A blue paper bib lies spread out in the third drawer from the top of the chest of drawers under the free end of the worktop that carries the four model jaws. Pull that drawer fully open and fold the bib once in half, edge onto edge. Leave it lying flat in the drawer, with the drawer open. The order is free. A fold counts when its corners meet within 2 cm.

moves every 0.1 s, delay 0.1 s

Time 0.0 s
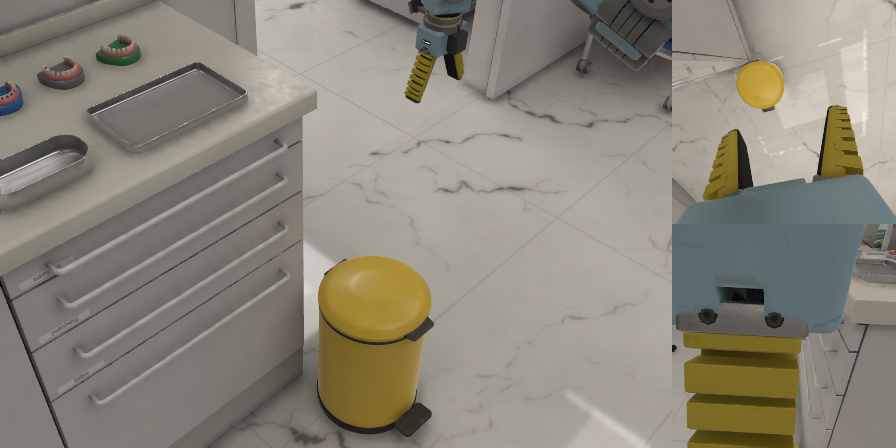C542 R551692556500600500572500570092e605635571

hold
B500503500
B500509500
B500519500
B500529500
B500537500
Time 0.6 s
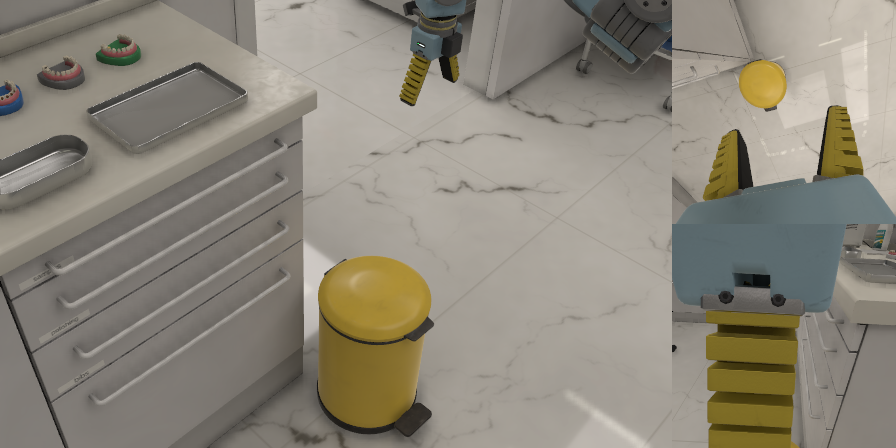C542 R547692553500600500572500570092e602635568

B499544500
B499551500
B500558500
B500562500
B500565500
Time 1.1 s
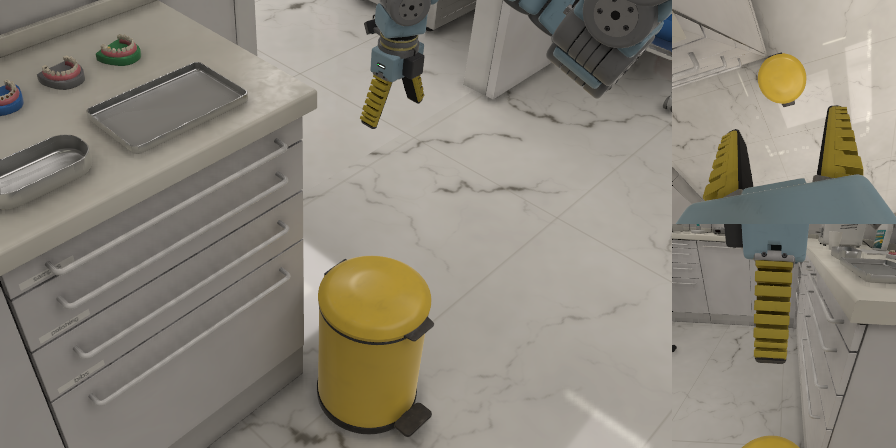C542 R527692533500600500572500570092e584635550

B500567500
B499567500
B499566500
B500565500
B500562500
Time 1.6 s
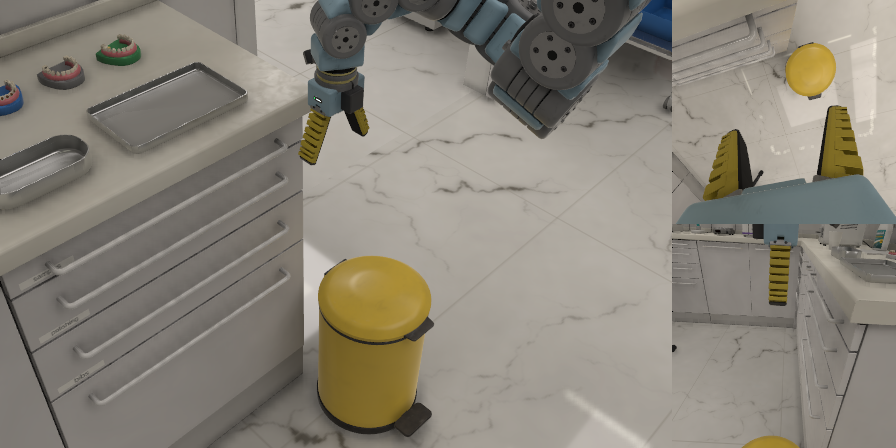C542 R501692507500600500572500570092e557635524

B499557500
B499551500
B500544500
B500537500
B500529500
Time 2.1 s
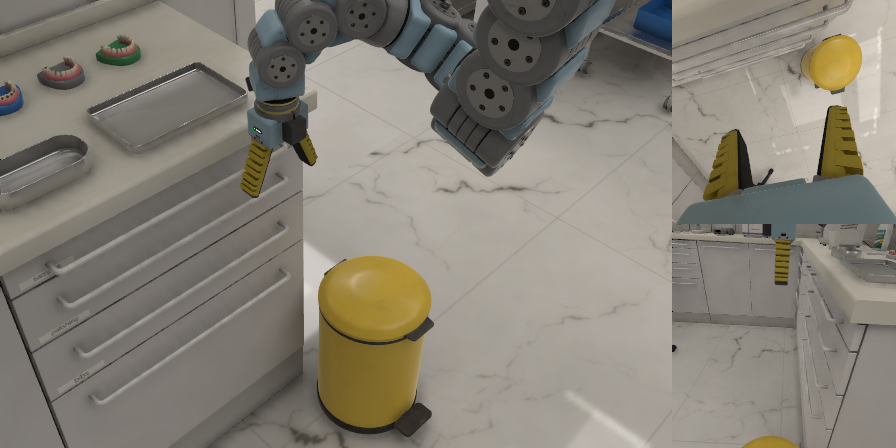C542 R480692486500600500572500570092e535635503

B500520500
B500510500
hold
hold
hold
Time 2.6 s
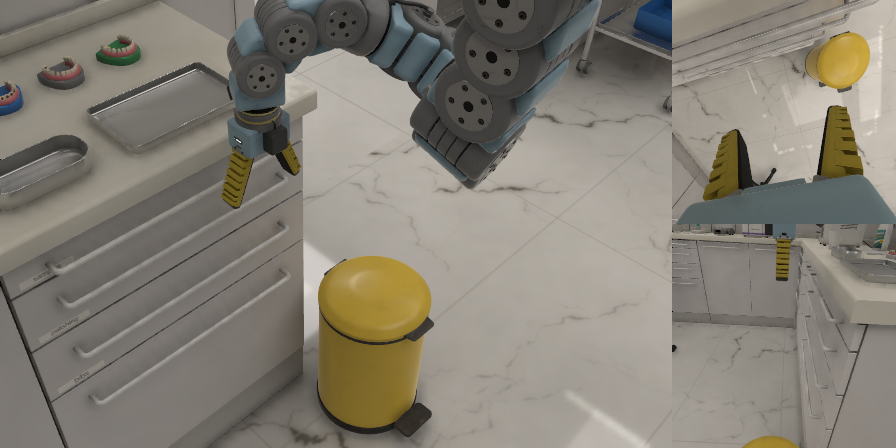C542 R475692482500600500572500570092e529635496

hold
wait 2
R500502500
R500507500e500507500
R500511500e500512500
R500510500e500510501
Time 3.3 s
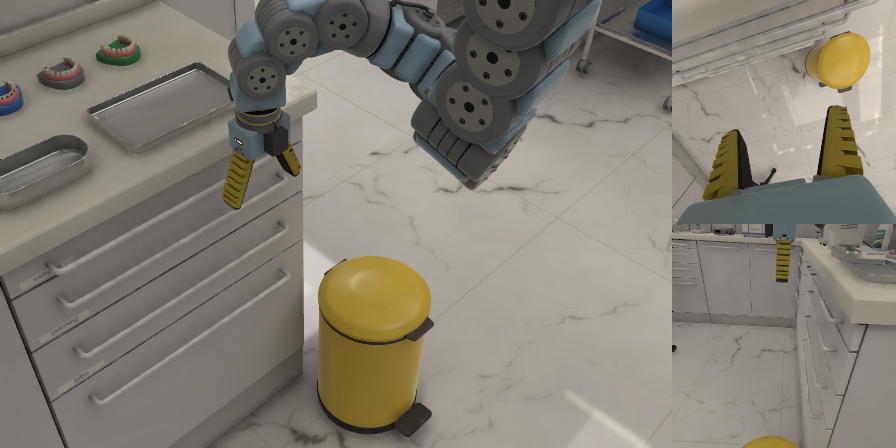C542 R475693482500600500572500570092e529636496

R500504500e501505500
Re500501500
hold
hold
R498507499503496500495e497506495
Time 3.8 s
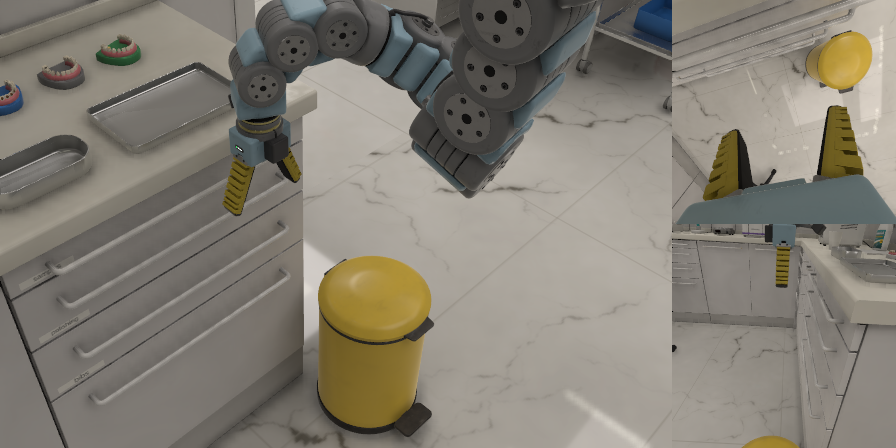C542 R475696482500600500572500570092e529639496

R495516498506493500486e493512490
R493523495508490500500e494520484
R492526496511487500488e493524480
R491528496512486501500e494524478
R491529496512486501490e497524477
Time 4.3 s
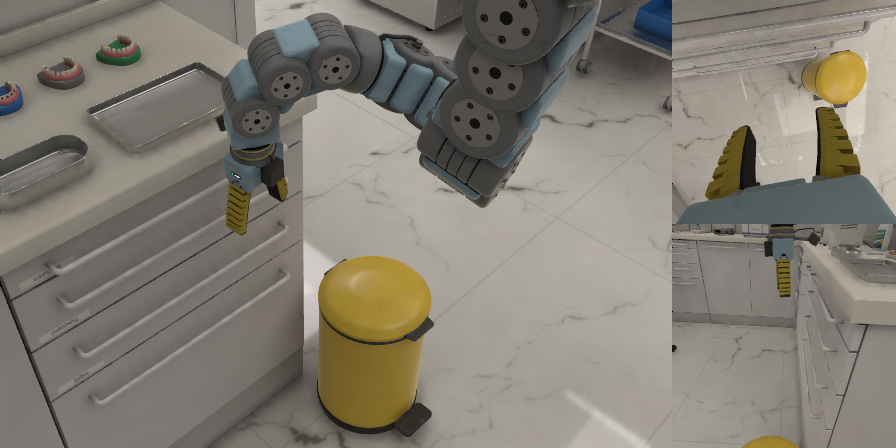C542 R472706480500599512560491579069e525647490

R491527496512485501500e498523478
R491525496512485501489e499523478
R491523496512486501500e501522479
R492521496512486501497e502521480
R492519496512485501500e504520481
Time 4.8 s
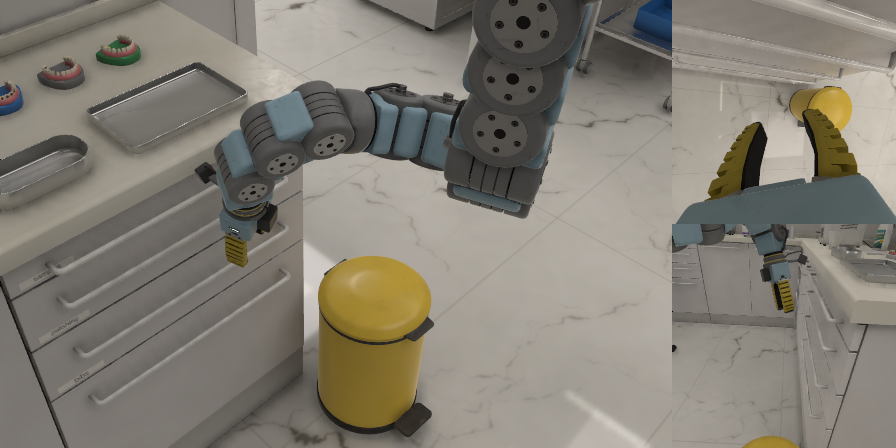C542 R467721478494594533537471588050e524660478

R493517497512485501497e506518483
R493514497512486501500e506516485
R493512497511486501500e508517486
R493510497511485501500e509518487
R495511497512485501496e510518488
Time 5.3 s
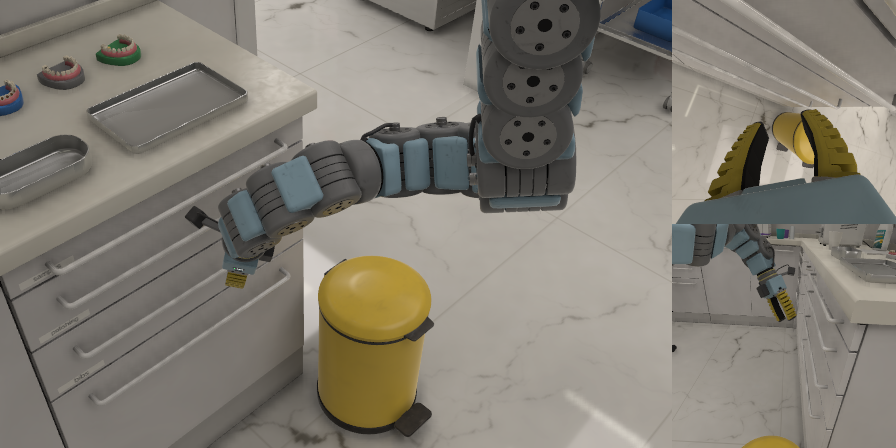C542 R463730477482585550513452587047e526670469

R495510498512485501500e510516490
R494509498512485500497e508512494
R494509497511486500500e508512495
R494509496511486501497e507511497
R495510497512485501500
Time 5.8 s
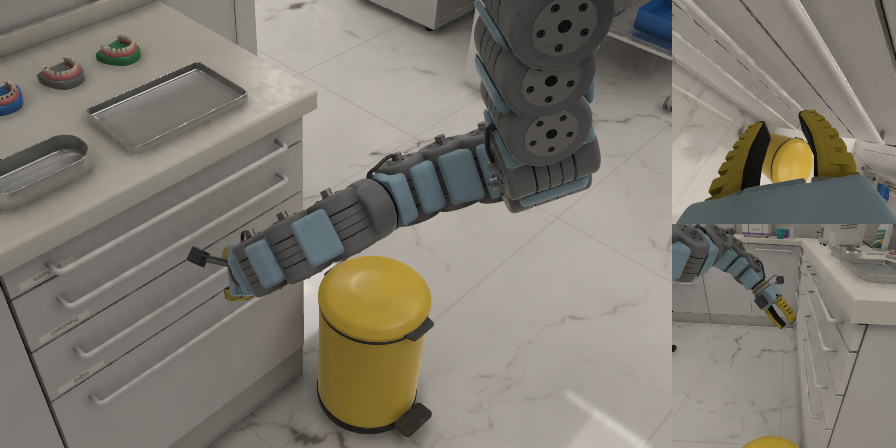C542 R460736475467572561490433574042e530679464

R495510498512485500500
R494509497511486500500
R494510496511486500496
R495511497511486500500
R493510498510486500495
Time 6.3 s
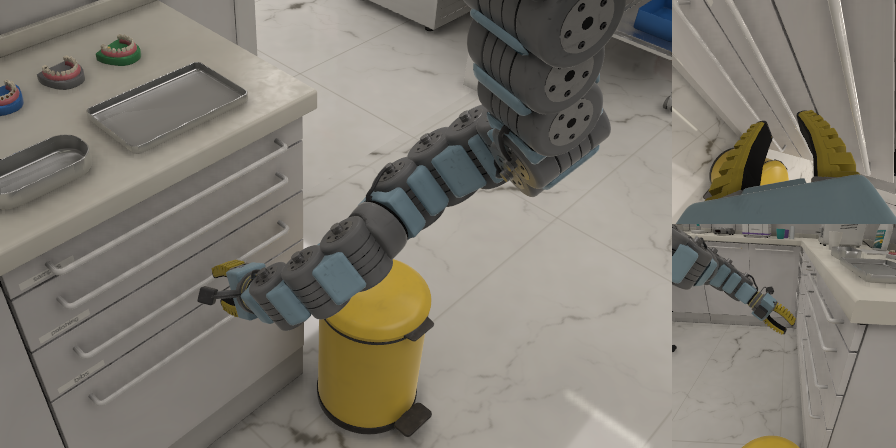C542 R457742474450558564472419551037e530682466

R487514507508490500500
R482519516505494500497
R481516515
R488510511
R495505506
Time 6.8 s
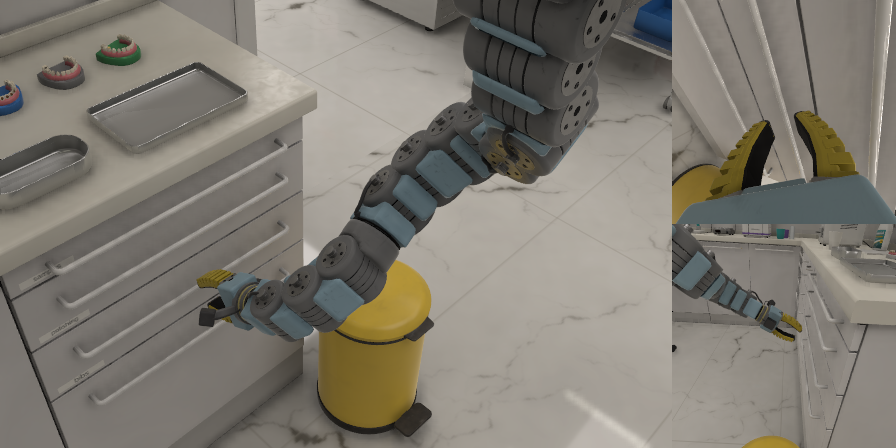C542 R449750479439549562465413535031e527687468

hold
R500500500
hold
R499501502
R493503507
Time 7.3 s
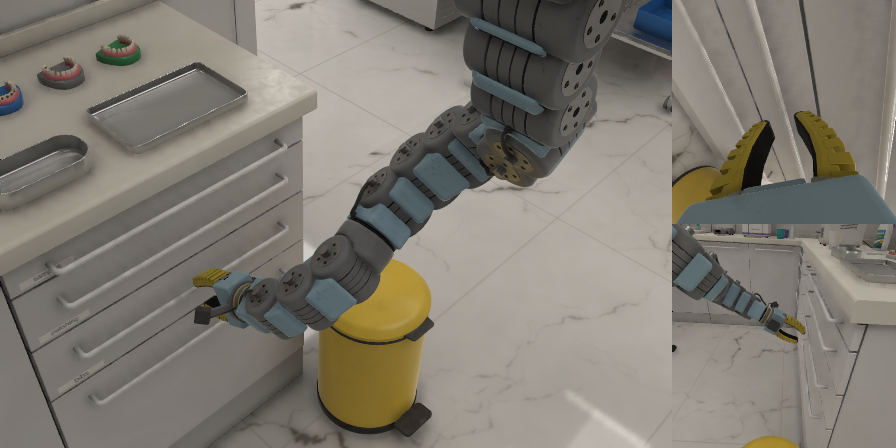C542 R447751480439550562465413535031e526688468

R487506513
R484509515
R486510513
R489509510
R492508509
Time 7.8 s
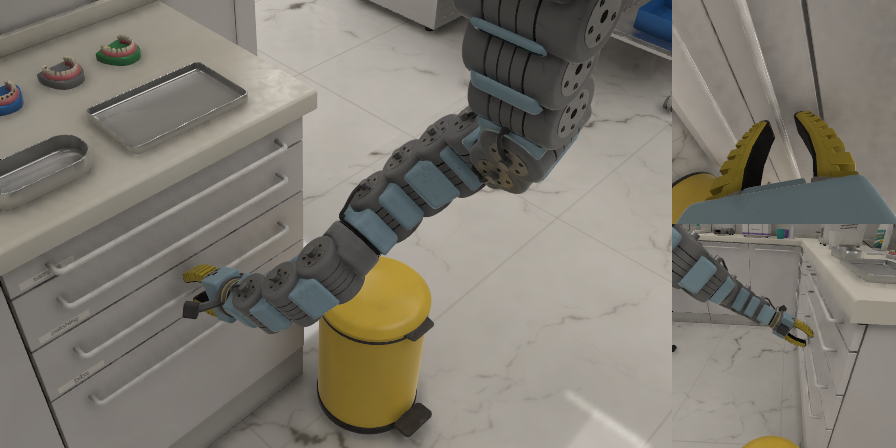C542 R441755487439550562465413535031e522690467

R496504505
hold
R499500502500500500469
hold
hold
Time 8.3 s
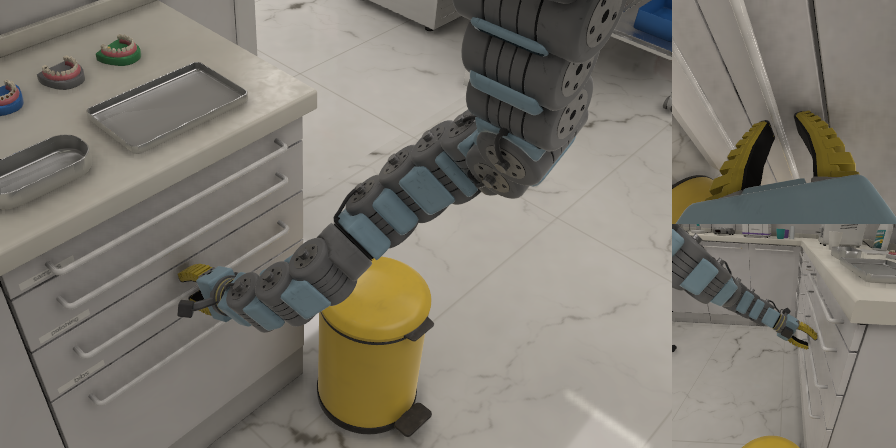C542 R439757489439549562465413535029e521691467

hold
hold
R500496500
R501496499
R506496494499500499500e501493504
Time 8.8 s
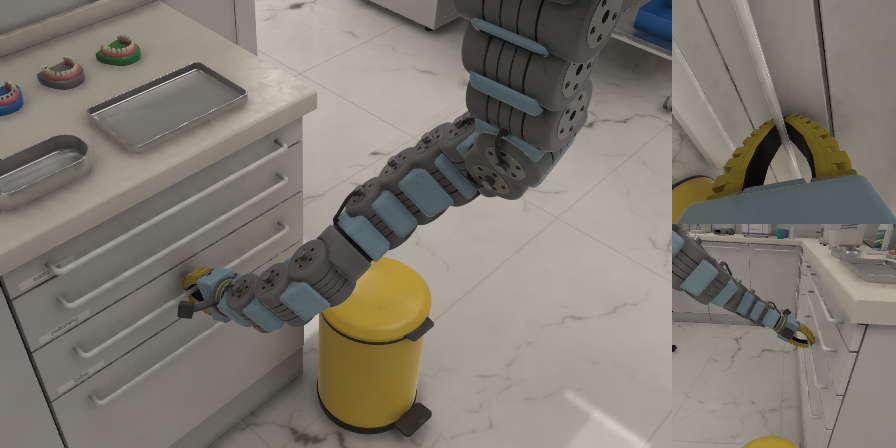C542 R439758489439550562465413536002e521692467

R512496488498500498500
R520497480498499497500
R527497473497499497500
R533497468496500496500
R536498464495500495500
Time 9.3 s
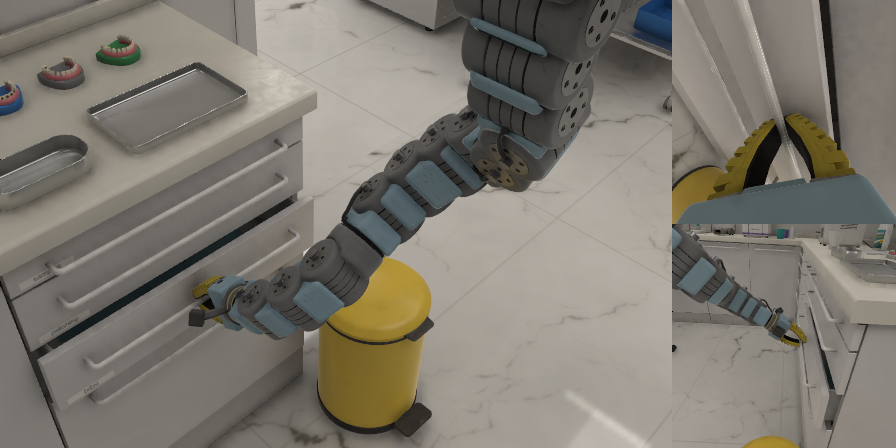C542 R447758482441554560462416538003e525690467

R538498462494500495500e517493497
R539498461494499495500
R539499460494499495500
R539499460494500494500
R540500458494500494500
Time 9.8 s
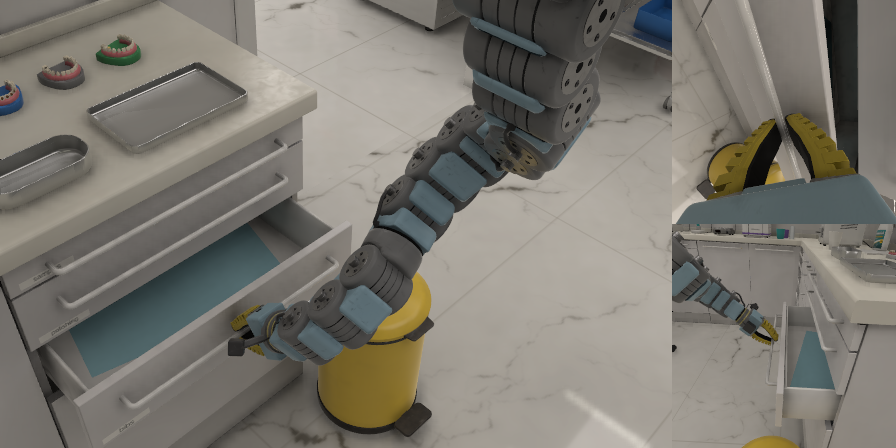C542 R467758462447564555455423546005e535689464

R540500459494499495500e512503489
R537500461496499496500e508504489
R533501464497499498500e508507487
R531501466497500498500e515511483
R531501467e524513480
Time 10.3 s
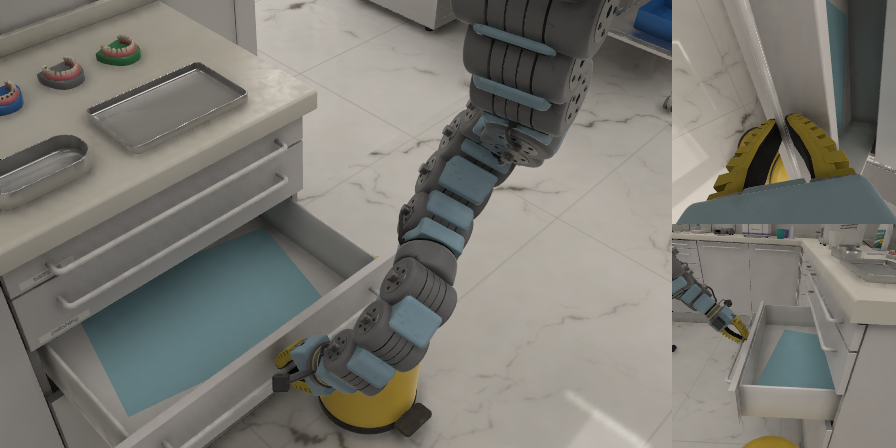C542 R486758442451572550449430551006e541691457

R530501468e526512478
R526500471e524508479
R521500476498499499500e520505483
R515500482e515502488
R510500488499500499500e510501491
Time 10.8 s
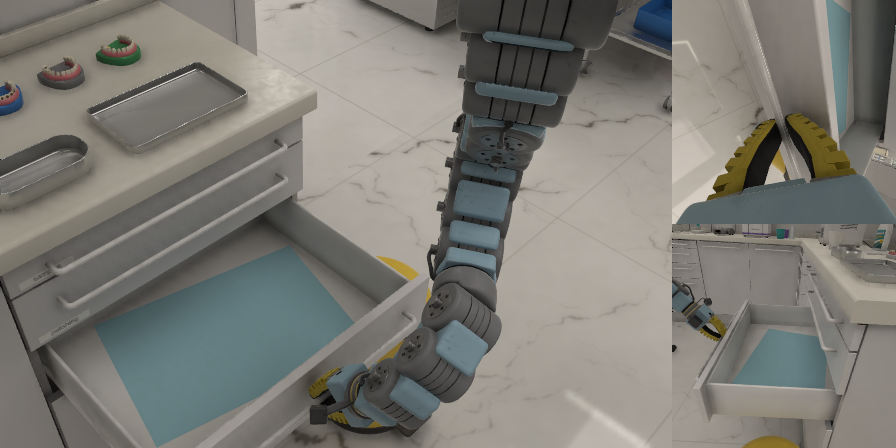C542 R500758428452573548449432552006e553697447

R506500492
hold
hold
R501500498500500500524e503500499
R500499499499500499500e507500499
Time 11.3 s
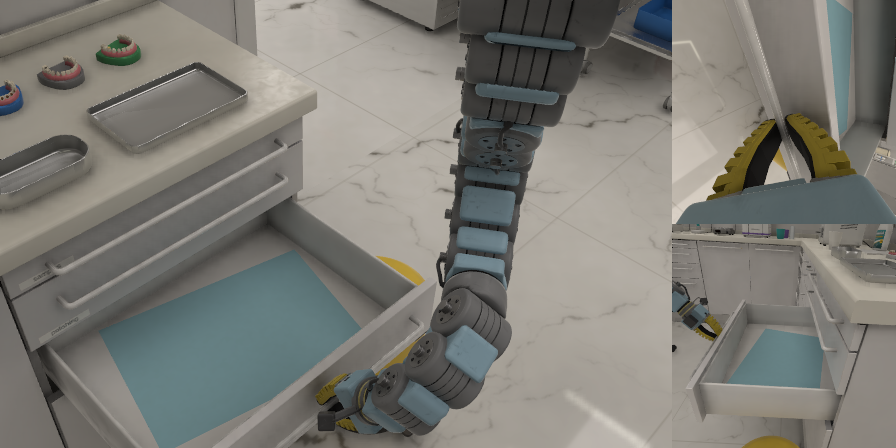C542 R502758426453574548448433553006e556697445

R504492495497500497500e512496498
R506485491495500494500e515492494
R498480485493500492500e510491486
R486477481492500492500e505493476
R478477481492500492500e503495465
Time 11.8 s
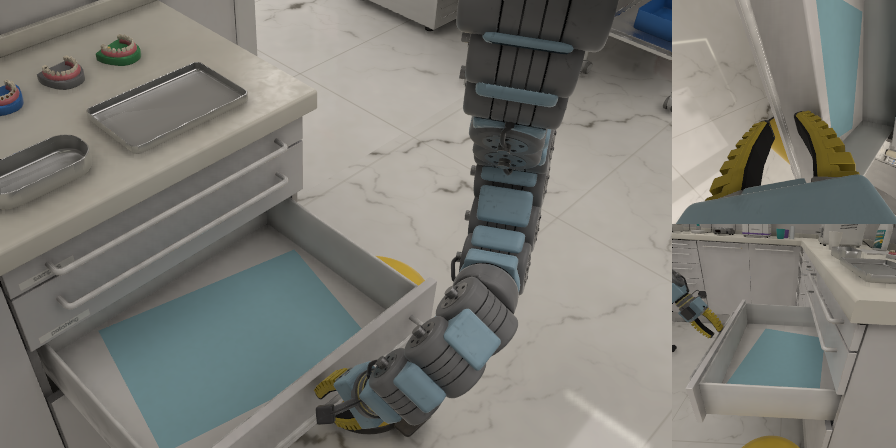C542 R503752422459581542443441558031e561694441

R475478482493500493500e498495457
R473479483493500493500e491495454
R471482491493504494500e484495452
R471487500494511496500e478494450
R472493507495515496500e473492452
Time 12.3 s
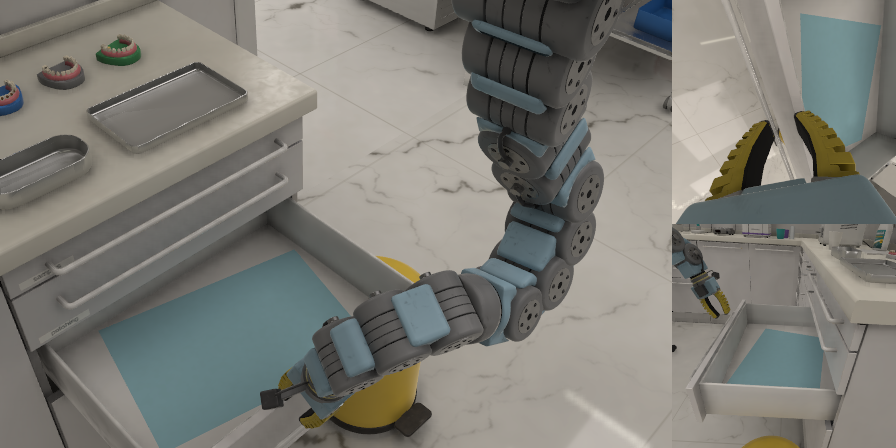C542 R489740414472591530438459567031e557691418

R473497513495516497500e467491455
R474499516495517497500e463489461
R475499516495517497500e456487467
R474499516496517497500e452485473
R473498516496517497500e448483479
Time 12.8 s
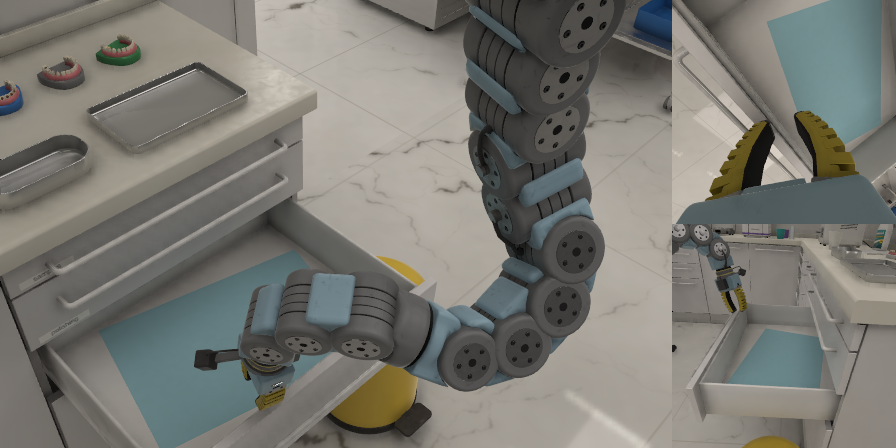C542 R474738421488596526459471587031e537686395

R474498516495517497500e448482488
R474497516495517497500e449486500
R475499516495517496500e452486506
R475499515495517497500e454485509
R478500511495516497500e459486512
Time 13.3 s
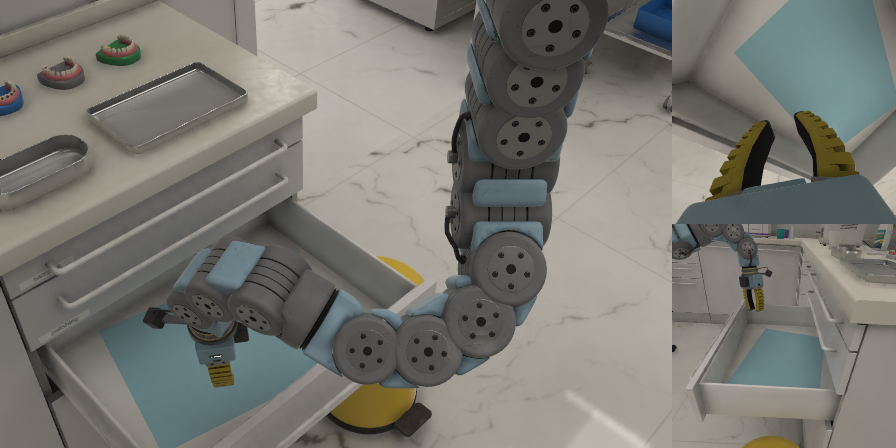C542 R459738430503598519488481598031e508677391

R481502507495516497500e464486513
R483505503495517497500e468486514
R486506499494517497500e474487514
R487506497494517497500e477491517
R487507497495517497500e480495519
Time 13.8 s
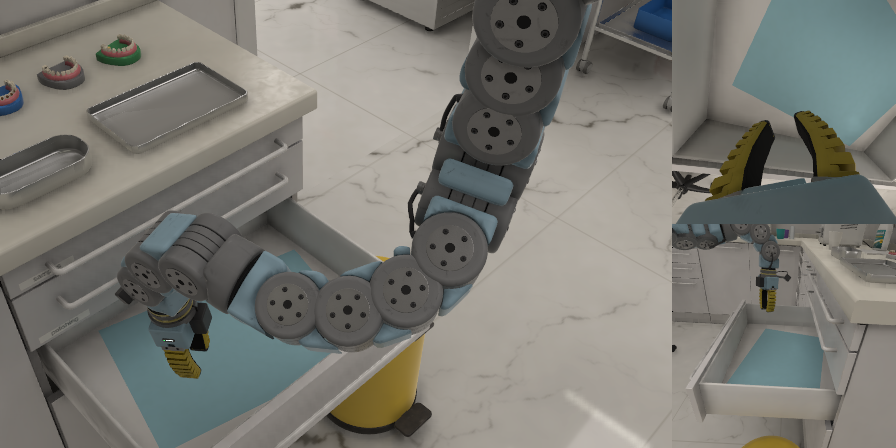C542 R449740434514599508519490598031e488670399

R486508497494517498500
R487508496494517498500
R488509495494517497500
R487508495494517497500
R487508496494517497500
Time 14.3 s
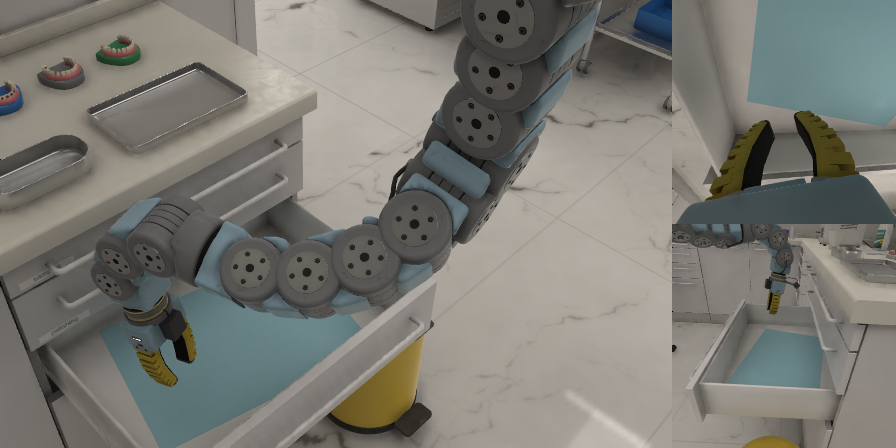C542 R441744432520598493549496587031e478669412

R487508496494518498500
R487508496494518498500
R487509495494517497500
R491516493494516497500
R498527489495514498500
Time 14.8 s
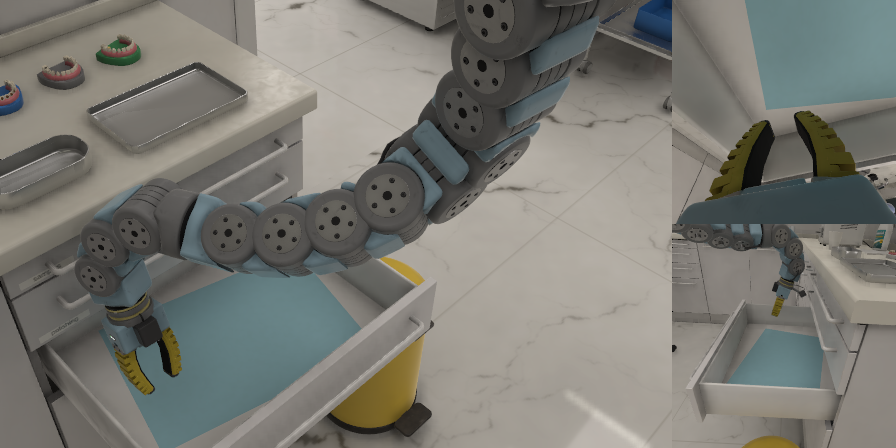C542 R434749430522595478574498567031e471669429

R504530488496511499500
R504522490497507500500
R502513494498504501500
R501506496
R500502498
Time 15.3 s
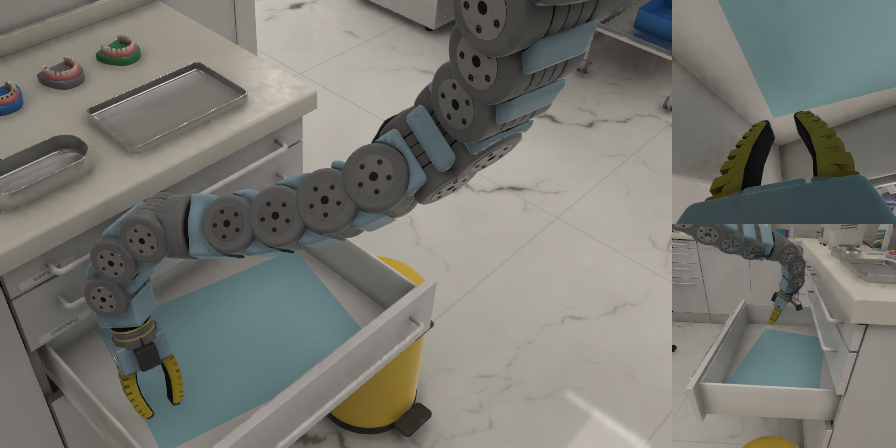C542 R435761426521593469585499553031e471674439

hold
hold
hold
R501509496
R503519492
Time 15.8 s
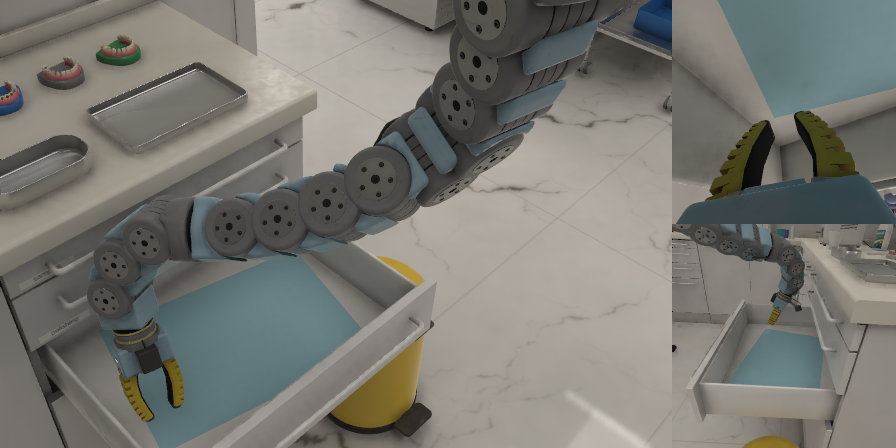C542 R435761426520593468585500553031e472675438

R504522492
R504522494
R502518496
R500513499500500501500
R499506500
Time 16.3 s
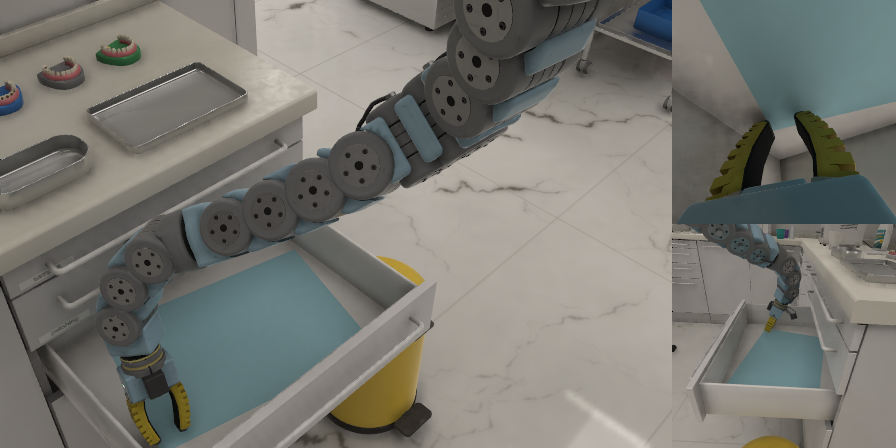C542 R437772422521593468585499553031e469677444

hold
hold
hold
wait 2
R502502500500500500493
R503502501500500500490
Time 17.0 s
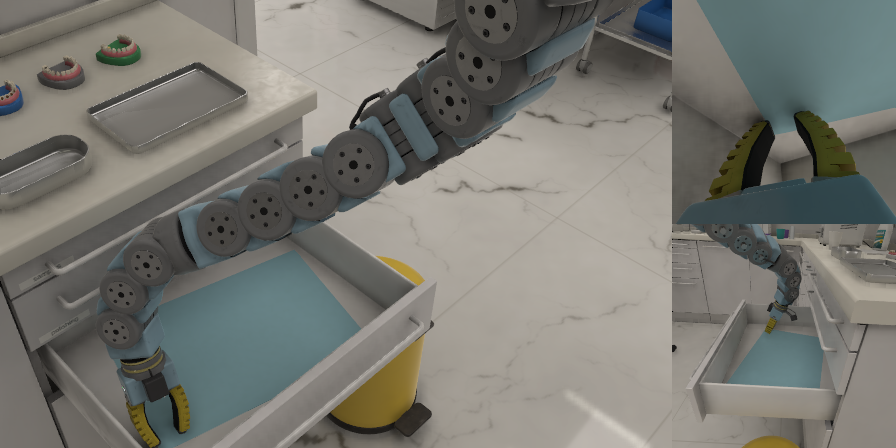C542 R436774422520593468585500553031e468678444

R504502502
R504502502500500500490
R504502502
R504502502500500500493e503499504
R505502502500500500493
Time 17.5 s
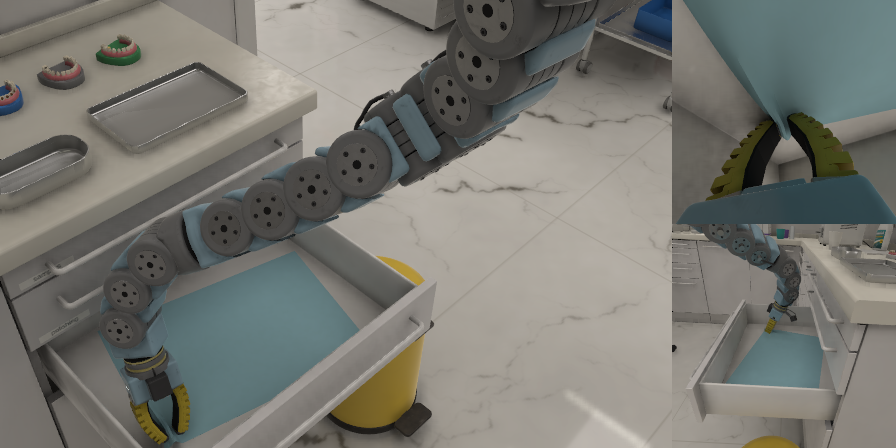C542 R437774423520593468585500553013e469678444

R505501503
R504501503
R504501503
R503500503
R503498502
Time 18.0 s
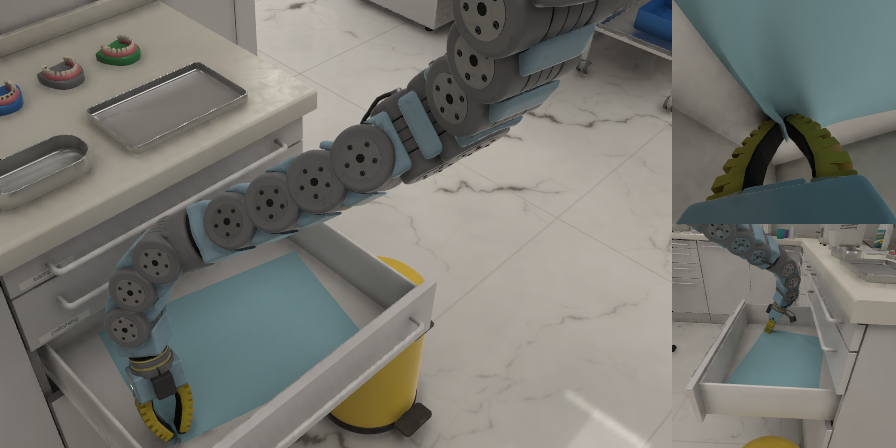C542 R439774423520593468585500553005e470678446

R502496501
R500494500
R500493501
R501491501
R501488501
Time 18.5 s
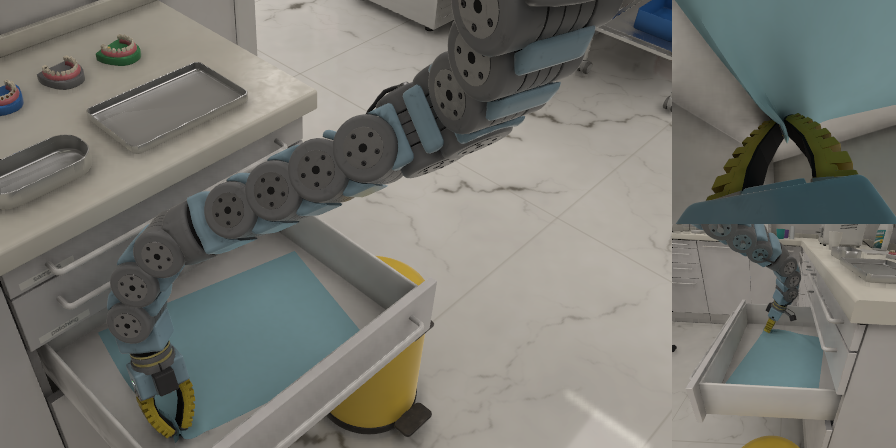C542 R440772424520593468585500553006e470675449

R502487501
R500491502
hold
hold
R501500499
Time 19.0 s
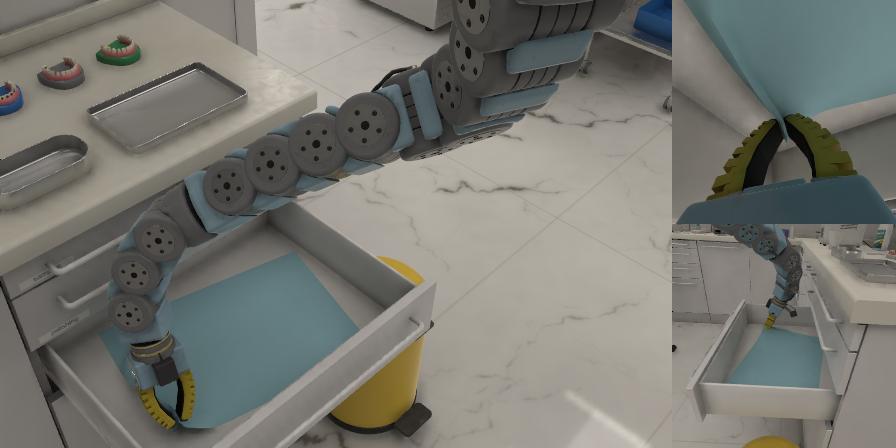C542 R440767425520593469585500553006e470669453

hold
hold
hold
hold
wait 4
R499507499
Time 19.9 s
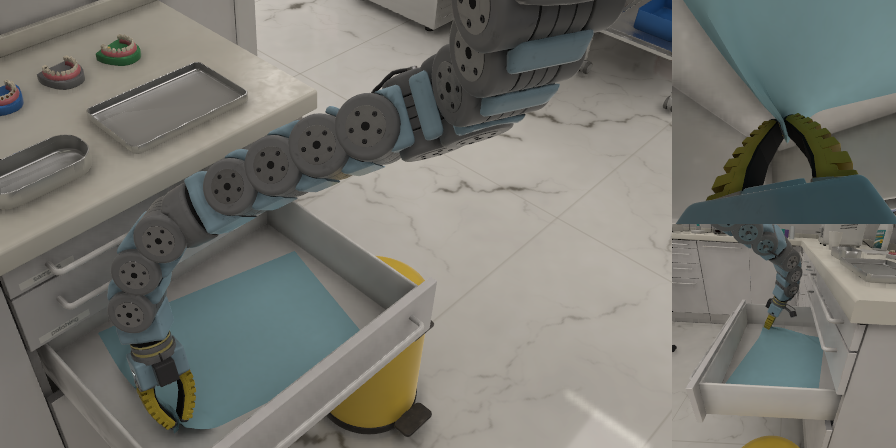C542 R440767424520593468585500553006e470669453

R498513499
R498514498
R498512499e504515485
R500508500500500501494e504511490
R501505499500500501510e503505496
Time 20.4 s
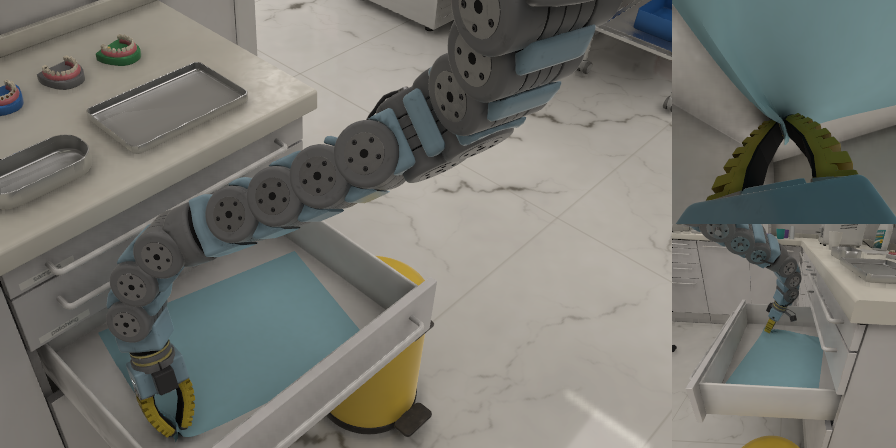C542 R440773424520592468585500553006e471676447

Re501501499
R498500501501500500500
hold
hold
R499500500500500500491
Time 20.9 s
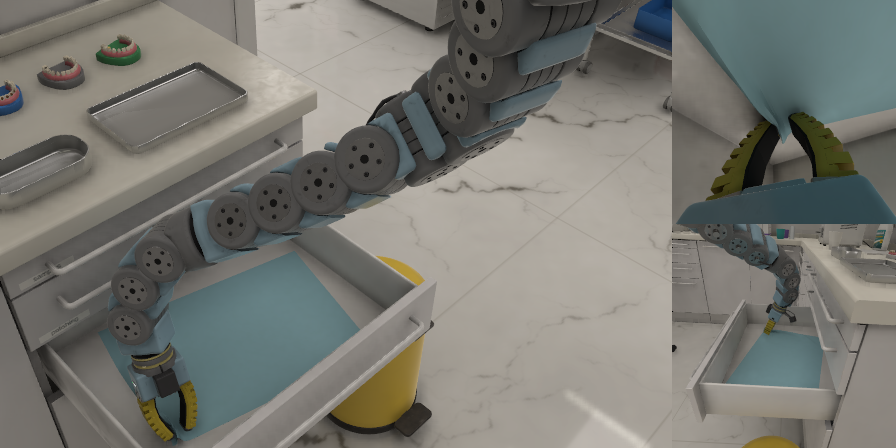C542 R440774424520593468585500553017e472678446

R499500500500500500491
R500500500500500500493
R500500500500500500492
R500500500
hold
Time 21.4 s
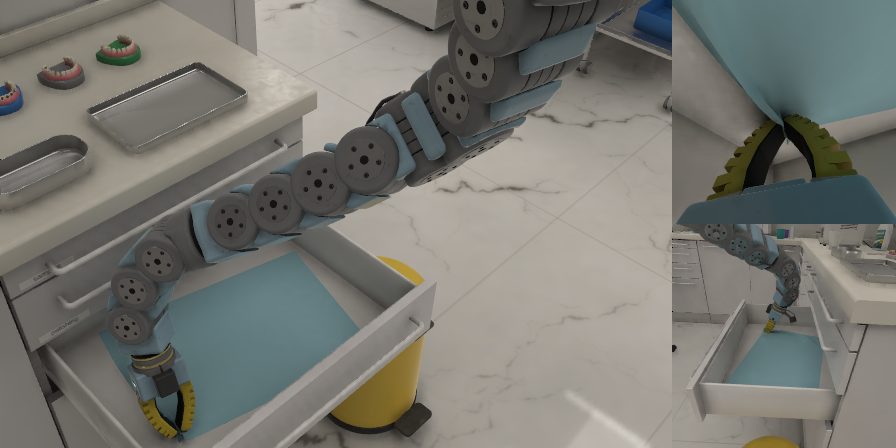C542 R440774424520593468585500553000e471678446

hold
hold
hold
R500500500500500500516
hold
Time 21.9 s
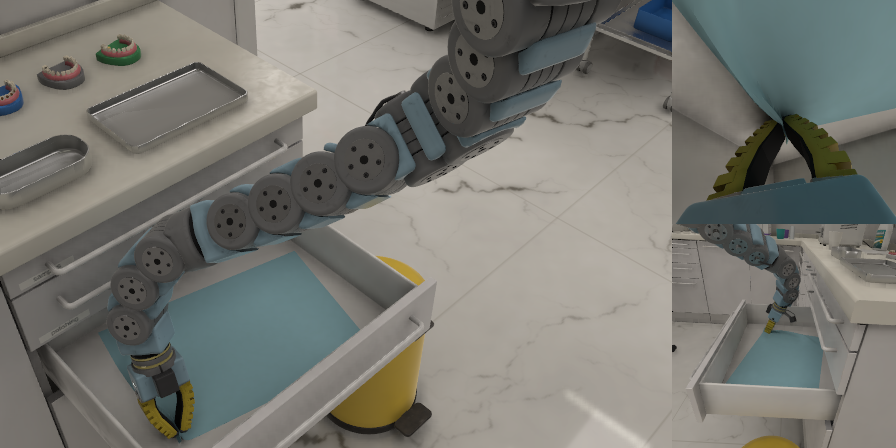C542 R440774424520593468585500553001e471678446

R500500500500500500494
hold
hold
hold
hold
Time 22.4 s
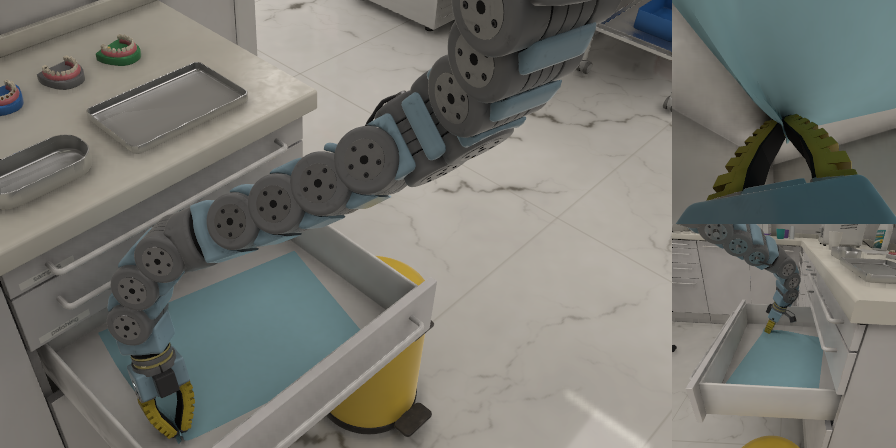C542 R440774424520593468585500553000e471678446

hold
R500498500
R500495500
R501493500
R501492501
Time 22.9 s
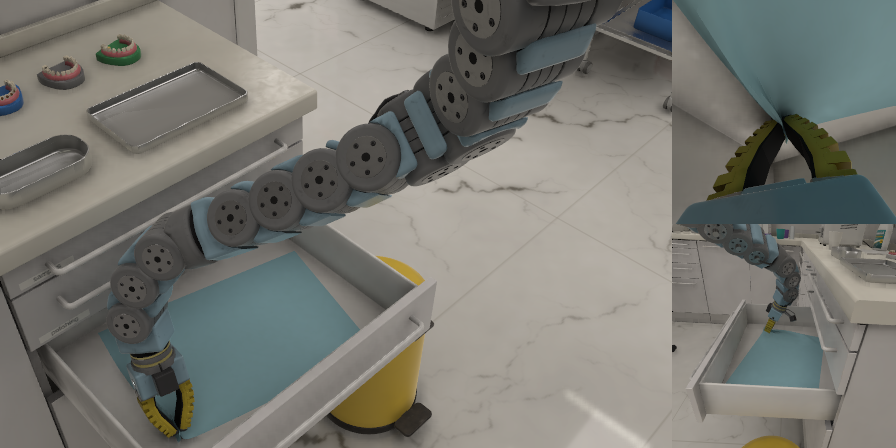C542 R440772424520593468585500553000e472677446

R502488501
R502486501
R501491502
hold
R501499498
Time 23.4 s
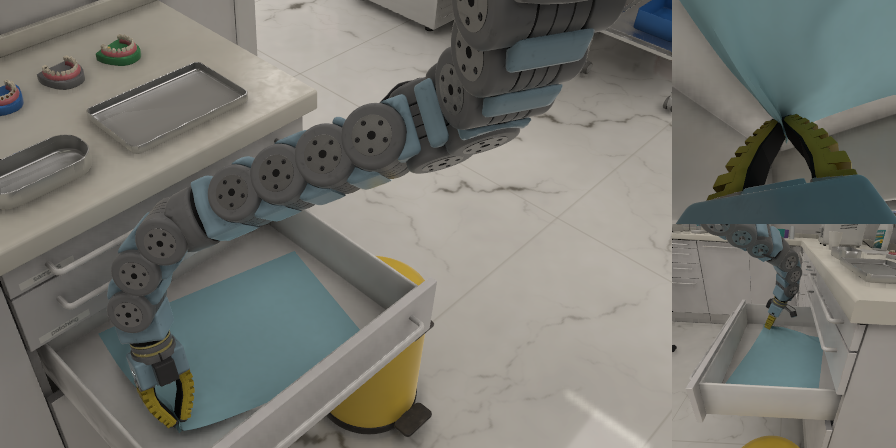C542 R440767425520593469585500553000e472671451

hold
hold
R500500500
hold
hold
hold
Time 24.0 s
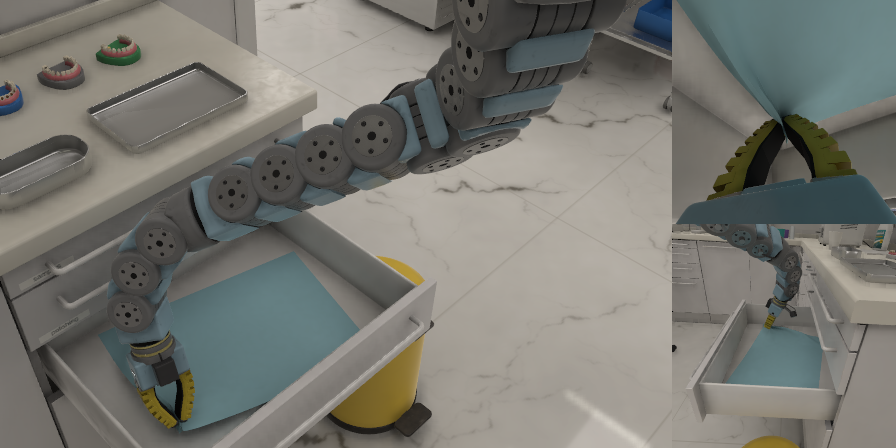C542 R440767424520593468585500553000e472671451

hold
hold
hold
hold
hold
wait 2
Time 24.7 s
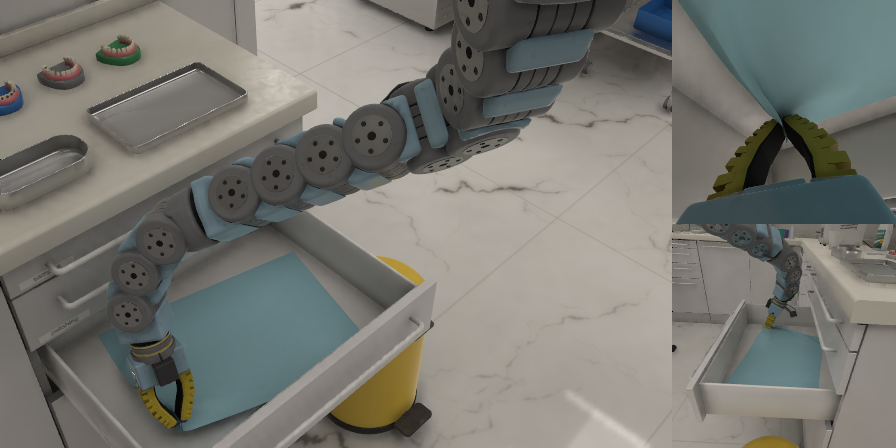C542 R440767424520593468585500553000e472671451

Re502501498
Re505503494
Re506505490
Re506506487
Re505506485
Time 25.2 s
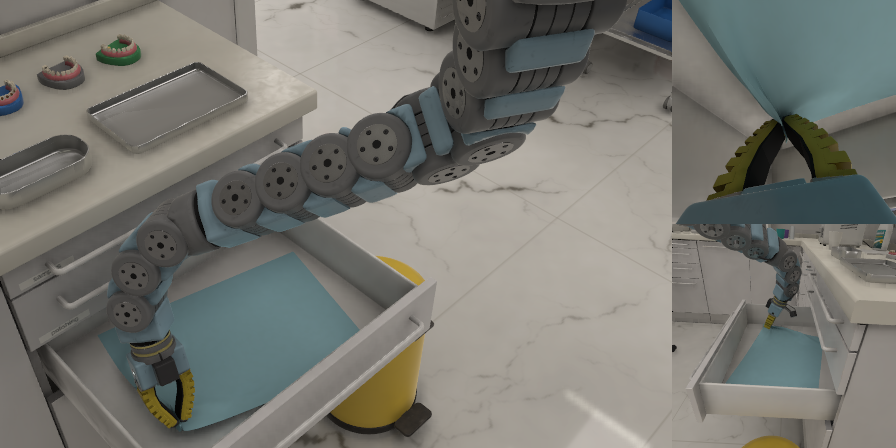C542 R440767424520593468585500553000e473672449

Re504506484
Re504505485
Re503505485
hold
Re501505488
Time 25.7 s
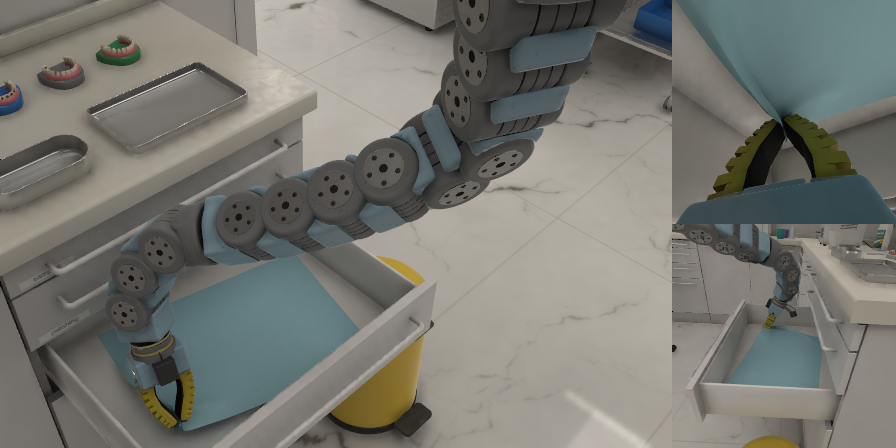C542 R440767425520593468585500553000e475676441

hold
Re503505488
R501501501
hold
Re501505491
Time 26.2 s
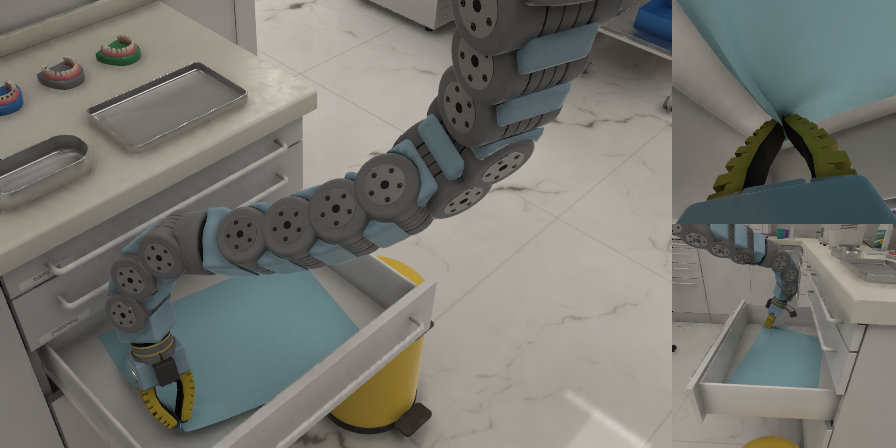C542 R441767424520593468585500553000e476678436

hold
Re503507493
R499500501
Re502505497
hold
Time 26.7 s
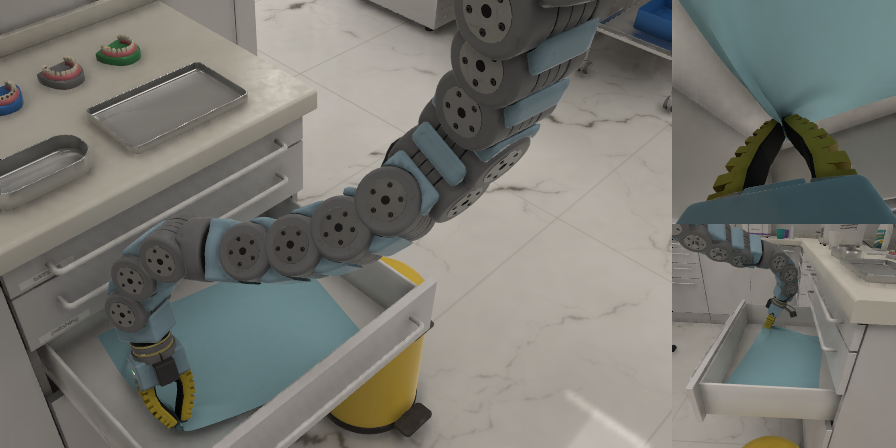C542 R440767424520593468585500553000e477681433

Re503505497
hold
Re503506499
hold
hold
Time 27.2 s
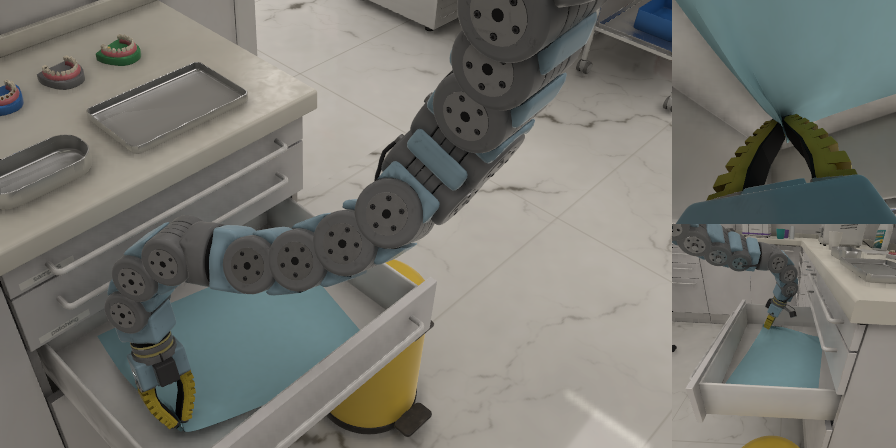C542 R441767424520593468585500553000e478684432

Re502505500
hold
Re503505501
R500500500500500500500
Re502504503
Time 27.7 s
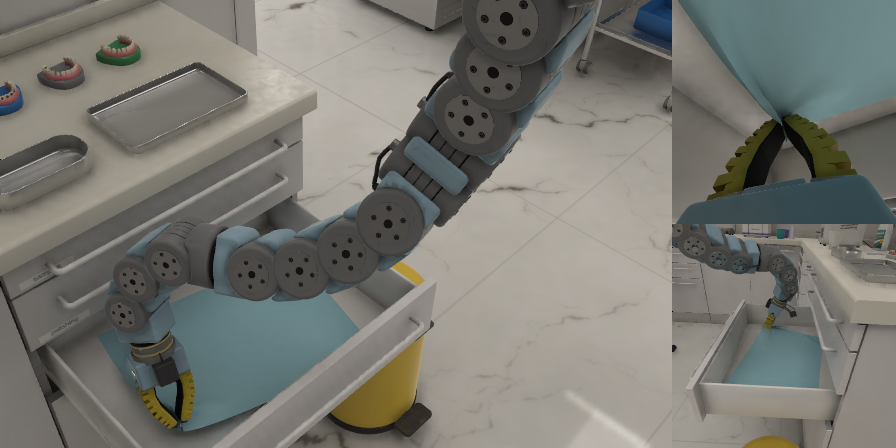C542 R441767424520593468585500553000e479686432

hold
Re502504504
hold
Re502503504
hold
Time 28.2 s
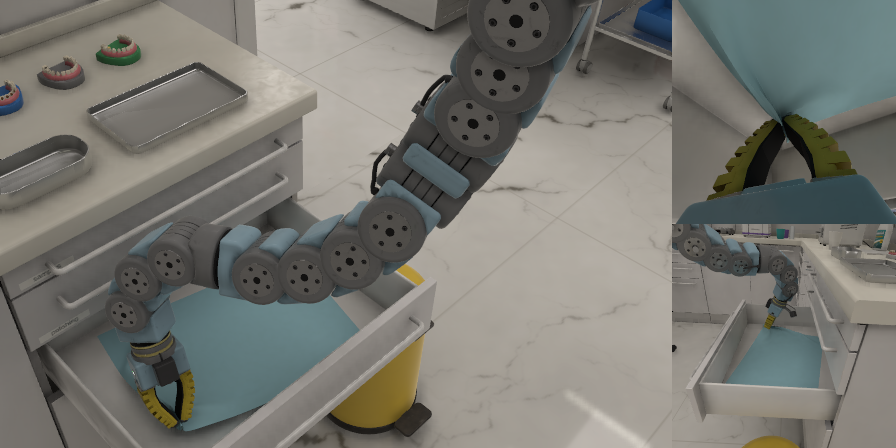C542 R440767424520593468585500553000e480688433

Re502503505
hold
Re502502506
hold
Re501502506
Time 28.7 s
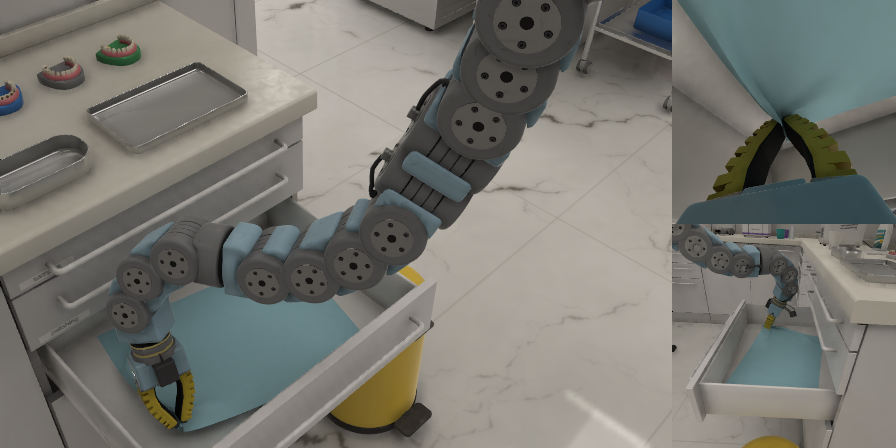C542 R441767424520593468585500553000e481689436

hold
Re501501506
hold
Re501500506
hold
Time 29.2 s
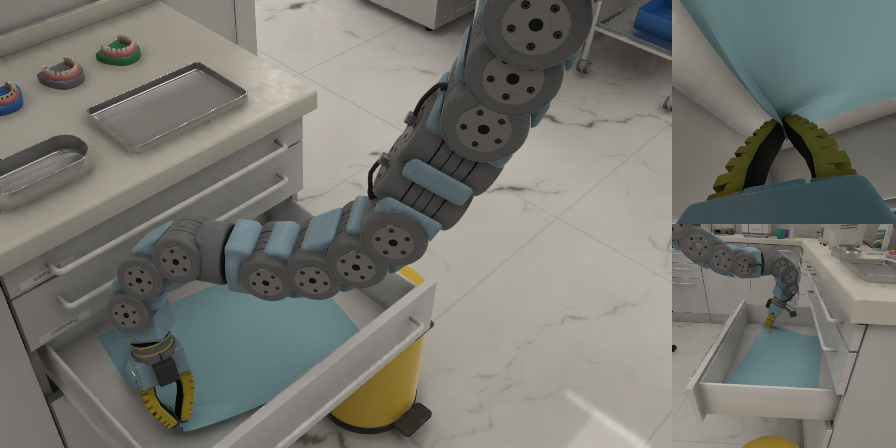C542 R440767424520593468585500553000e481690438

Re500499506
hold
Re500499505
hold
Re500499505
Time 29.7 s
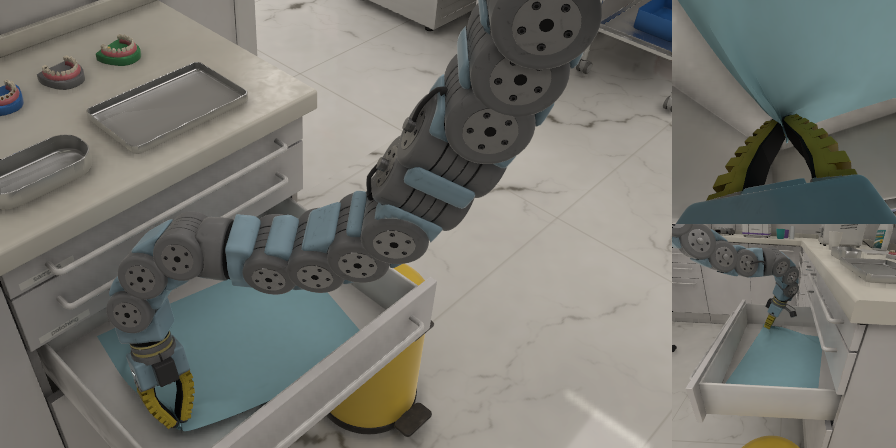C542 R440767425520593468585500553000e482690441

hold
Re500498505
hold
Re499497505
hold
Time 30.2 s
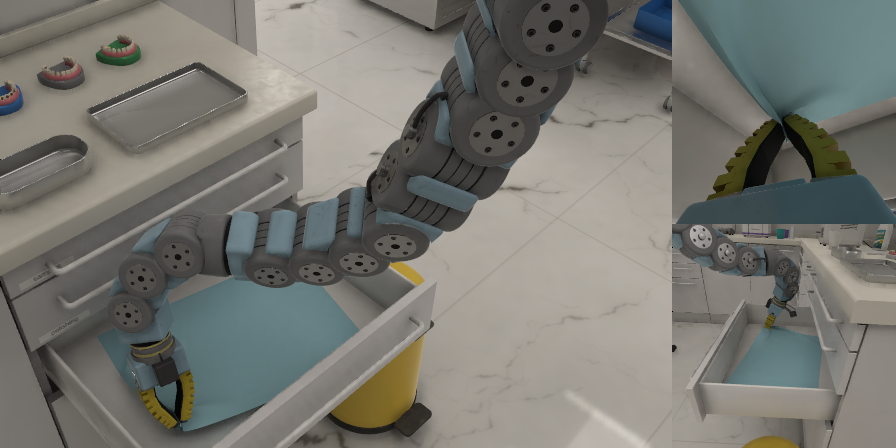C542 R440767424520593468585500553000e482689444

Re499496503
hold
Re499496503
hold
R500497501e500495504
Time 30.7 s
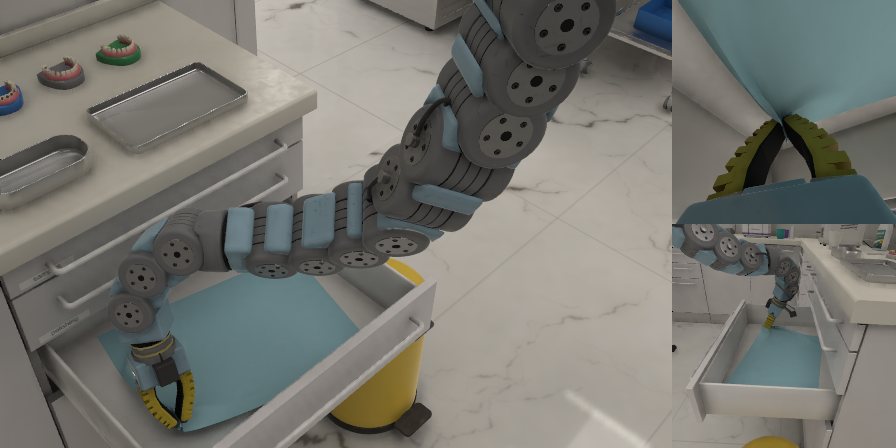C542 R441767424520593468585500553000e481687446

R502487505501500501500e506492511
R504477511503500502500e513491518
R510469516504500503500e519487525
R517465519504500502500
R522467521504500502500e526484531
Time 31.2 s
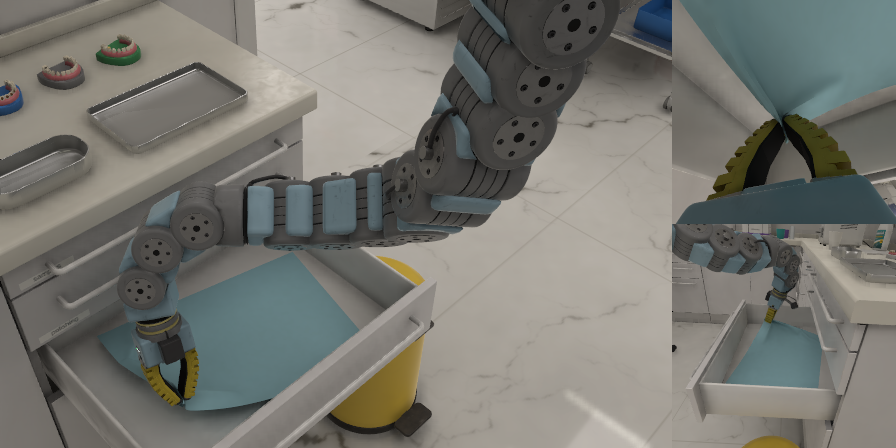C542 R443755430516595473585501553000e487682454

R526471523504500502500
R531475523504500501500
R534478524503500501500
R536483525502499500500
R538488526502500500500e537488523
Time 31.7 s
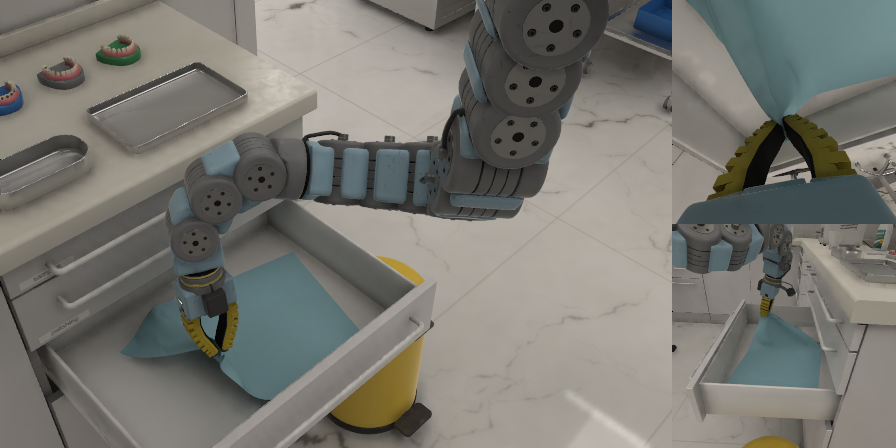C542 R459740442510598482585501553000e505674469

R539492525501500500500e539488521
R540495525e539491518
R541500524499500498500e541493515
R542505524498500497500e540496512
R542508522496500497500e539506505
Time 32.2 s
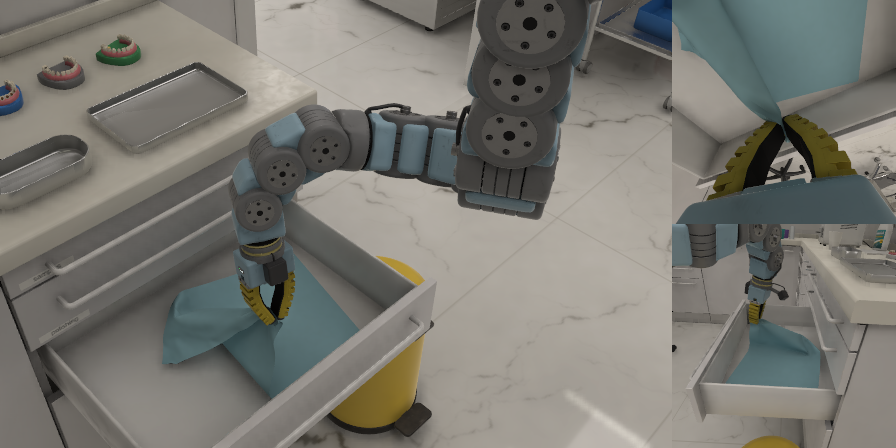C542 R481737455510598483584500554000e527668479

R540512520495500496500
R539517518494500495500
R538521518494500495500e525501507
R536525515493500495500e520504506
R532528513493500495500e514510504
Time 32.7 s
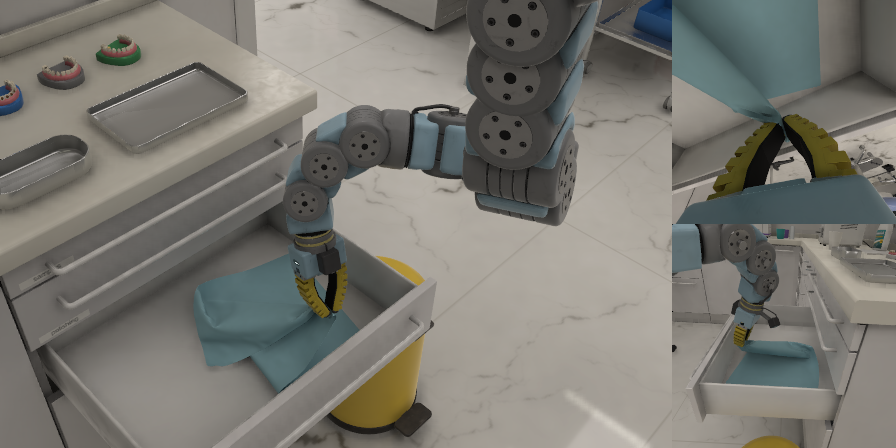C542 R503746465518594472584500554000e546670482

R524528509494500496500
R519527505495500496500
R514525502496500497500
R510523501498499498500
R508523500499499498500
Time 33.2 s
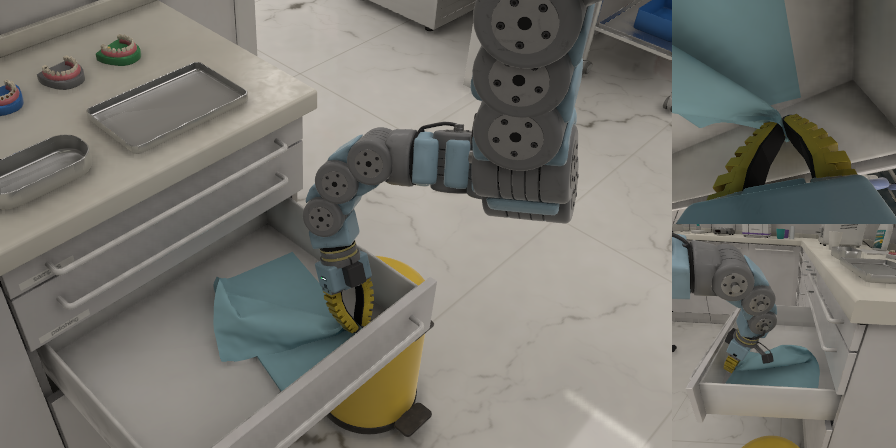C542 R515761468524589461585501553000e550678482

R508523499498500498500
R507520500498500498500
R506515500
R503508500500500500500
hold
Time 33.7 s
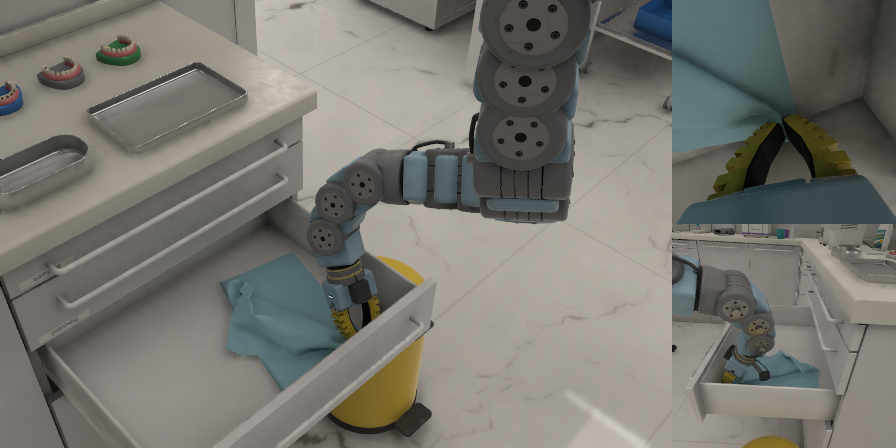C542 R519772468527586457584500554000e548686481

hold
hold
hold
hold
hold
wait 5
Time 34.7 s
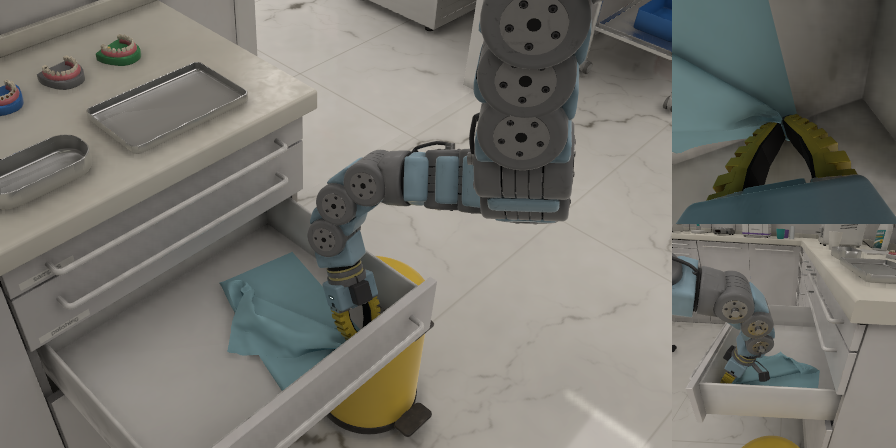C542 R519772468527587458584500554000e548686480

hold
hold
hold
hold
hold
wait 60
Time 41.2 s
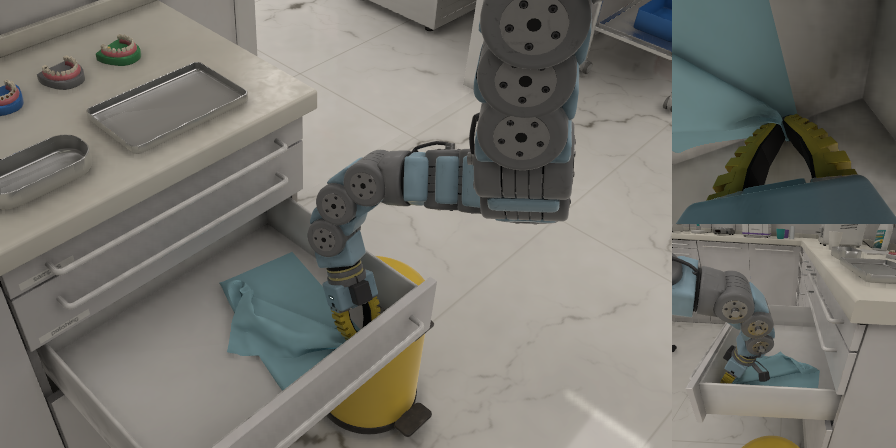C542 R519772468527587458584500554000e548686480

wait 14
R500500500500500500530
hold
hold
hold
hold
hold
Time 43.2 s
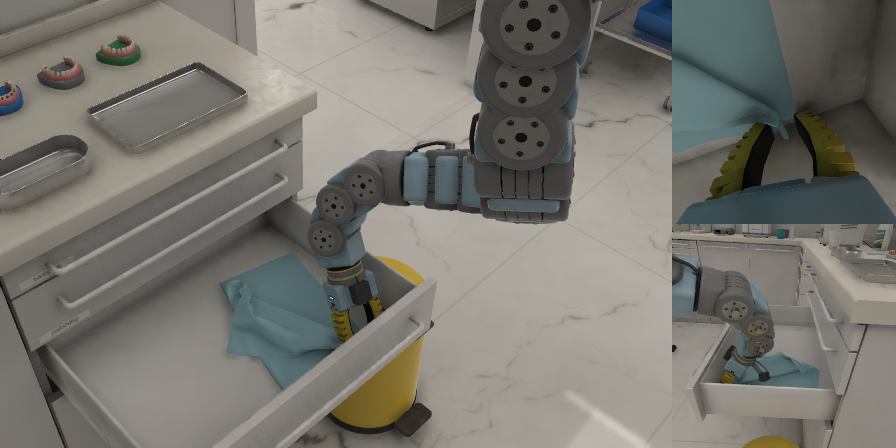C542 R519772468527587458584500554031e548686480

R499496502
R495486507
R490478511501499501500
R485475512502496502500e494482510
R482480508502494505500e492485508
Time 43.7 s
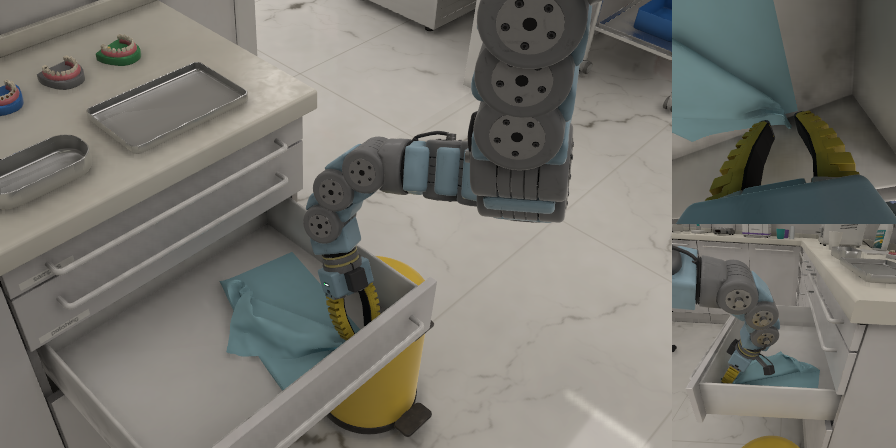C542 R516765471526588459584501555031e547683482

R478489502504491508500
R476495497505488510500
R475498495505487511500
R475499497505488511500e498501492
R475498497505488512500e499503491
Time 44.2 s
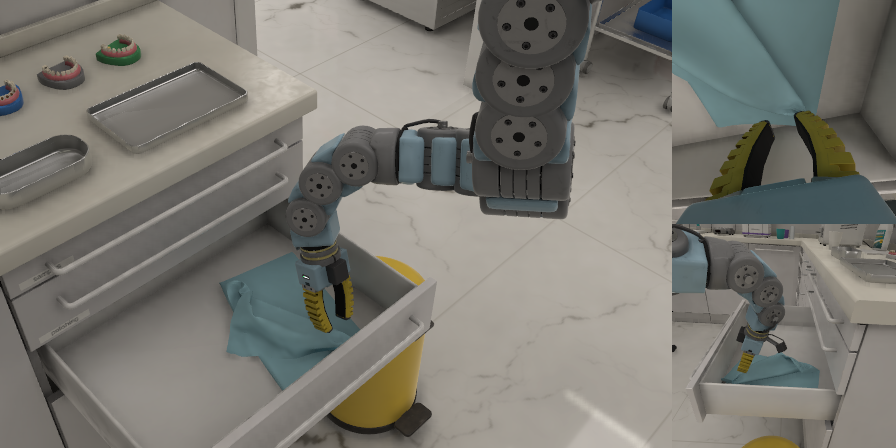C542 R503760472518594472570508571031e544677483

R475498496506488512500e499500493
R476499496506488511500e499499494
R476499495505487512500e500503492
R476498496505488512500e501505491
R476498497506488512500
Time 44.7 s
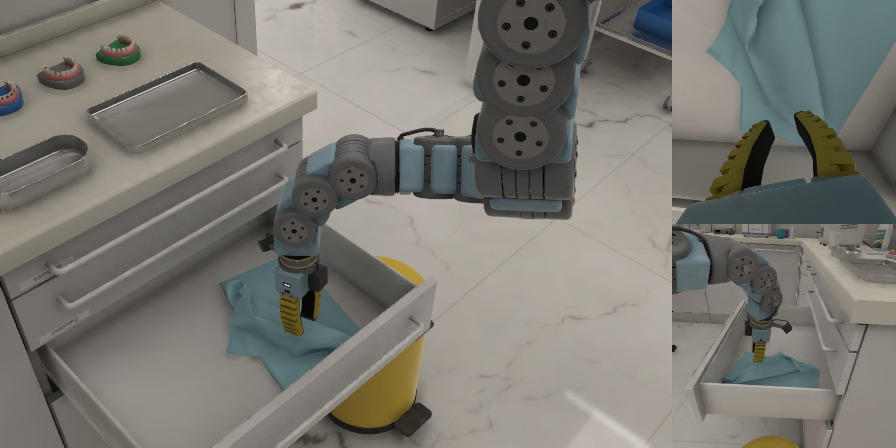C542 R489759469502599485548512587031e542678478

R475498497506488512500
R475498496506488512500
R475498496506487512500
R474497496506487512500e500504494
R474497496506488512500e501507492
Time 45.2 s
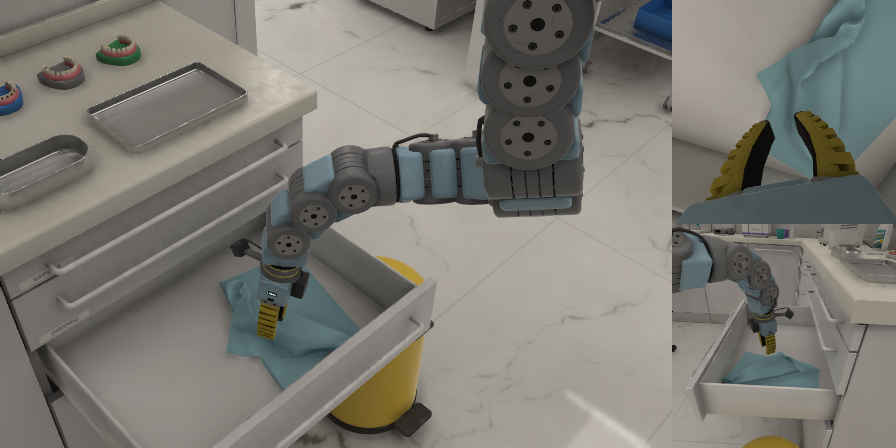C542 R475758468484599495524509597031e541679476

R475497495505488512500e500505495
R477498496505488511500e499502498
R479498497505490510500e499500500
R485498497504493508500
R491499498502495505500
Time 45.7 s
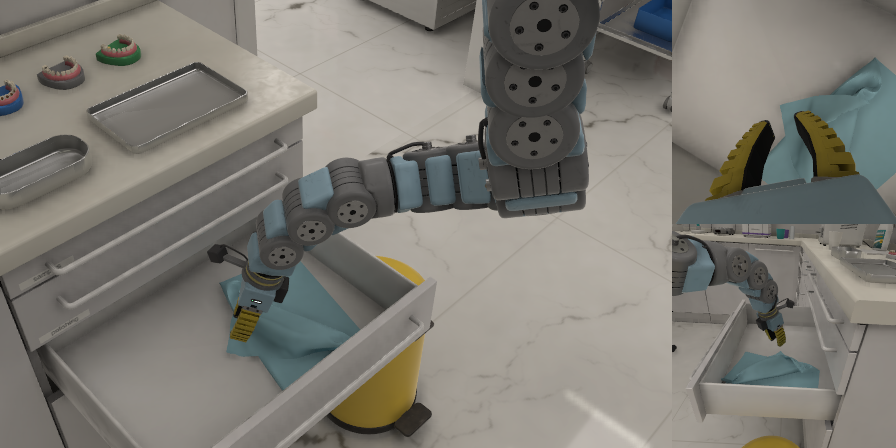C542 R462757466466594500502501600031e540681474

hold
hold
R501500500
hold
R500505502
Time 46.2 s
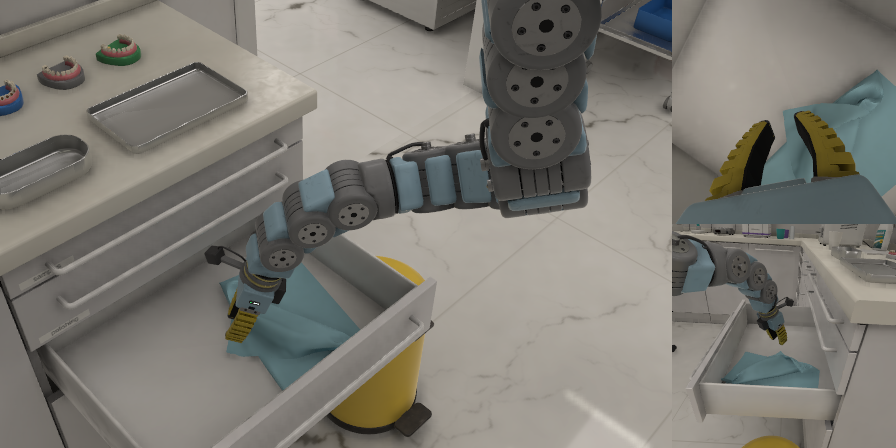C542 R461757465463593500499500600031e540681474

R499516507
R498526509
R499530507
R500529504
R501523502
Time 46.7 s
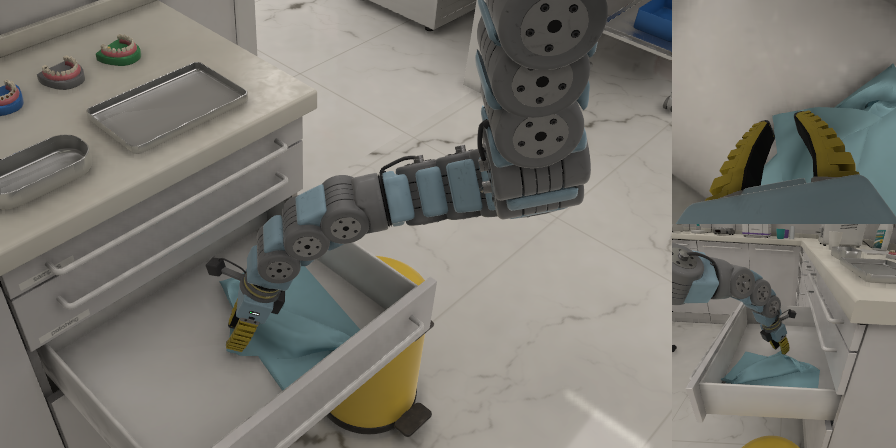C542 R460769469463593499499501600031e538686473

R501514501
R501506500
R501502499
hold
hold
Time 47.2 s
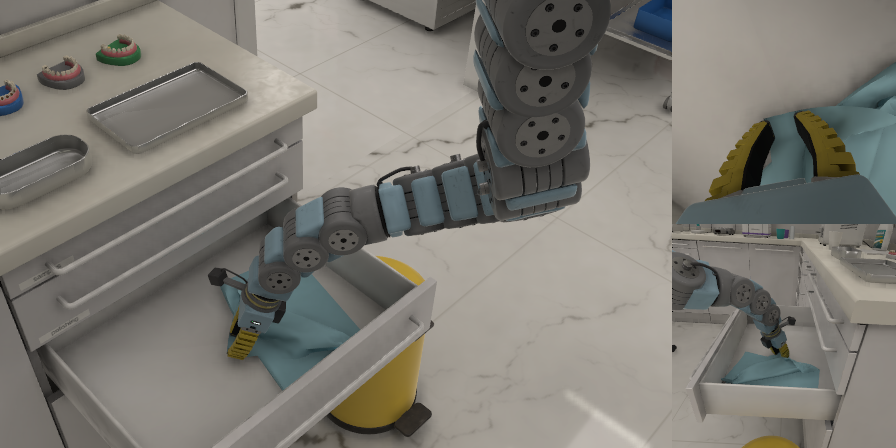C542 R460774469463593500499500600031e537690471

hold
hold
R500502501500500500495
R500502502500500500490
R500502503
R501502503500500500490
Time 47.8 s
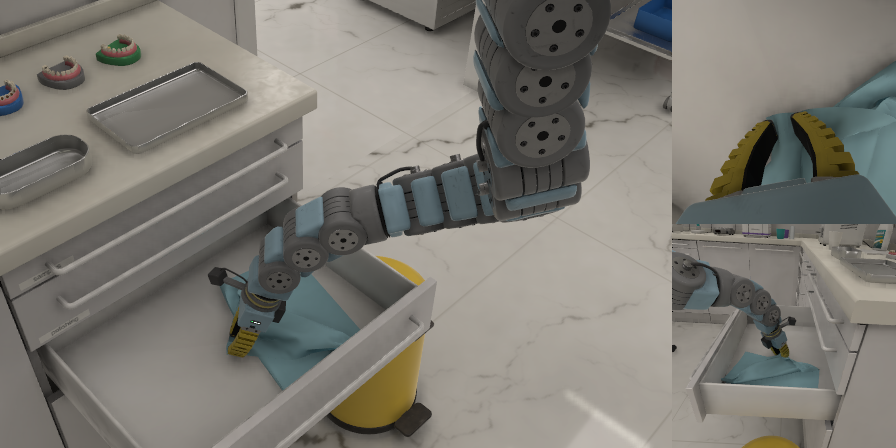C542 R460774470463593500499500600022e537690471

R501501504
R500501504499500500493
R500501504499500500493
R500500504
R500500503
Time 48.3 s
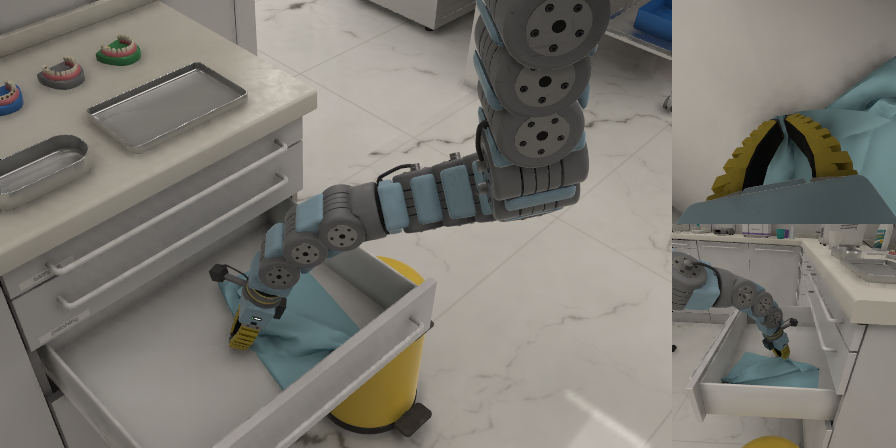C542 R461774472463593499499500600006e537690472

R499500503
hold
R500499501
R500497501
R500495501
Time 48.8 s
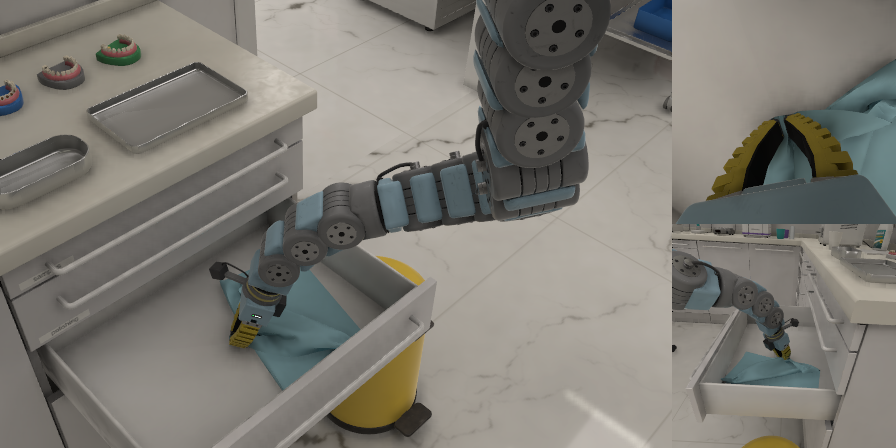C542 R461774473463593499499500600006e537690473

R500493500
R500491500
R500488501e501491506
R500487502e501490506
R500493502e501494503
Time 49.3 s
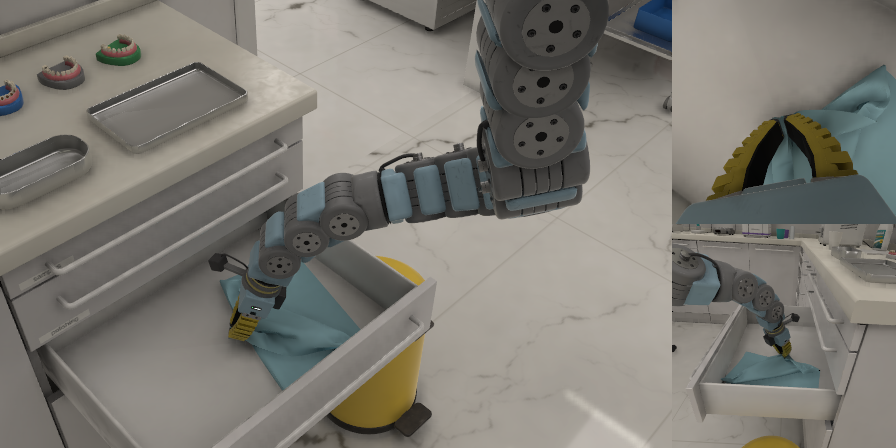C542 R460768473463593499499500600006e538687475

Re500498501
R500500500
R501500500500500500494
hold
R500500500
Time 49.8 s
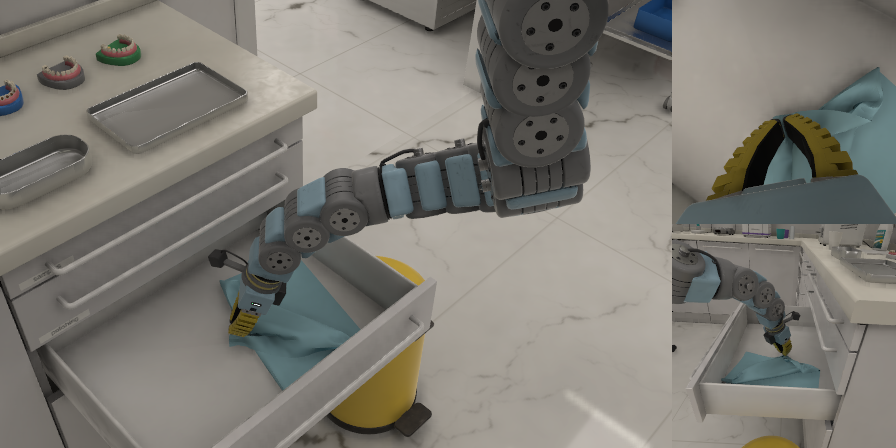C542 R461767474463593499499500600000e538685475

hold
hold
hold
R500507500
R500513499
R500513498
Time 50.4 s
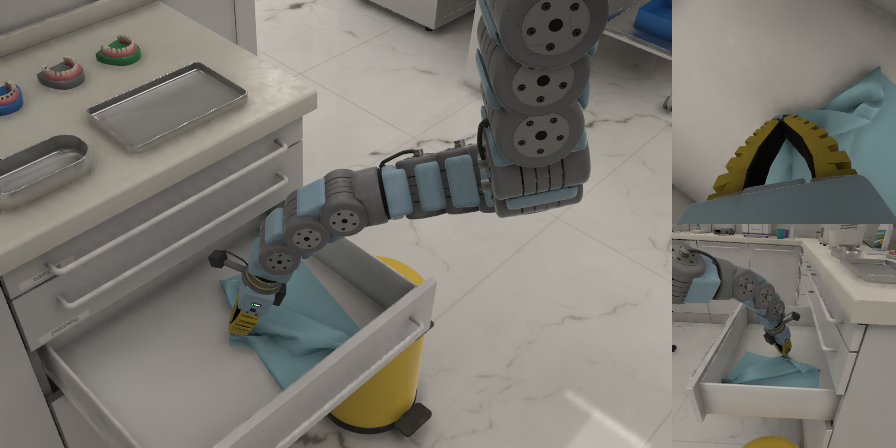C542 R460768474463593499499500600000e537686475

R500506498
hold
hold
R500500500
R500502500
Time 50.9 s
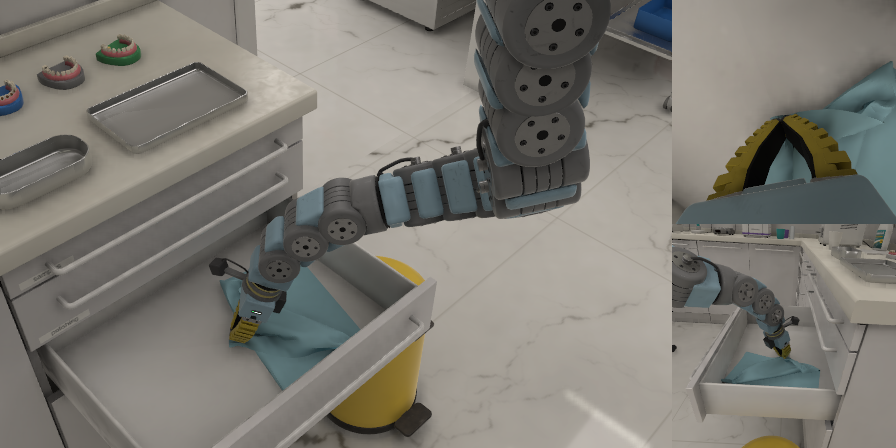C542 R461772473463593499499500600000e537688474

R500505499
R500506499501500500516
hold
R500501500
hold
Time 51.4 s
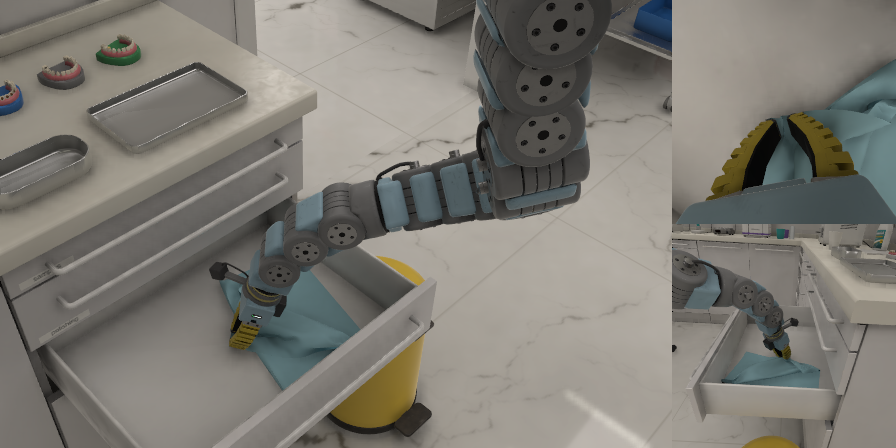C542 R461774473463593500499500600017e537689473

hold
R500500500500500500491
R500500500500500500491
R500500500500500500493
hold
hold
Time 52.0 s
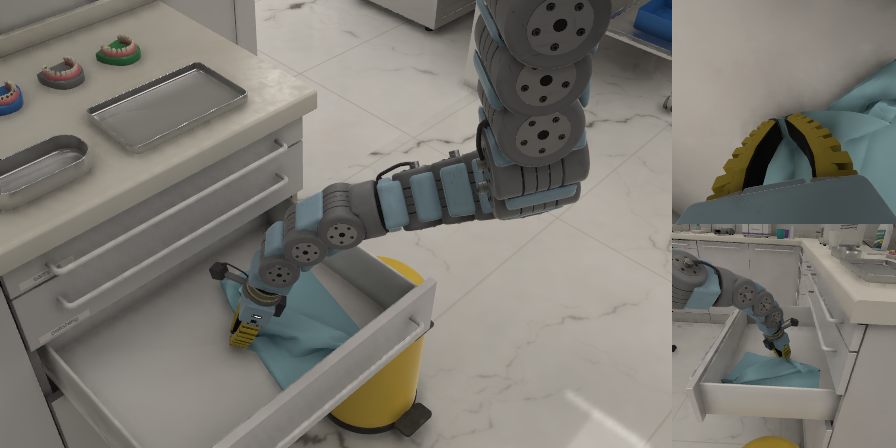C542 R461774473463593500499499600006e537689473

hold
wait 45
R500497500
R500494500
R500493501500500500494
R500491501
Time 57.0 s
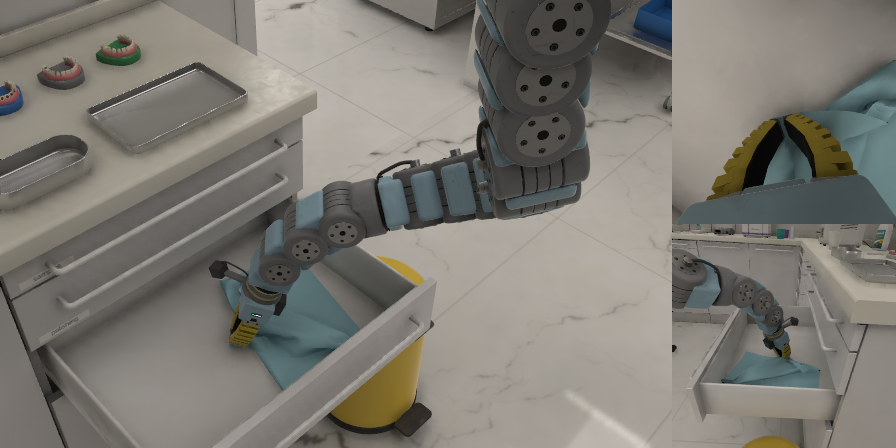C542 R461772473463593500499499600006e537688473

R500489502
hold
R500499501
hold
hold
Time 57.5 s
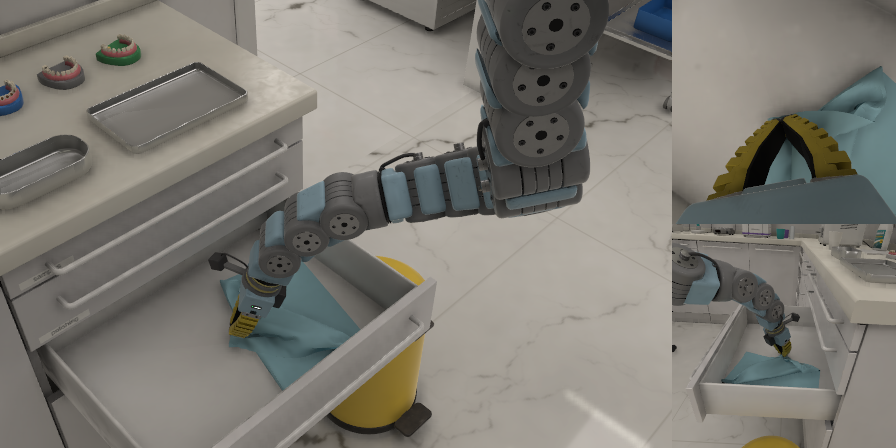C542 R460769474463593500499499600000e537686474

hold
hold
R497506495
R493513491
R494513493
R497509496
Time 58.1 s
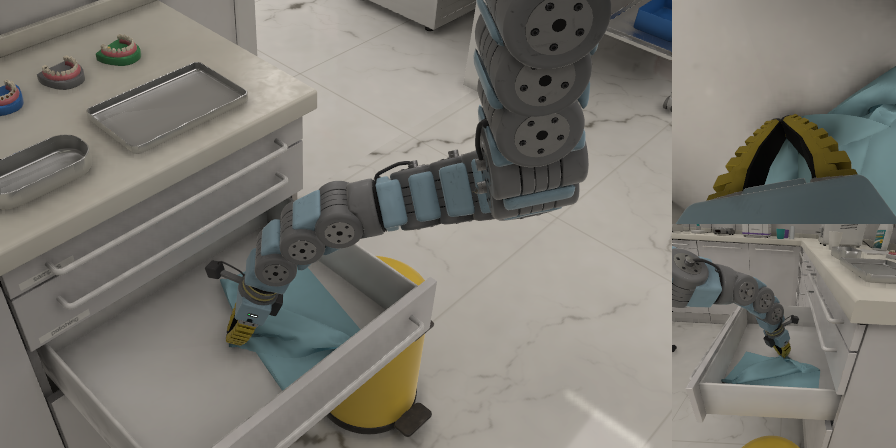C542 R459772471463593500499500600000e536689473

R500505494500497500500
R499502489500494500500
R499501486500493500500
R500501484500492500500
R501501484500491500500
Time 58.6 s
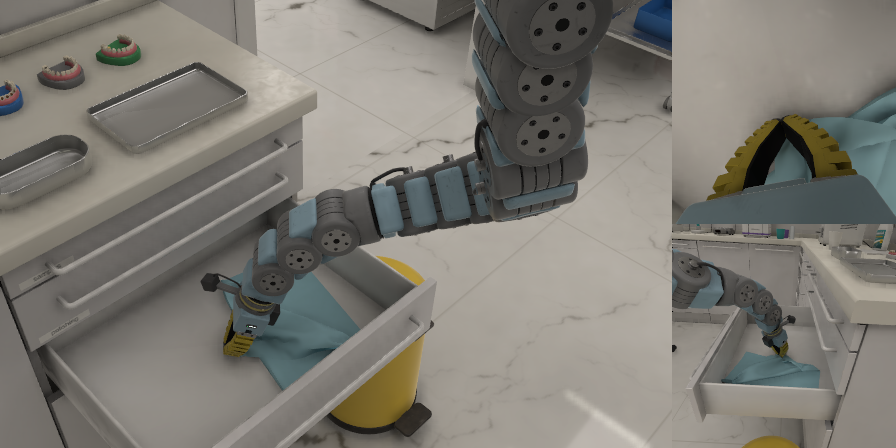C542 R458774466463593497490500600000e534690471

R500501484500491500500
R500501485499492500500
R500500487499494500500
R501497492
R502493497500499500518
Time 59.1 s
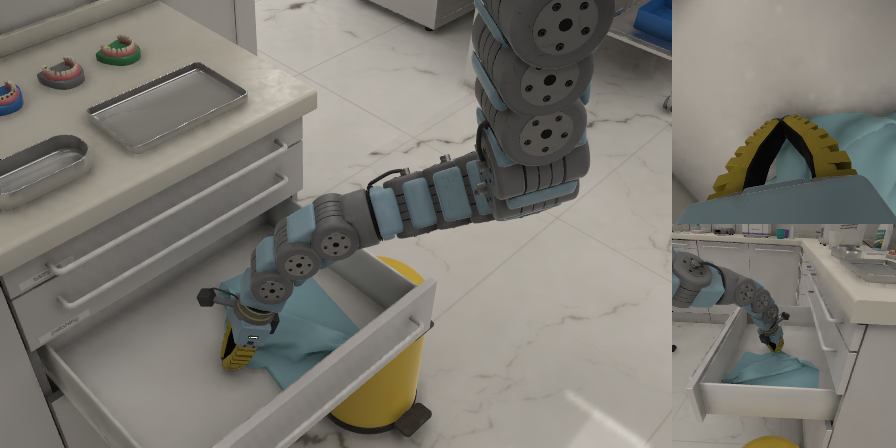C542 R458774459464593491477500597000e533690470

R507487504
R513484509500500500532
R516485510
R514487507e511485512
R507493503499499500500e505490508
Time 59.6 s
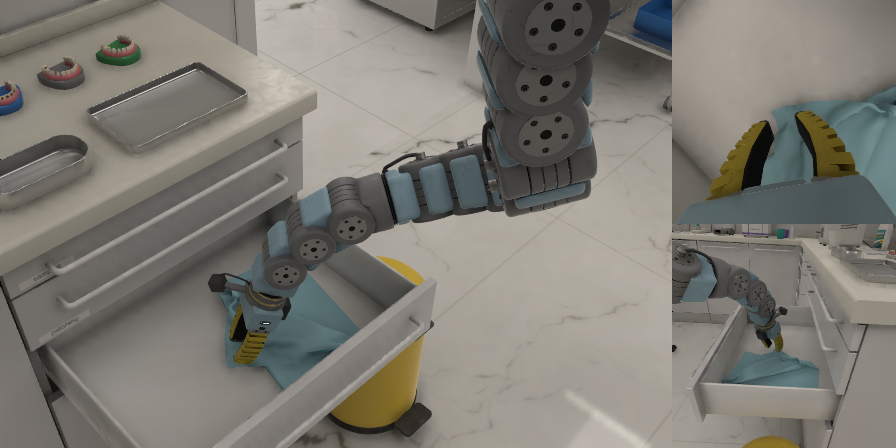C542 R464766462464593492477499597033e539685474

hold
hold
hold
hold
R494510503500501500500
R489520504
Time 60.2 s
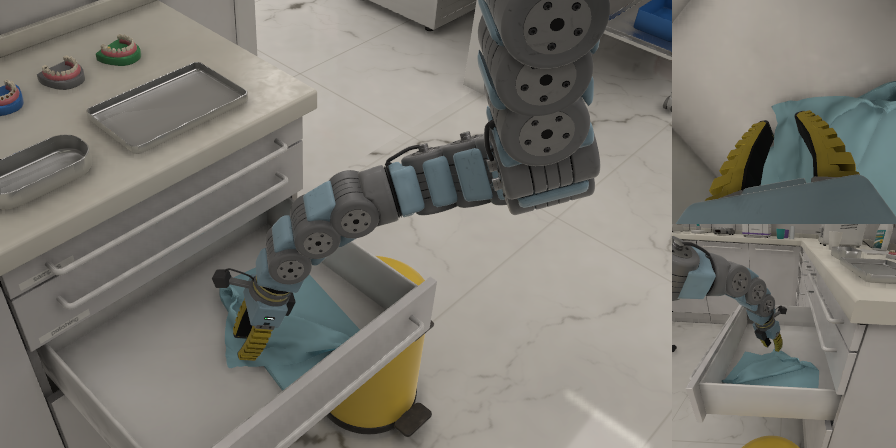C542 R465765462464593491476500597033e540683476

R490519501500501500500
R497515500
R501509500
hold
hold
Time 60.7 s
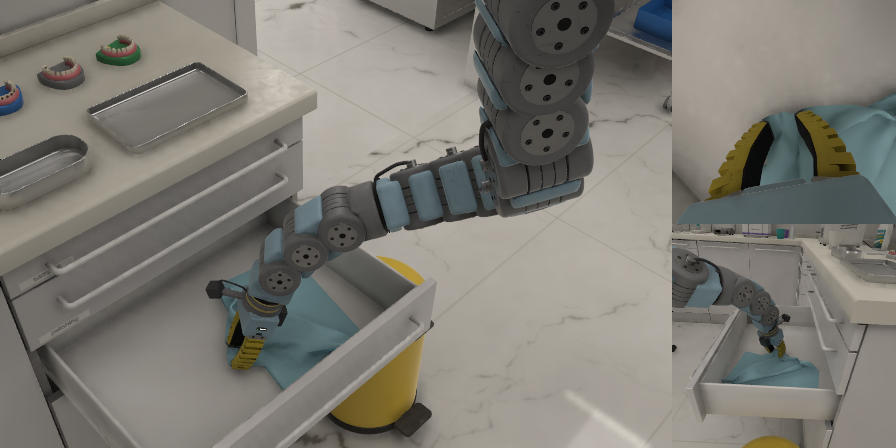C542 R461774463464593491477500597033e536688473

hold
hold
hold
R500502501500500500490
R500502502500500500490
R500502503500500500490
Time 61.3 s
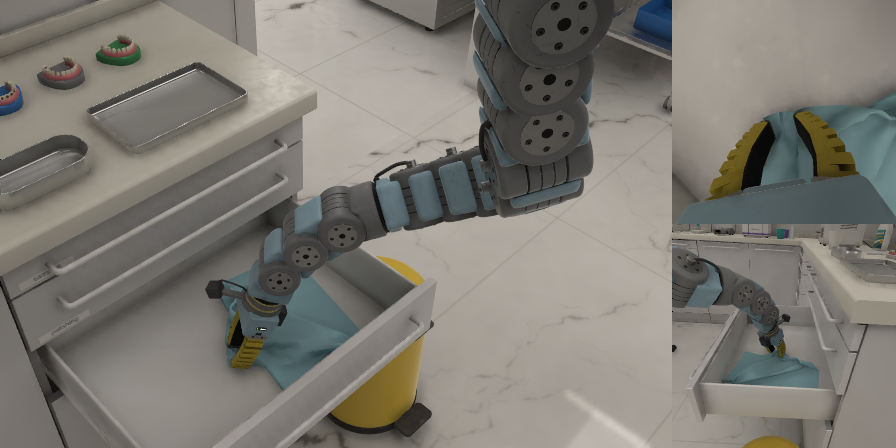C542 R461774464464593491477500597025e536688473

R500502503500500500490
R500502504
R500502504500500500492
R500502504
R499501504
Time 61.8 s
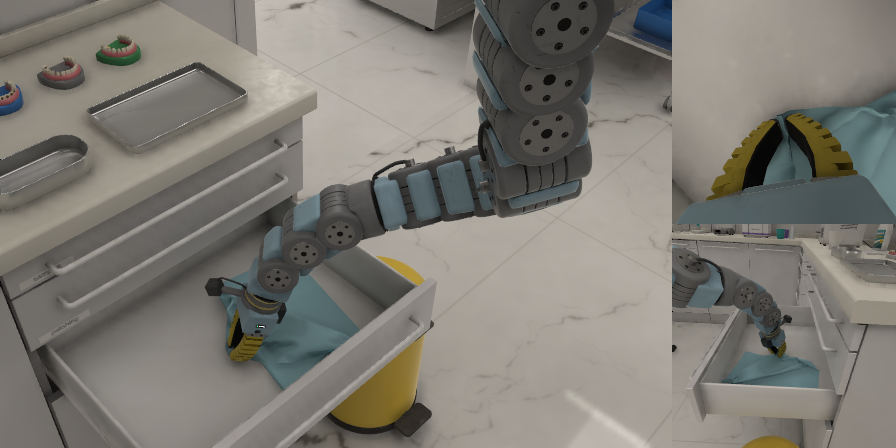C542 R461774465464593491477500597007e535688473

R500501504
R500501505
R500501504
hold
hold
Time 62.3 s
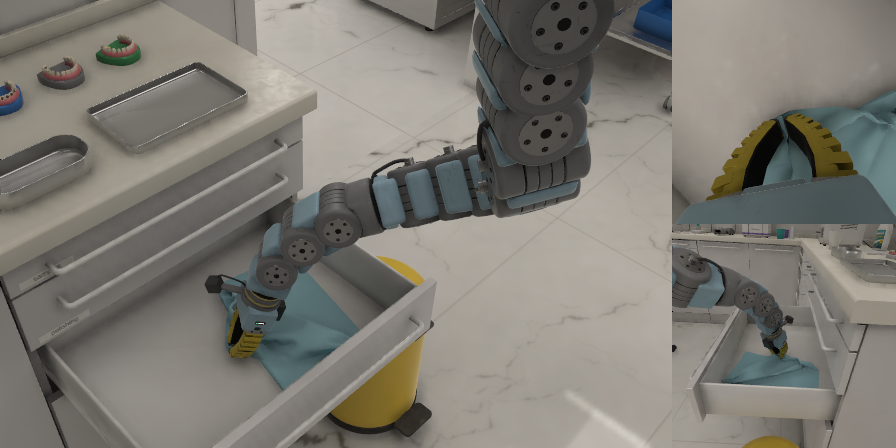C542 R460774467464593491477500597007e535688474

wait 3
R500501501500500500503
hold
hold
R500501500500500500494
R500501500500500500494
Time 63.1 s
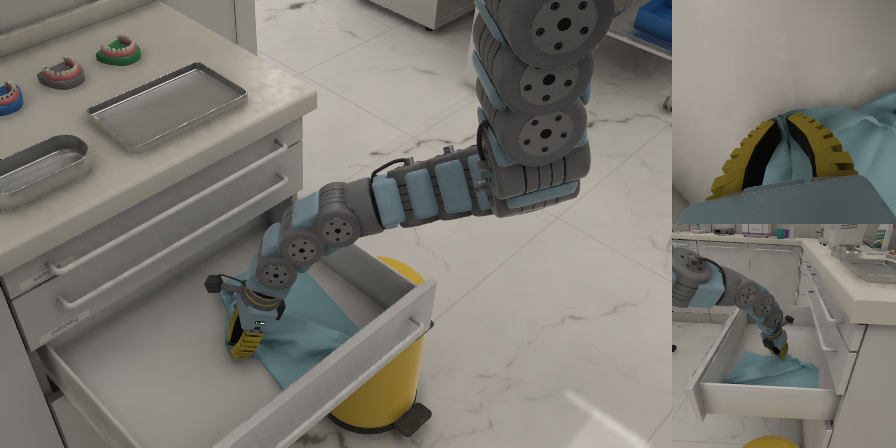C542 R460774467464593491477500597011e535688474

R500501500500500500495
hold
hold
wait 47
R500500500500500500505
hold
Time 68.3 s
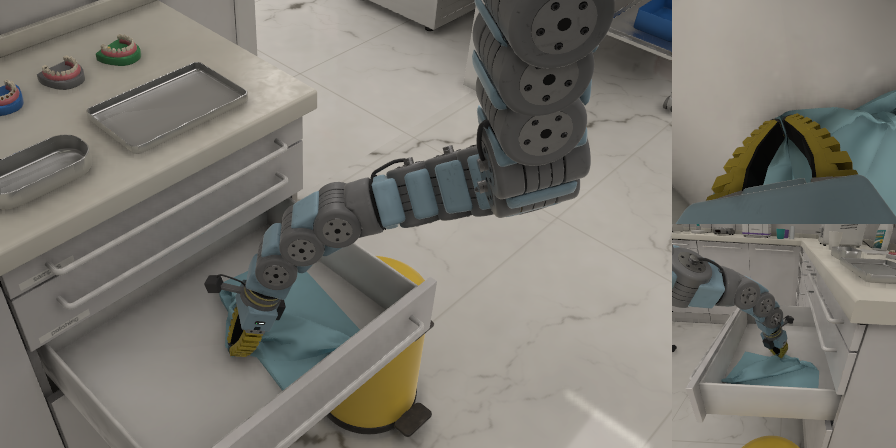C542 R460774467464593491477500597005e535688474

hold
hold
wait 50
R500498500
R500495500
R500492501500500500492
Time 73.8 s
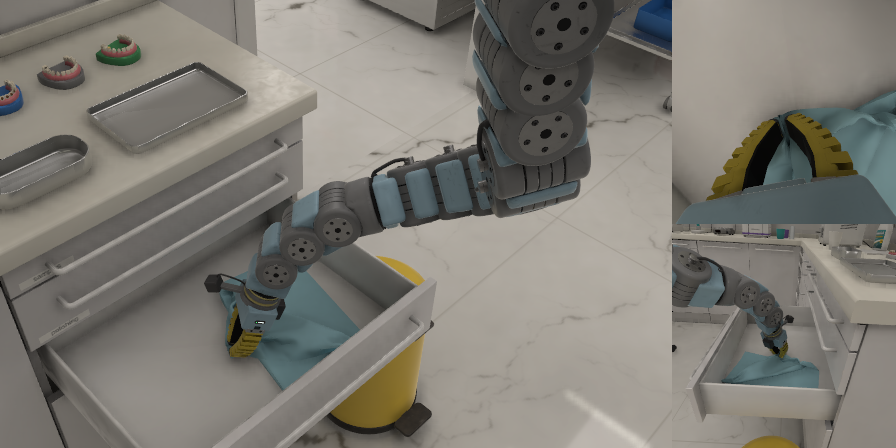C542 R460773467464593492477500597008e535688474

R500490501
R500491501
hold
hold
R500500500
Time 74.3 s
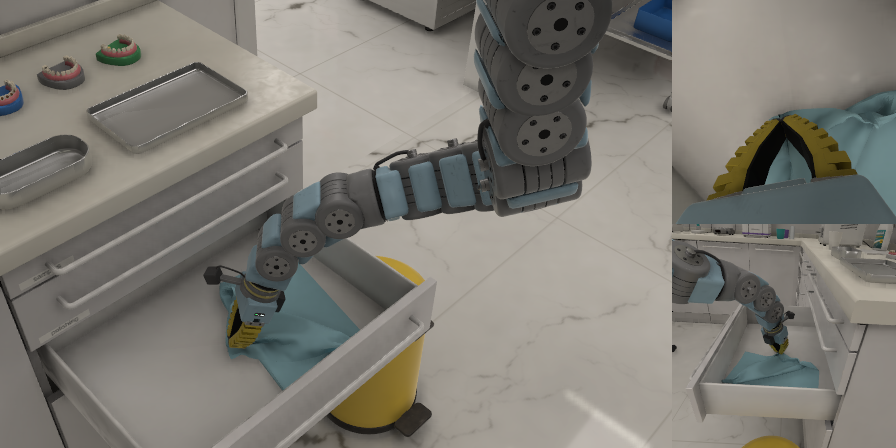C542 R460770468464593492477500597000e536685475

hold
R500497500
R500493500
R500493501
R500496501
hold
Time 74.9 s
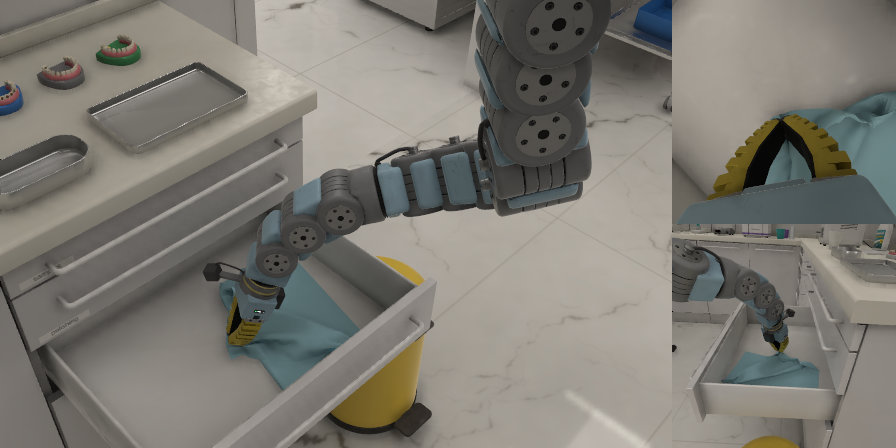C542 R460767468464593492477500597000e536684476

hold
hold
hold
R501502500500504501526
R502503501500508501500
R504504501500510500500
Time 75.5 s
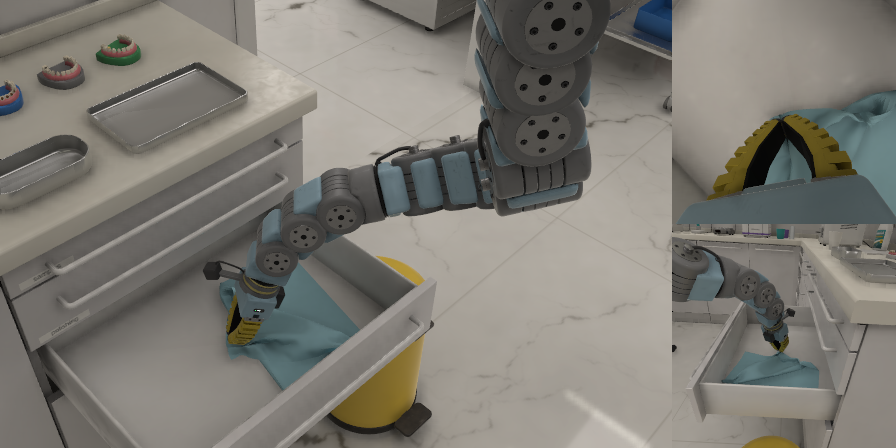C542 R460767468463593492479500598006e537684476

R503505501500510500500
R502509500500506500500
R501513500
R500512501
R501509500
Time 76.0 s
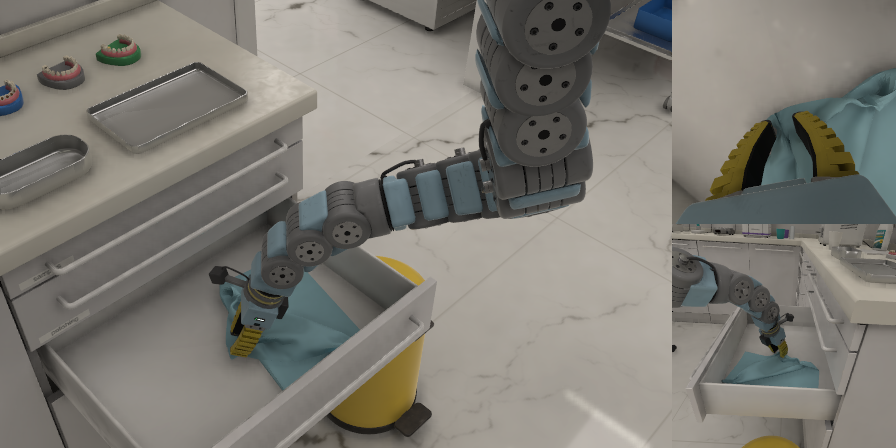C542 R461772468463593497492500600027e538688472

R500505499500500500500
R500502499500500500493
R500502499
R500502500499500500490
hold
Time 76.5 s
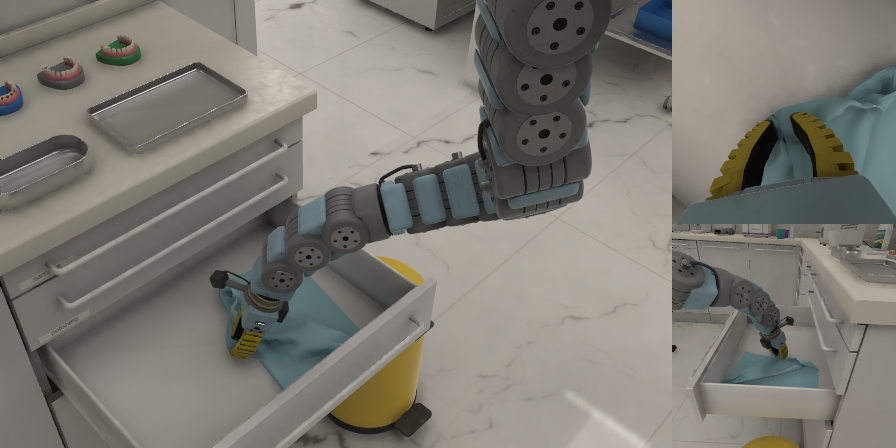C542 R462774469463593498492499600021e538690472

R500502500500500500496
hold
R500501499499500500495
hold
hold
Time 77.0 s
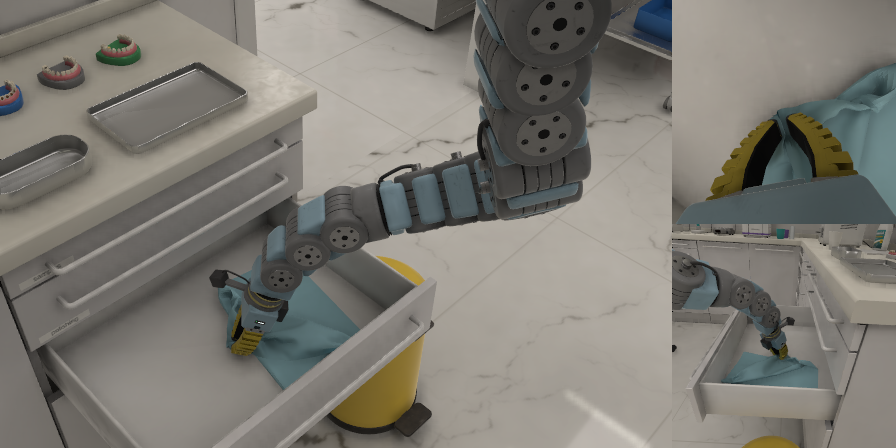C542 R461774469463593497492500600010e537690472

hold
R500501498500500500495
R500501498500500500495
hold
hold
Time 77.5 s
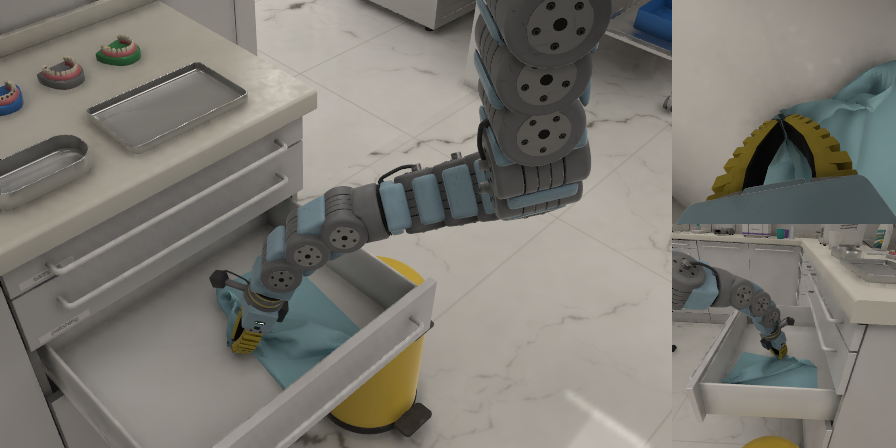C542 R462774469463593497492500600002e537690472

hold
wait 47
R500498499
R500495499
R500492500
R499490501
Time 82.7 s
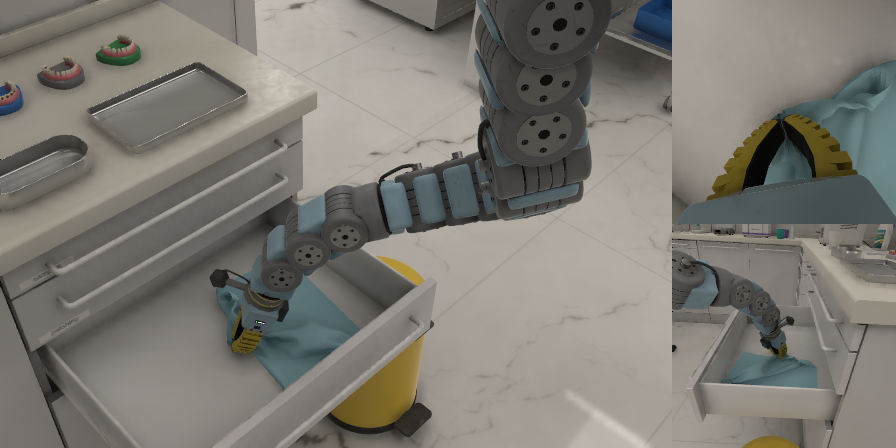C542 R462773469463593497492500600002e538689472

R500488502
R500487502
R500491502
hold
hold
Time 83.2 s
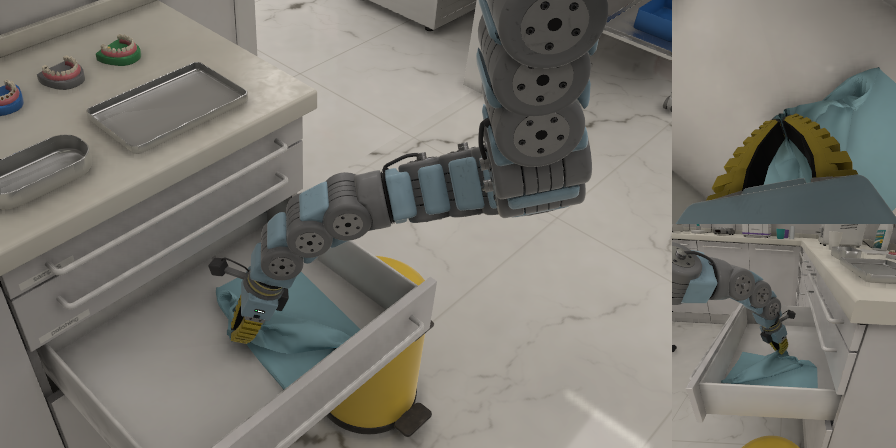C542 R462767470463593497492500600002e539686474

hold
hold
R500500500
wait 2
R501498501500503500500
R504494502500508500500e505497500
R507491502500512500500
R509490504500515500500
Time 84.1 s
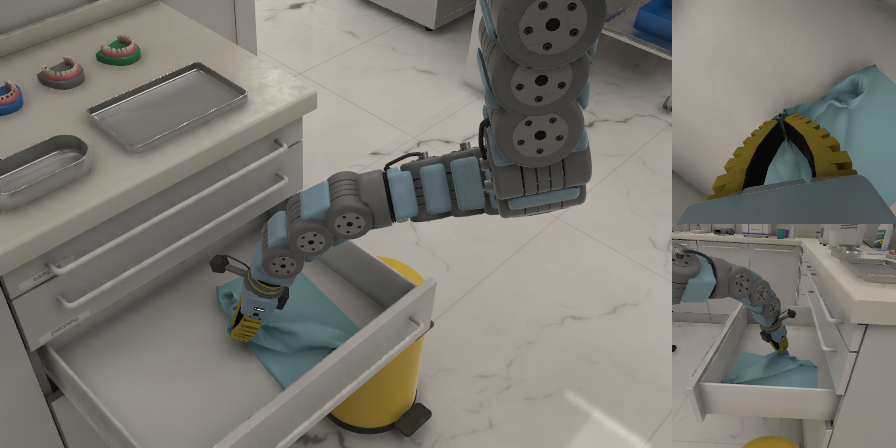C542 R462766470463593499498500600002e540685474

R509488507500517500500
R509485509500518500500
R510484516500518500500
R511484523499518500500
R511486530500518500500
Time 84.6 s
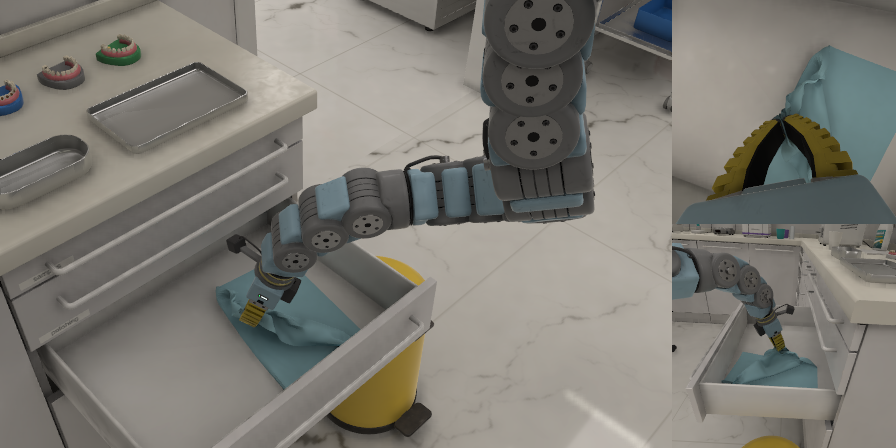C542 R468758474464593511529500596002e547684470

R512489534500518500500e507494504
R512493536500518500500
R512496538500518500500
R511501538500518500500
R510505539501518499500
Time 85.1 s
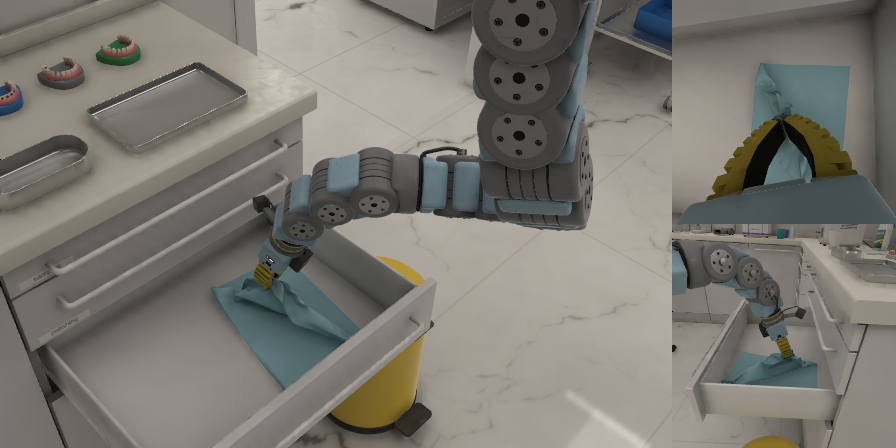C542 R475753492470593522560501580002e550682471

R508510541501516499500
R506515542501513500500
R505520538501508500500
R504523532501503500500
R501523525
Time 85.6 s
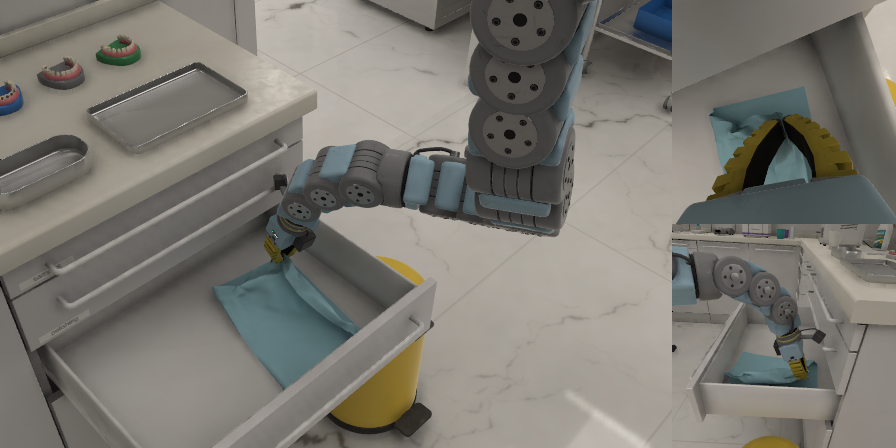C542 R479760514476593528578501562002e546686475

R498521518
R498519511
R498517508
R498510505
R499504502
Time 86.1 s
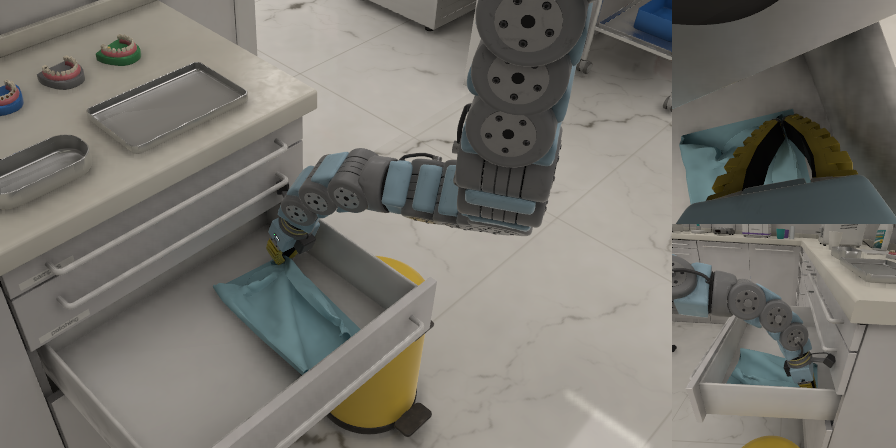C542 R479772524477593529579501562002e540691478

hold
hold
hold
hold
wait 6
R501499501500500500514
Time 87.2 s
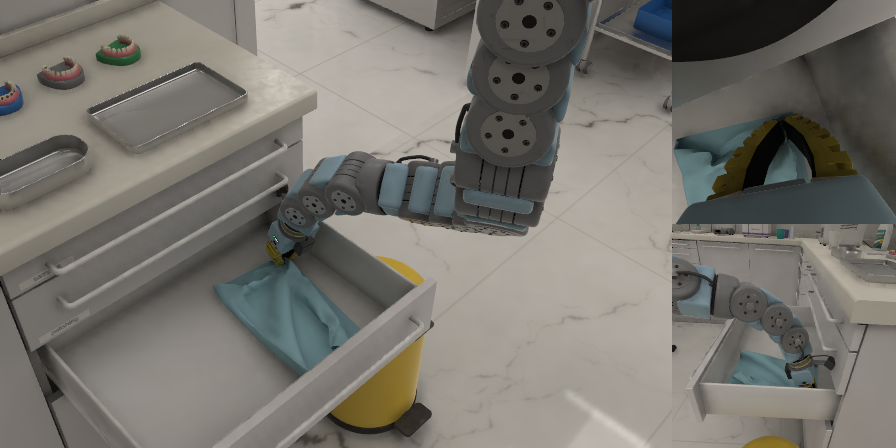C542 R479773524477593529579500562002e539691478

R503498502
R503498502
R502496500
R502490497e507493503
R504483494500501500514e512490503
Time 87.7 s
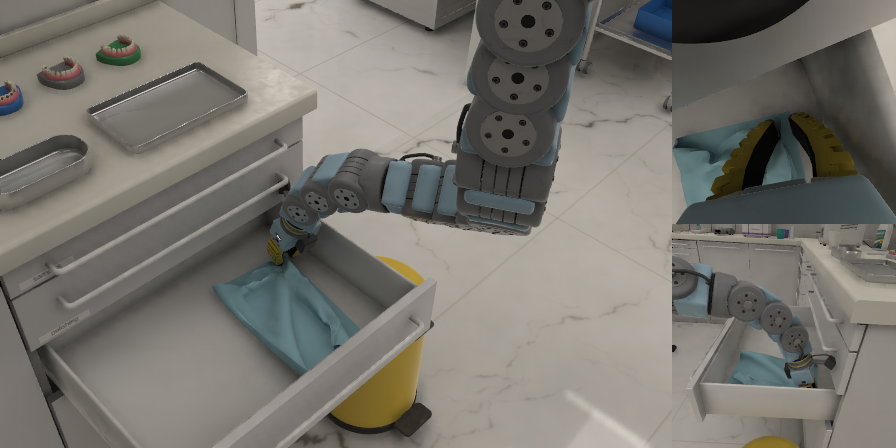C542 R480771524477593529579500562017e540691478

R505480491
R503478487500500500515
R502481488
R502486490
R500492495
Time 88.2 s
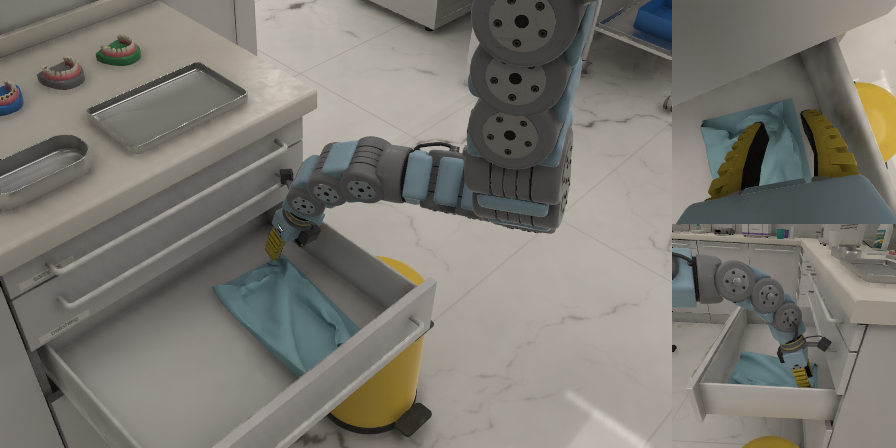C542 R481760519477592530579499561046e547685478

hold
hold
R500500500
hold
R496503501503500497500
R492508503507500495500
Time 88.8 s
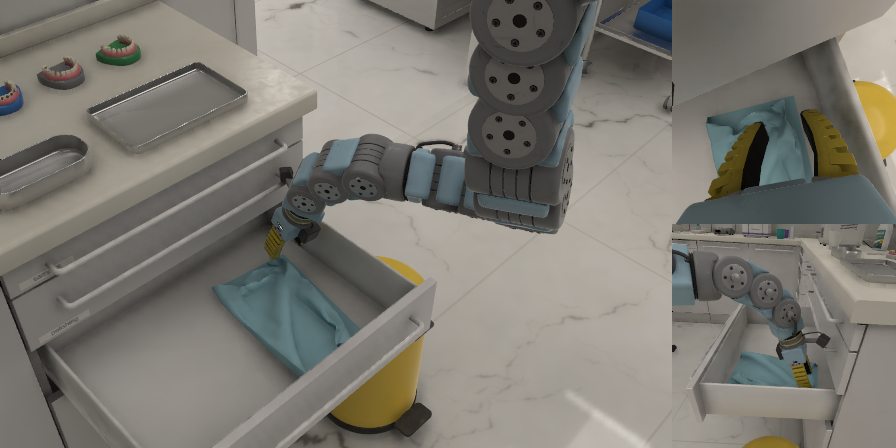C542 R481758518477593530579500561046e548684477

R488511503510500493500
R488512504511500492500
R490511505510500494500
R494511505507500496500
R497511504
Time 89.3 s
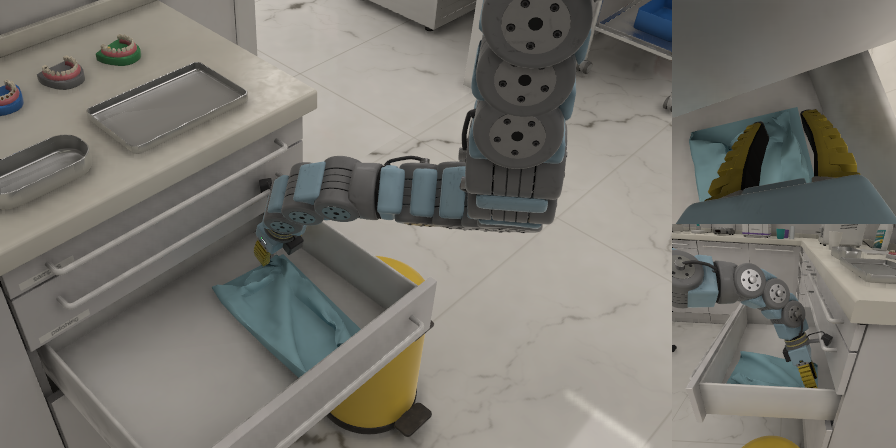C542 R476764520487589545578481560046e536689474

R498512505501500499500
R500512506
R499510505500500500494
R500505504
R503501503500500500490
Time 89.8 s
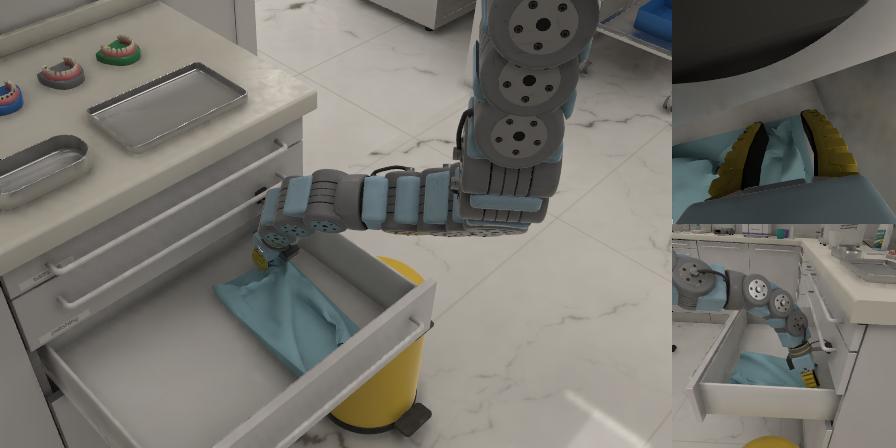C542 R475770523490588547577478559046e531692473

R505500503
R504500503500500500494
R502498502
R503495502500500500494
R503493502
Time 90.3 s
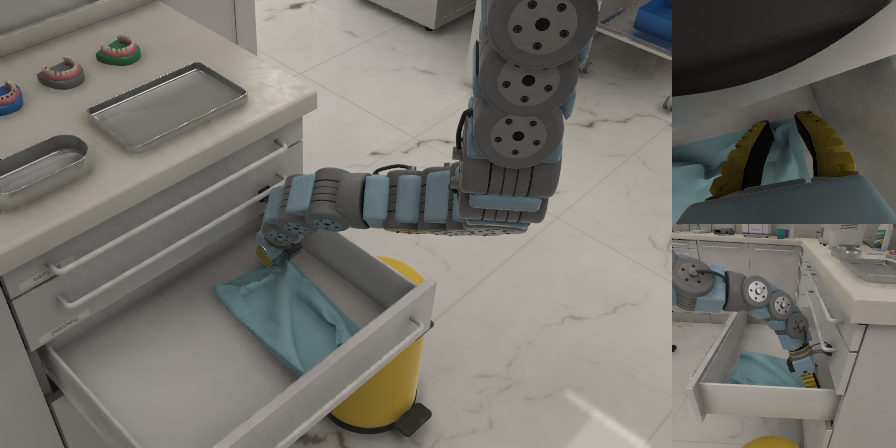C542 R476770525489588547577478559032e532692474

R503493503500500500493
R503495503
R502496503500500500478
R499499501
R496501498
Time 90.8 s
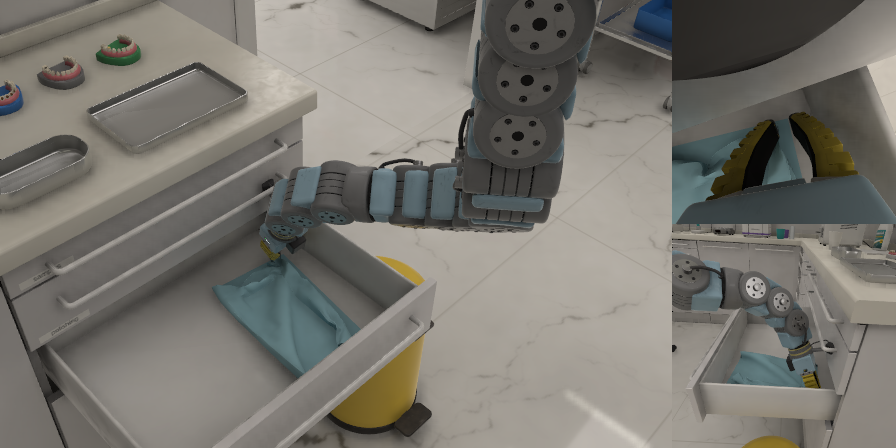C542 R478767526490588547577478559012e534690475

R496501497
hold
hold
hold
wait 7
R501490495500500500518e506493502
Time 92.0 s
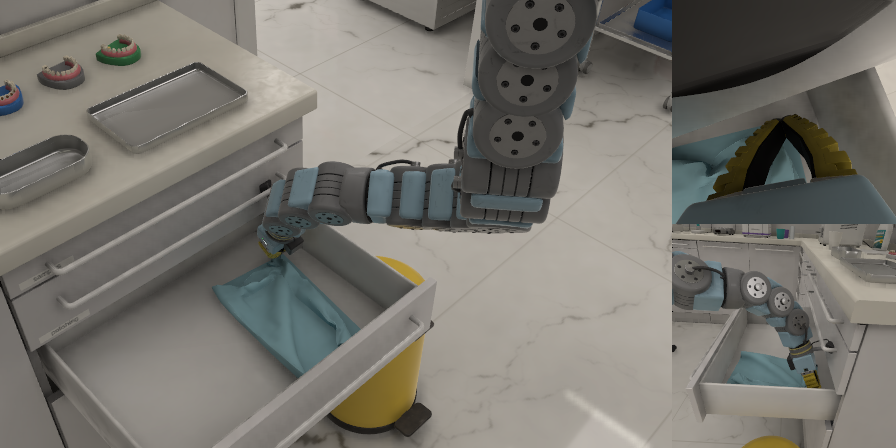C542 R477767526490588547577478559000e533691474

R503480488500500500534e512488503
R509480481496500498500e514488501
R515485474492501496531e513490500
R518489471488502495500
R519494468485502494506
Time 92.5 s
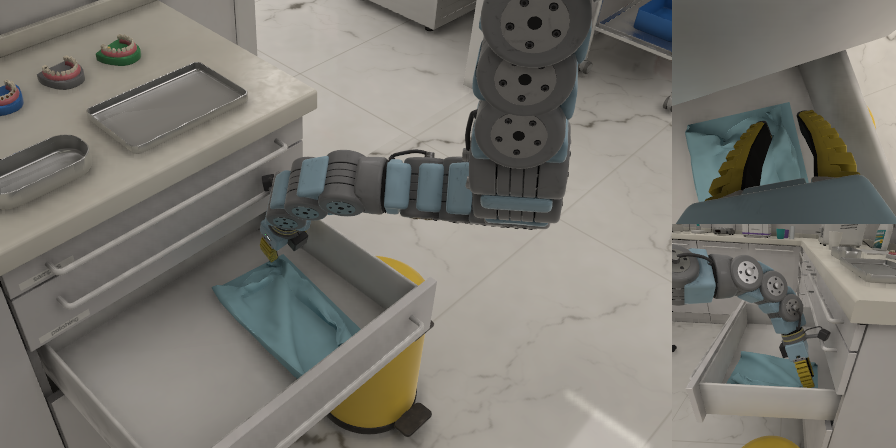C542 R480759517491590542577479560042e539686475

R521497467484502493500
R521497466483502493506
R521497466483502493500
R521496467484502493506
R521497466483502493500e503497503
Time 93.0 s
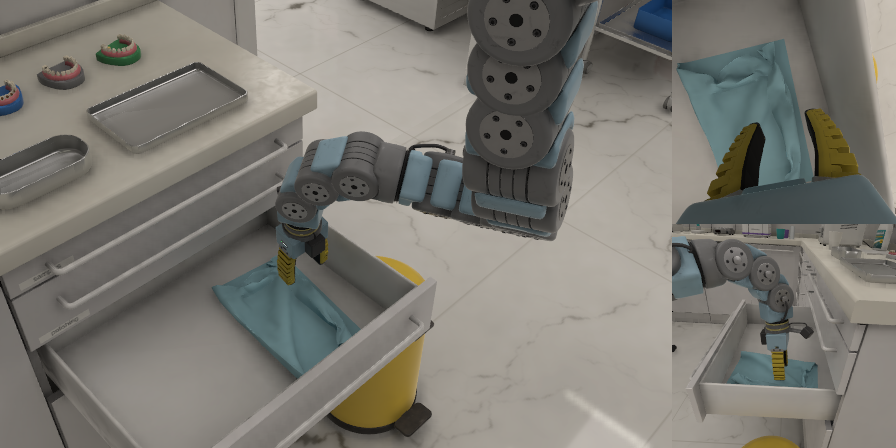C542 R491756499502599515577489562055e544684473

R521497466483502493505e504492509
R520496469484502492500e503490512
R519497471485502493500e503491512
R515497477488502495500e503491511
R511498485492501496500e502492509
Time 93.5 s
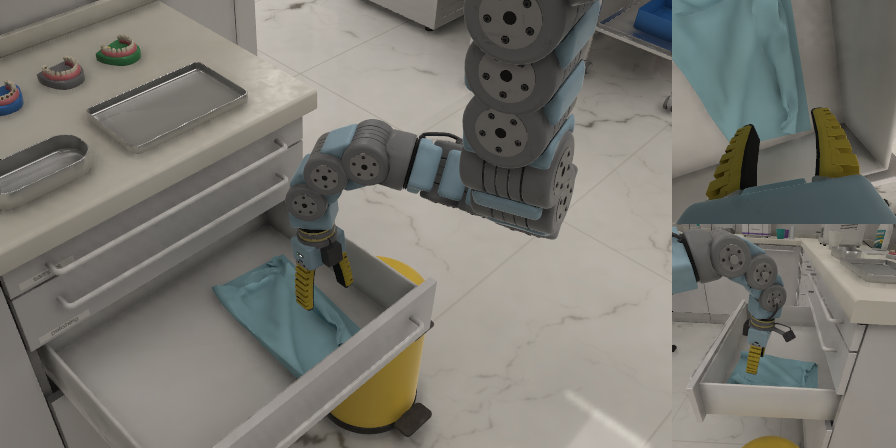C542 R501754481513598487579498562068e548680477

R505499492e500496505
R501499497498500499503
hold
hold
hold
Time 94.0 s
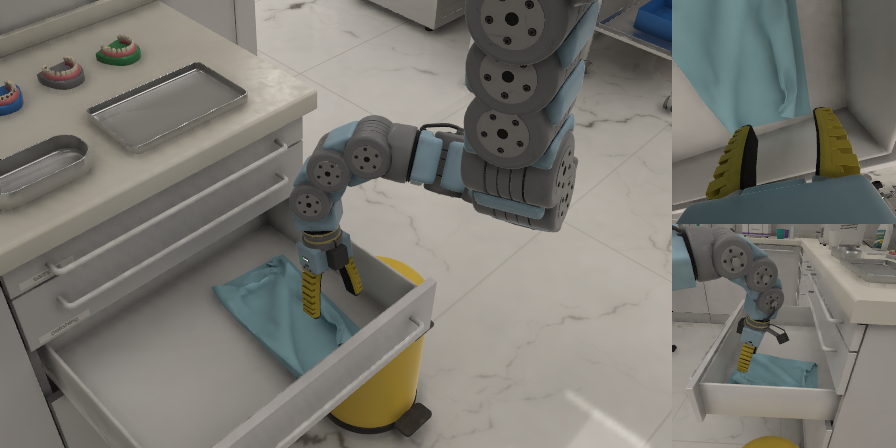C542 R504753477516597479579500561071e548678479

hold
R506511495500500500494e503498502
R511523490500500499487e505502499
R514529487e507510493
R514531486499500500500e508515490
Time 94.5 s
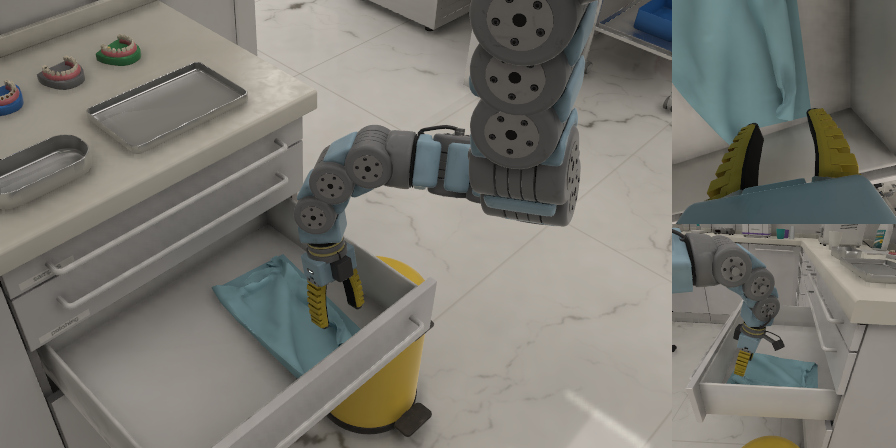C542 R507760474517596479579499561059e549678479

R510529490e505515491
R505523495e502512494
R501517499
R501512499501501500505
R499506498
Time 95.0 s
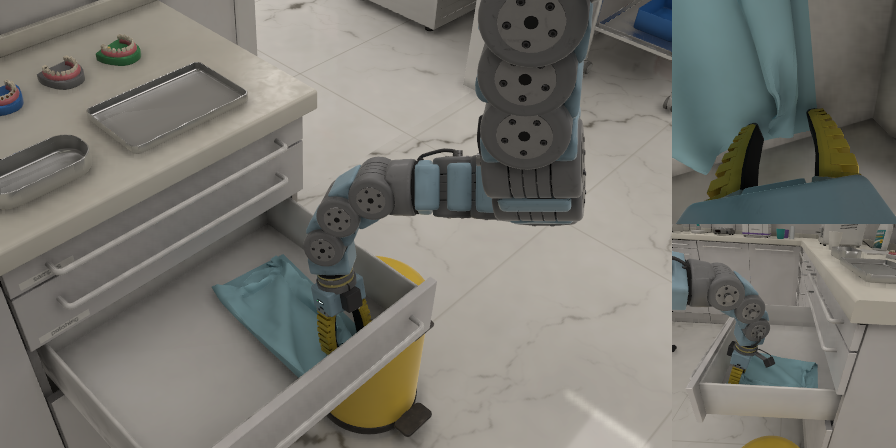C542 R511774470517596478579500561059e550686475

R498503498500500500510
R498503497
R497503496500500500506
R497503496
R498503497500500500507
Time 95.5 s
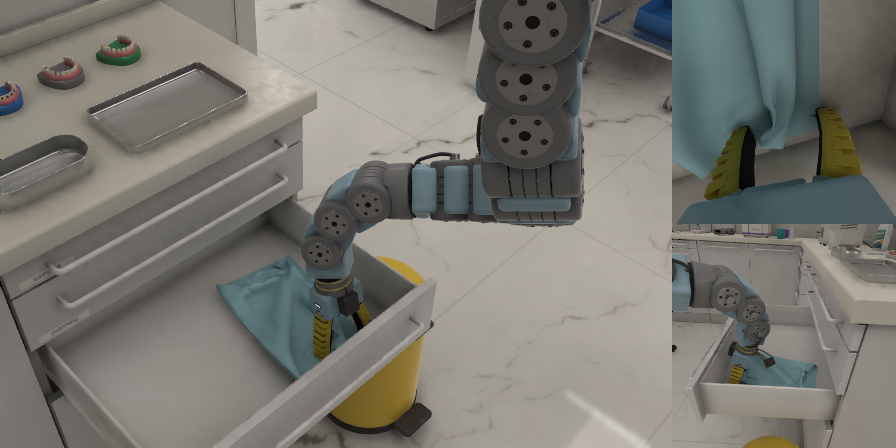C542 R509774469517596478579500561077e549687474

R498504496
R498503496500500500506
R497503496
R497502496
hold
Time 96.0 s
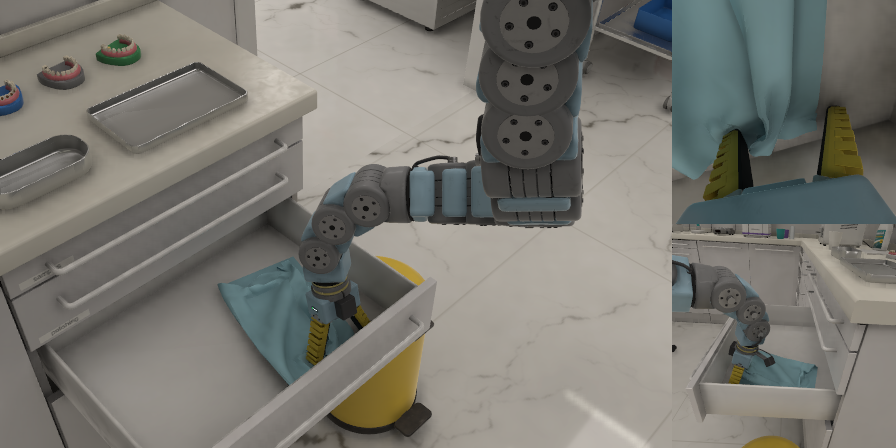C542 R508775467516596478579501561091e548688474

R500500498
R500494499
R499486500
R497477504
R494473509500500500492
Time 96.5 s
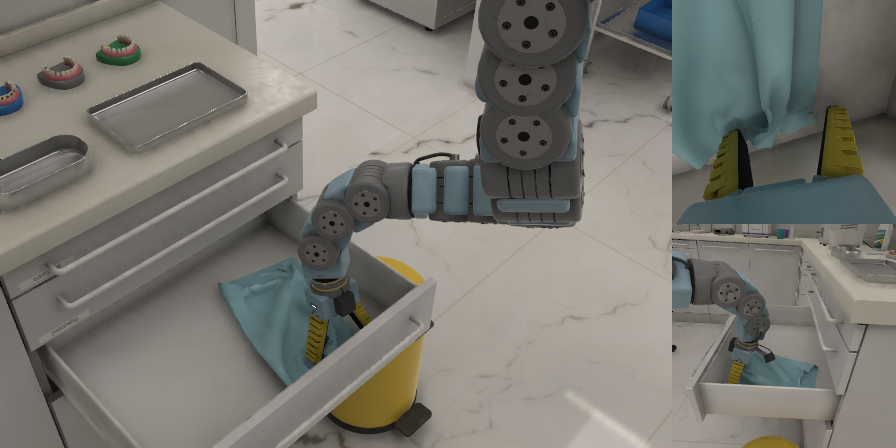C542 R508771467516596478579501561091e549686474

R490473515500500499500
R486475518500500499490e487486514
R486481516e488488513
R492488512
R497494506
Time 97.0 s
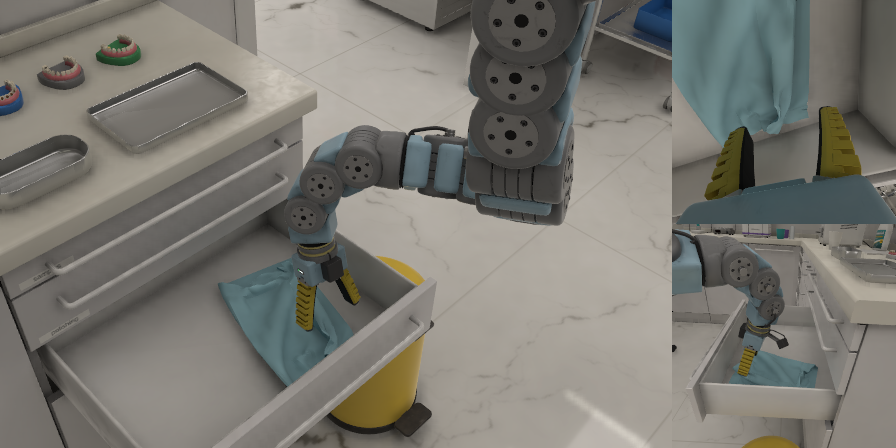C542 R502758475516596478579500561080e546679479

hold
hold
hold
hold
R495502490501502497460
R491505480502504494460e481505494
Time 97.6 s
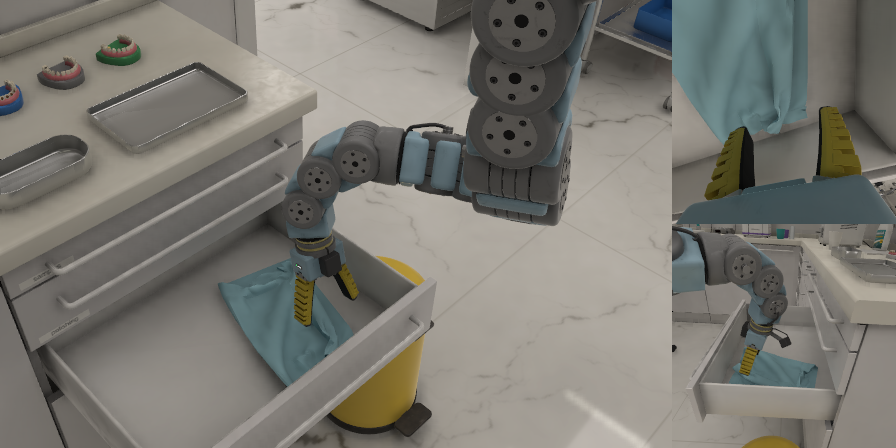C542 R501757475517596478580499560080e544678481

R488507475502504493460e475501497
R488507476502504492460e472499497
R488506476503505492460e471502493
R488506475502505493500e473503492
R491509479502504494500e476505491
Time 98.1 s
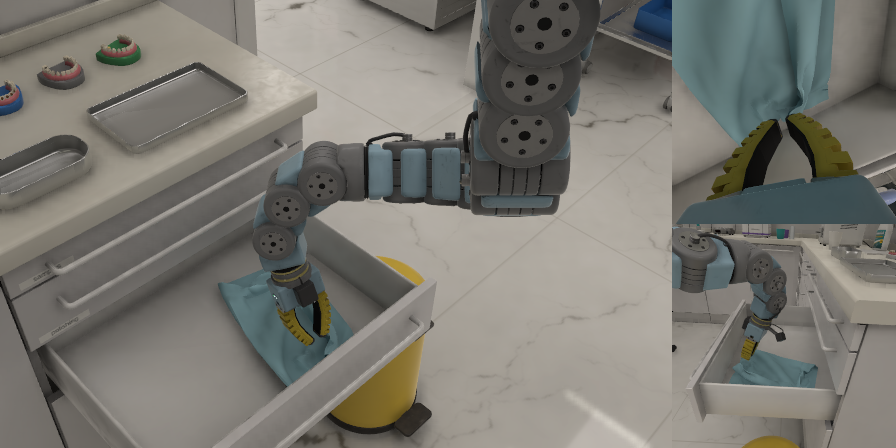C542 R495761462529593480584485553001e531680478

R493512485502503495500
R497515491501502497500
R501518497
R503517501
R504515502
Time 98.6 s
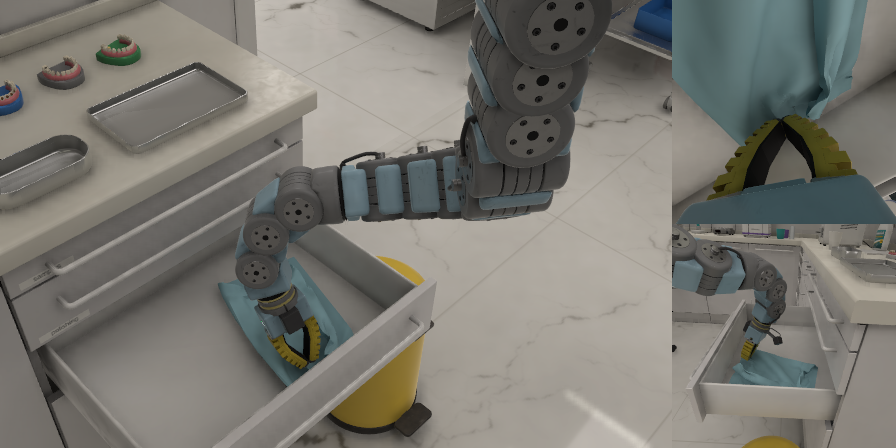C542 R492769456535592480584479549000e522685473

R505511503
R506507503501500500514
R506502504
R505499503500500501522
R503500502
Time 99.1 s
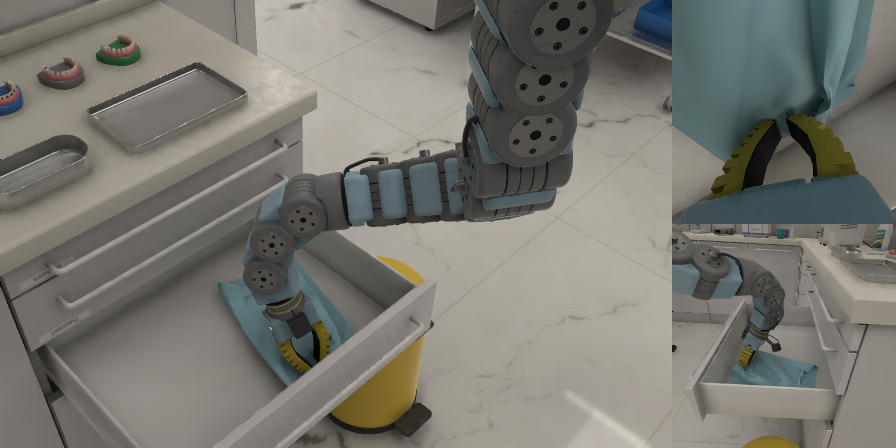C542 R496773458535592481584478549018e523687472

R502500501499500502507
R502500502498500502500
R502500502498500502507
R503500502499500502500
R505501502498500503507
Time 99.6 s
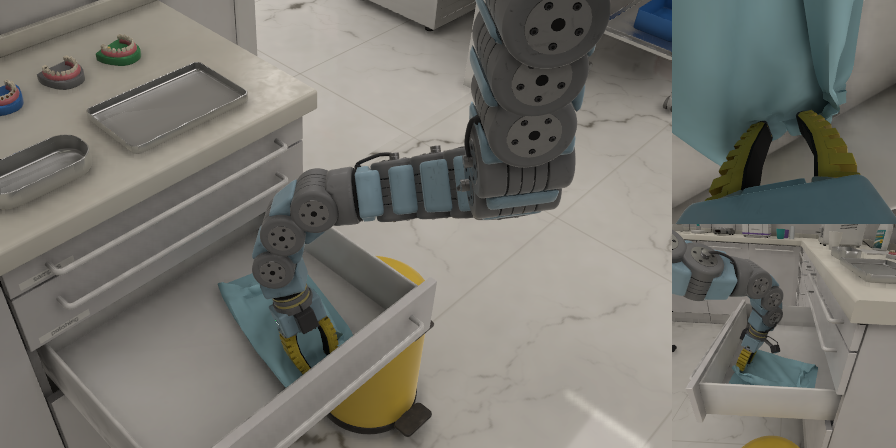C542 R497772459531593479585483550038e528686474

R505501503498500504500
R505501503498500504507
R505502503497500504500
R504503503497501504508
R505503503498501504500
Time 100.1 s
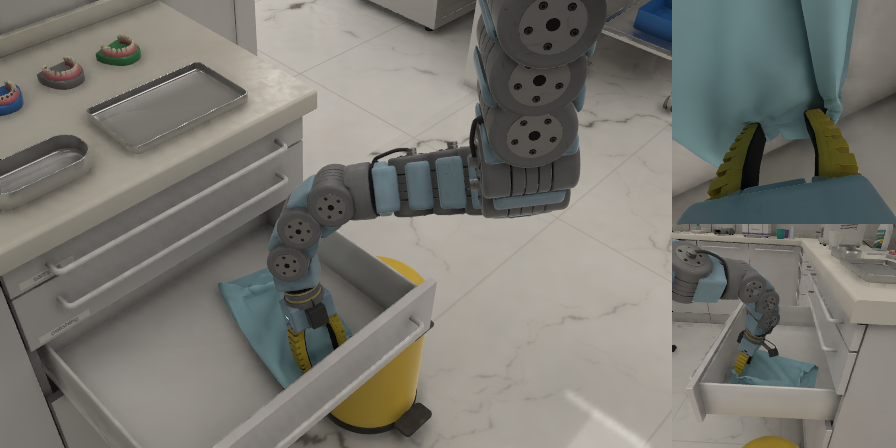C542 R500773461524594475586491550058e534686476

R505502502498500503507
R506503502498500502500
R504503501498500502507
R505503502499500502500
R504502502500500501508
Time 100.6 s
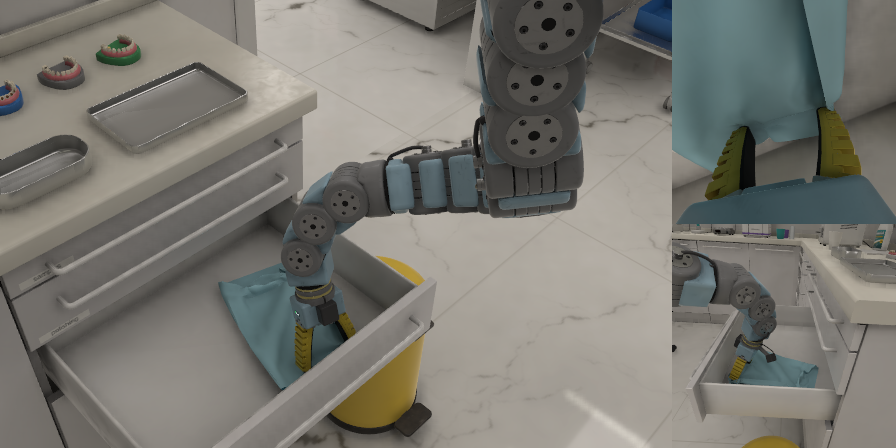C542 R502774462519594471587498550077e540685477

R504502501500500500500
R503502501500500500507
R504502502500500500500
R503502502
hold
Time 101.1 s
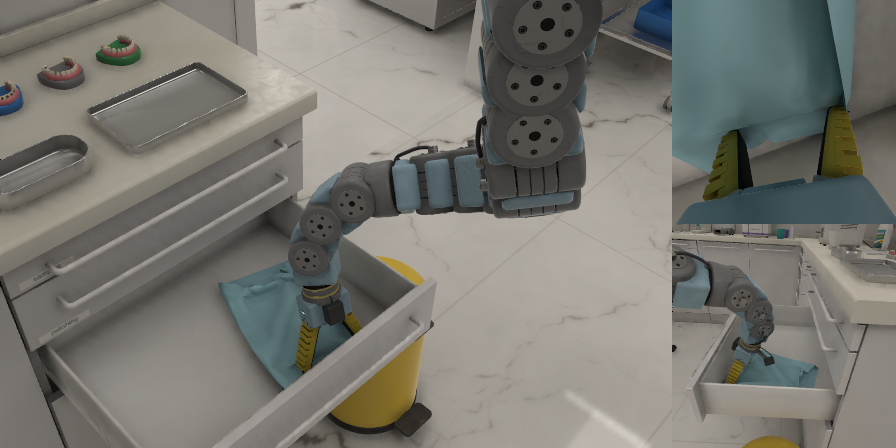C542 R505775463518594471587499550092e543685478

R501500501500500500500
R501493501e501493504
R500484501e502488506
R498477504e503486506
R497473508501500500497e505488503
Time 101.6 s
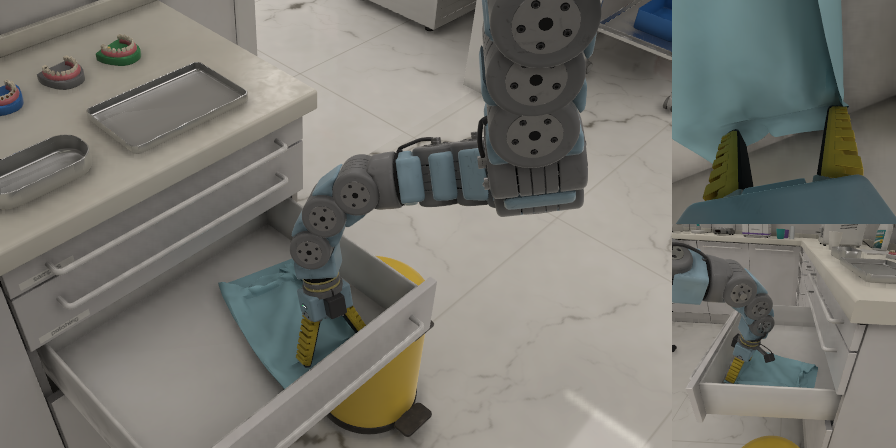C542 R505770463517594471586500550092e544683479

R494474519502500501500e504490503
R491478526503500502500e501493504
R490484525503500502500e499495505
R495489517502500501500
R498495508
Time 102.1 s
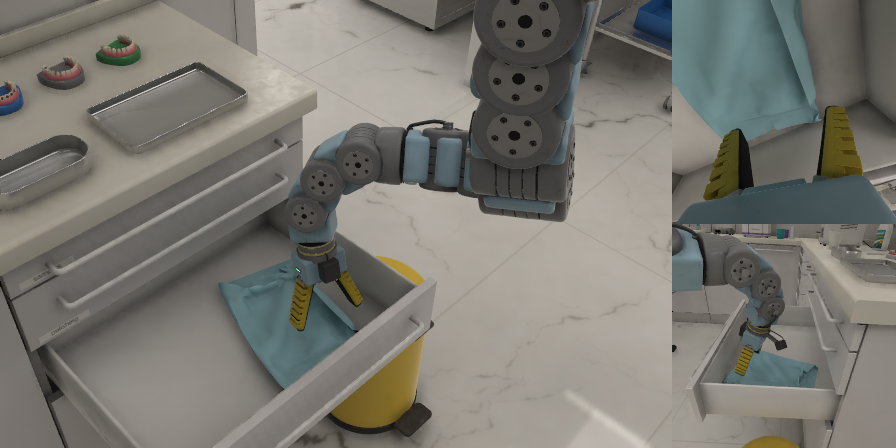C542 R501758474514596476586500550089e545677481

R499498502
hold
hold
hold
hold
hold
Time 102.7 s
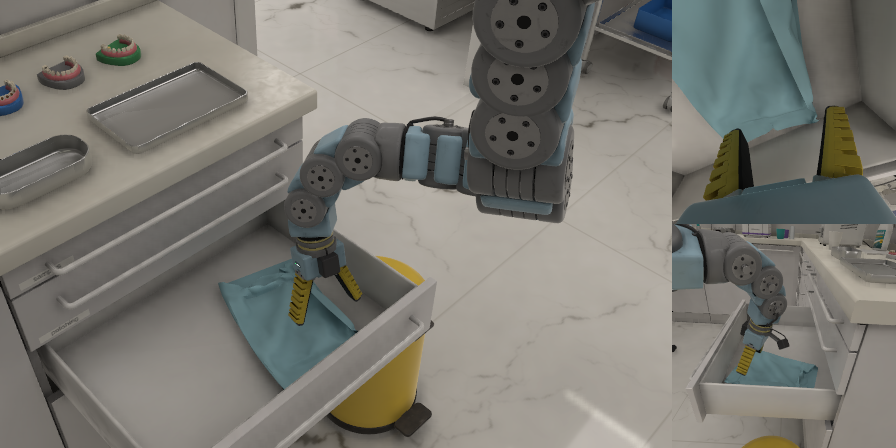C542 R501757475514596476586500550089e545676482

R495501508504500503494e501502497
R489501518508500505487e503503495
R484500525512500507500
R481500530515500509488
R481501532516500510500e504502495
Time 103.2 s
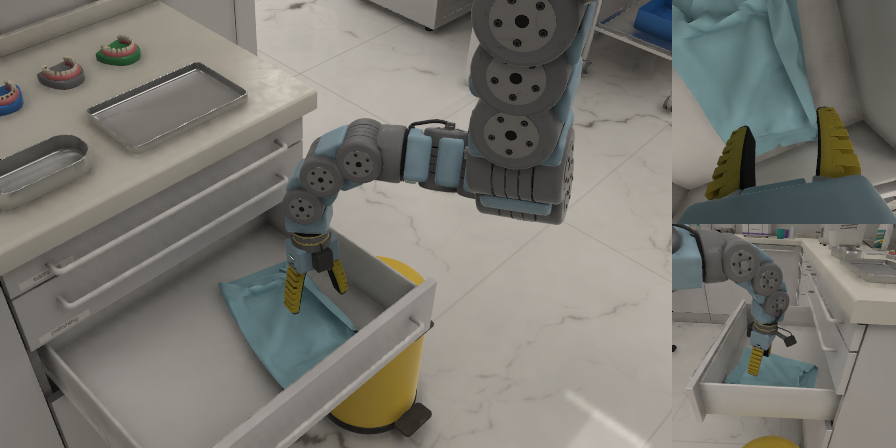C542 R495757484506599490586500550073e545677481

R481501532516500510492e505508491
R481501532516500510500e505506493
R481501533517500511492
R483501532516500510500
R484501529515500509495
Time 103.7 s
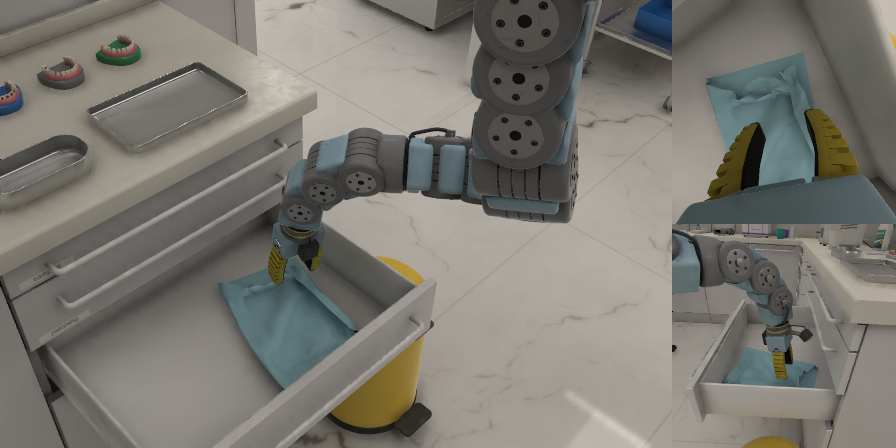C542 R484758502488597520586500550054e546679479

R486500523513500508500
R491499515509500506500
R496499507
R499500503502500501500
hold
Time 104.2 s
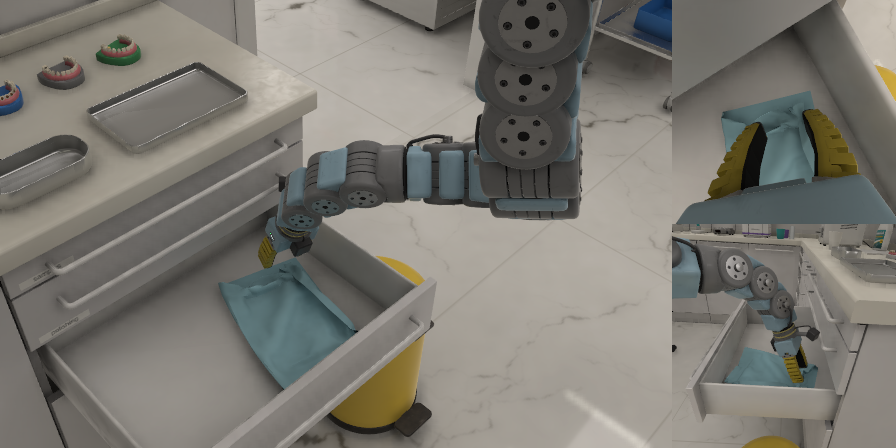C542 R479758511480592535586500550050e546681478

hold
R500503504500496500500
R499507509499492500500
R498509513498488499500
R497510515498486499500
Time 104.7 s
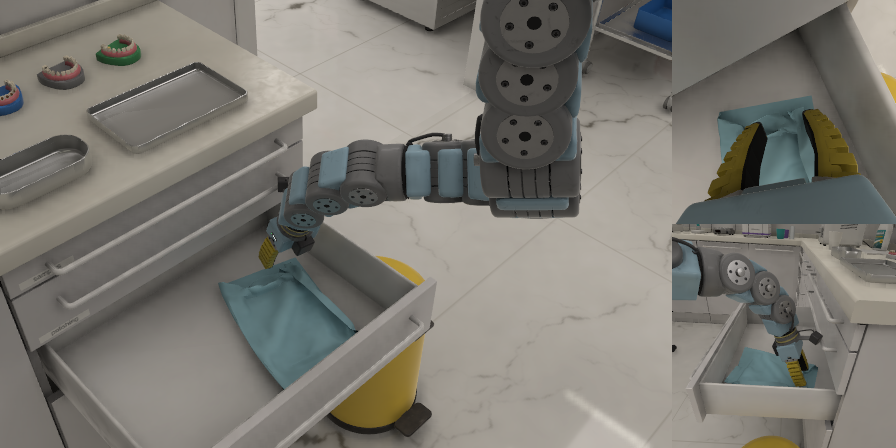C542 R479760513477592532582500557050e546681479

R497510514499486500500e498504507
R498510511499488500500e499506503
R499513506e497507500
R499515504500498500500e495509498
R498516501e494509497
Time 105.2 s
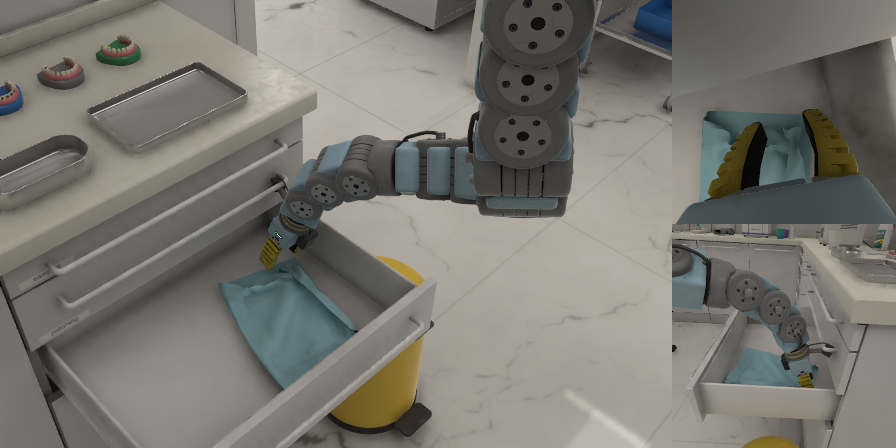C542 R478767519473593525569501572050e544683483

R499516502e494509496
R499512501e495507497
R499509499501500500507
R499506499
R497502499500501500512
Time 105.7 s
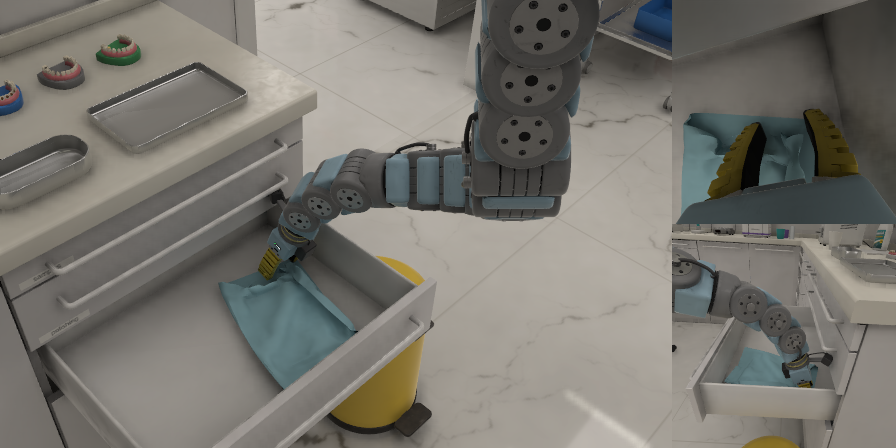C542 R477773520472593525569501572057e541687481

R498502499500502500500
R498502498500502500507
R497502497
R497502498500501500506
R497502498
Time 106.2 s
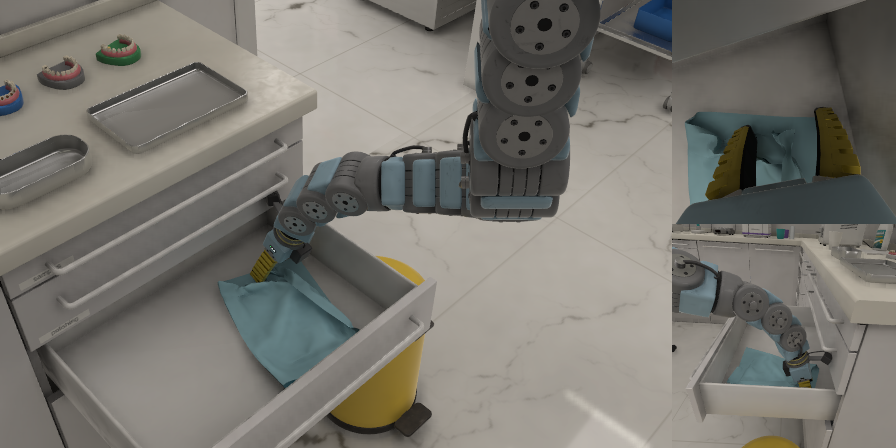C542 R475774519473593526571501571077e539688480

R497502498500501501507
R497502498
R498502497500501500500
hold
R499500498
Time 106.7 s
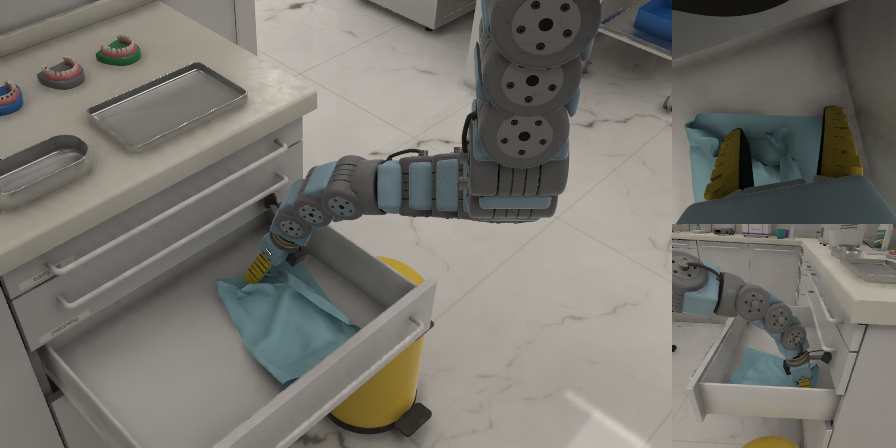C542 R474774518474593527572500569087e538689479

R501491499500500500497
R502481498500500500494
R504475492499503499496
R504472486498507499493
R502476480497511498500
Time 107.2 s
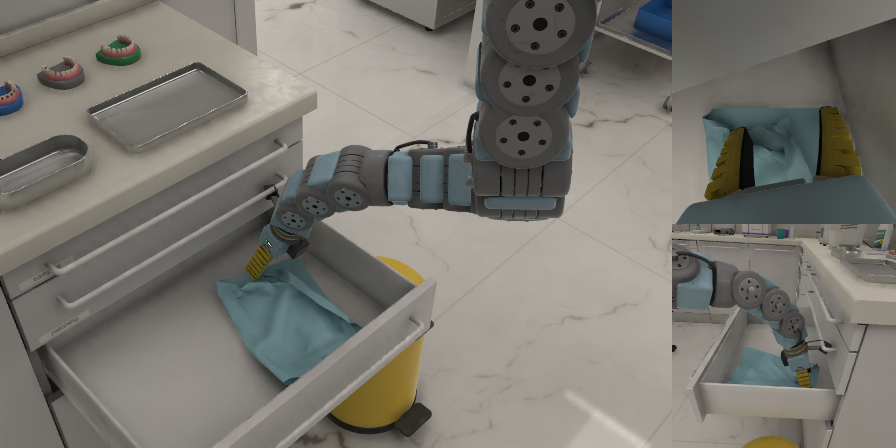C542 R475766515475593527574500567082e541685480

R502481479496514497490e497492495
R501486482496512497500
R501490488497509498500
R501495494
hold
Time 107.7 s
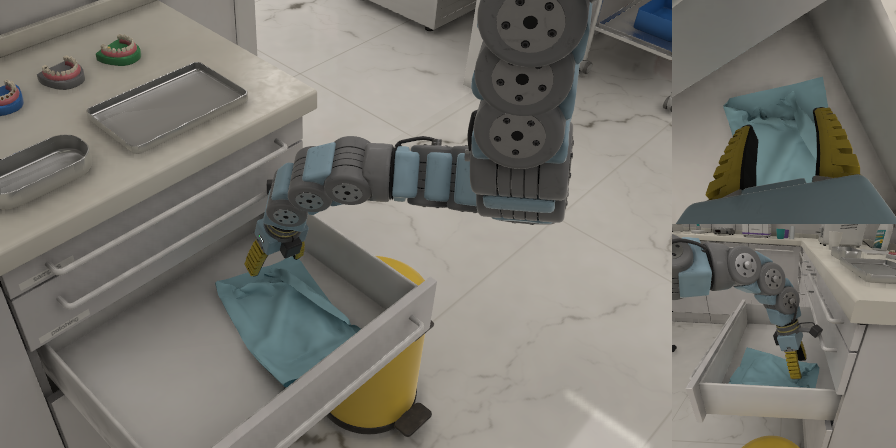C542 R476757506484595527586500550071e541682477

hold
hold
hold
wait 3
R499502496501497498460
R499504492503493496460
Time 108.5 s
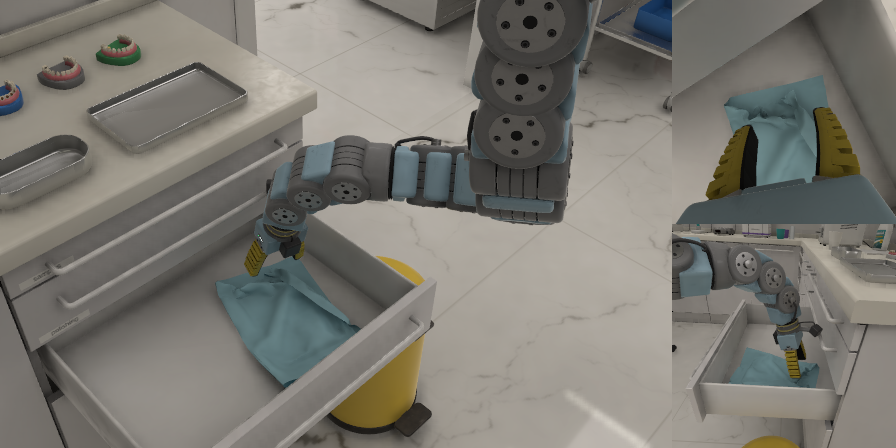C542 R476757506484595526586500550071e541682477

R499507488504490494460
R500509486504488492460
R500509485504487492460
R500508486505488492476
R501510489504490493500
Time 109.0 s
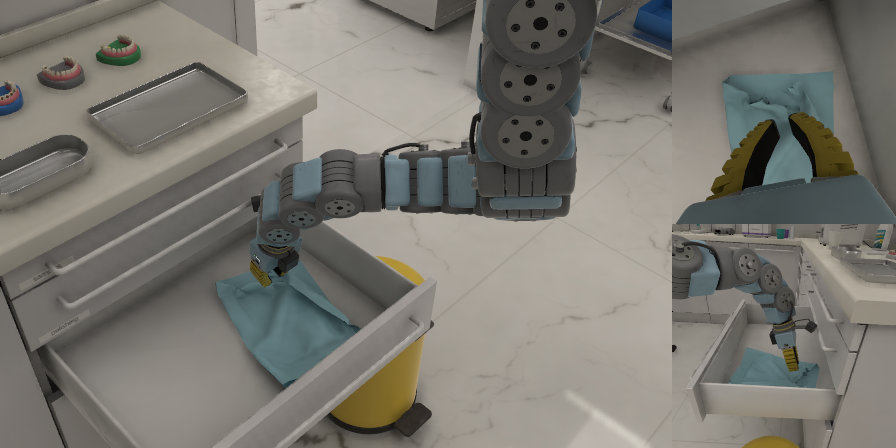C542 R475761499489595530574487566008e537683475

R500511493502493495500
R500514498
R500516501
R500516501
R499515501
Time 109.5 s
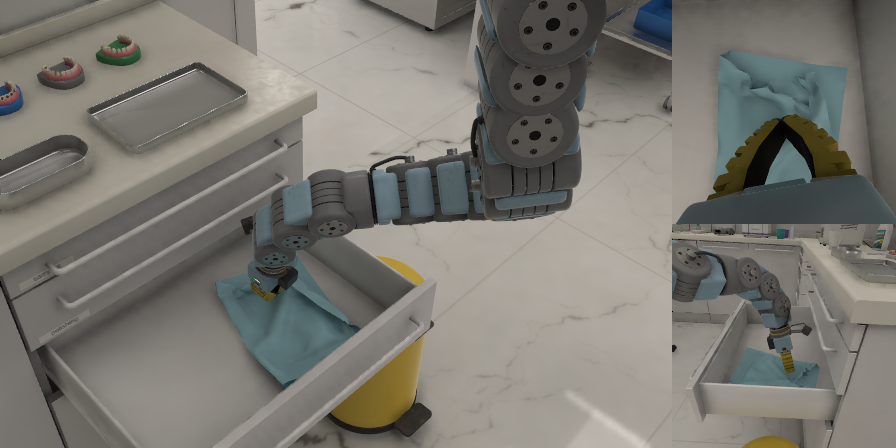C542 R475768496493594533565479573000e533687472

R500512501
R500508501500499501513
R503503502498499503500
R505499504496500504525
R505499504499500501500e505495506
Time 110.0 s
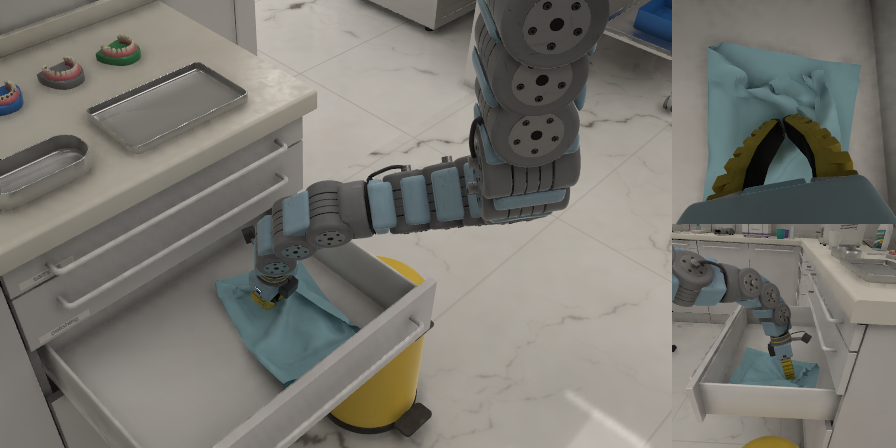C542 R475773497491594532565481573010e533689471

R503499503503500498507
R503499503503500497500
R503499503501500499509
R503500504500500501500
R504501504498500502509
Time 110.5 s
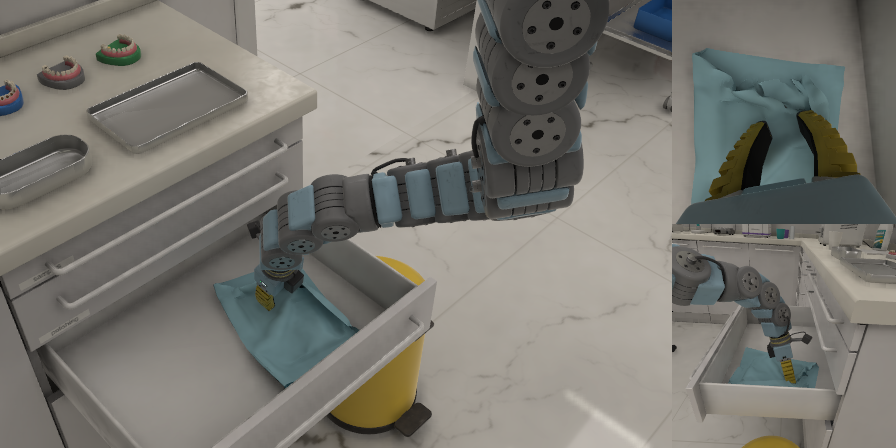C542 R478772499493594533565480573042e535688473

R504502504495500504500
R504503504493500506509
R505504505493500506500
R503504504494500506510
R504504505496500504500
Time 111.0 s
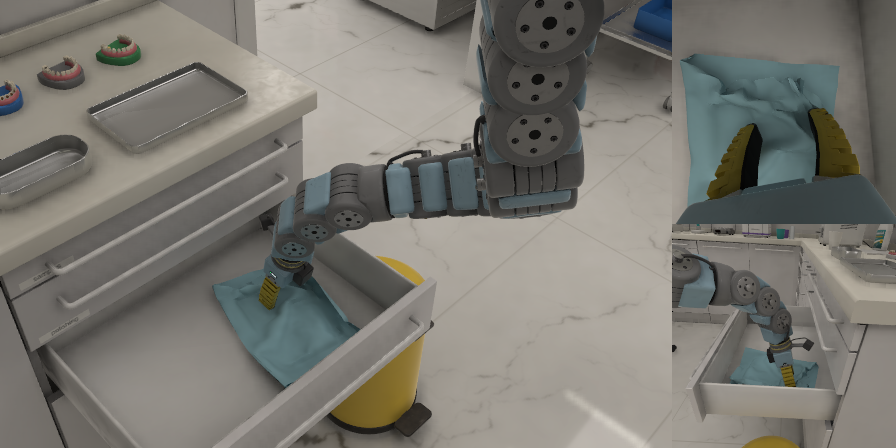C542 R480773502485596524566492574062e541686477

R503503505497500503510
R504503505
R503502505499500501510
R503502505
R503502504
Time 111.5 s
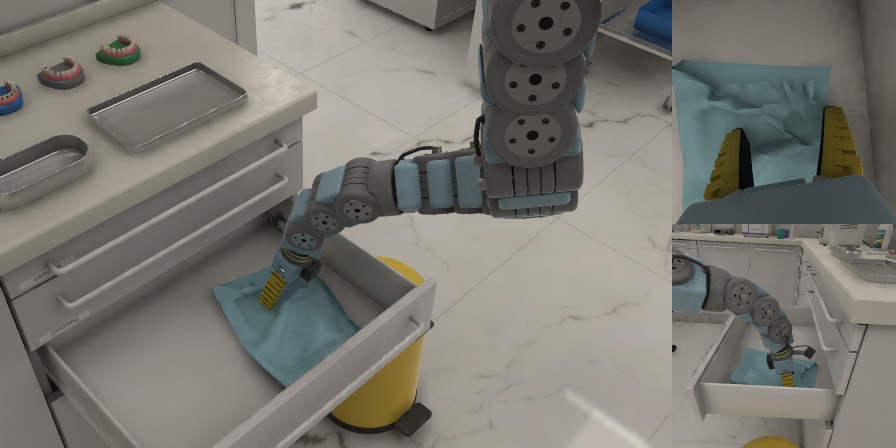C542 R482775504480596519567500575092e544686479

hold
R500499500
R500492500
R501483500500500500490
R501476500500498500493
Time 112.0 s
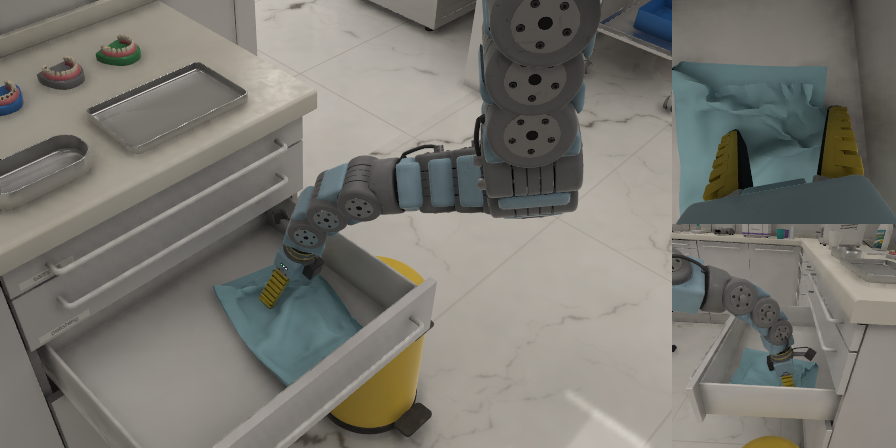C542 R483774505480596519567500575092e545685479

R501474501500495500478
R498478503500490500500e506489505
R497484506499487500475e504496503
R496489505499489500500e502498502
R497492504500492500500e501499501
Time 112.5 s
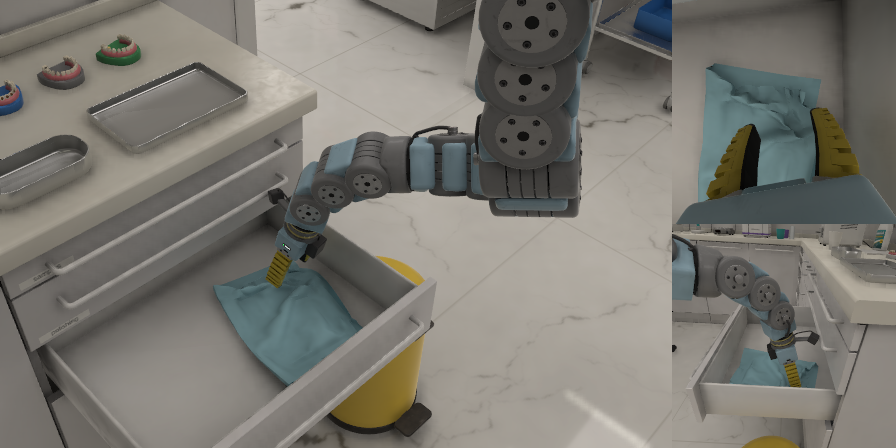C542 R482761506477596516556500583061e549679482

Re501500500
hold
R500500500
hold
R499501500500499500460
R498503499500495500460
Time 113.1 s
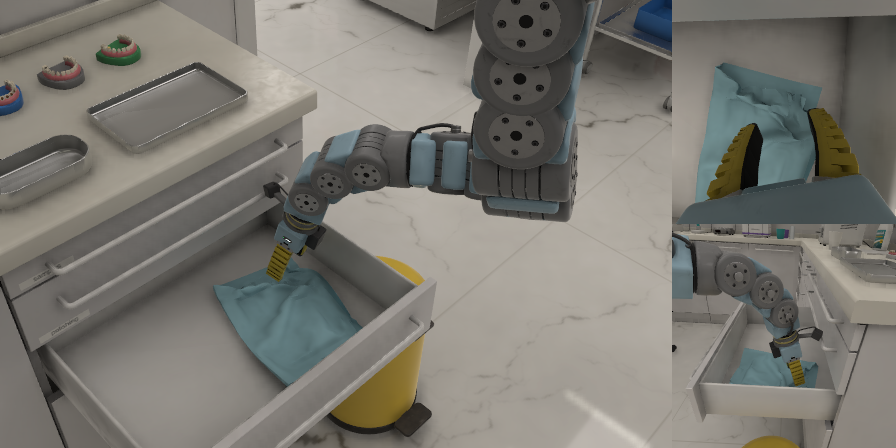C542 R482759507476596514550500587061e549679482

R497506498500492499460
R496509497500488498470
R495510496500485497500
R495510496501485497500
R495509496501486498500
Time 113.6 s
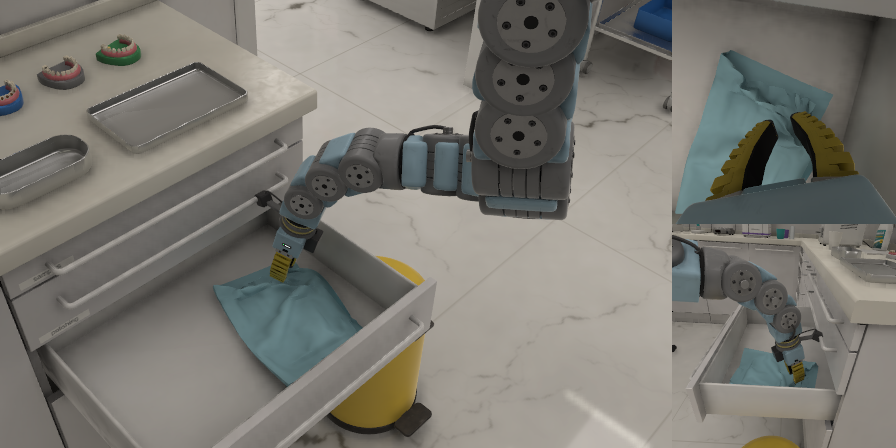C542 R480763506477597509533499594022e546680483

R497510498501490498500
R499512501501494498500
R499513502
R499513502
R501512503500500500500
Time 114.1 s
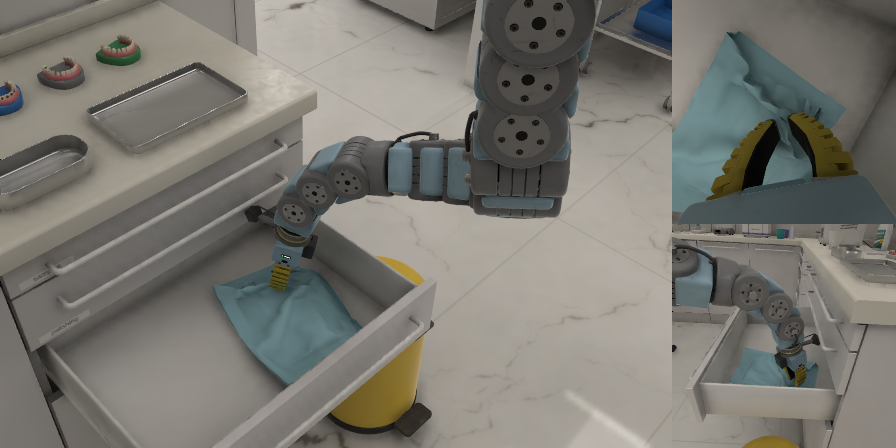C542 R478770505478597506517497599015e541684482

R501509502500500500506
R500505502
R500501503499500501514
R501500504
R502500504500500500507
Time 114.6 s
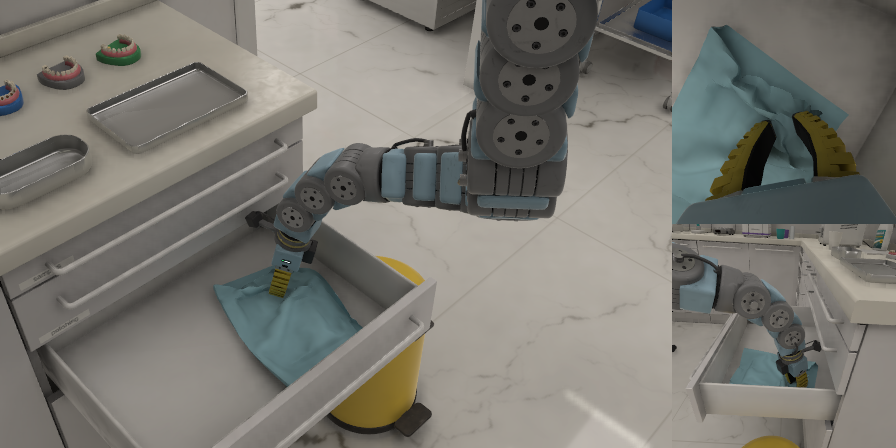C542 R478774507478597505517498599030e539686482

R501500504
R501501505500500500507
R501501505
R501501504500501500507
R501501505
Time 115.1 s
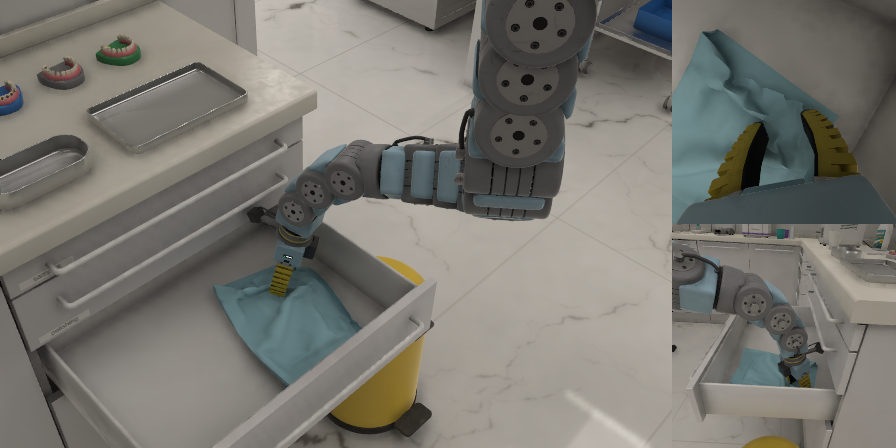C542 R479774509478597505517499599047e539686483

R501501505500500500507
R501501505
R500501504500500500508
R500502504
R499501504500500500507
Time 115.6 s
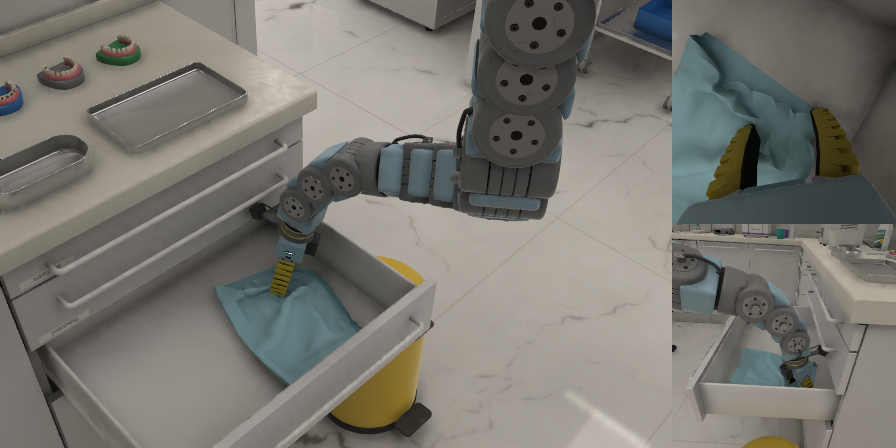C542 R479774512478597504517500599070e538686484

R500502505
R500501505501500500507
R500502505
R500502504
hold
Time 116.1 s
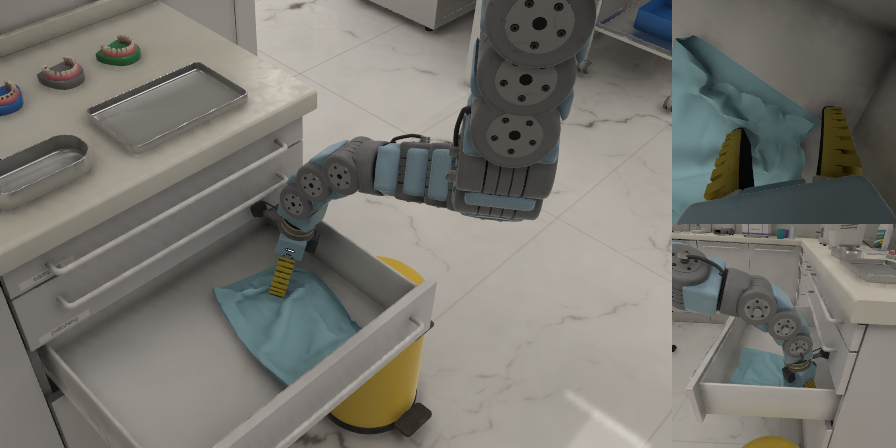C542 R479775514478597504517500599086e537686484

R502500501
R502493500
R502486499
R503483496500503501500
R503482494500506501500e513488503
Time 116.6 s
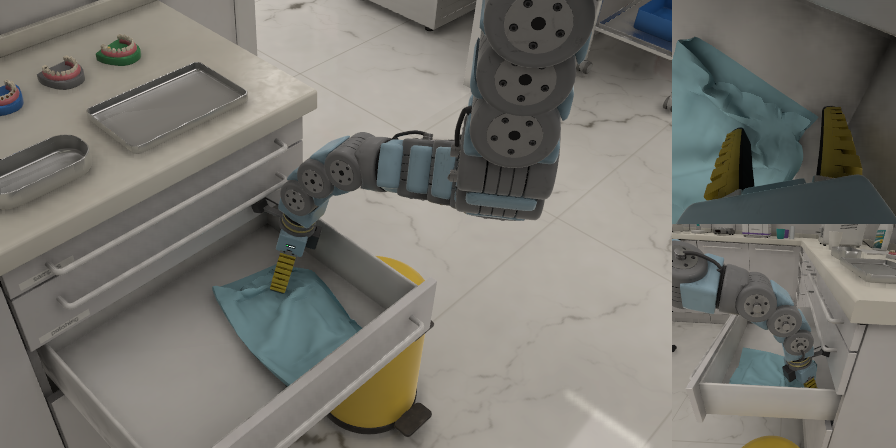C542 R480772515478597505517499598085e539684485

R504486496500510502500e513489502
R502490497500514503500
R503492498500517503500
R502492499500517503500
R502492500501516503500
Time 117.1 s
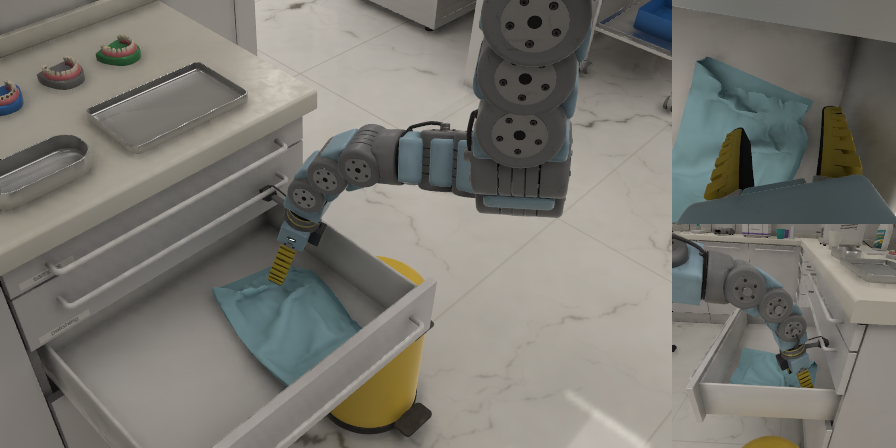C542 R482764513476596511539499592085e546680485

R503493500501515503500
R503495499500512502500
R501497499500508502500
R500499500500504501500
R502500500
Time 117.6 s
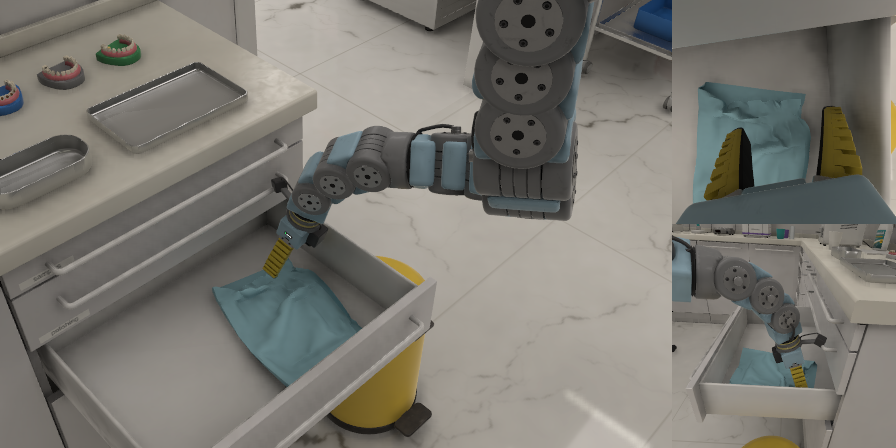C542 R482761513475595519560500580085e549680482

hold
hold
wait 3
R501501500
hold
hold
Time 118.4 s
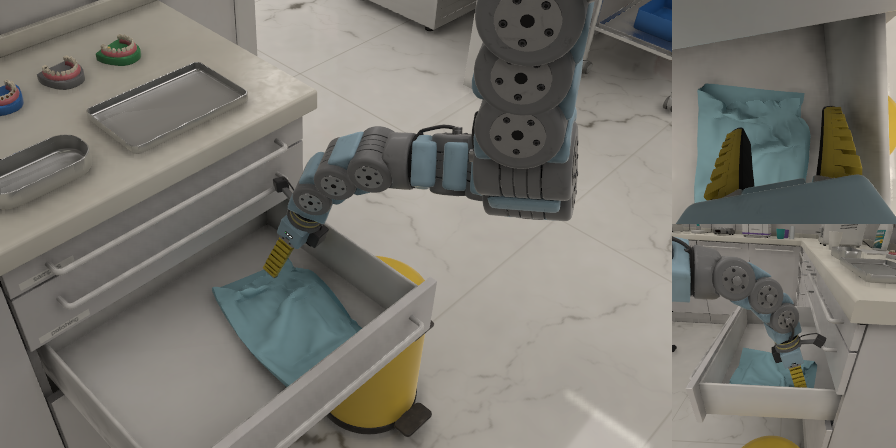C542 R483761513475595519561500579085e550680482

hold
R505498492499504497500
R511497483497508494500
R516497474495511492500e500498494
R519497468494513491500e500499492
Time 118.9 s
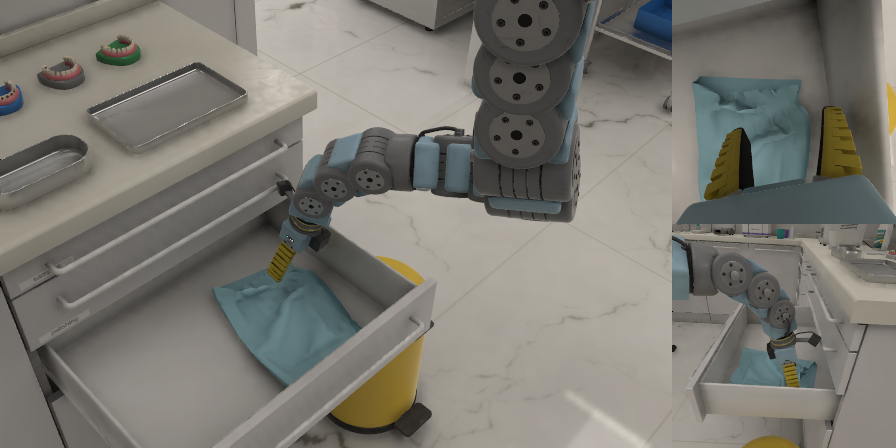C542 R486760507482597518567499574085e550679481

R524499464492513491500e504501490
R527501461489512492500
R529503461487512493500
R527504462488511494500
R521503469490508494500
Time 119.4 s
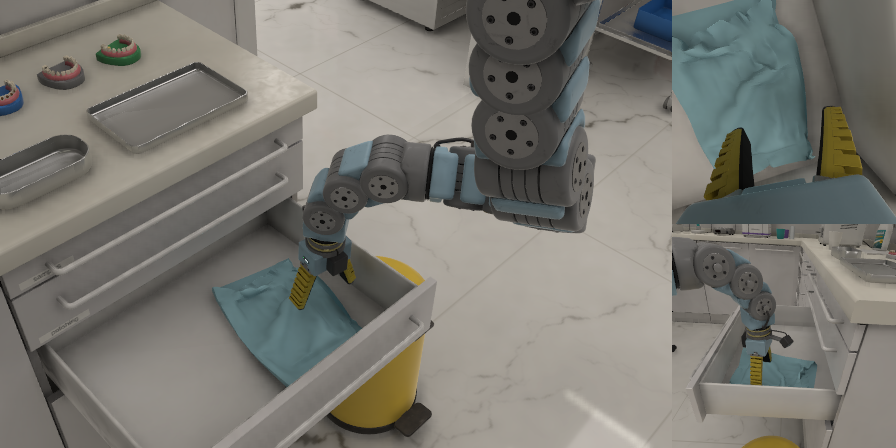C542 R501760487499600503583499556085e555680474

R515502479493505496500
R506501490496503498500
R502500495
R499499499
hold
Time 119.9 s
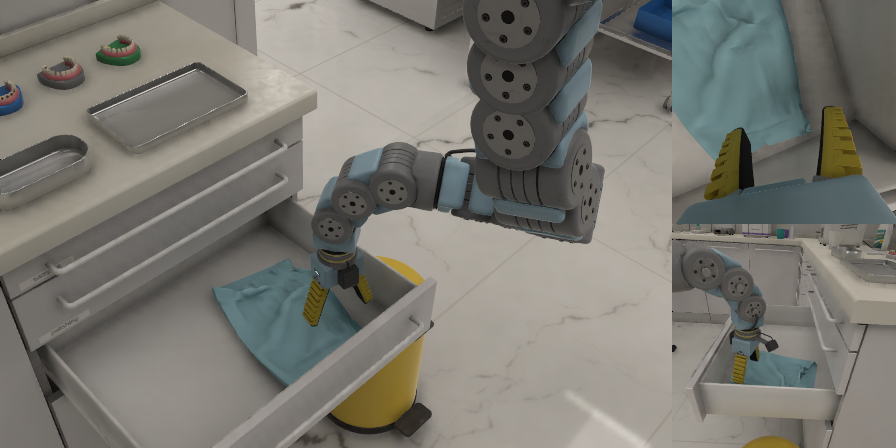C542 R506761479503600495586500550085e558683470

R500500500499499500492
R503500500497497498500
R506501501496494496479
R508500502494490495500
R510500502493488494483
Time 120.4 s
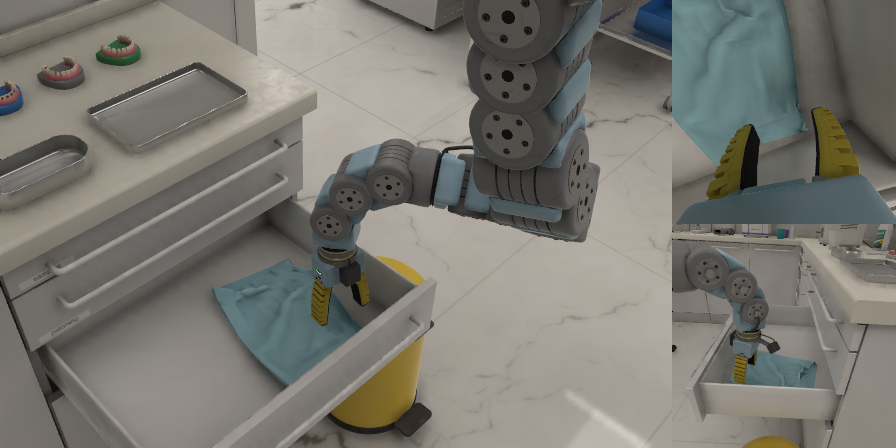C542 R508761479508599490583499556065e557682471

R511500503492487493500
R511501502492487493480
R512502502494489494500
R515505502496493496474e498498507
R516507503498496498500
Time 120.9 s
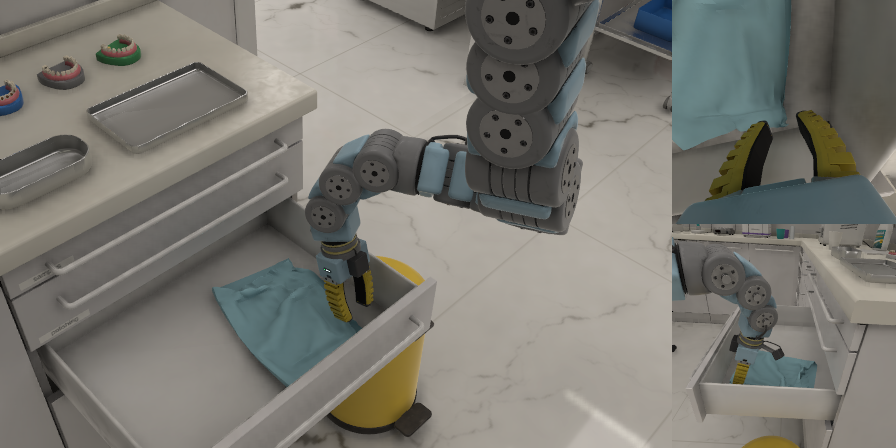C542 R514762480521596480568500573033e552682477

R515507504
R509505502
hold
R500500500
hold
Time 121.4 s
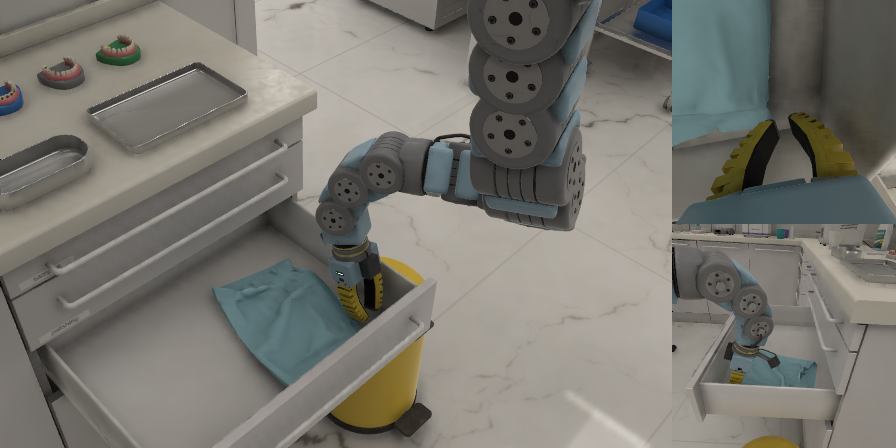C542 R519765481523595479566500575017e555681478

hold
hold
R500500493501504496523
R500500485501507493500e490502499
R499501482501508492500e488500501
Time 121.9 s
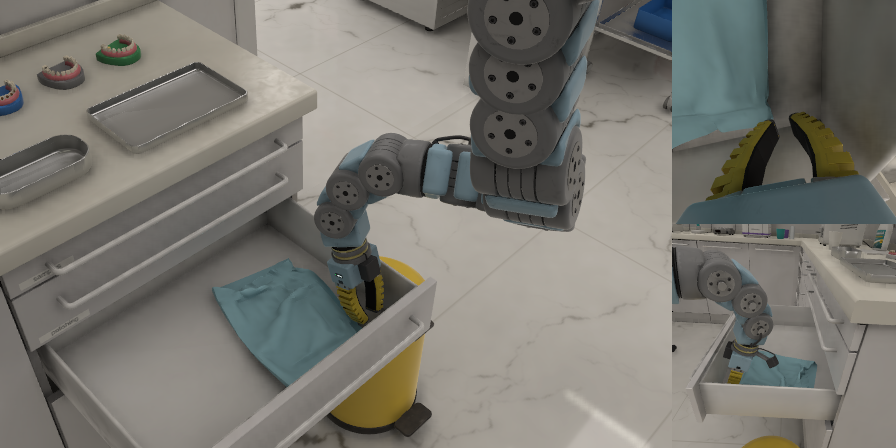C542 R520765479526594479569497572025e554682477

R500502484501509492500e487502501
R499506487500506494500e489503501
R500510492500503497500e492504501
R501513497
R501513499
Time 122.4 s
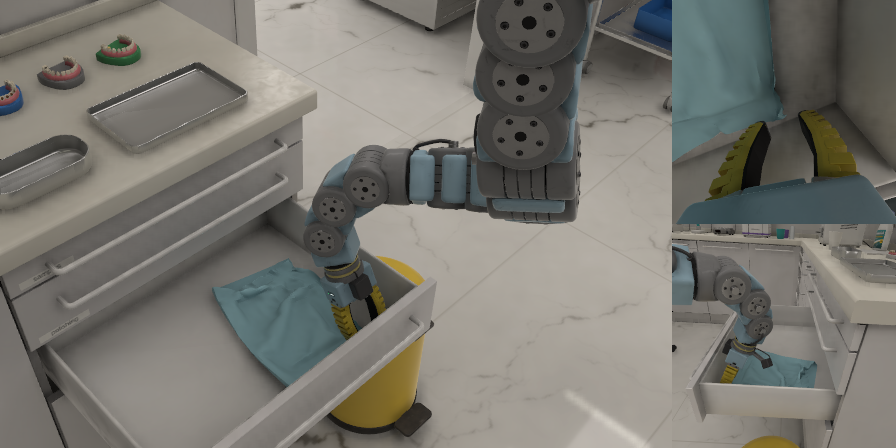C542 R520768472533591477576489564041e548683478

R500510499
R500508500
R500505500
hold
hold
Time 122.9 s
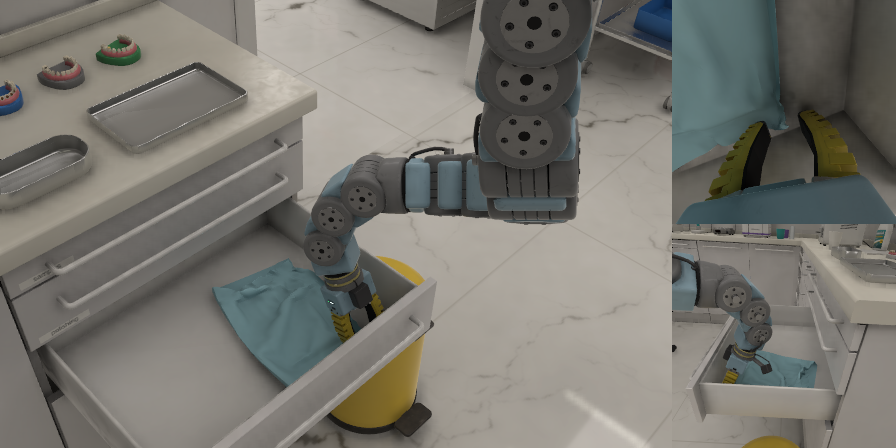C542 R520773472533591476576489564041e547686477

hold
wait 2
R500492500
R500485500500500500496
R500486500499498500500
R500490499497496501500
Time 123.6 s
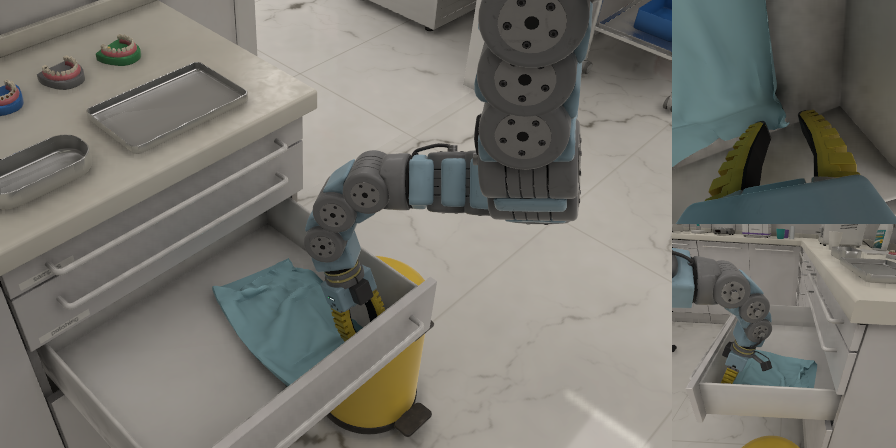C542 R520769472532592477576489564041e549684477

R498494498495494503491
R498497498494492504488
R498500498495493503500
R499502498497495502500
R499506499
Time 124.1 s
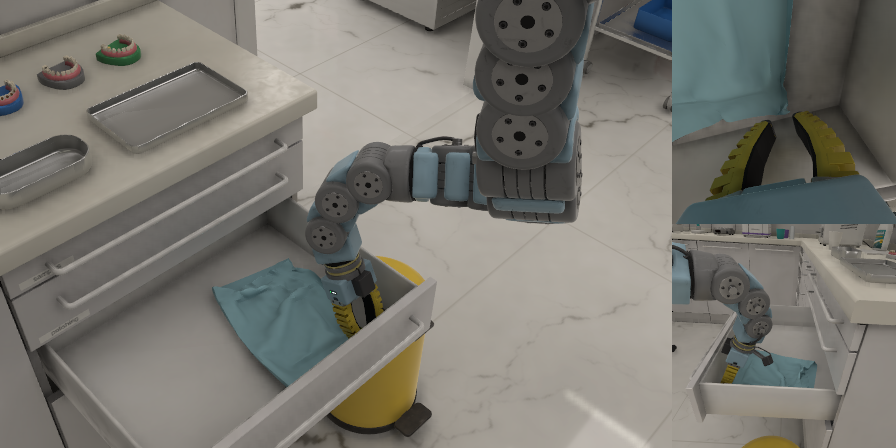C542 R519766471531591473569498573027e549682478

R500508500
R500508500
R500507500
R500507500
R500507500
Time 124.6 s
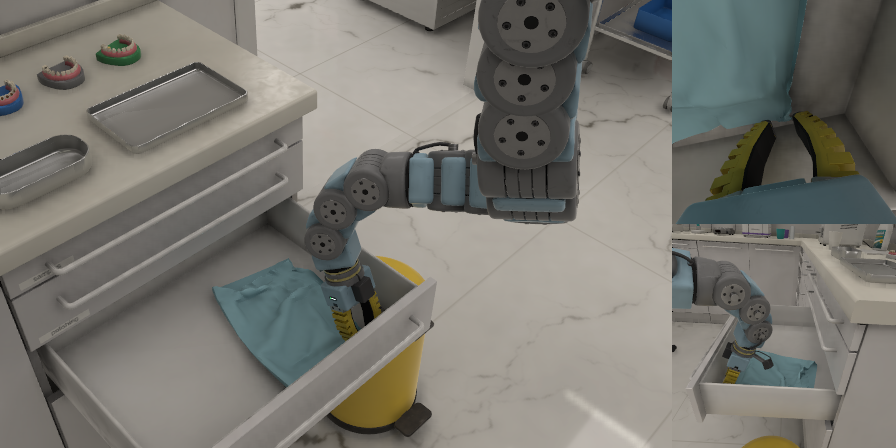C542 R519770470531591473567500574027e548685478

R501506500
R500506500
R499504500500499501500
hold
hold
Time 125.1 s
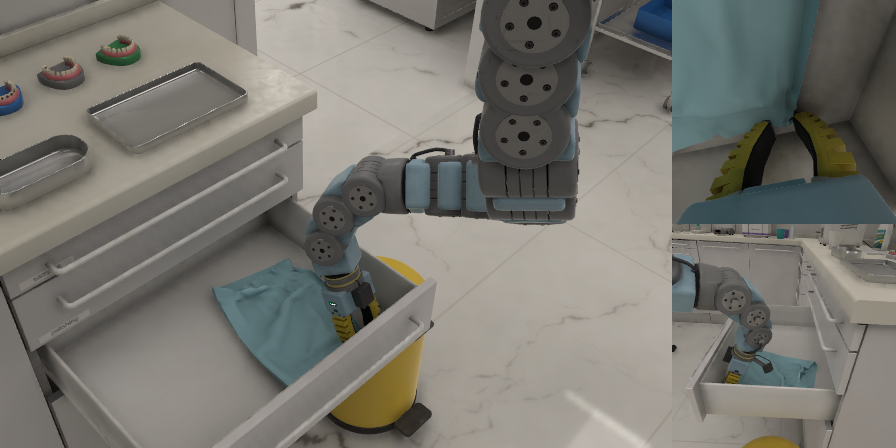C542 R519773470530591473567500575027e548686477

R500500500
hold
hold
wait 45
R500501500
R500501500500501500493
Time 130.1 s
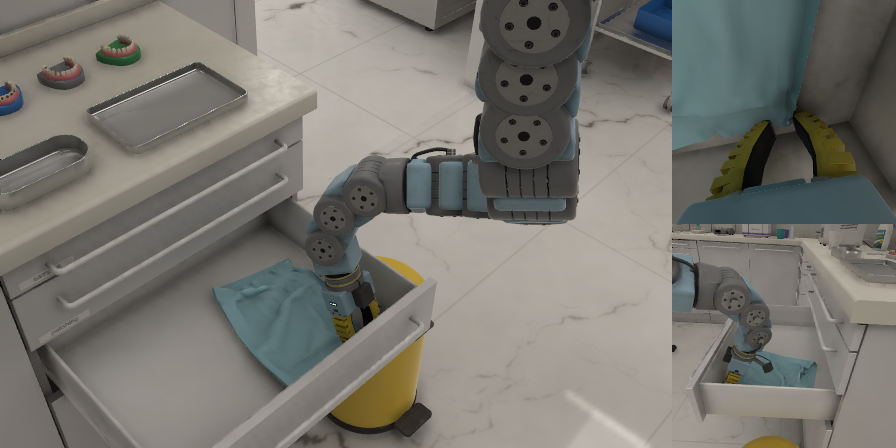C542 R519773470530591473566500575027e548686477

R500501499500504500500
R499501497500508500490e502499502
R499501496500511499500
R500501497500512499494
R499501496501513500500
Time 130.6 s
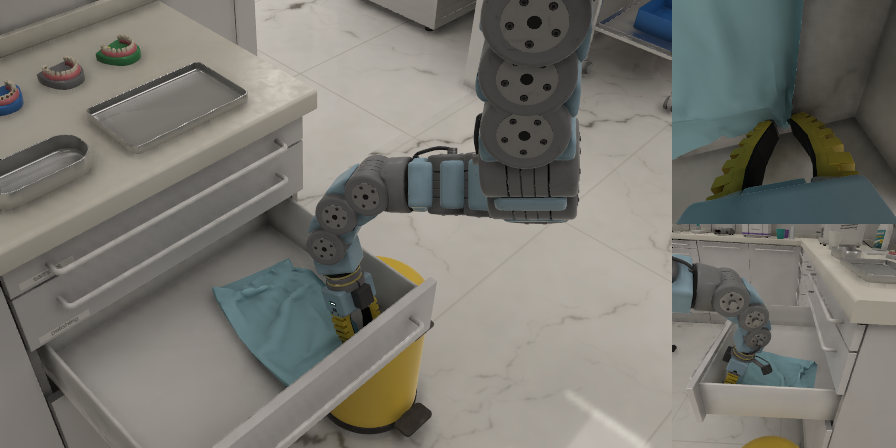C542 R518774470528591470574500567018e549686477

R499500497501511500500
R500500498500506499500
hold
R500501499500501500500
R500501499500500500495
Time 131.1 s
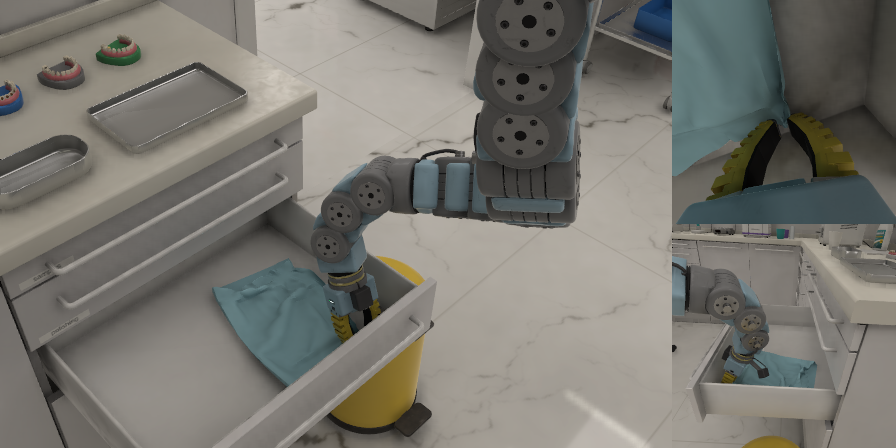C542 R518774468523591467584499555013e551687476

R500500500500500500500
hold
hold
R501500500500500500495
R500500500500500500495
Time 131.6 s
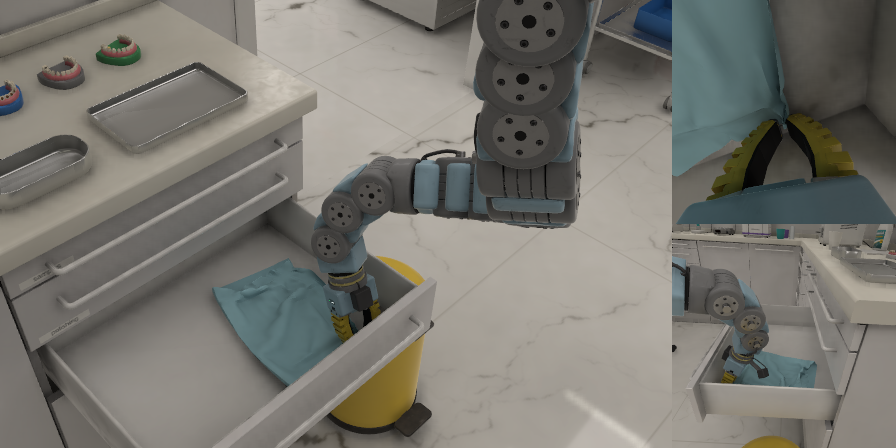C542 R518774468523591466584499555009e551687476

hold
hold
hold
hold
hold
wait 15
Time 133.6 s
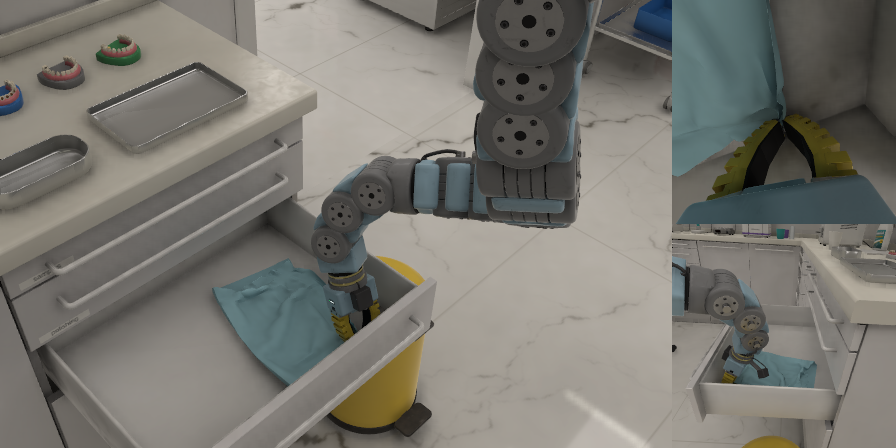C542 R518774468523591466584499555001e551687476

hold
hold
hold
hold
hold
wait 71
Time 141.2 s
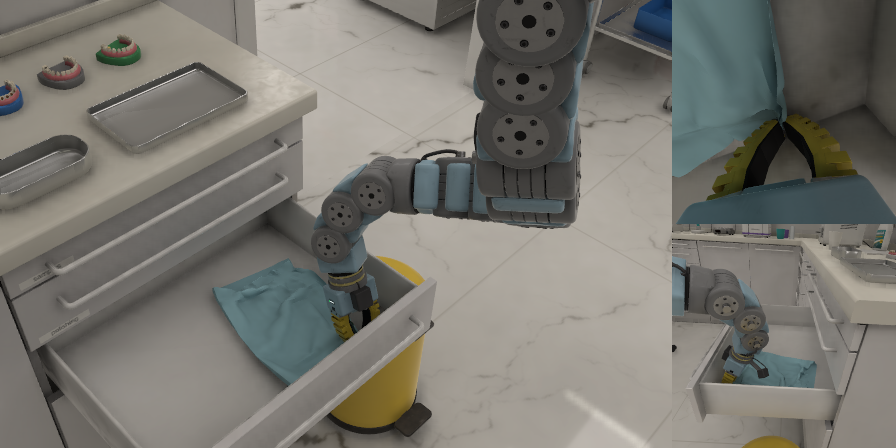C542 R518774468523591466584499555001e551687476

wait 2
R500498500
R500496500500500500517
R501496500
R500498500500500500523
R500499500
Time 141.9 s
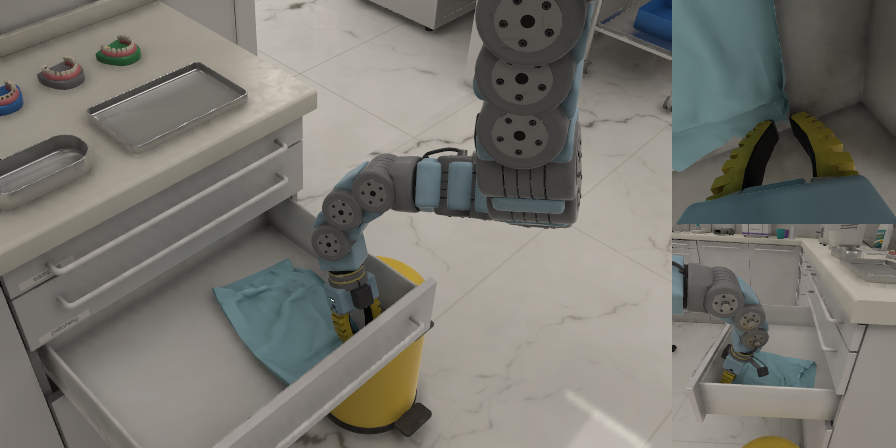C542 R518772468523591467584499555024e552686476

R500498500500500500512
R500495501
R499492502500500500508
R499489505
R500488507500500500505
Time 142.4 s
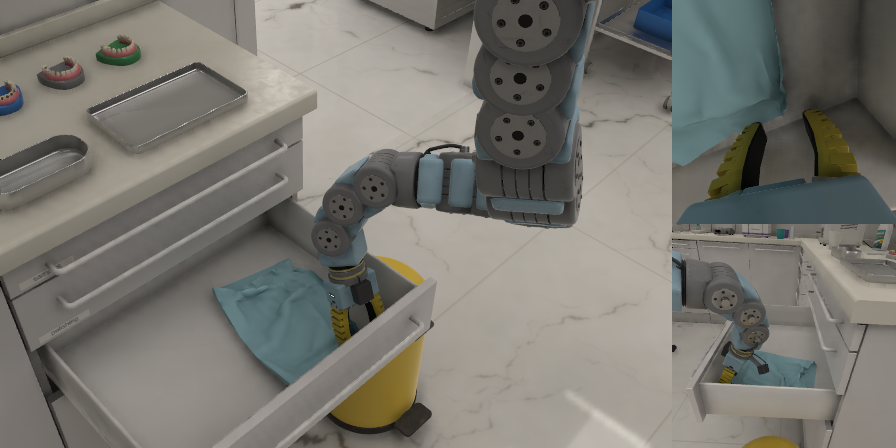C542 R518769469523592467584499555051e552685477

R500490508
R500493507
R501496504
R501499501
hold
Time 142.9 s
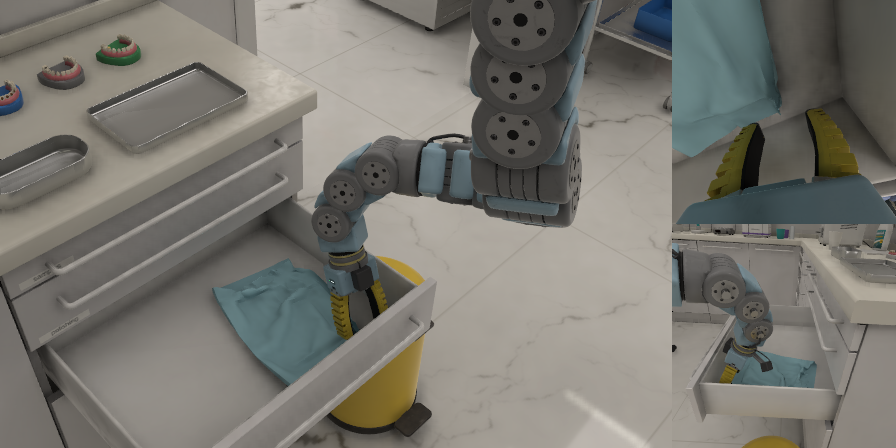C542 R518765472523592467584499555057e553682479

hold
hold
R500500502500496501497
R499500504501492503500
R498501506503488505500
R498501507503485505495
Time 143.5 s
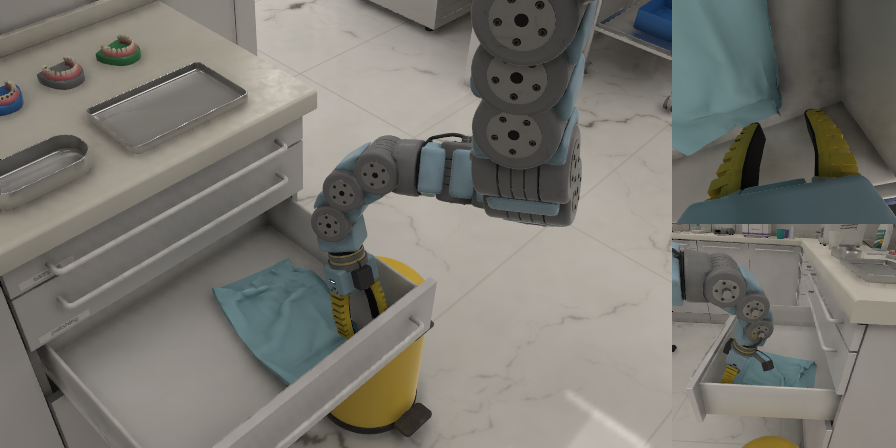C542 R518765473523592469580500560055e553682479

R497500508503484506500
R496500509504484507497
R499501509504484506500e506499496
R499501508503485506497e507502494
R497500507503485506500e507499496
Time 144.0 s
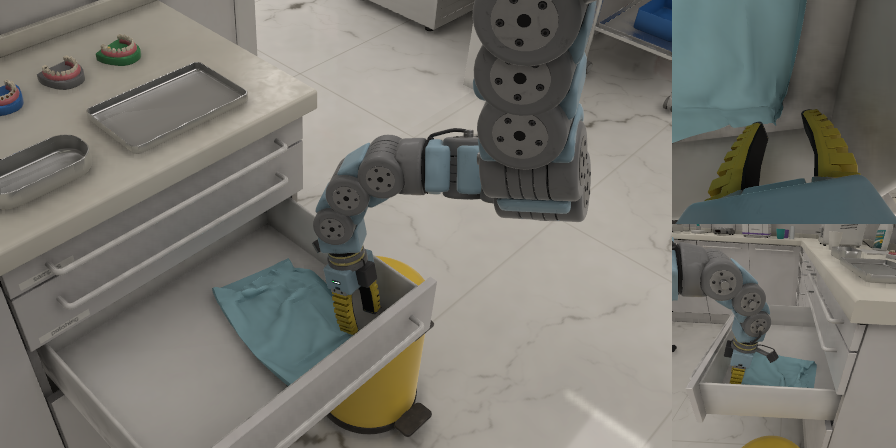C542 R517766478520596482558503581048e554679479

R497500508504484506497e507499495
R498501508503484506500e509502493
R499501507503484506497e510502493
R499501508503485506500e511502493
R498500507503486505500e510502492
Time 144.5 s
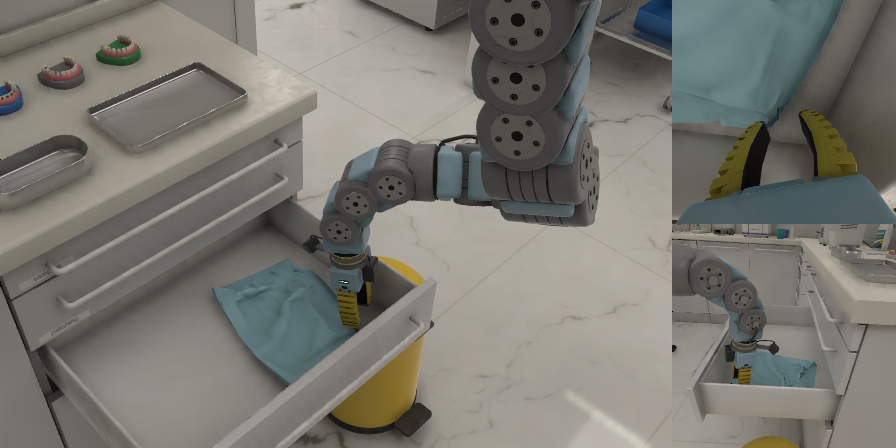C542 R515766482513599493531502595042e559680476

R498500506503489504500
R498500504502493503500
R499500502501497502500
R499500500500499501497
hold
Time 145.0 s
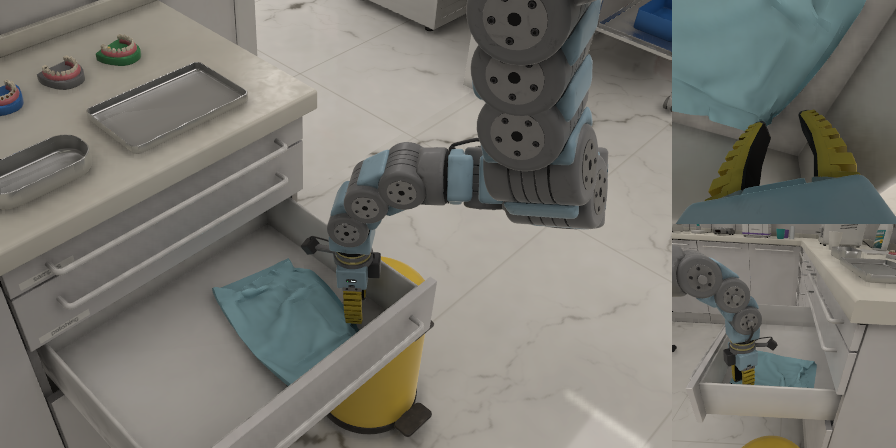C542 R515766485507600499514500599042e562680474

hold
hold
hold
R493498495500496501500
R486496488500492502503
R479495482500488502500
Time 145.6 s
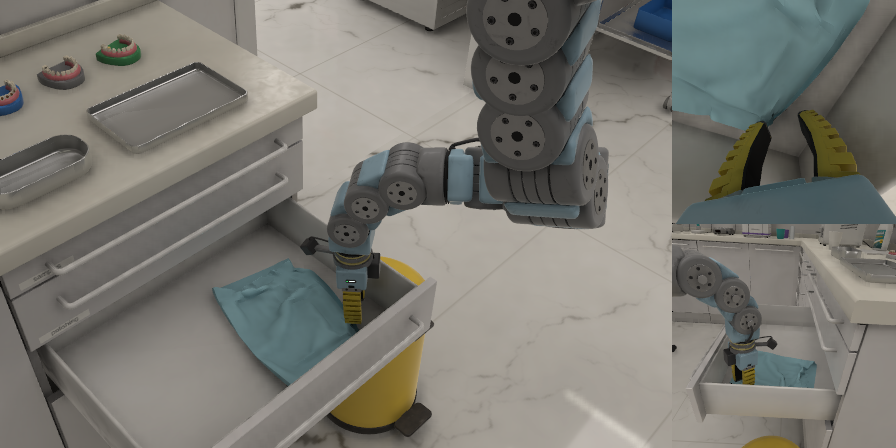C542 R514766484506600499511500599040e561680474

R476495479500485502500
R473494478500484503500
R473494477499484503500
R472495475499484503500
R471496474499484502504
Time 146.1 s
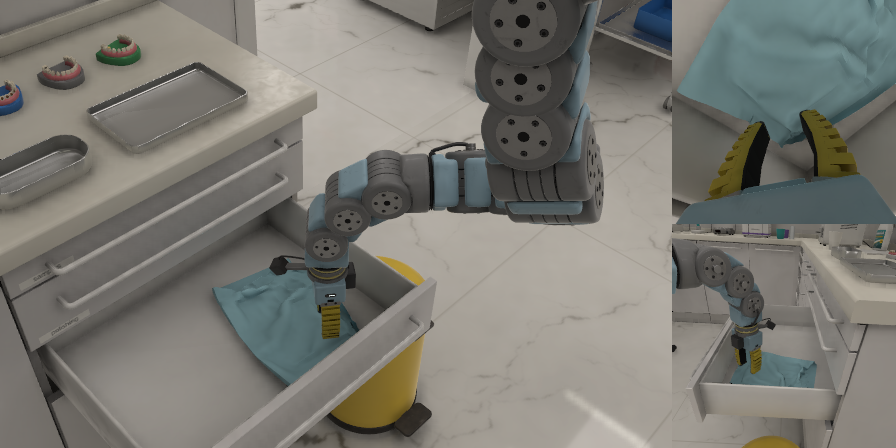C542 R500763472502600500484500599044e553680472

R472498472499484501500e473503497
R472499471500484500505e471503495
R474499472500484500500e472504493
R477499474500486500500
R483500480500489500500
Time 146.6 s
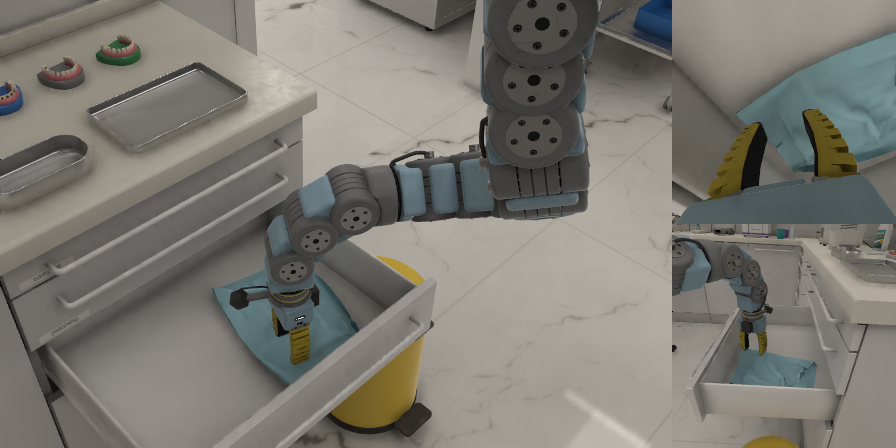C542 R484761457500600500454500589050e538683469

R488500487500493500500
R494500494500497500500
hold
hold
hold
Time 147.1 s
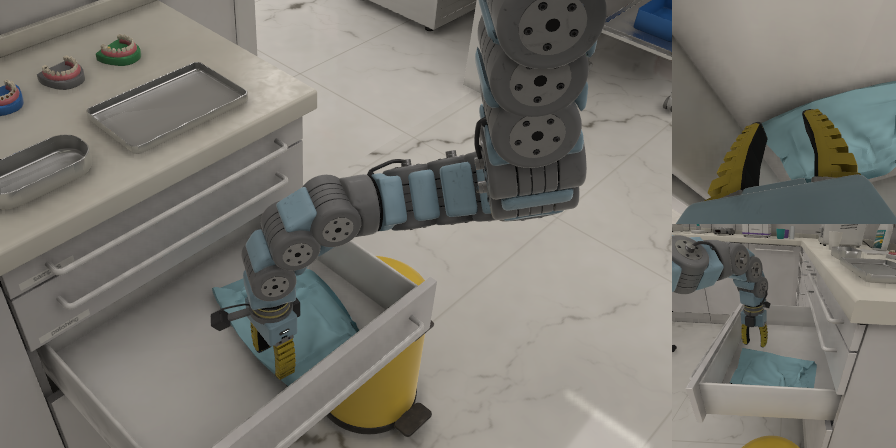C542 R478761451500600501444500583050e532684467

hold
R503507499500496500500
R506513497500493500500
R505515496500495500500
R502515496
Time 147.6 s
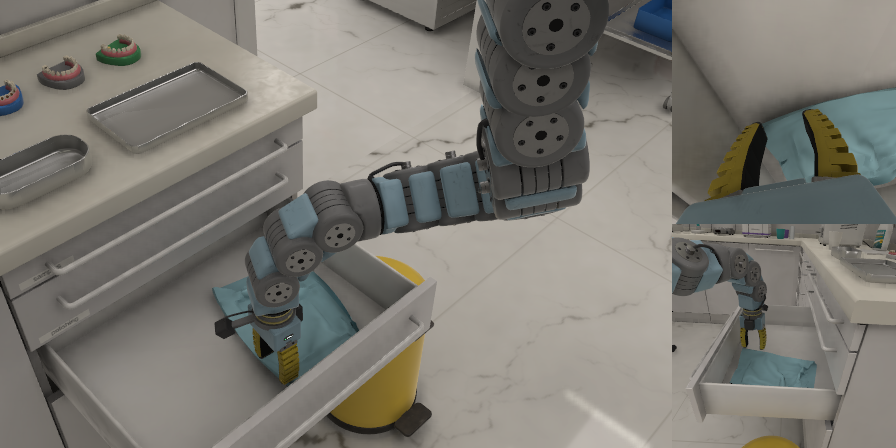C542 R480765450500600500439500579050e532685467

R499514496
R498513497
R499512499
R500510499
R500507498
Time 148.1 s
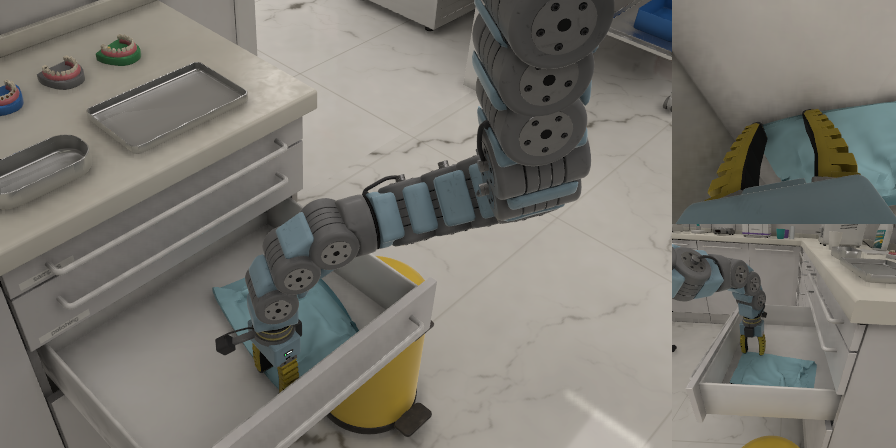C542 R479773449500600500439500579050e531689464

R500505499
R500503500
R500501499
R500494500
R500485501
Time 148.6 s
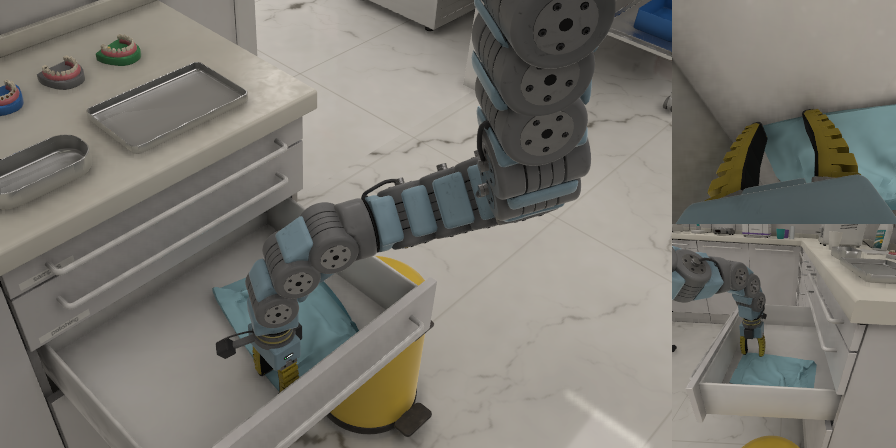C542 R479774449500600500439500579050e531690464

R499478503
R499477506e500485510
R498479507
R498483506
R500491503
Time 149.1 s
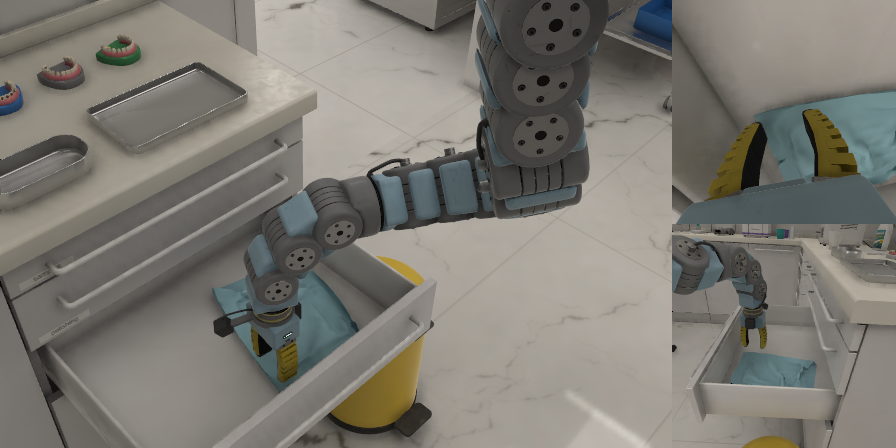C542 R479762451500600500438499579050e532684467

hold
hold
hold
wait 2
R498499503500504501500
R497499506500508502500
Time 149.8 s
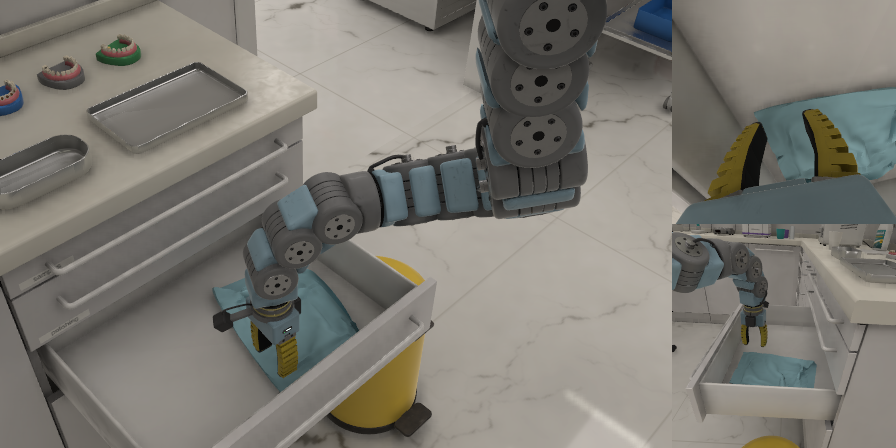C542 R479761451500600500438500579050e532683468

R496500509501512503500
R495500511502516504500
R495499511502517505500
R495499512502517505503
R495499512502517504500
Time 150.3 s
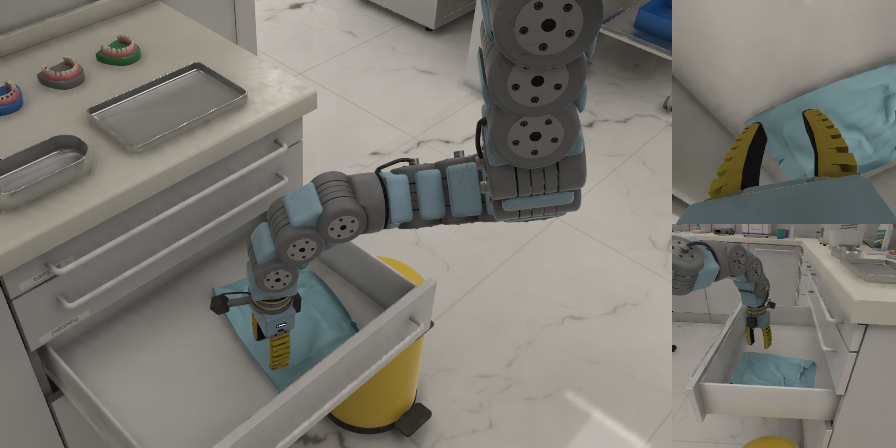C542 R477761456494600503460495591050e535684467

R494499512502517504500
R494499512502517505500
R495500512502517505500
R495500511502517504500
R494499511502517504500
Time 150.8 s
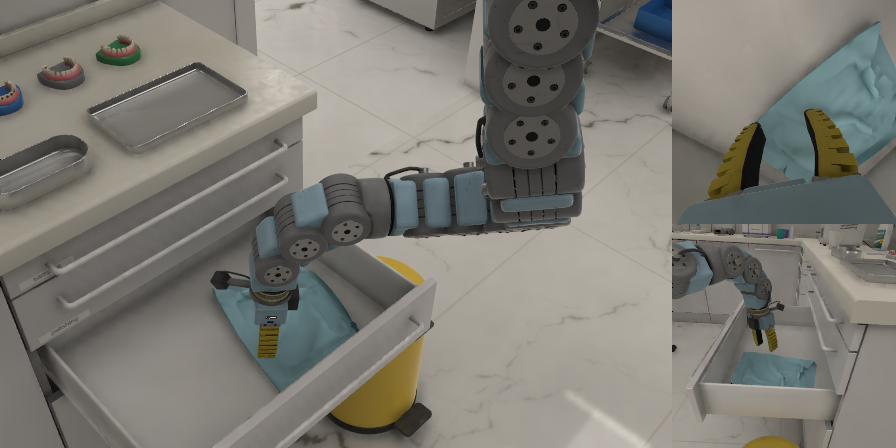C542 R474760463488599510492490599054e537687465

R494498512502518505500e502503496
R495499512502517505500
R495499512502517504500
R495499511502517504503
R495499512502517505500
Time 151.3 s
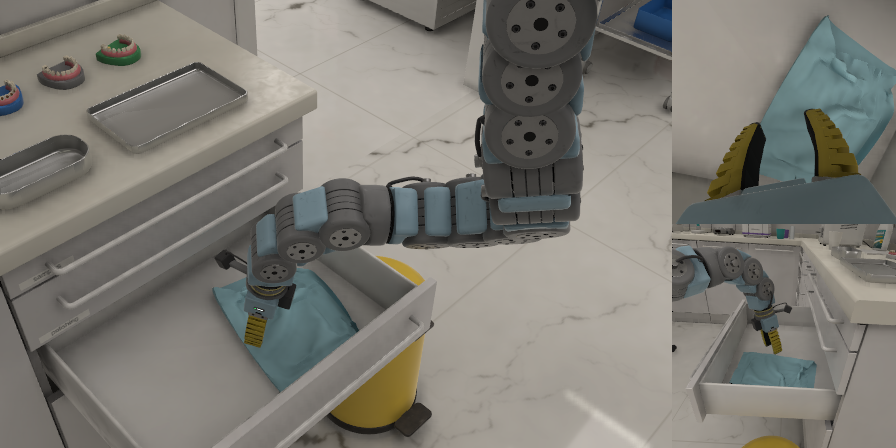C542 R471760470485597517526487596054e537689462

R495500512502517505500
R495500512503517504500
R494500512503517504500
R494501514503517505500
R494502516503517505500
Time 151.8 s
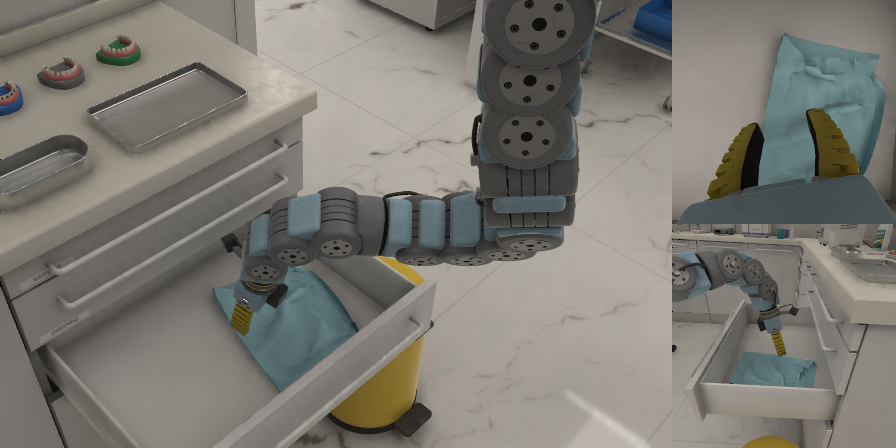C542 R468760476484595527557487581058e535693457

R494503517503517505500
R492503517503517506500
R491502516503516506500
R491501516503516506500
R491502517503517506500
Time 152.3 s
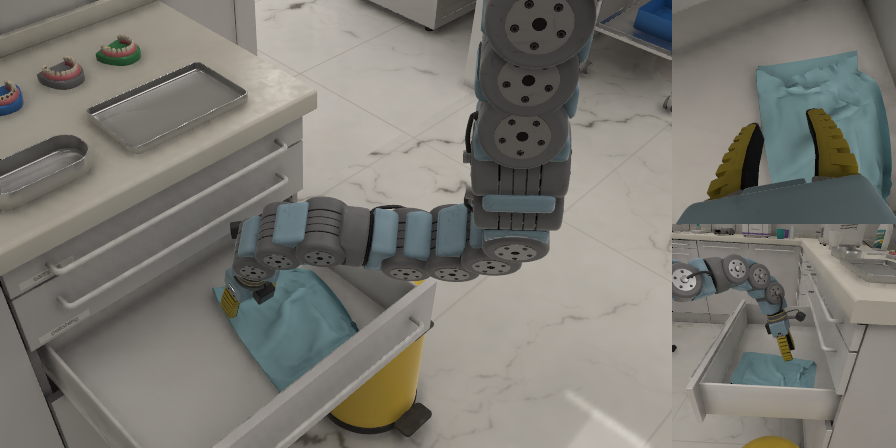C542 R464761486486592536581490558058e530696453

R492503517504517505500e486503497
R493503516504516505500
R493502516503516505500
R493503514503515505500
R492503514503513505500
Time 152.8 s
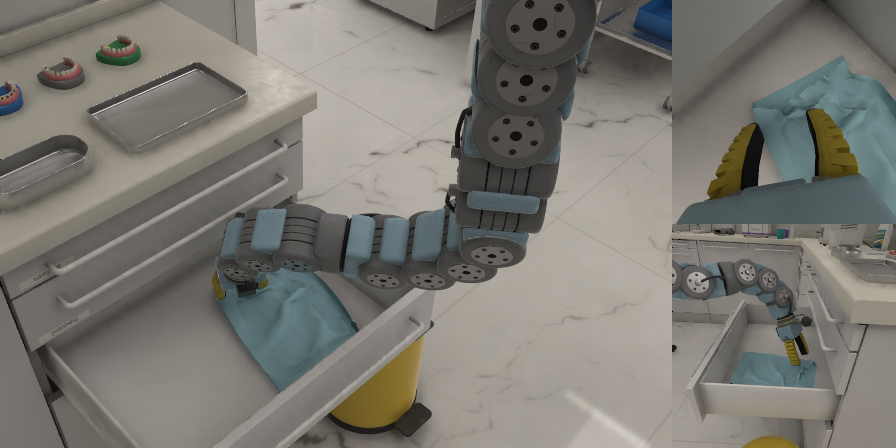C542 R460763495490588546596496528058e521698451

R494508512502508503500
R495513510
R495513507500501500500
R497513504
R499512501
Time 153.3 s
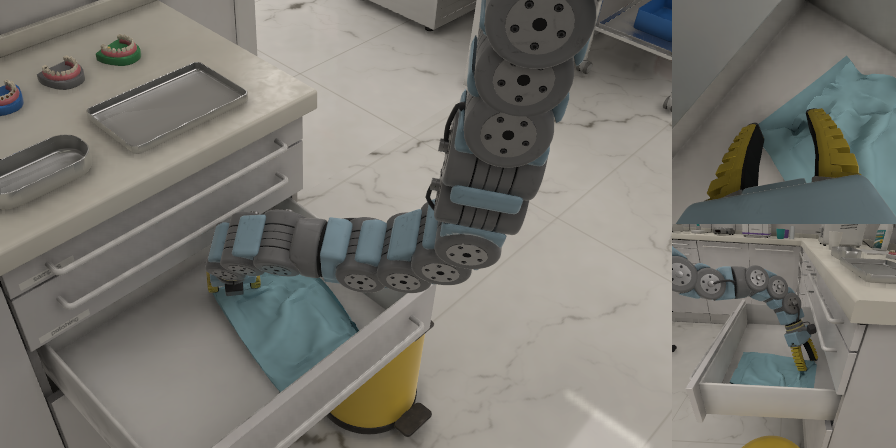C542 R457768502493587550599500515058e514699451

R500509500500499501497
R501507500500499501508
R501506501500500500500
hold
hold
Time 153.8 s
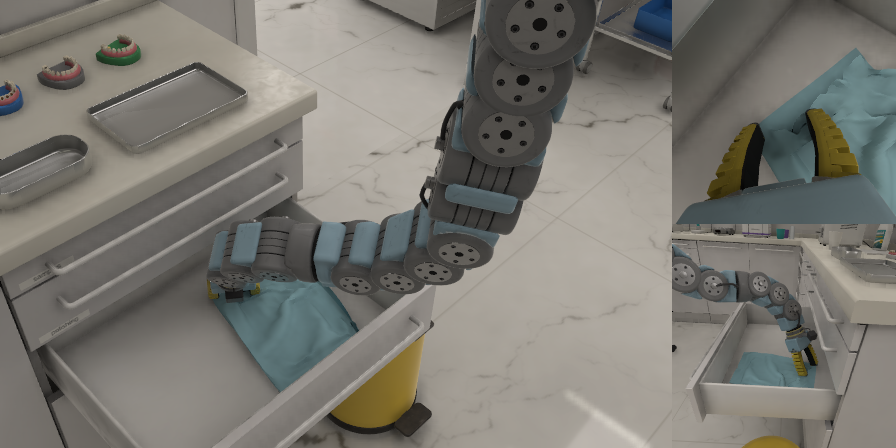C542 R456773502492586550599500515057e513700451

hold
hold
hold
hold
R502491497
R505481494500500500513
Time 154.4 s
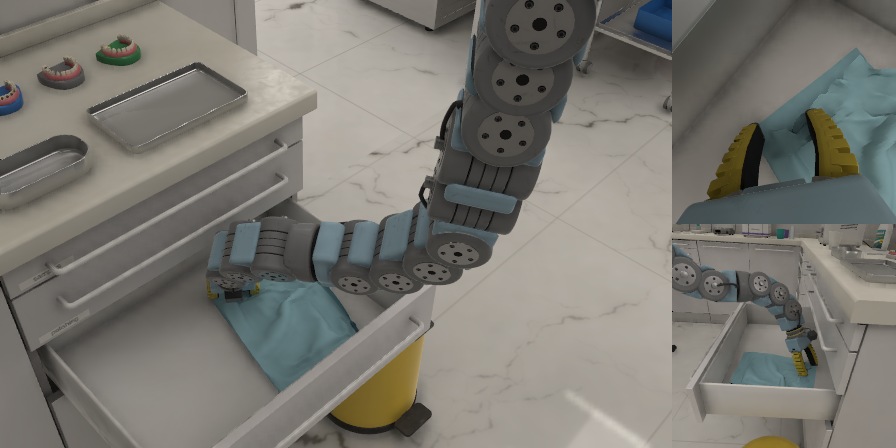C542 R456773502492587550599500515057e513701451

R512475487
R517471481499499499516
R526473482494496497500
R533478488490492495504e533488512
R536479493488489494500
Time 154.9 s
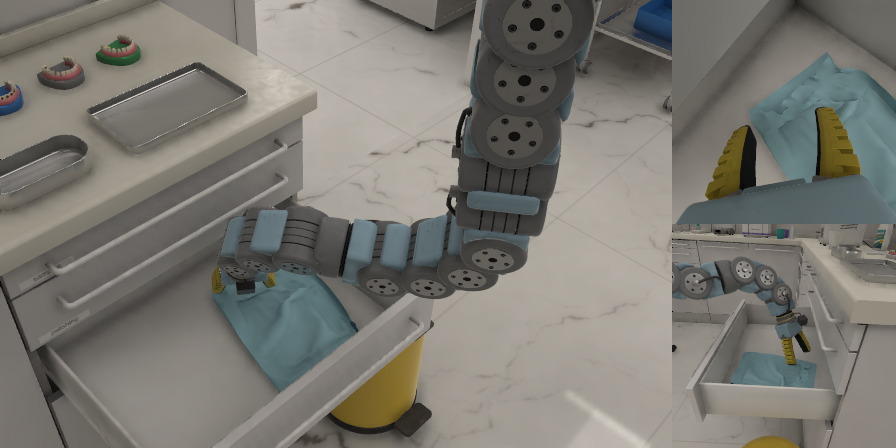C542 R464760494492589546598500518075e524698449

R538480492486488493503
R537480491486489494500
R537480493486489494504
R538480492486489493500
R537480493486489493504e522483520
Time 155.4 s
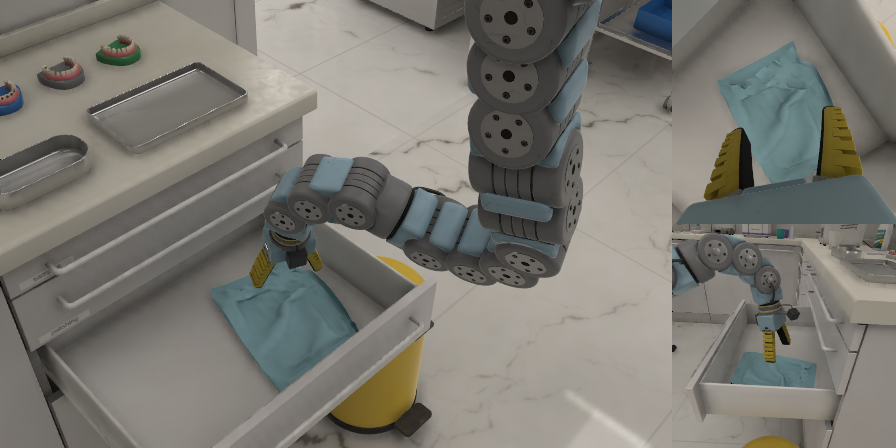C542 R485747489493597521592498539086e542690455

R534481493487490494500e523480526
R534483495488491494500e523477529
R527486494490492495500e520477528
R520489496493494495500e514481523
R511493497495496497500e506489514
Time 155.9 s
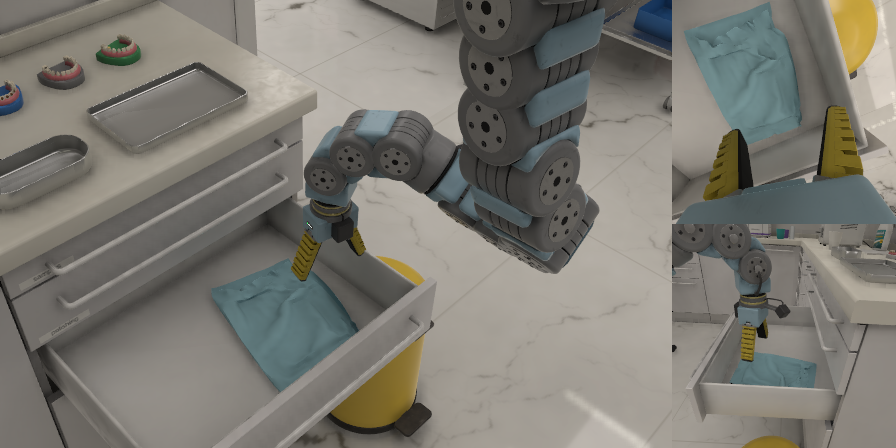C542 R503738485500600500584500555091e556680466

hold
R500500500
hold
hold
hold
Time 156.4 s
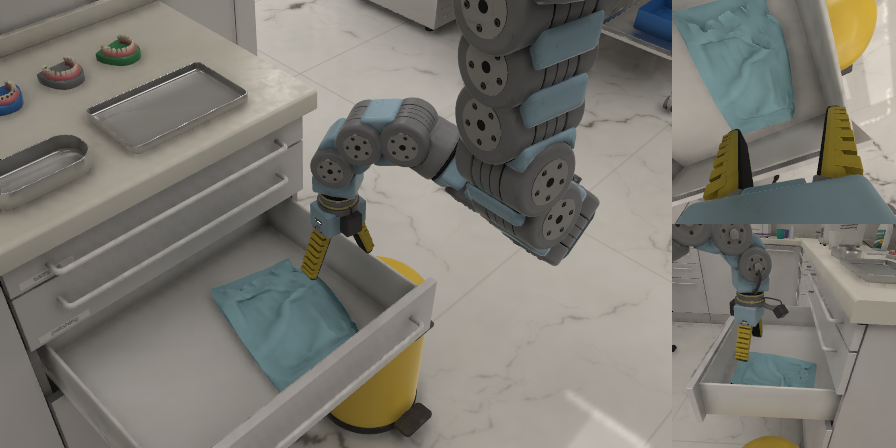C542 R506736484502600495582501558091e557677470

hold
hold
hold
hold
hold
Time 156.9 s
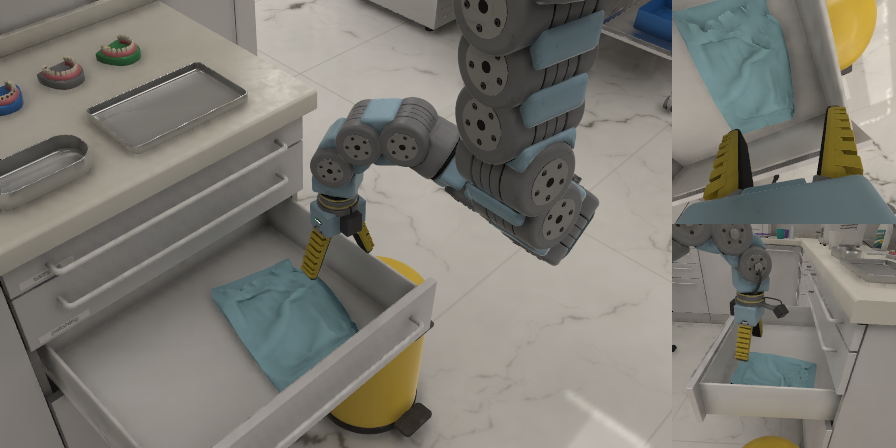C542 R506736484503600495582501558091e557677470

hold
hold
hold
hold
hold
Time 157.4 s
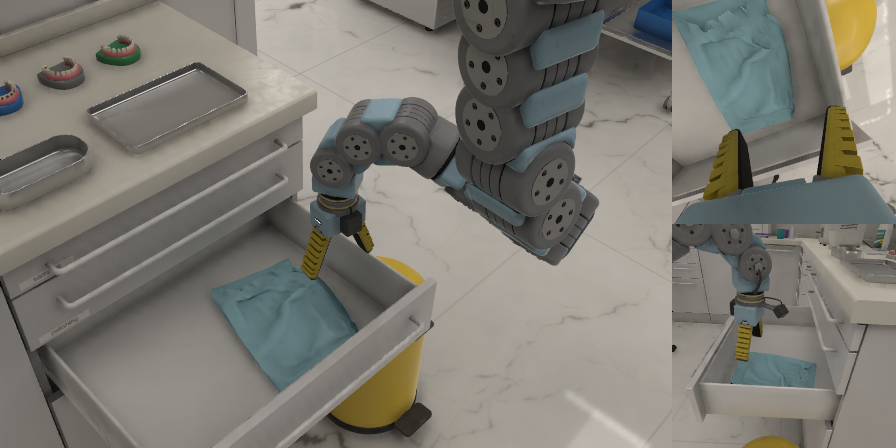C542 R506736484503600495582501558091e557677470

done
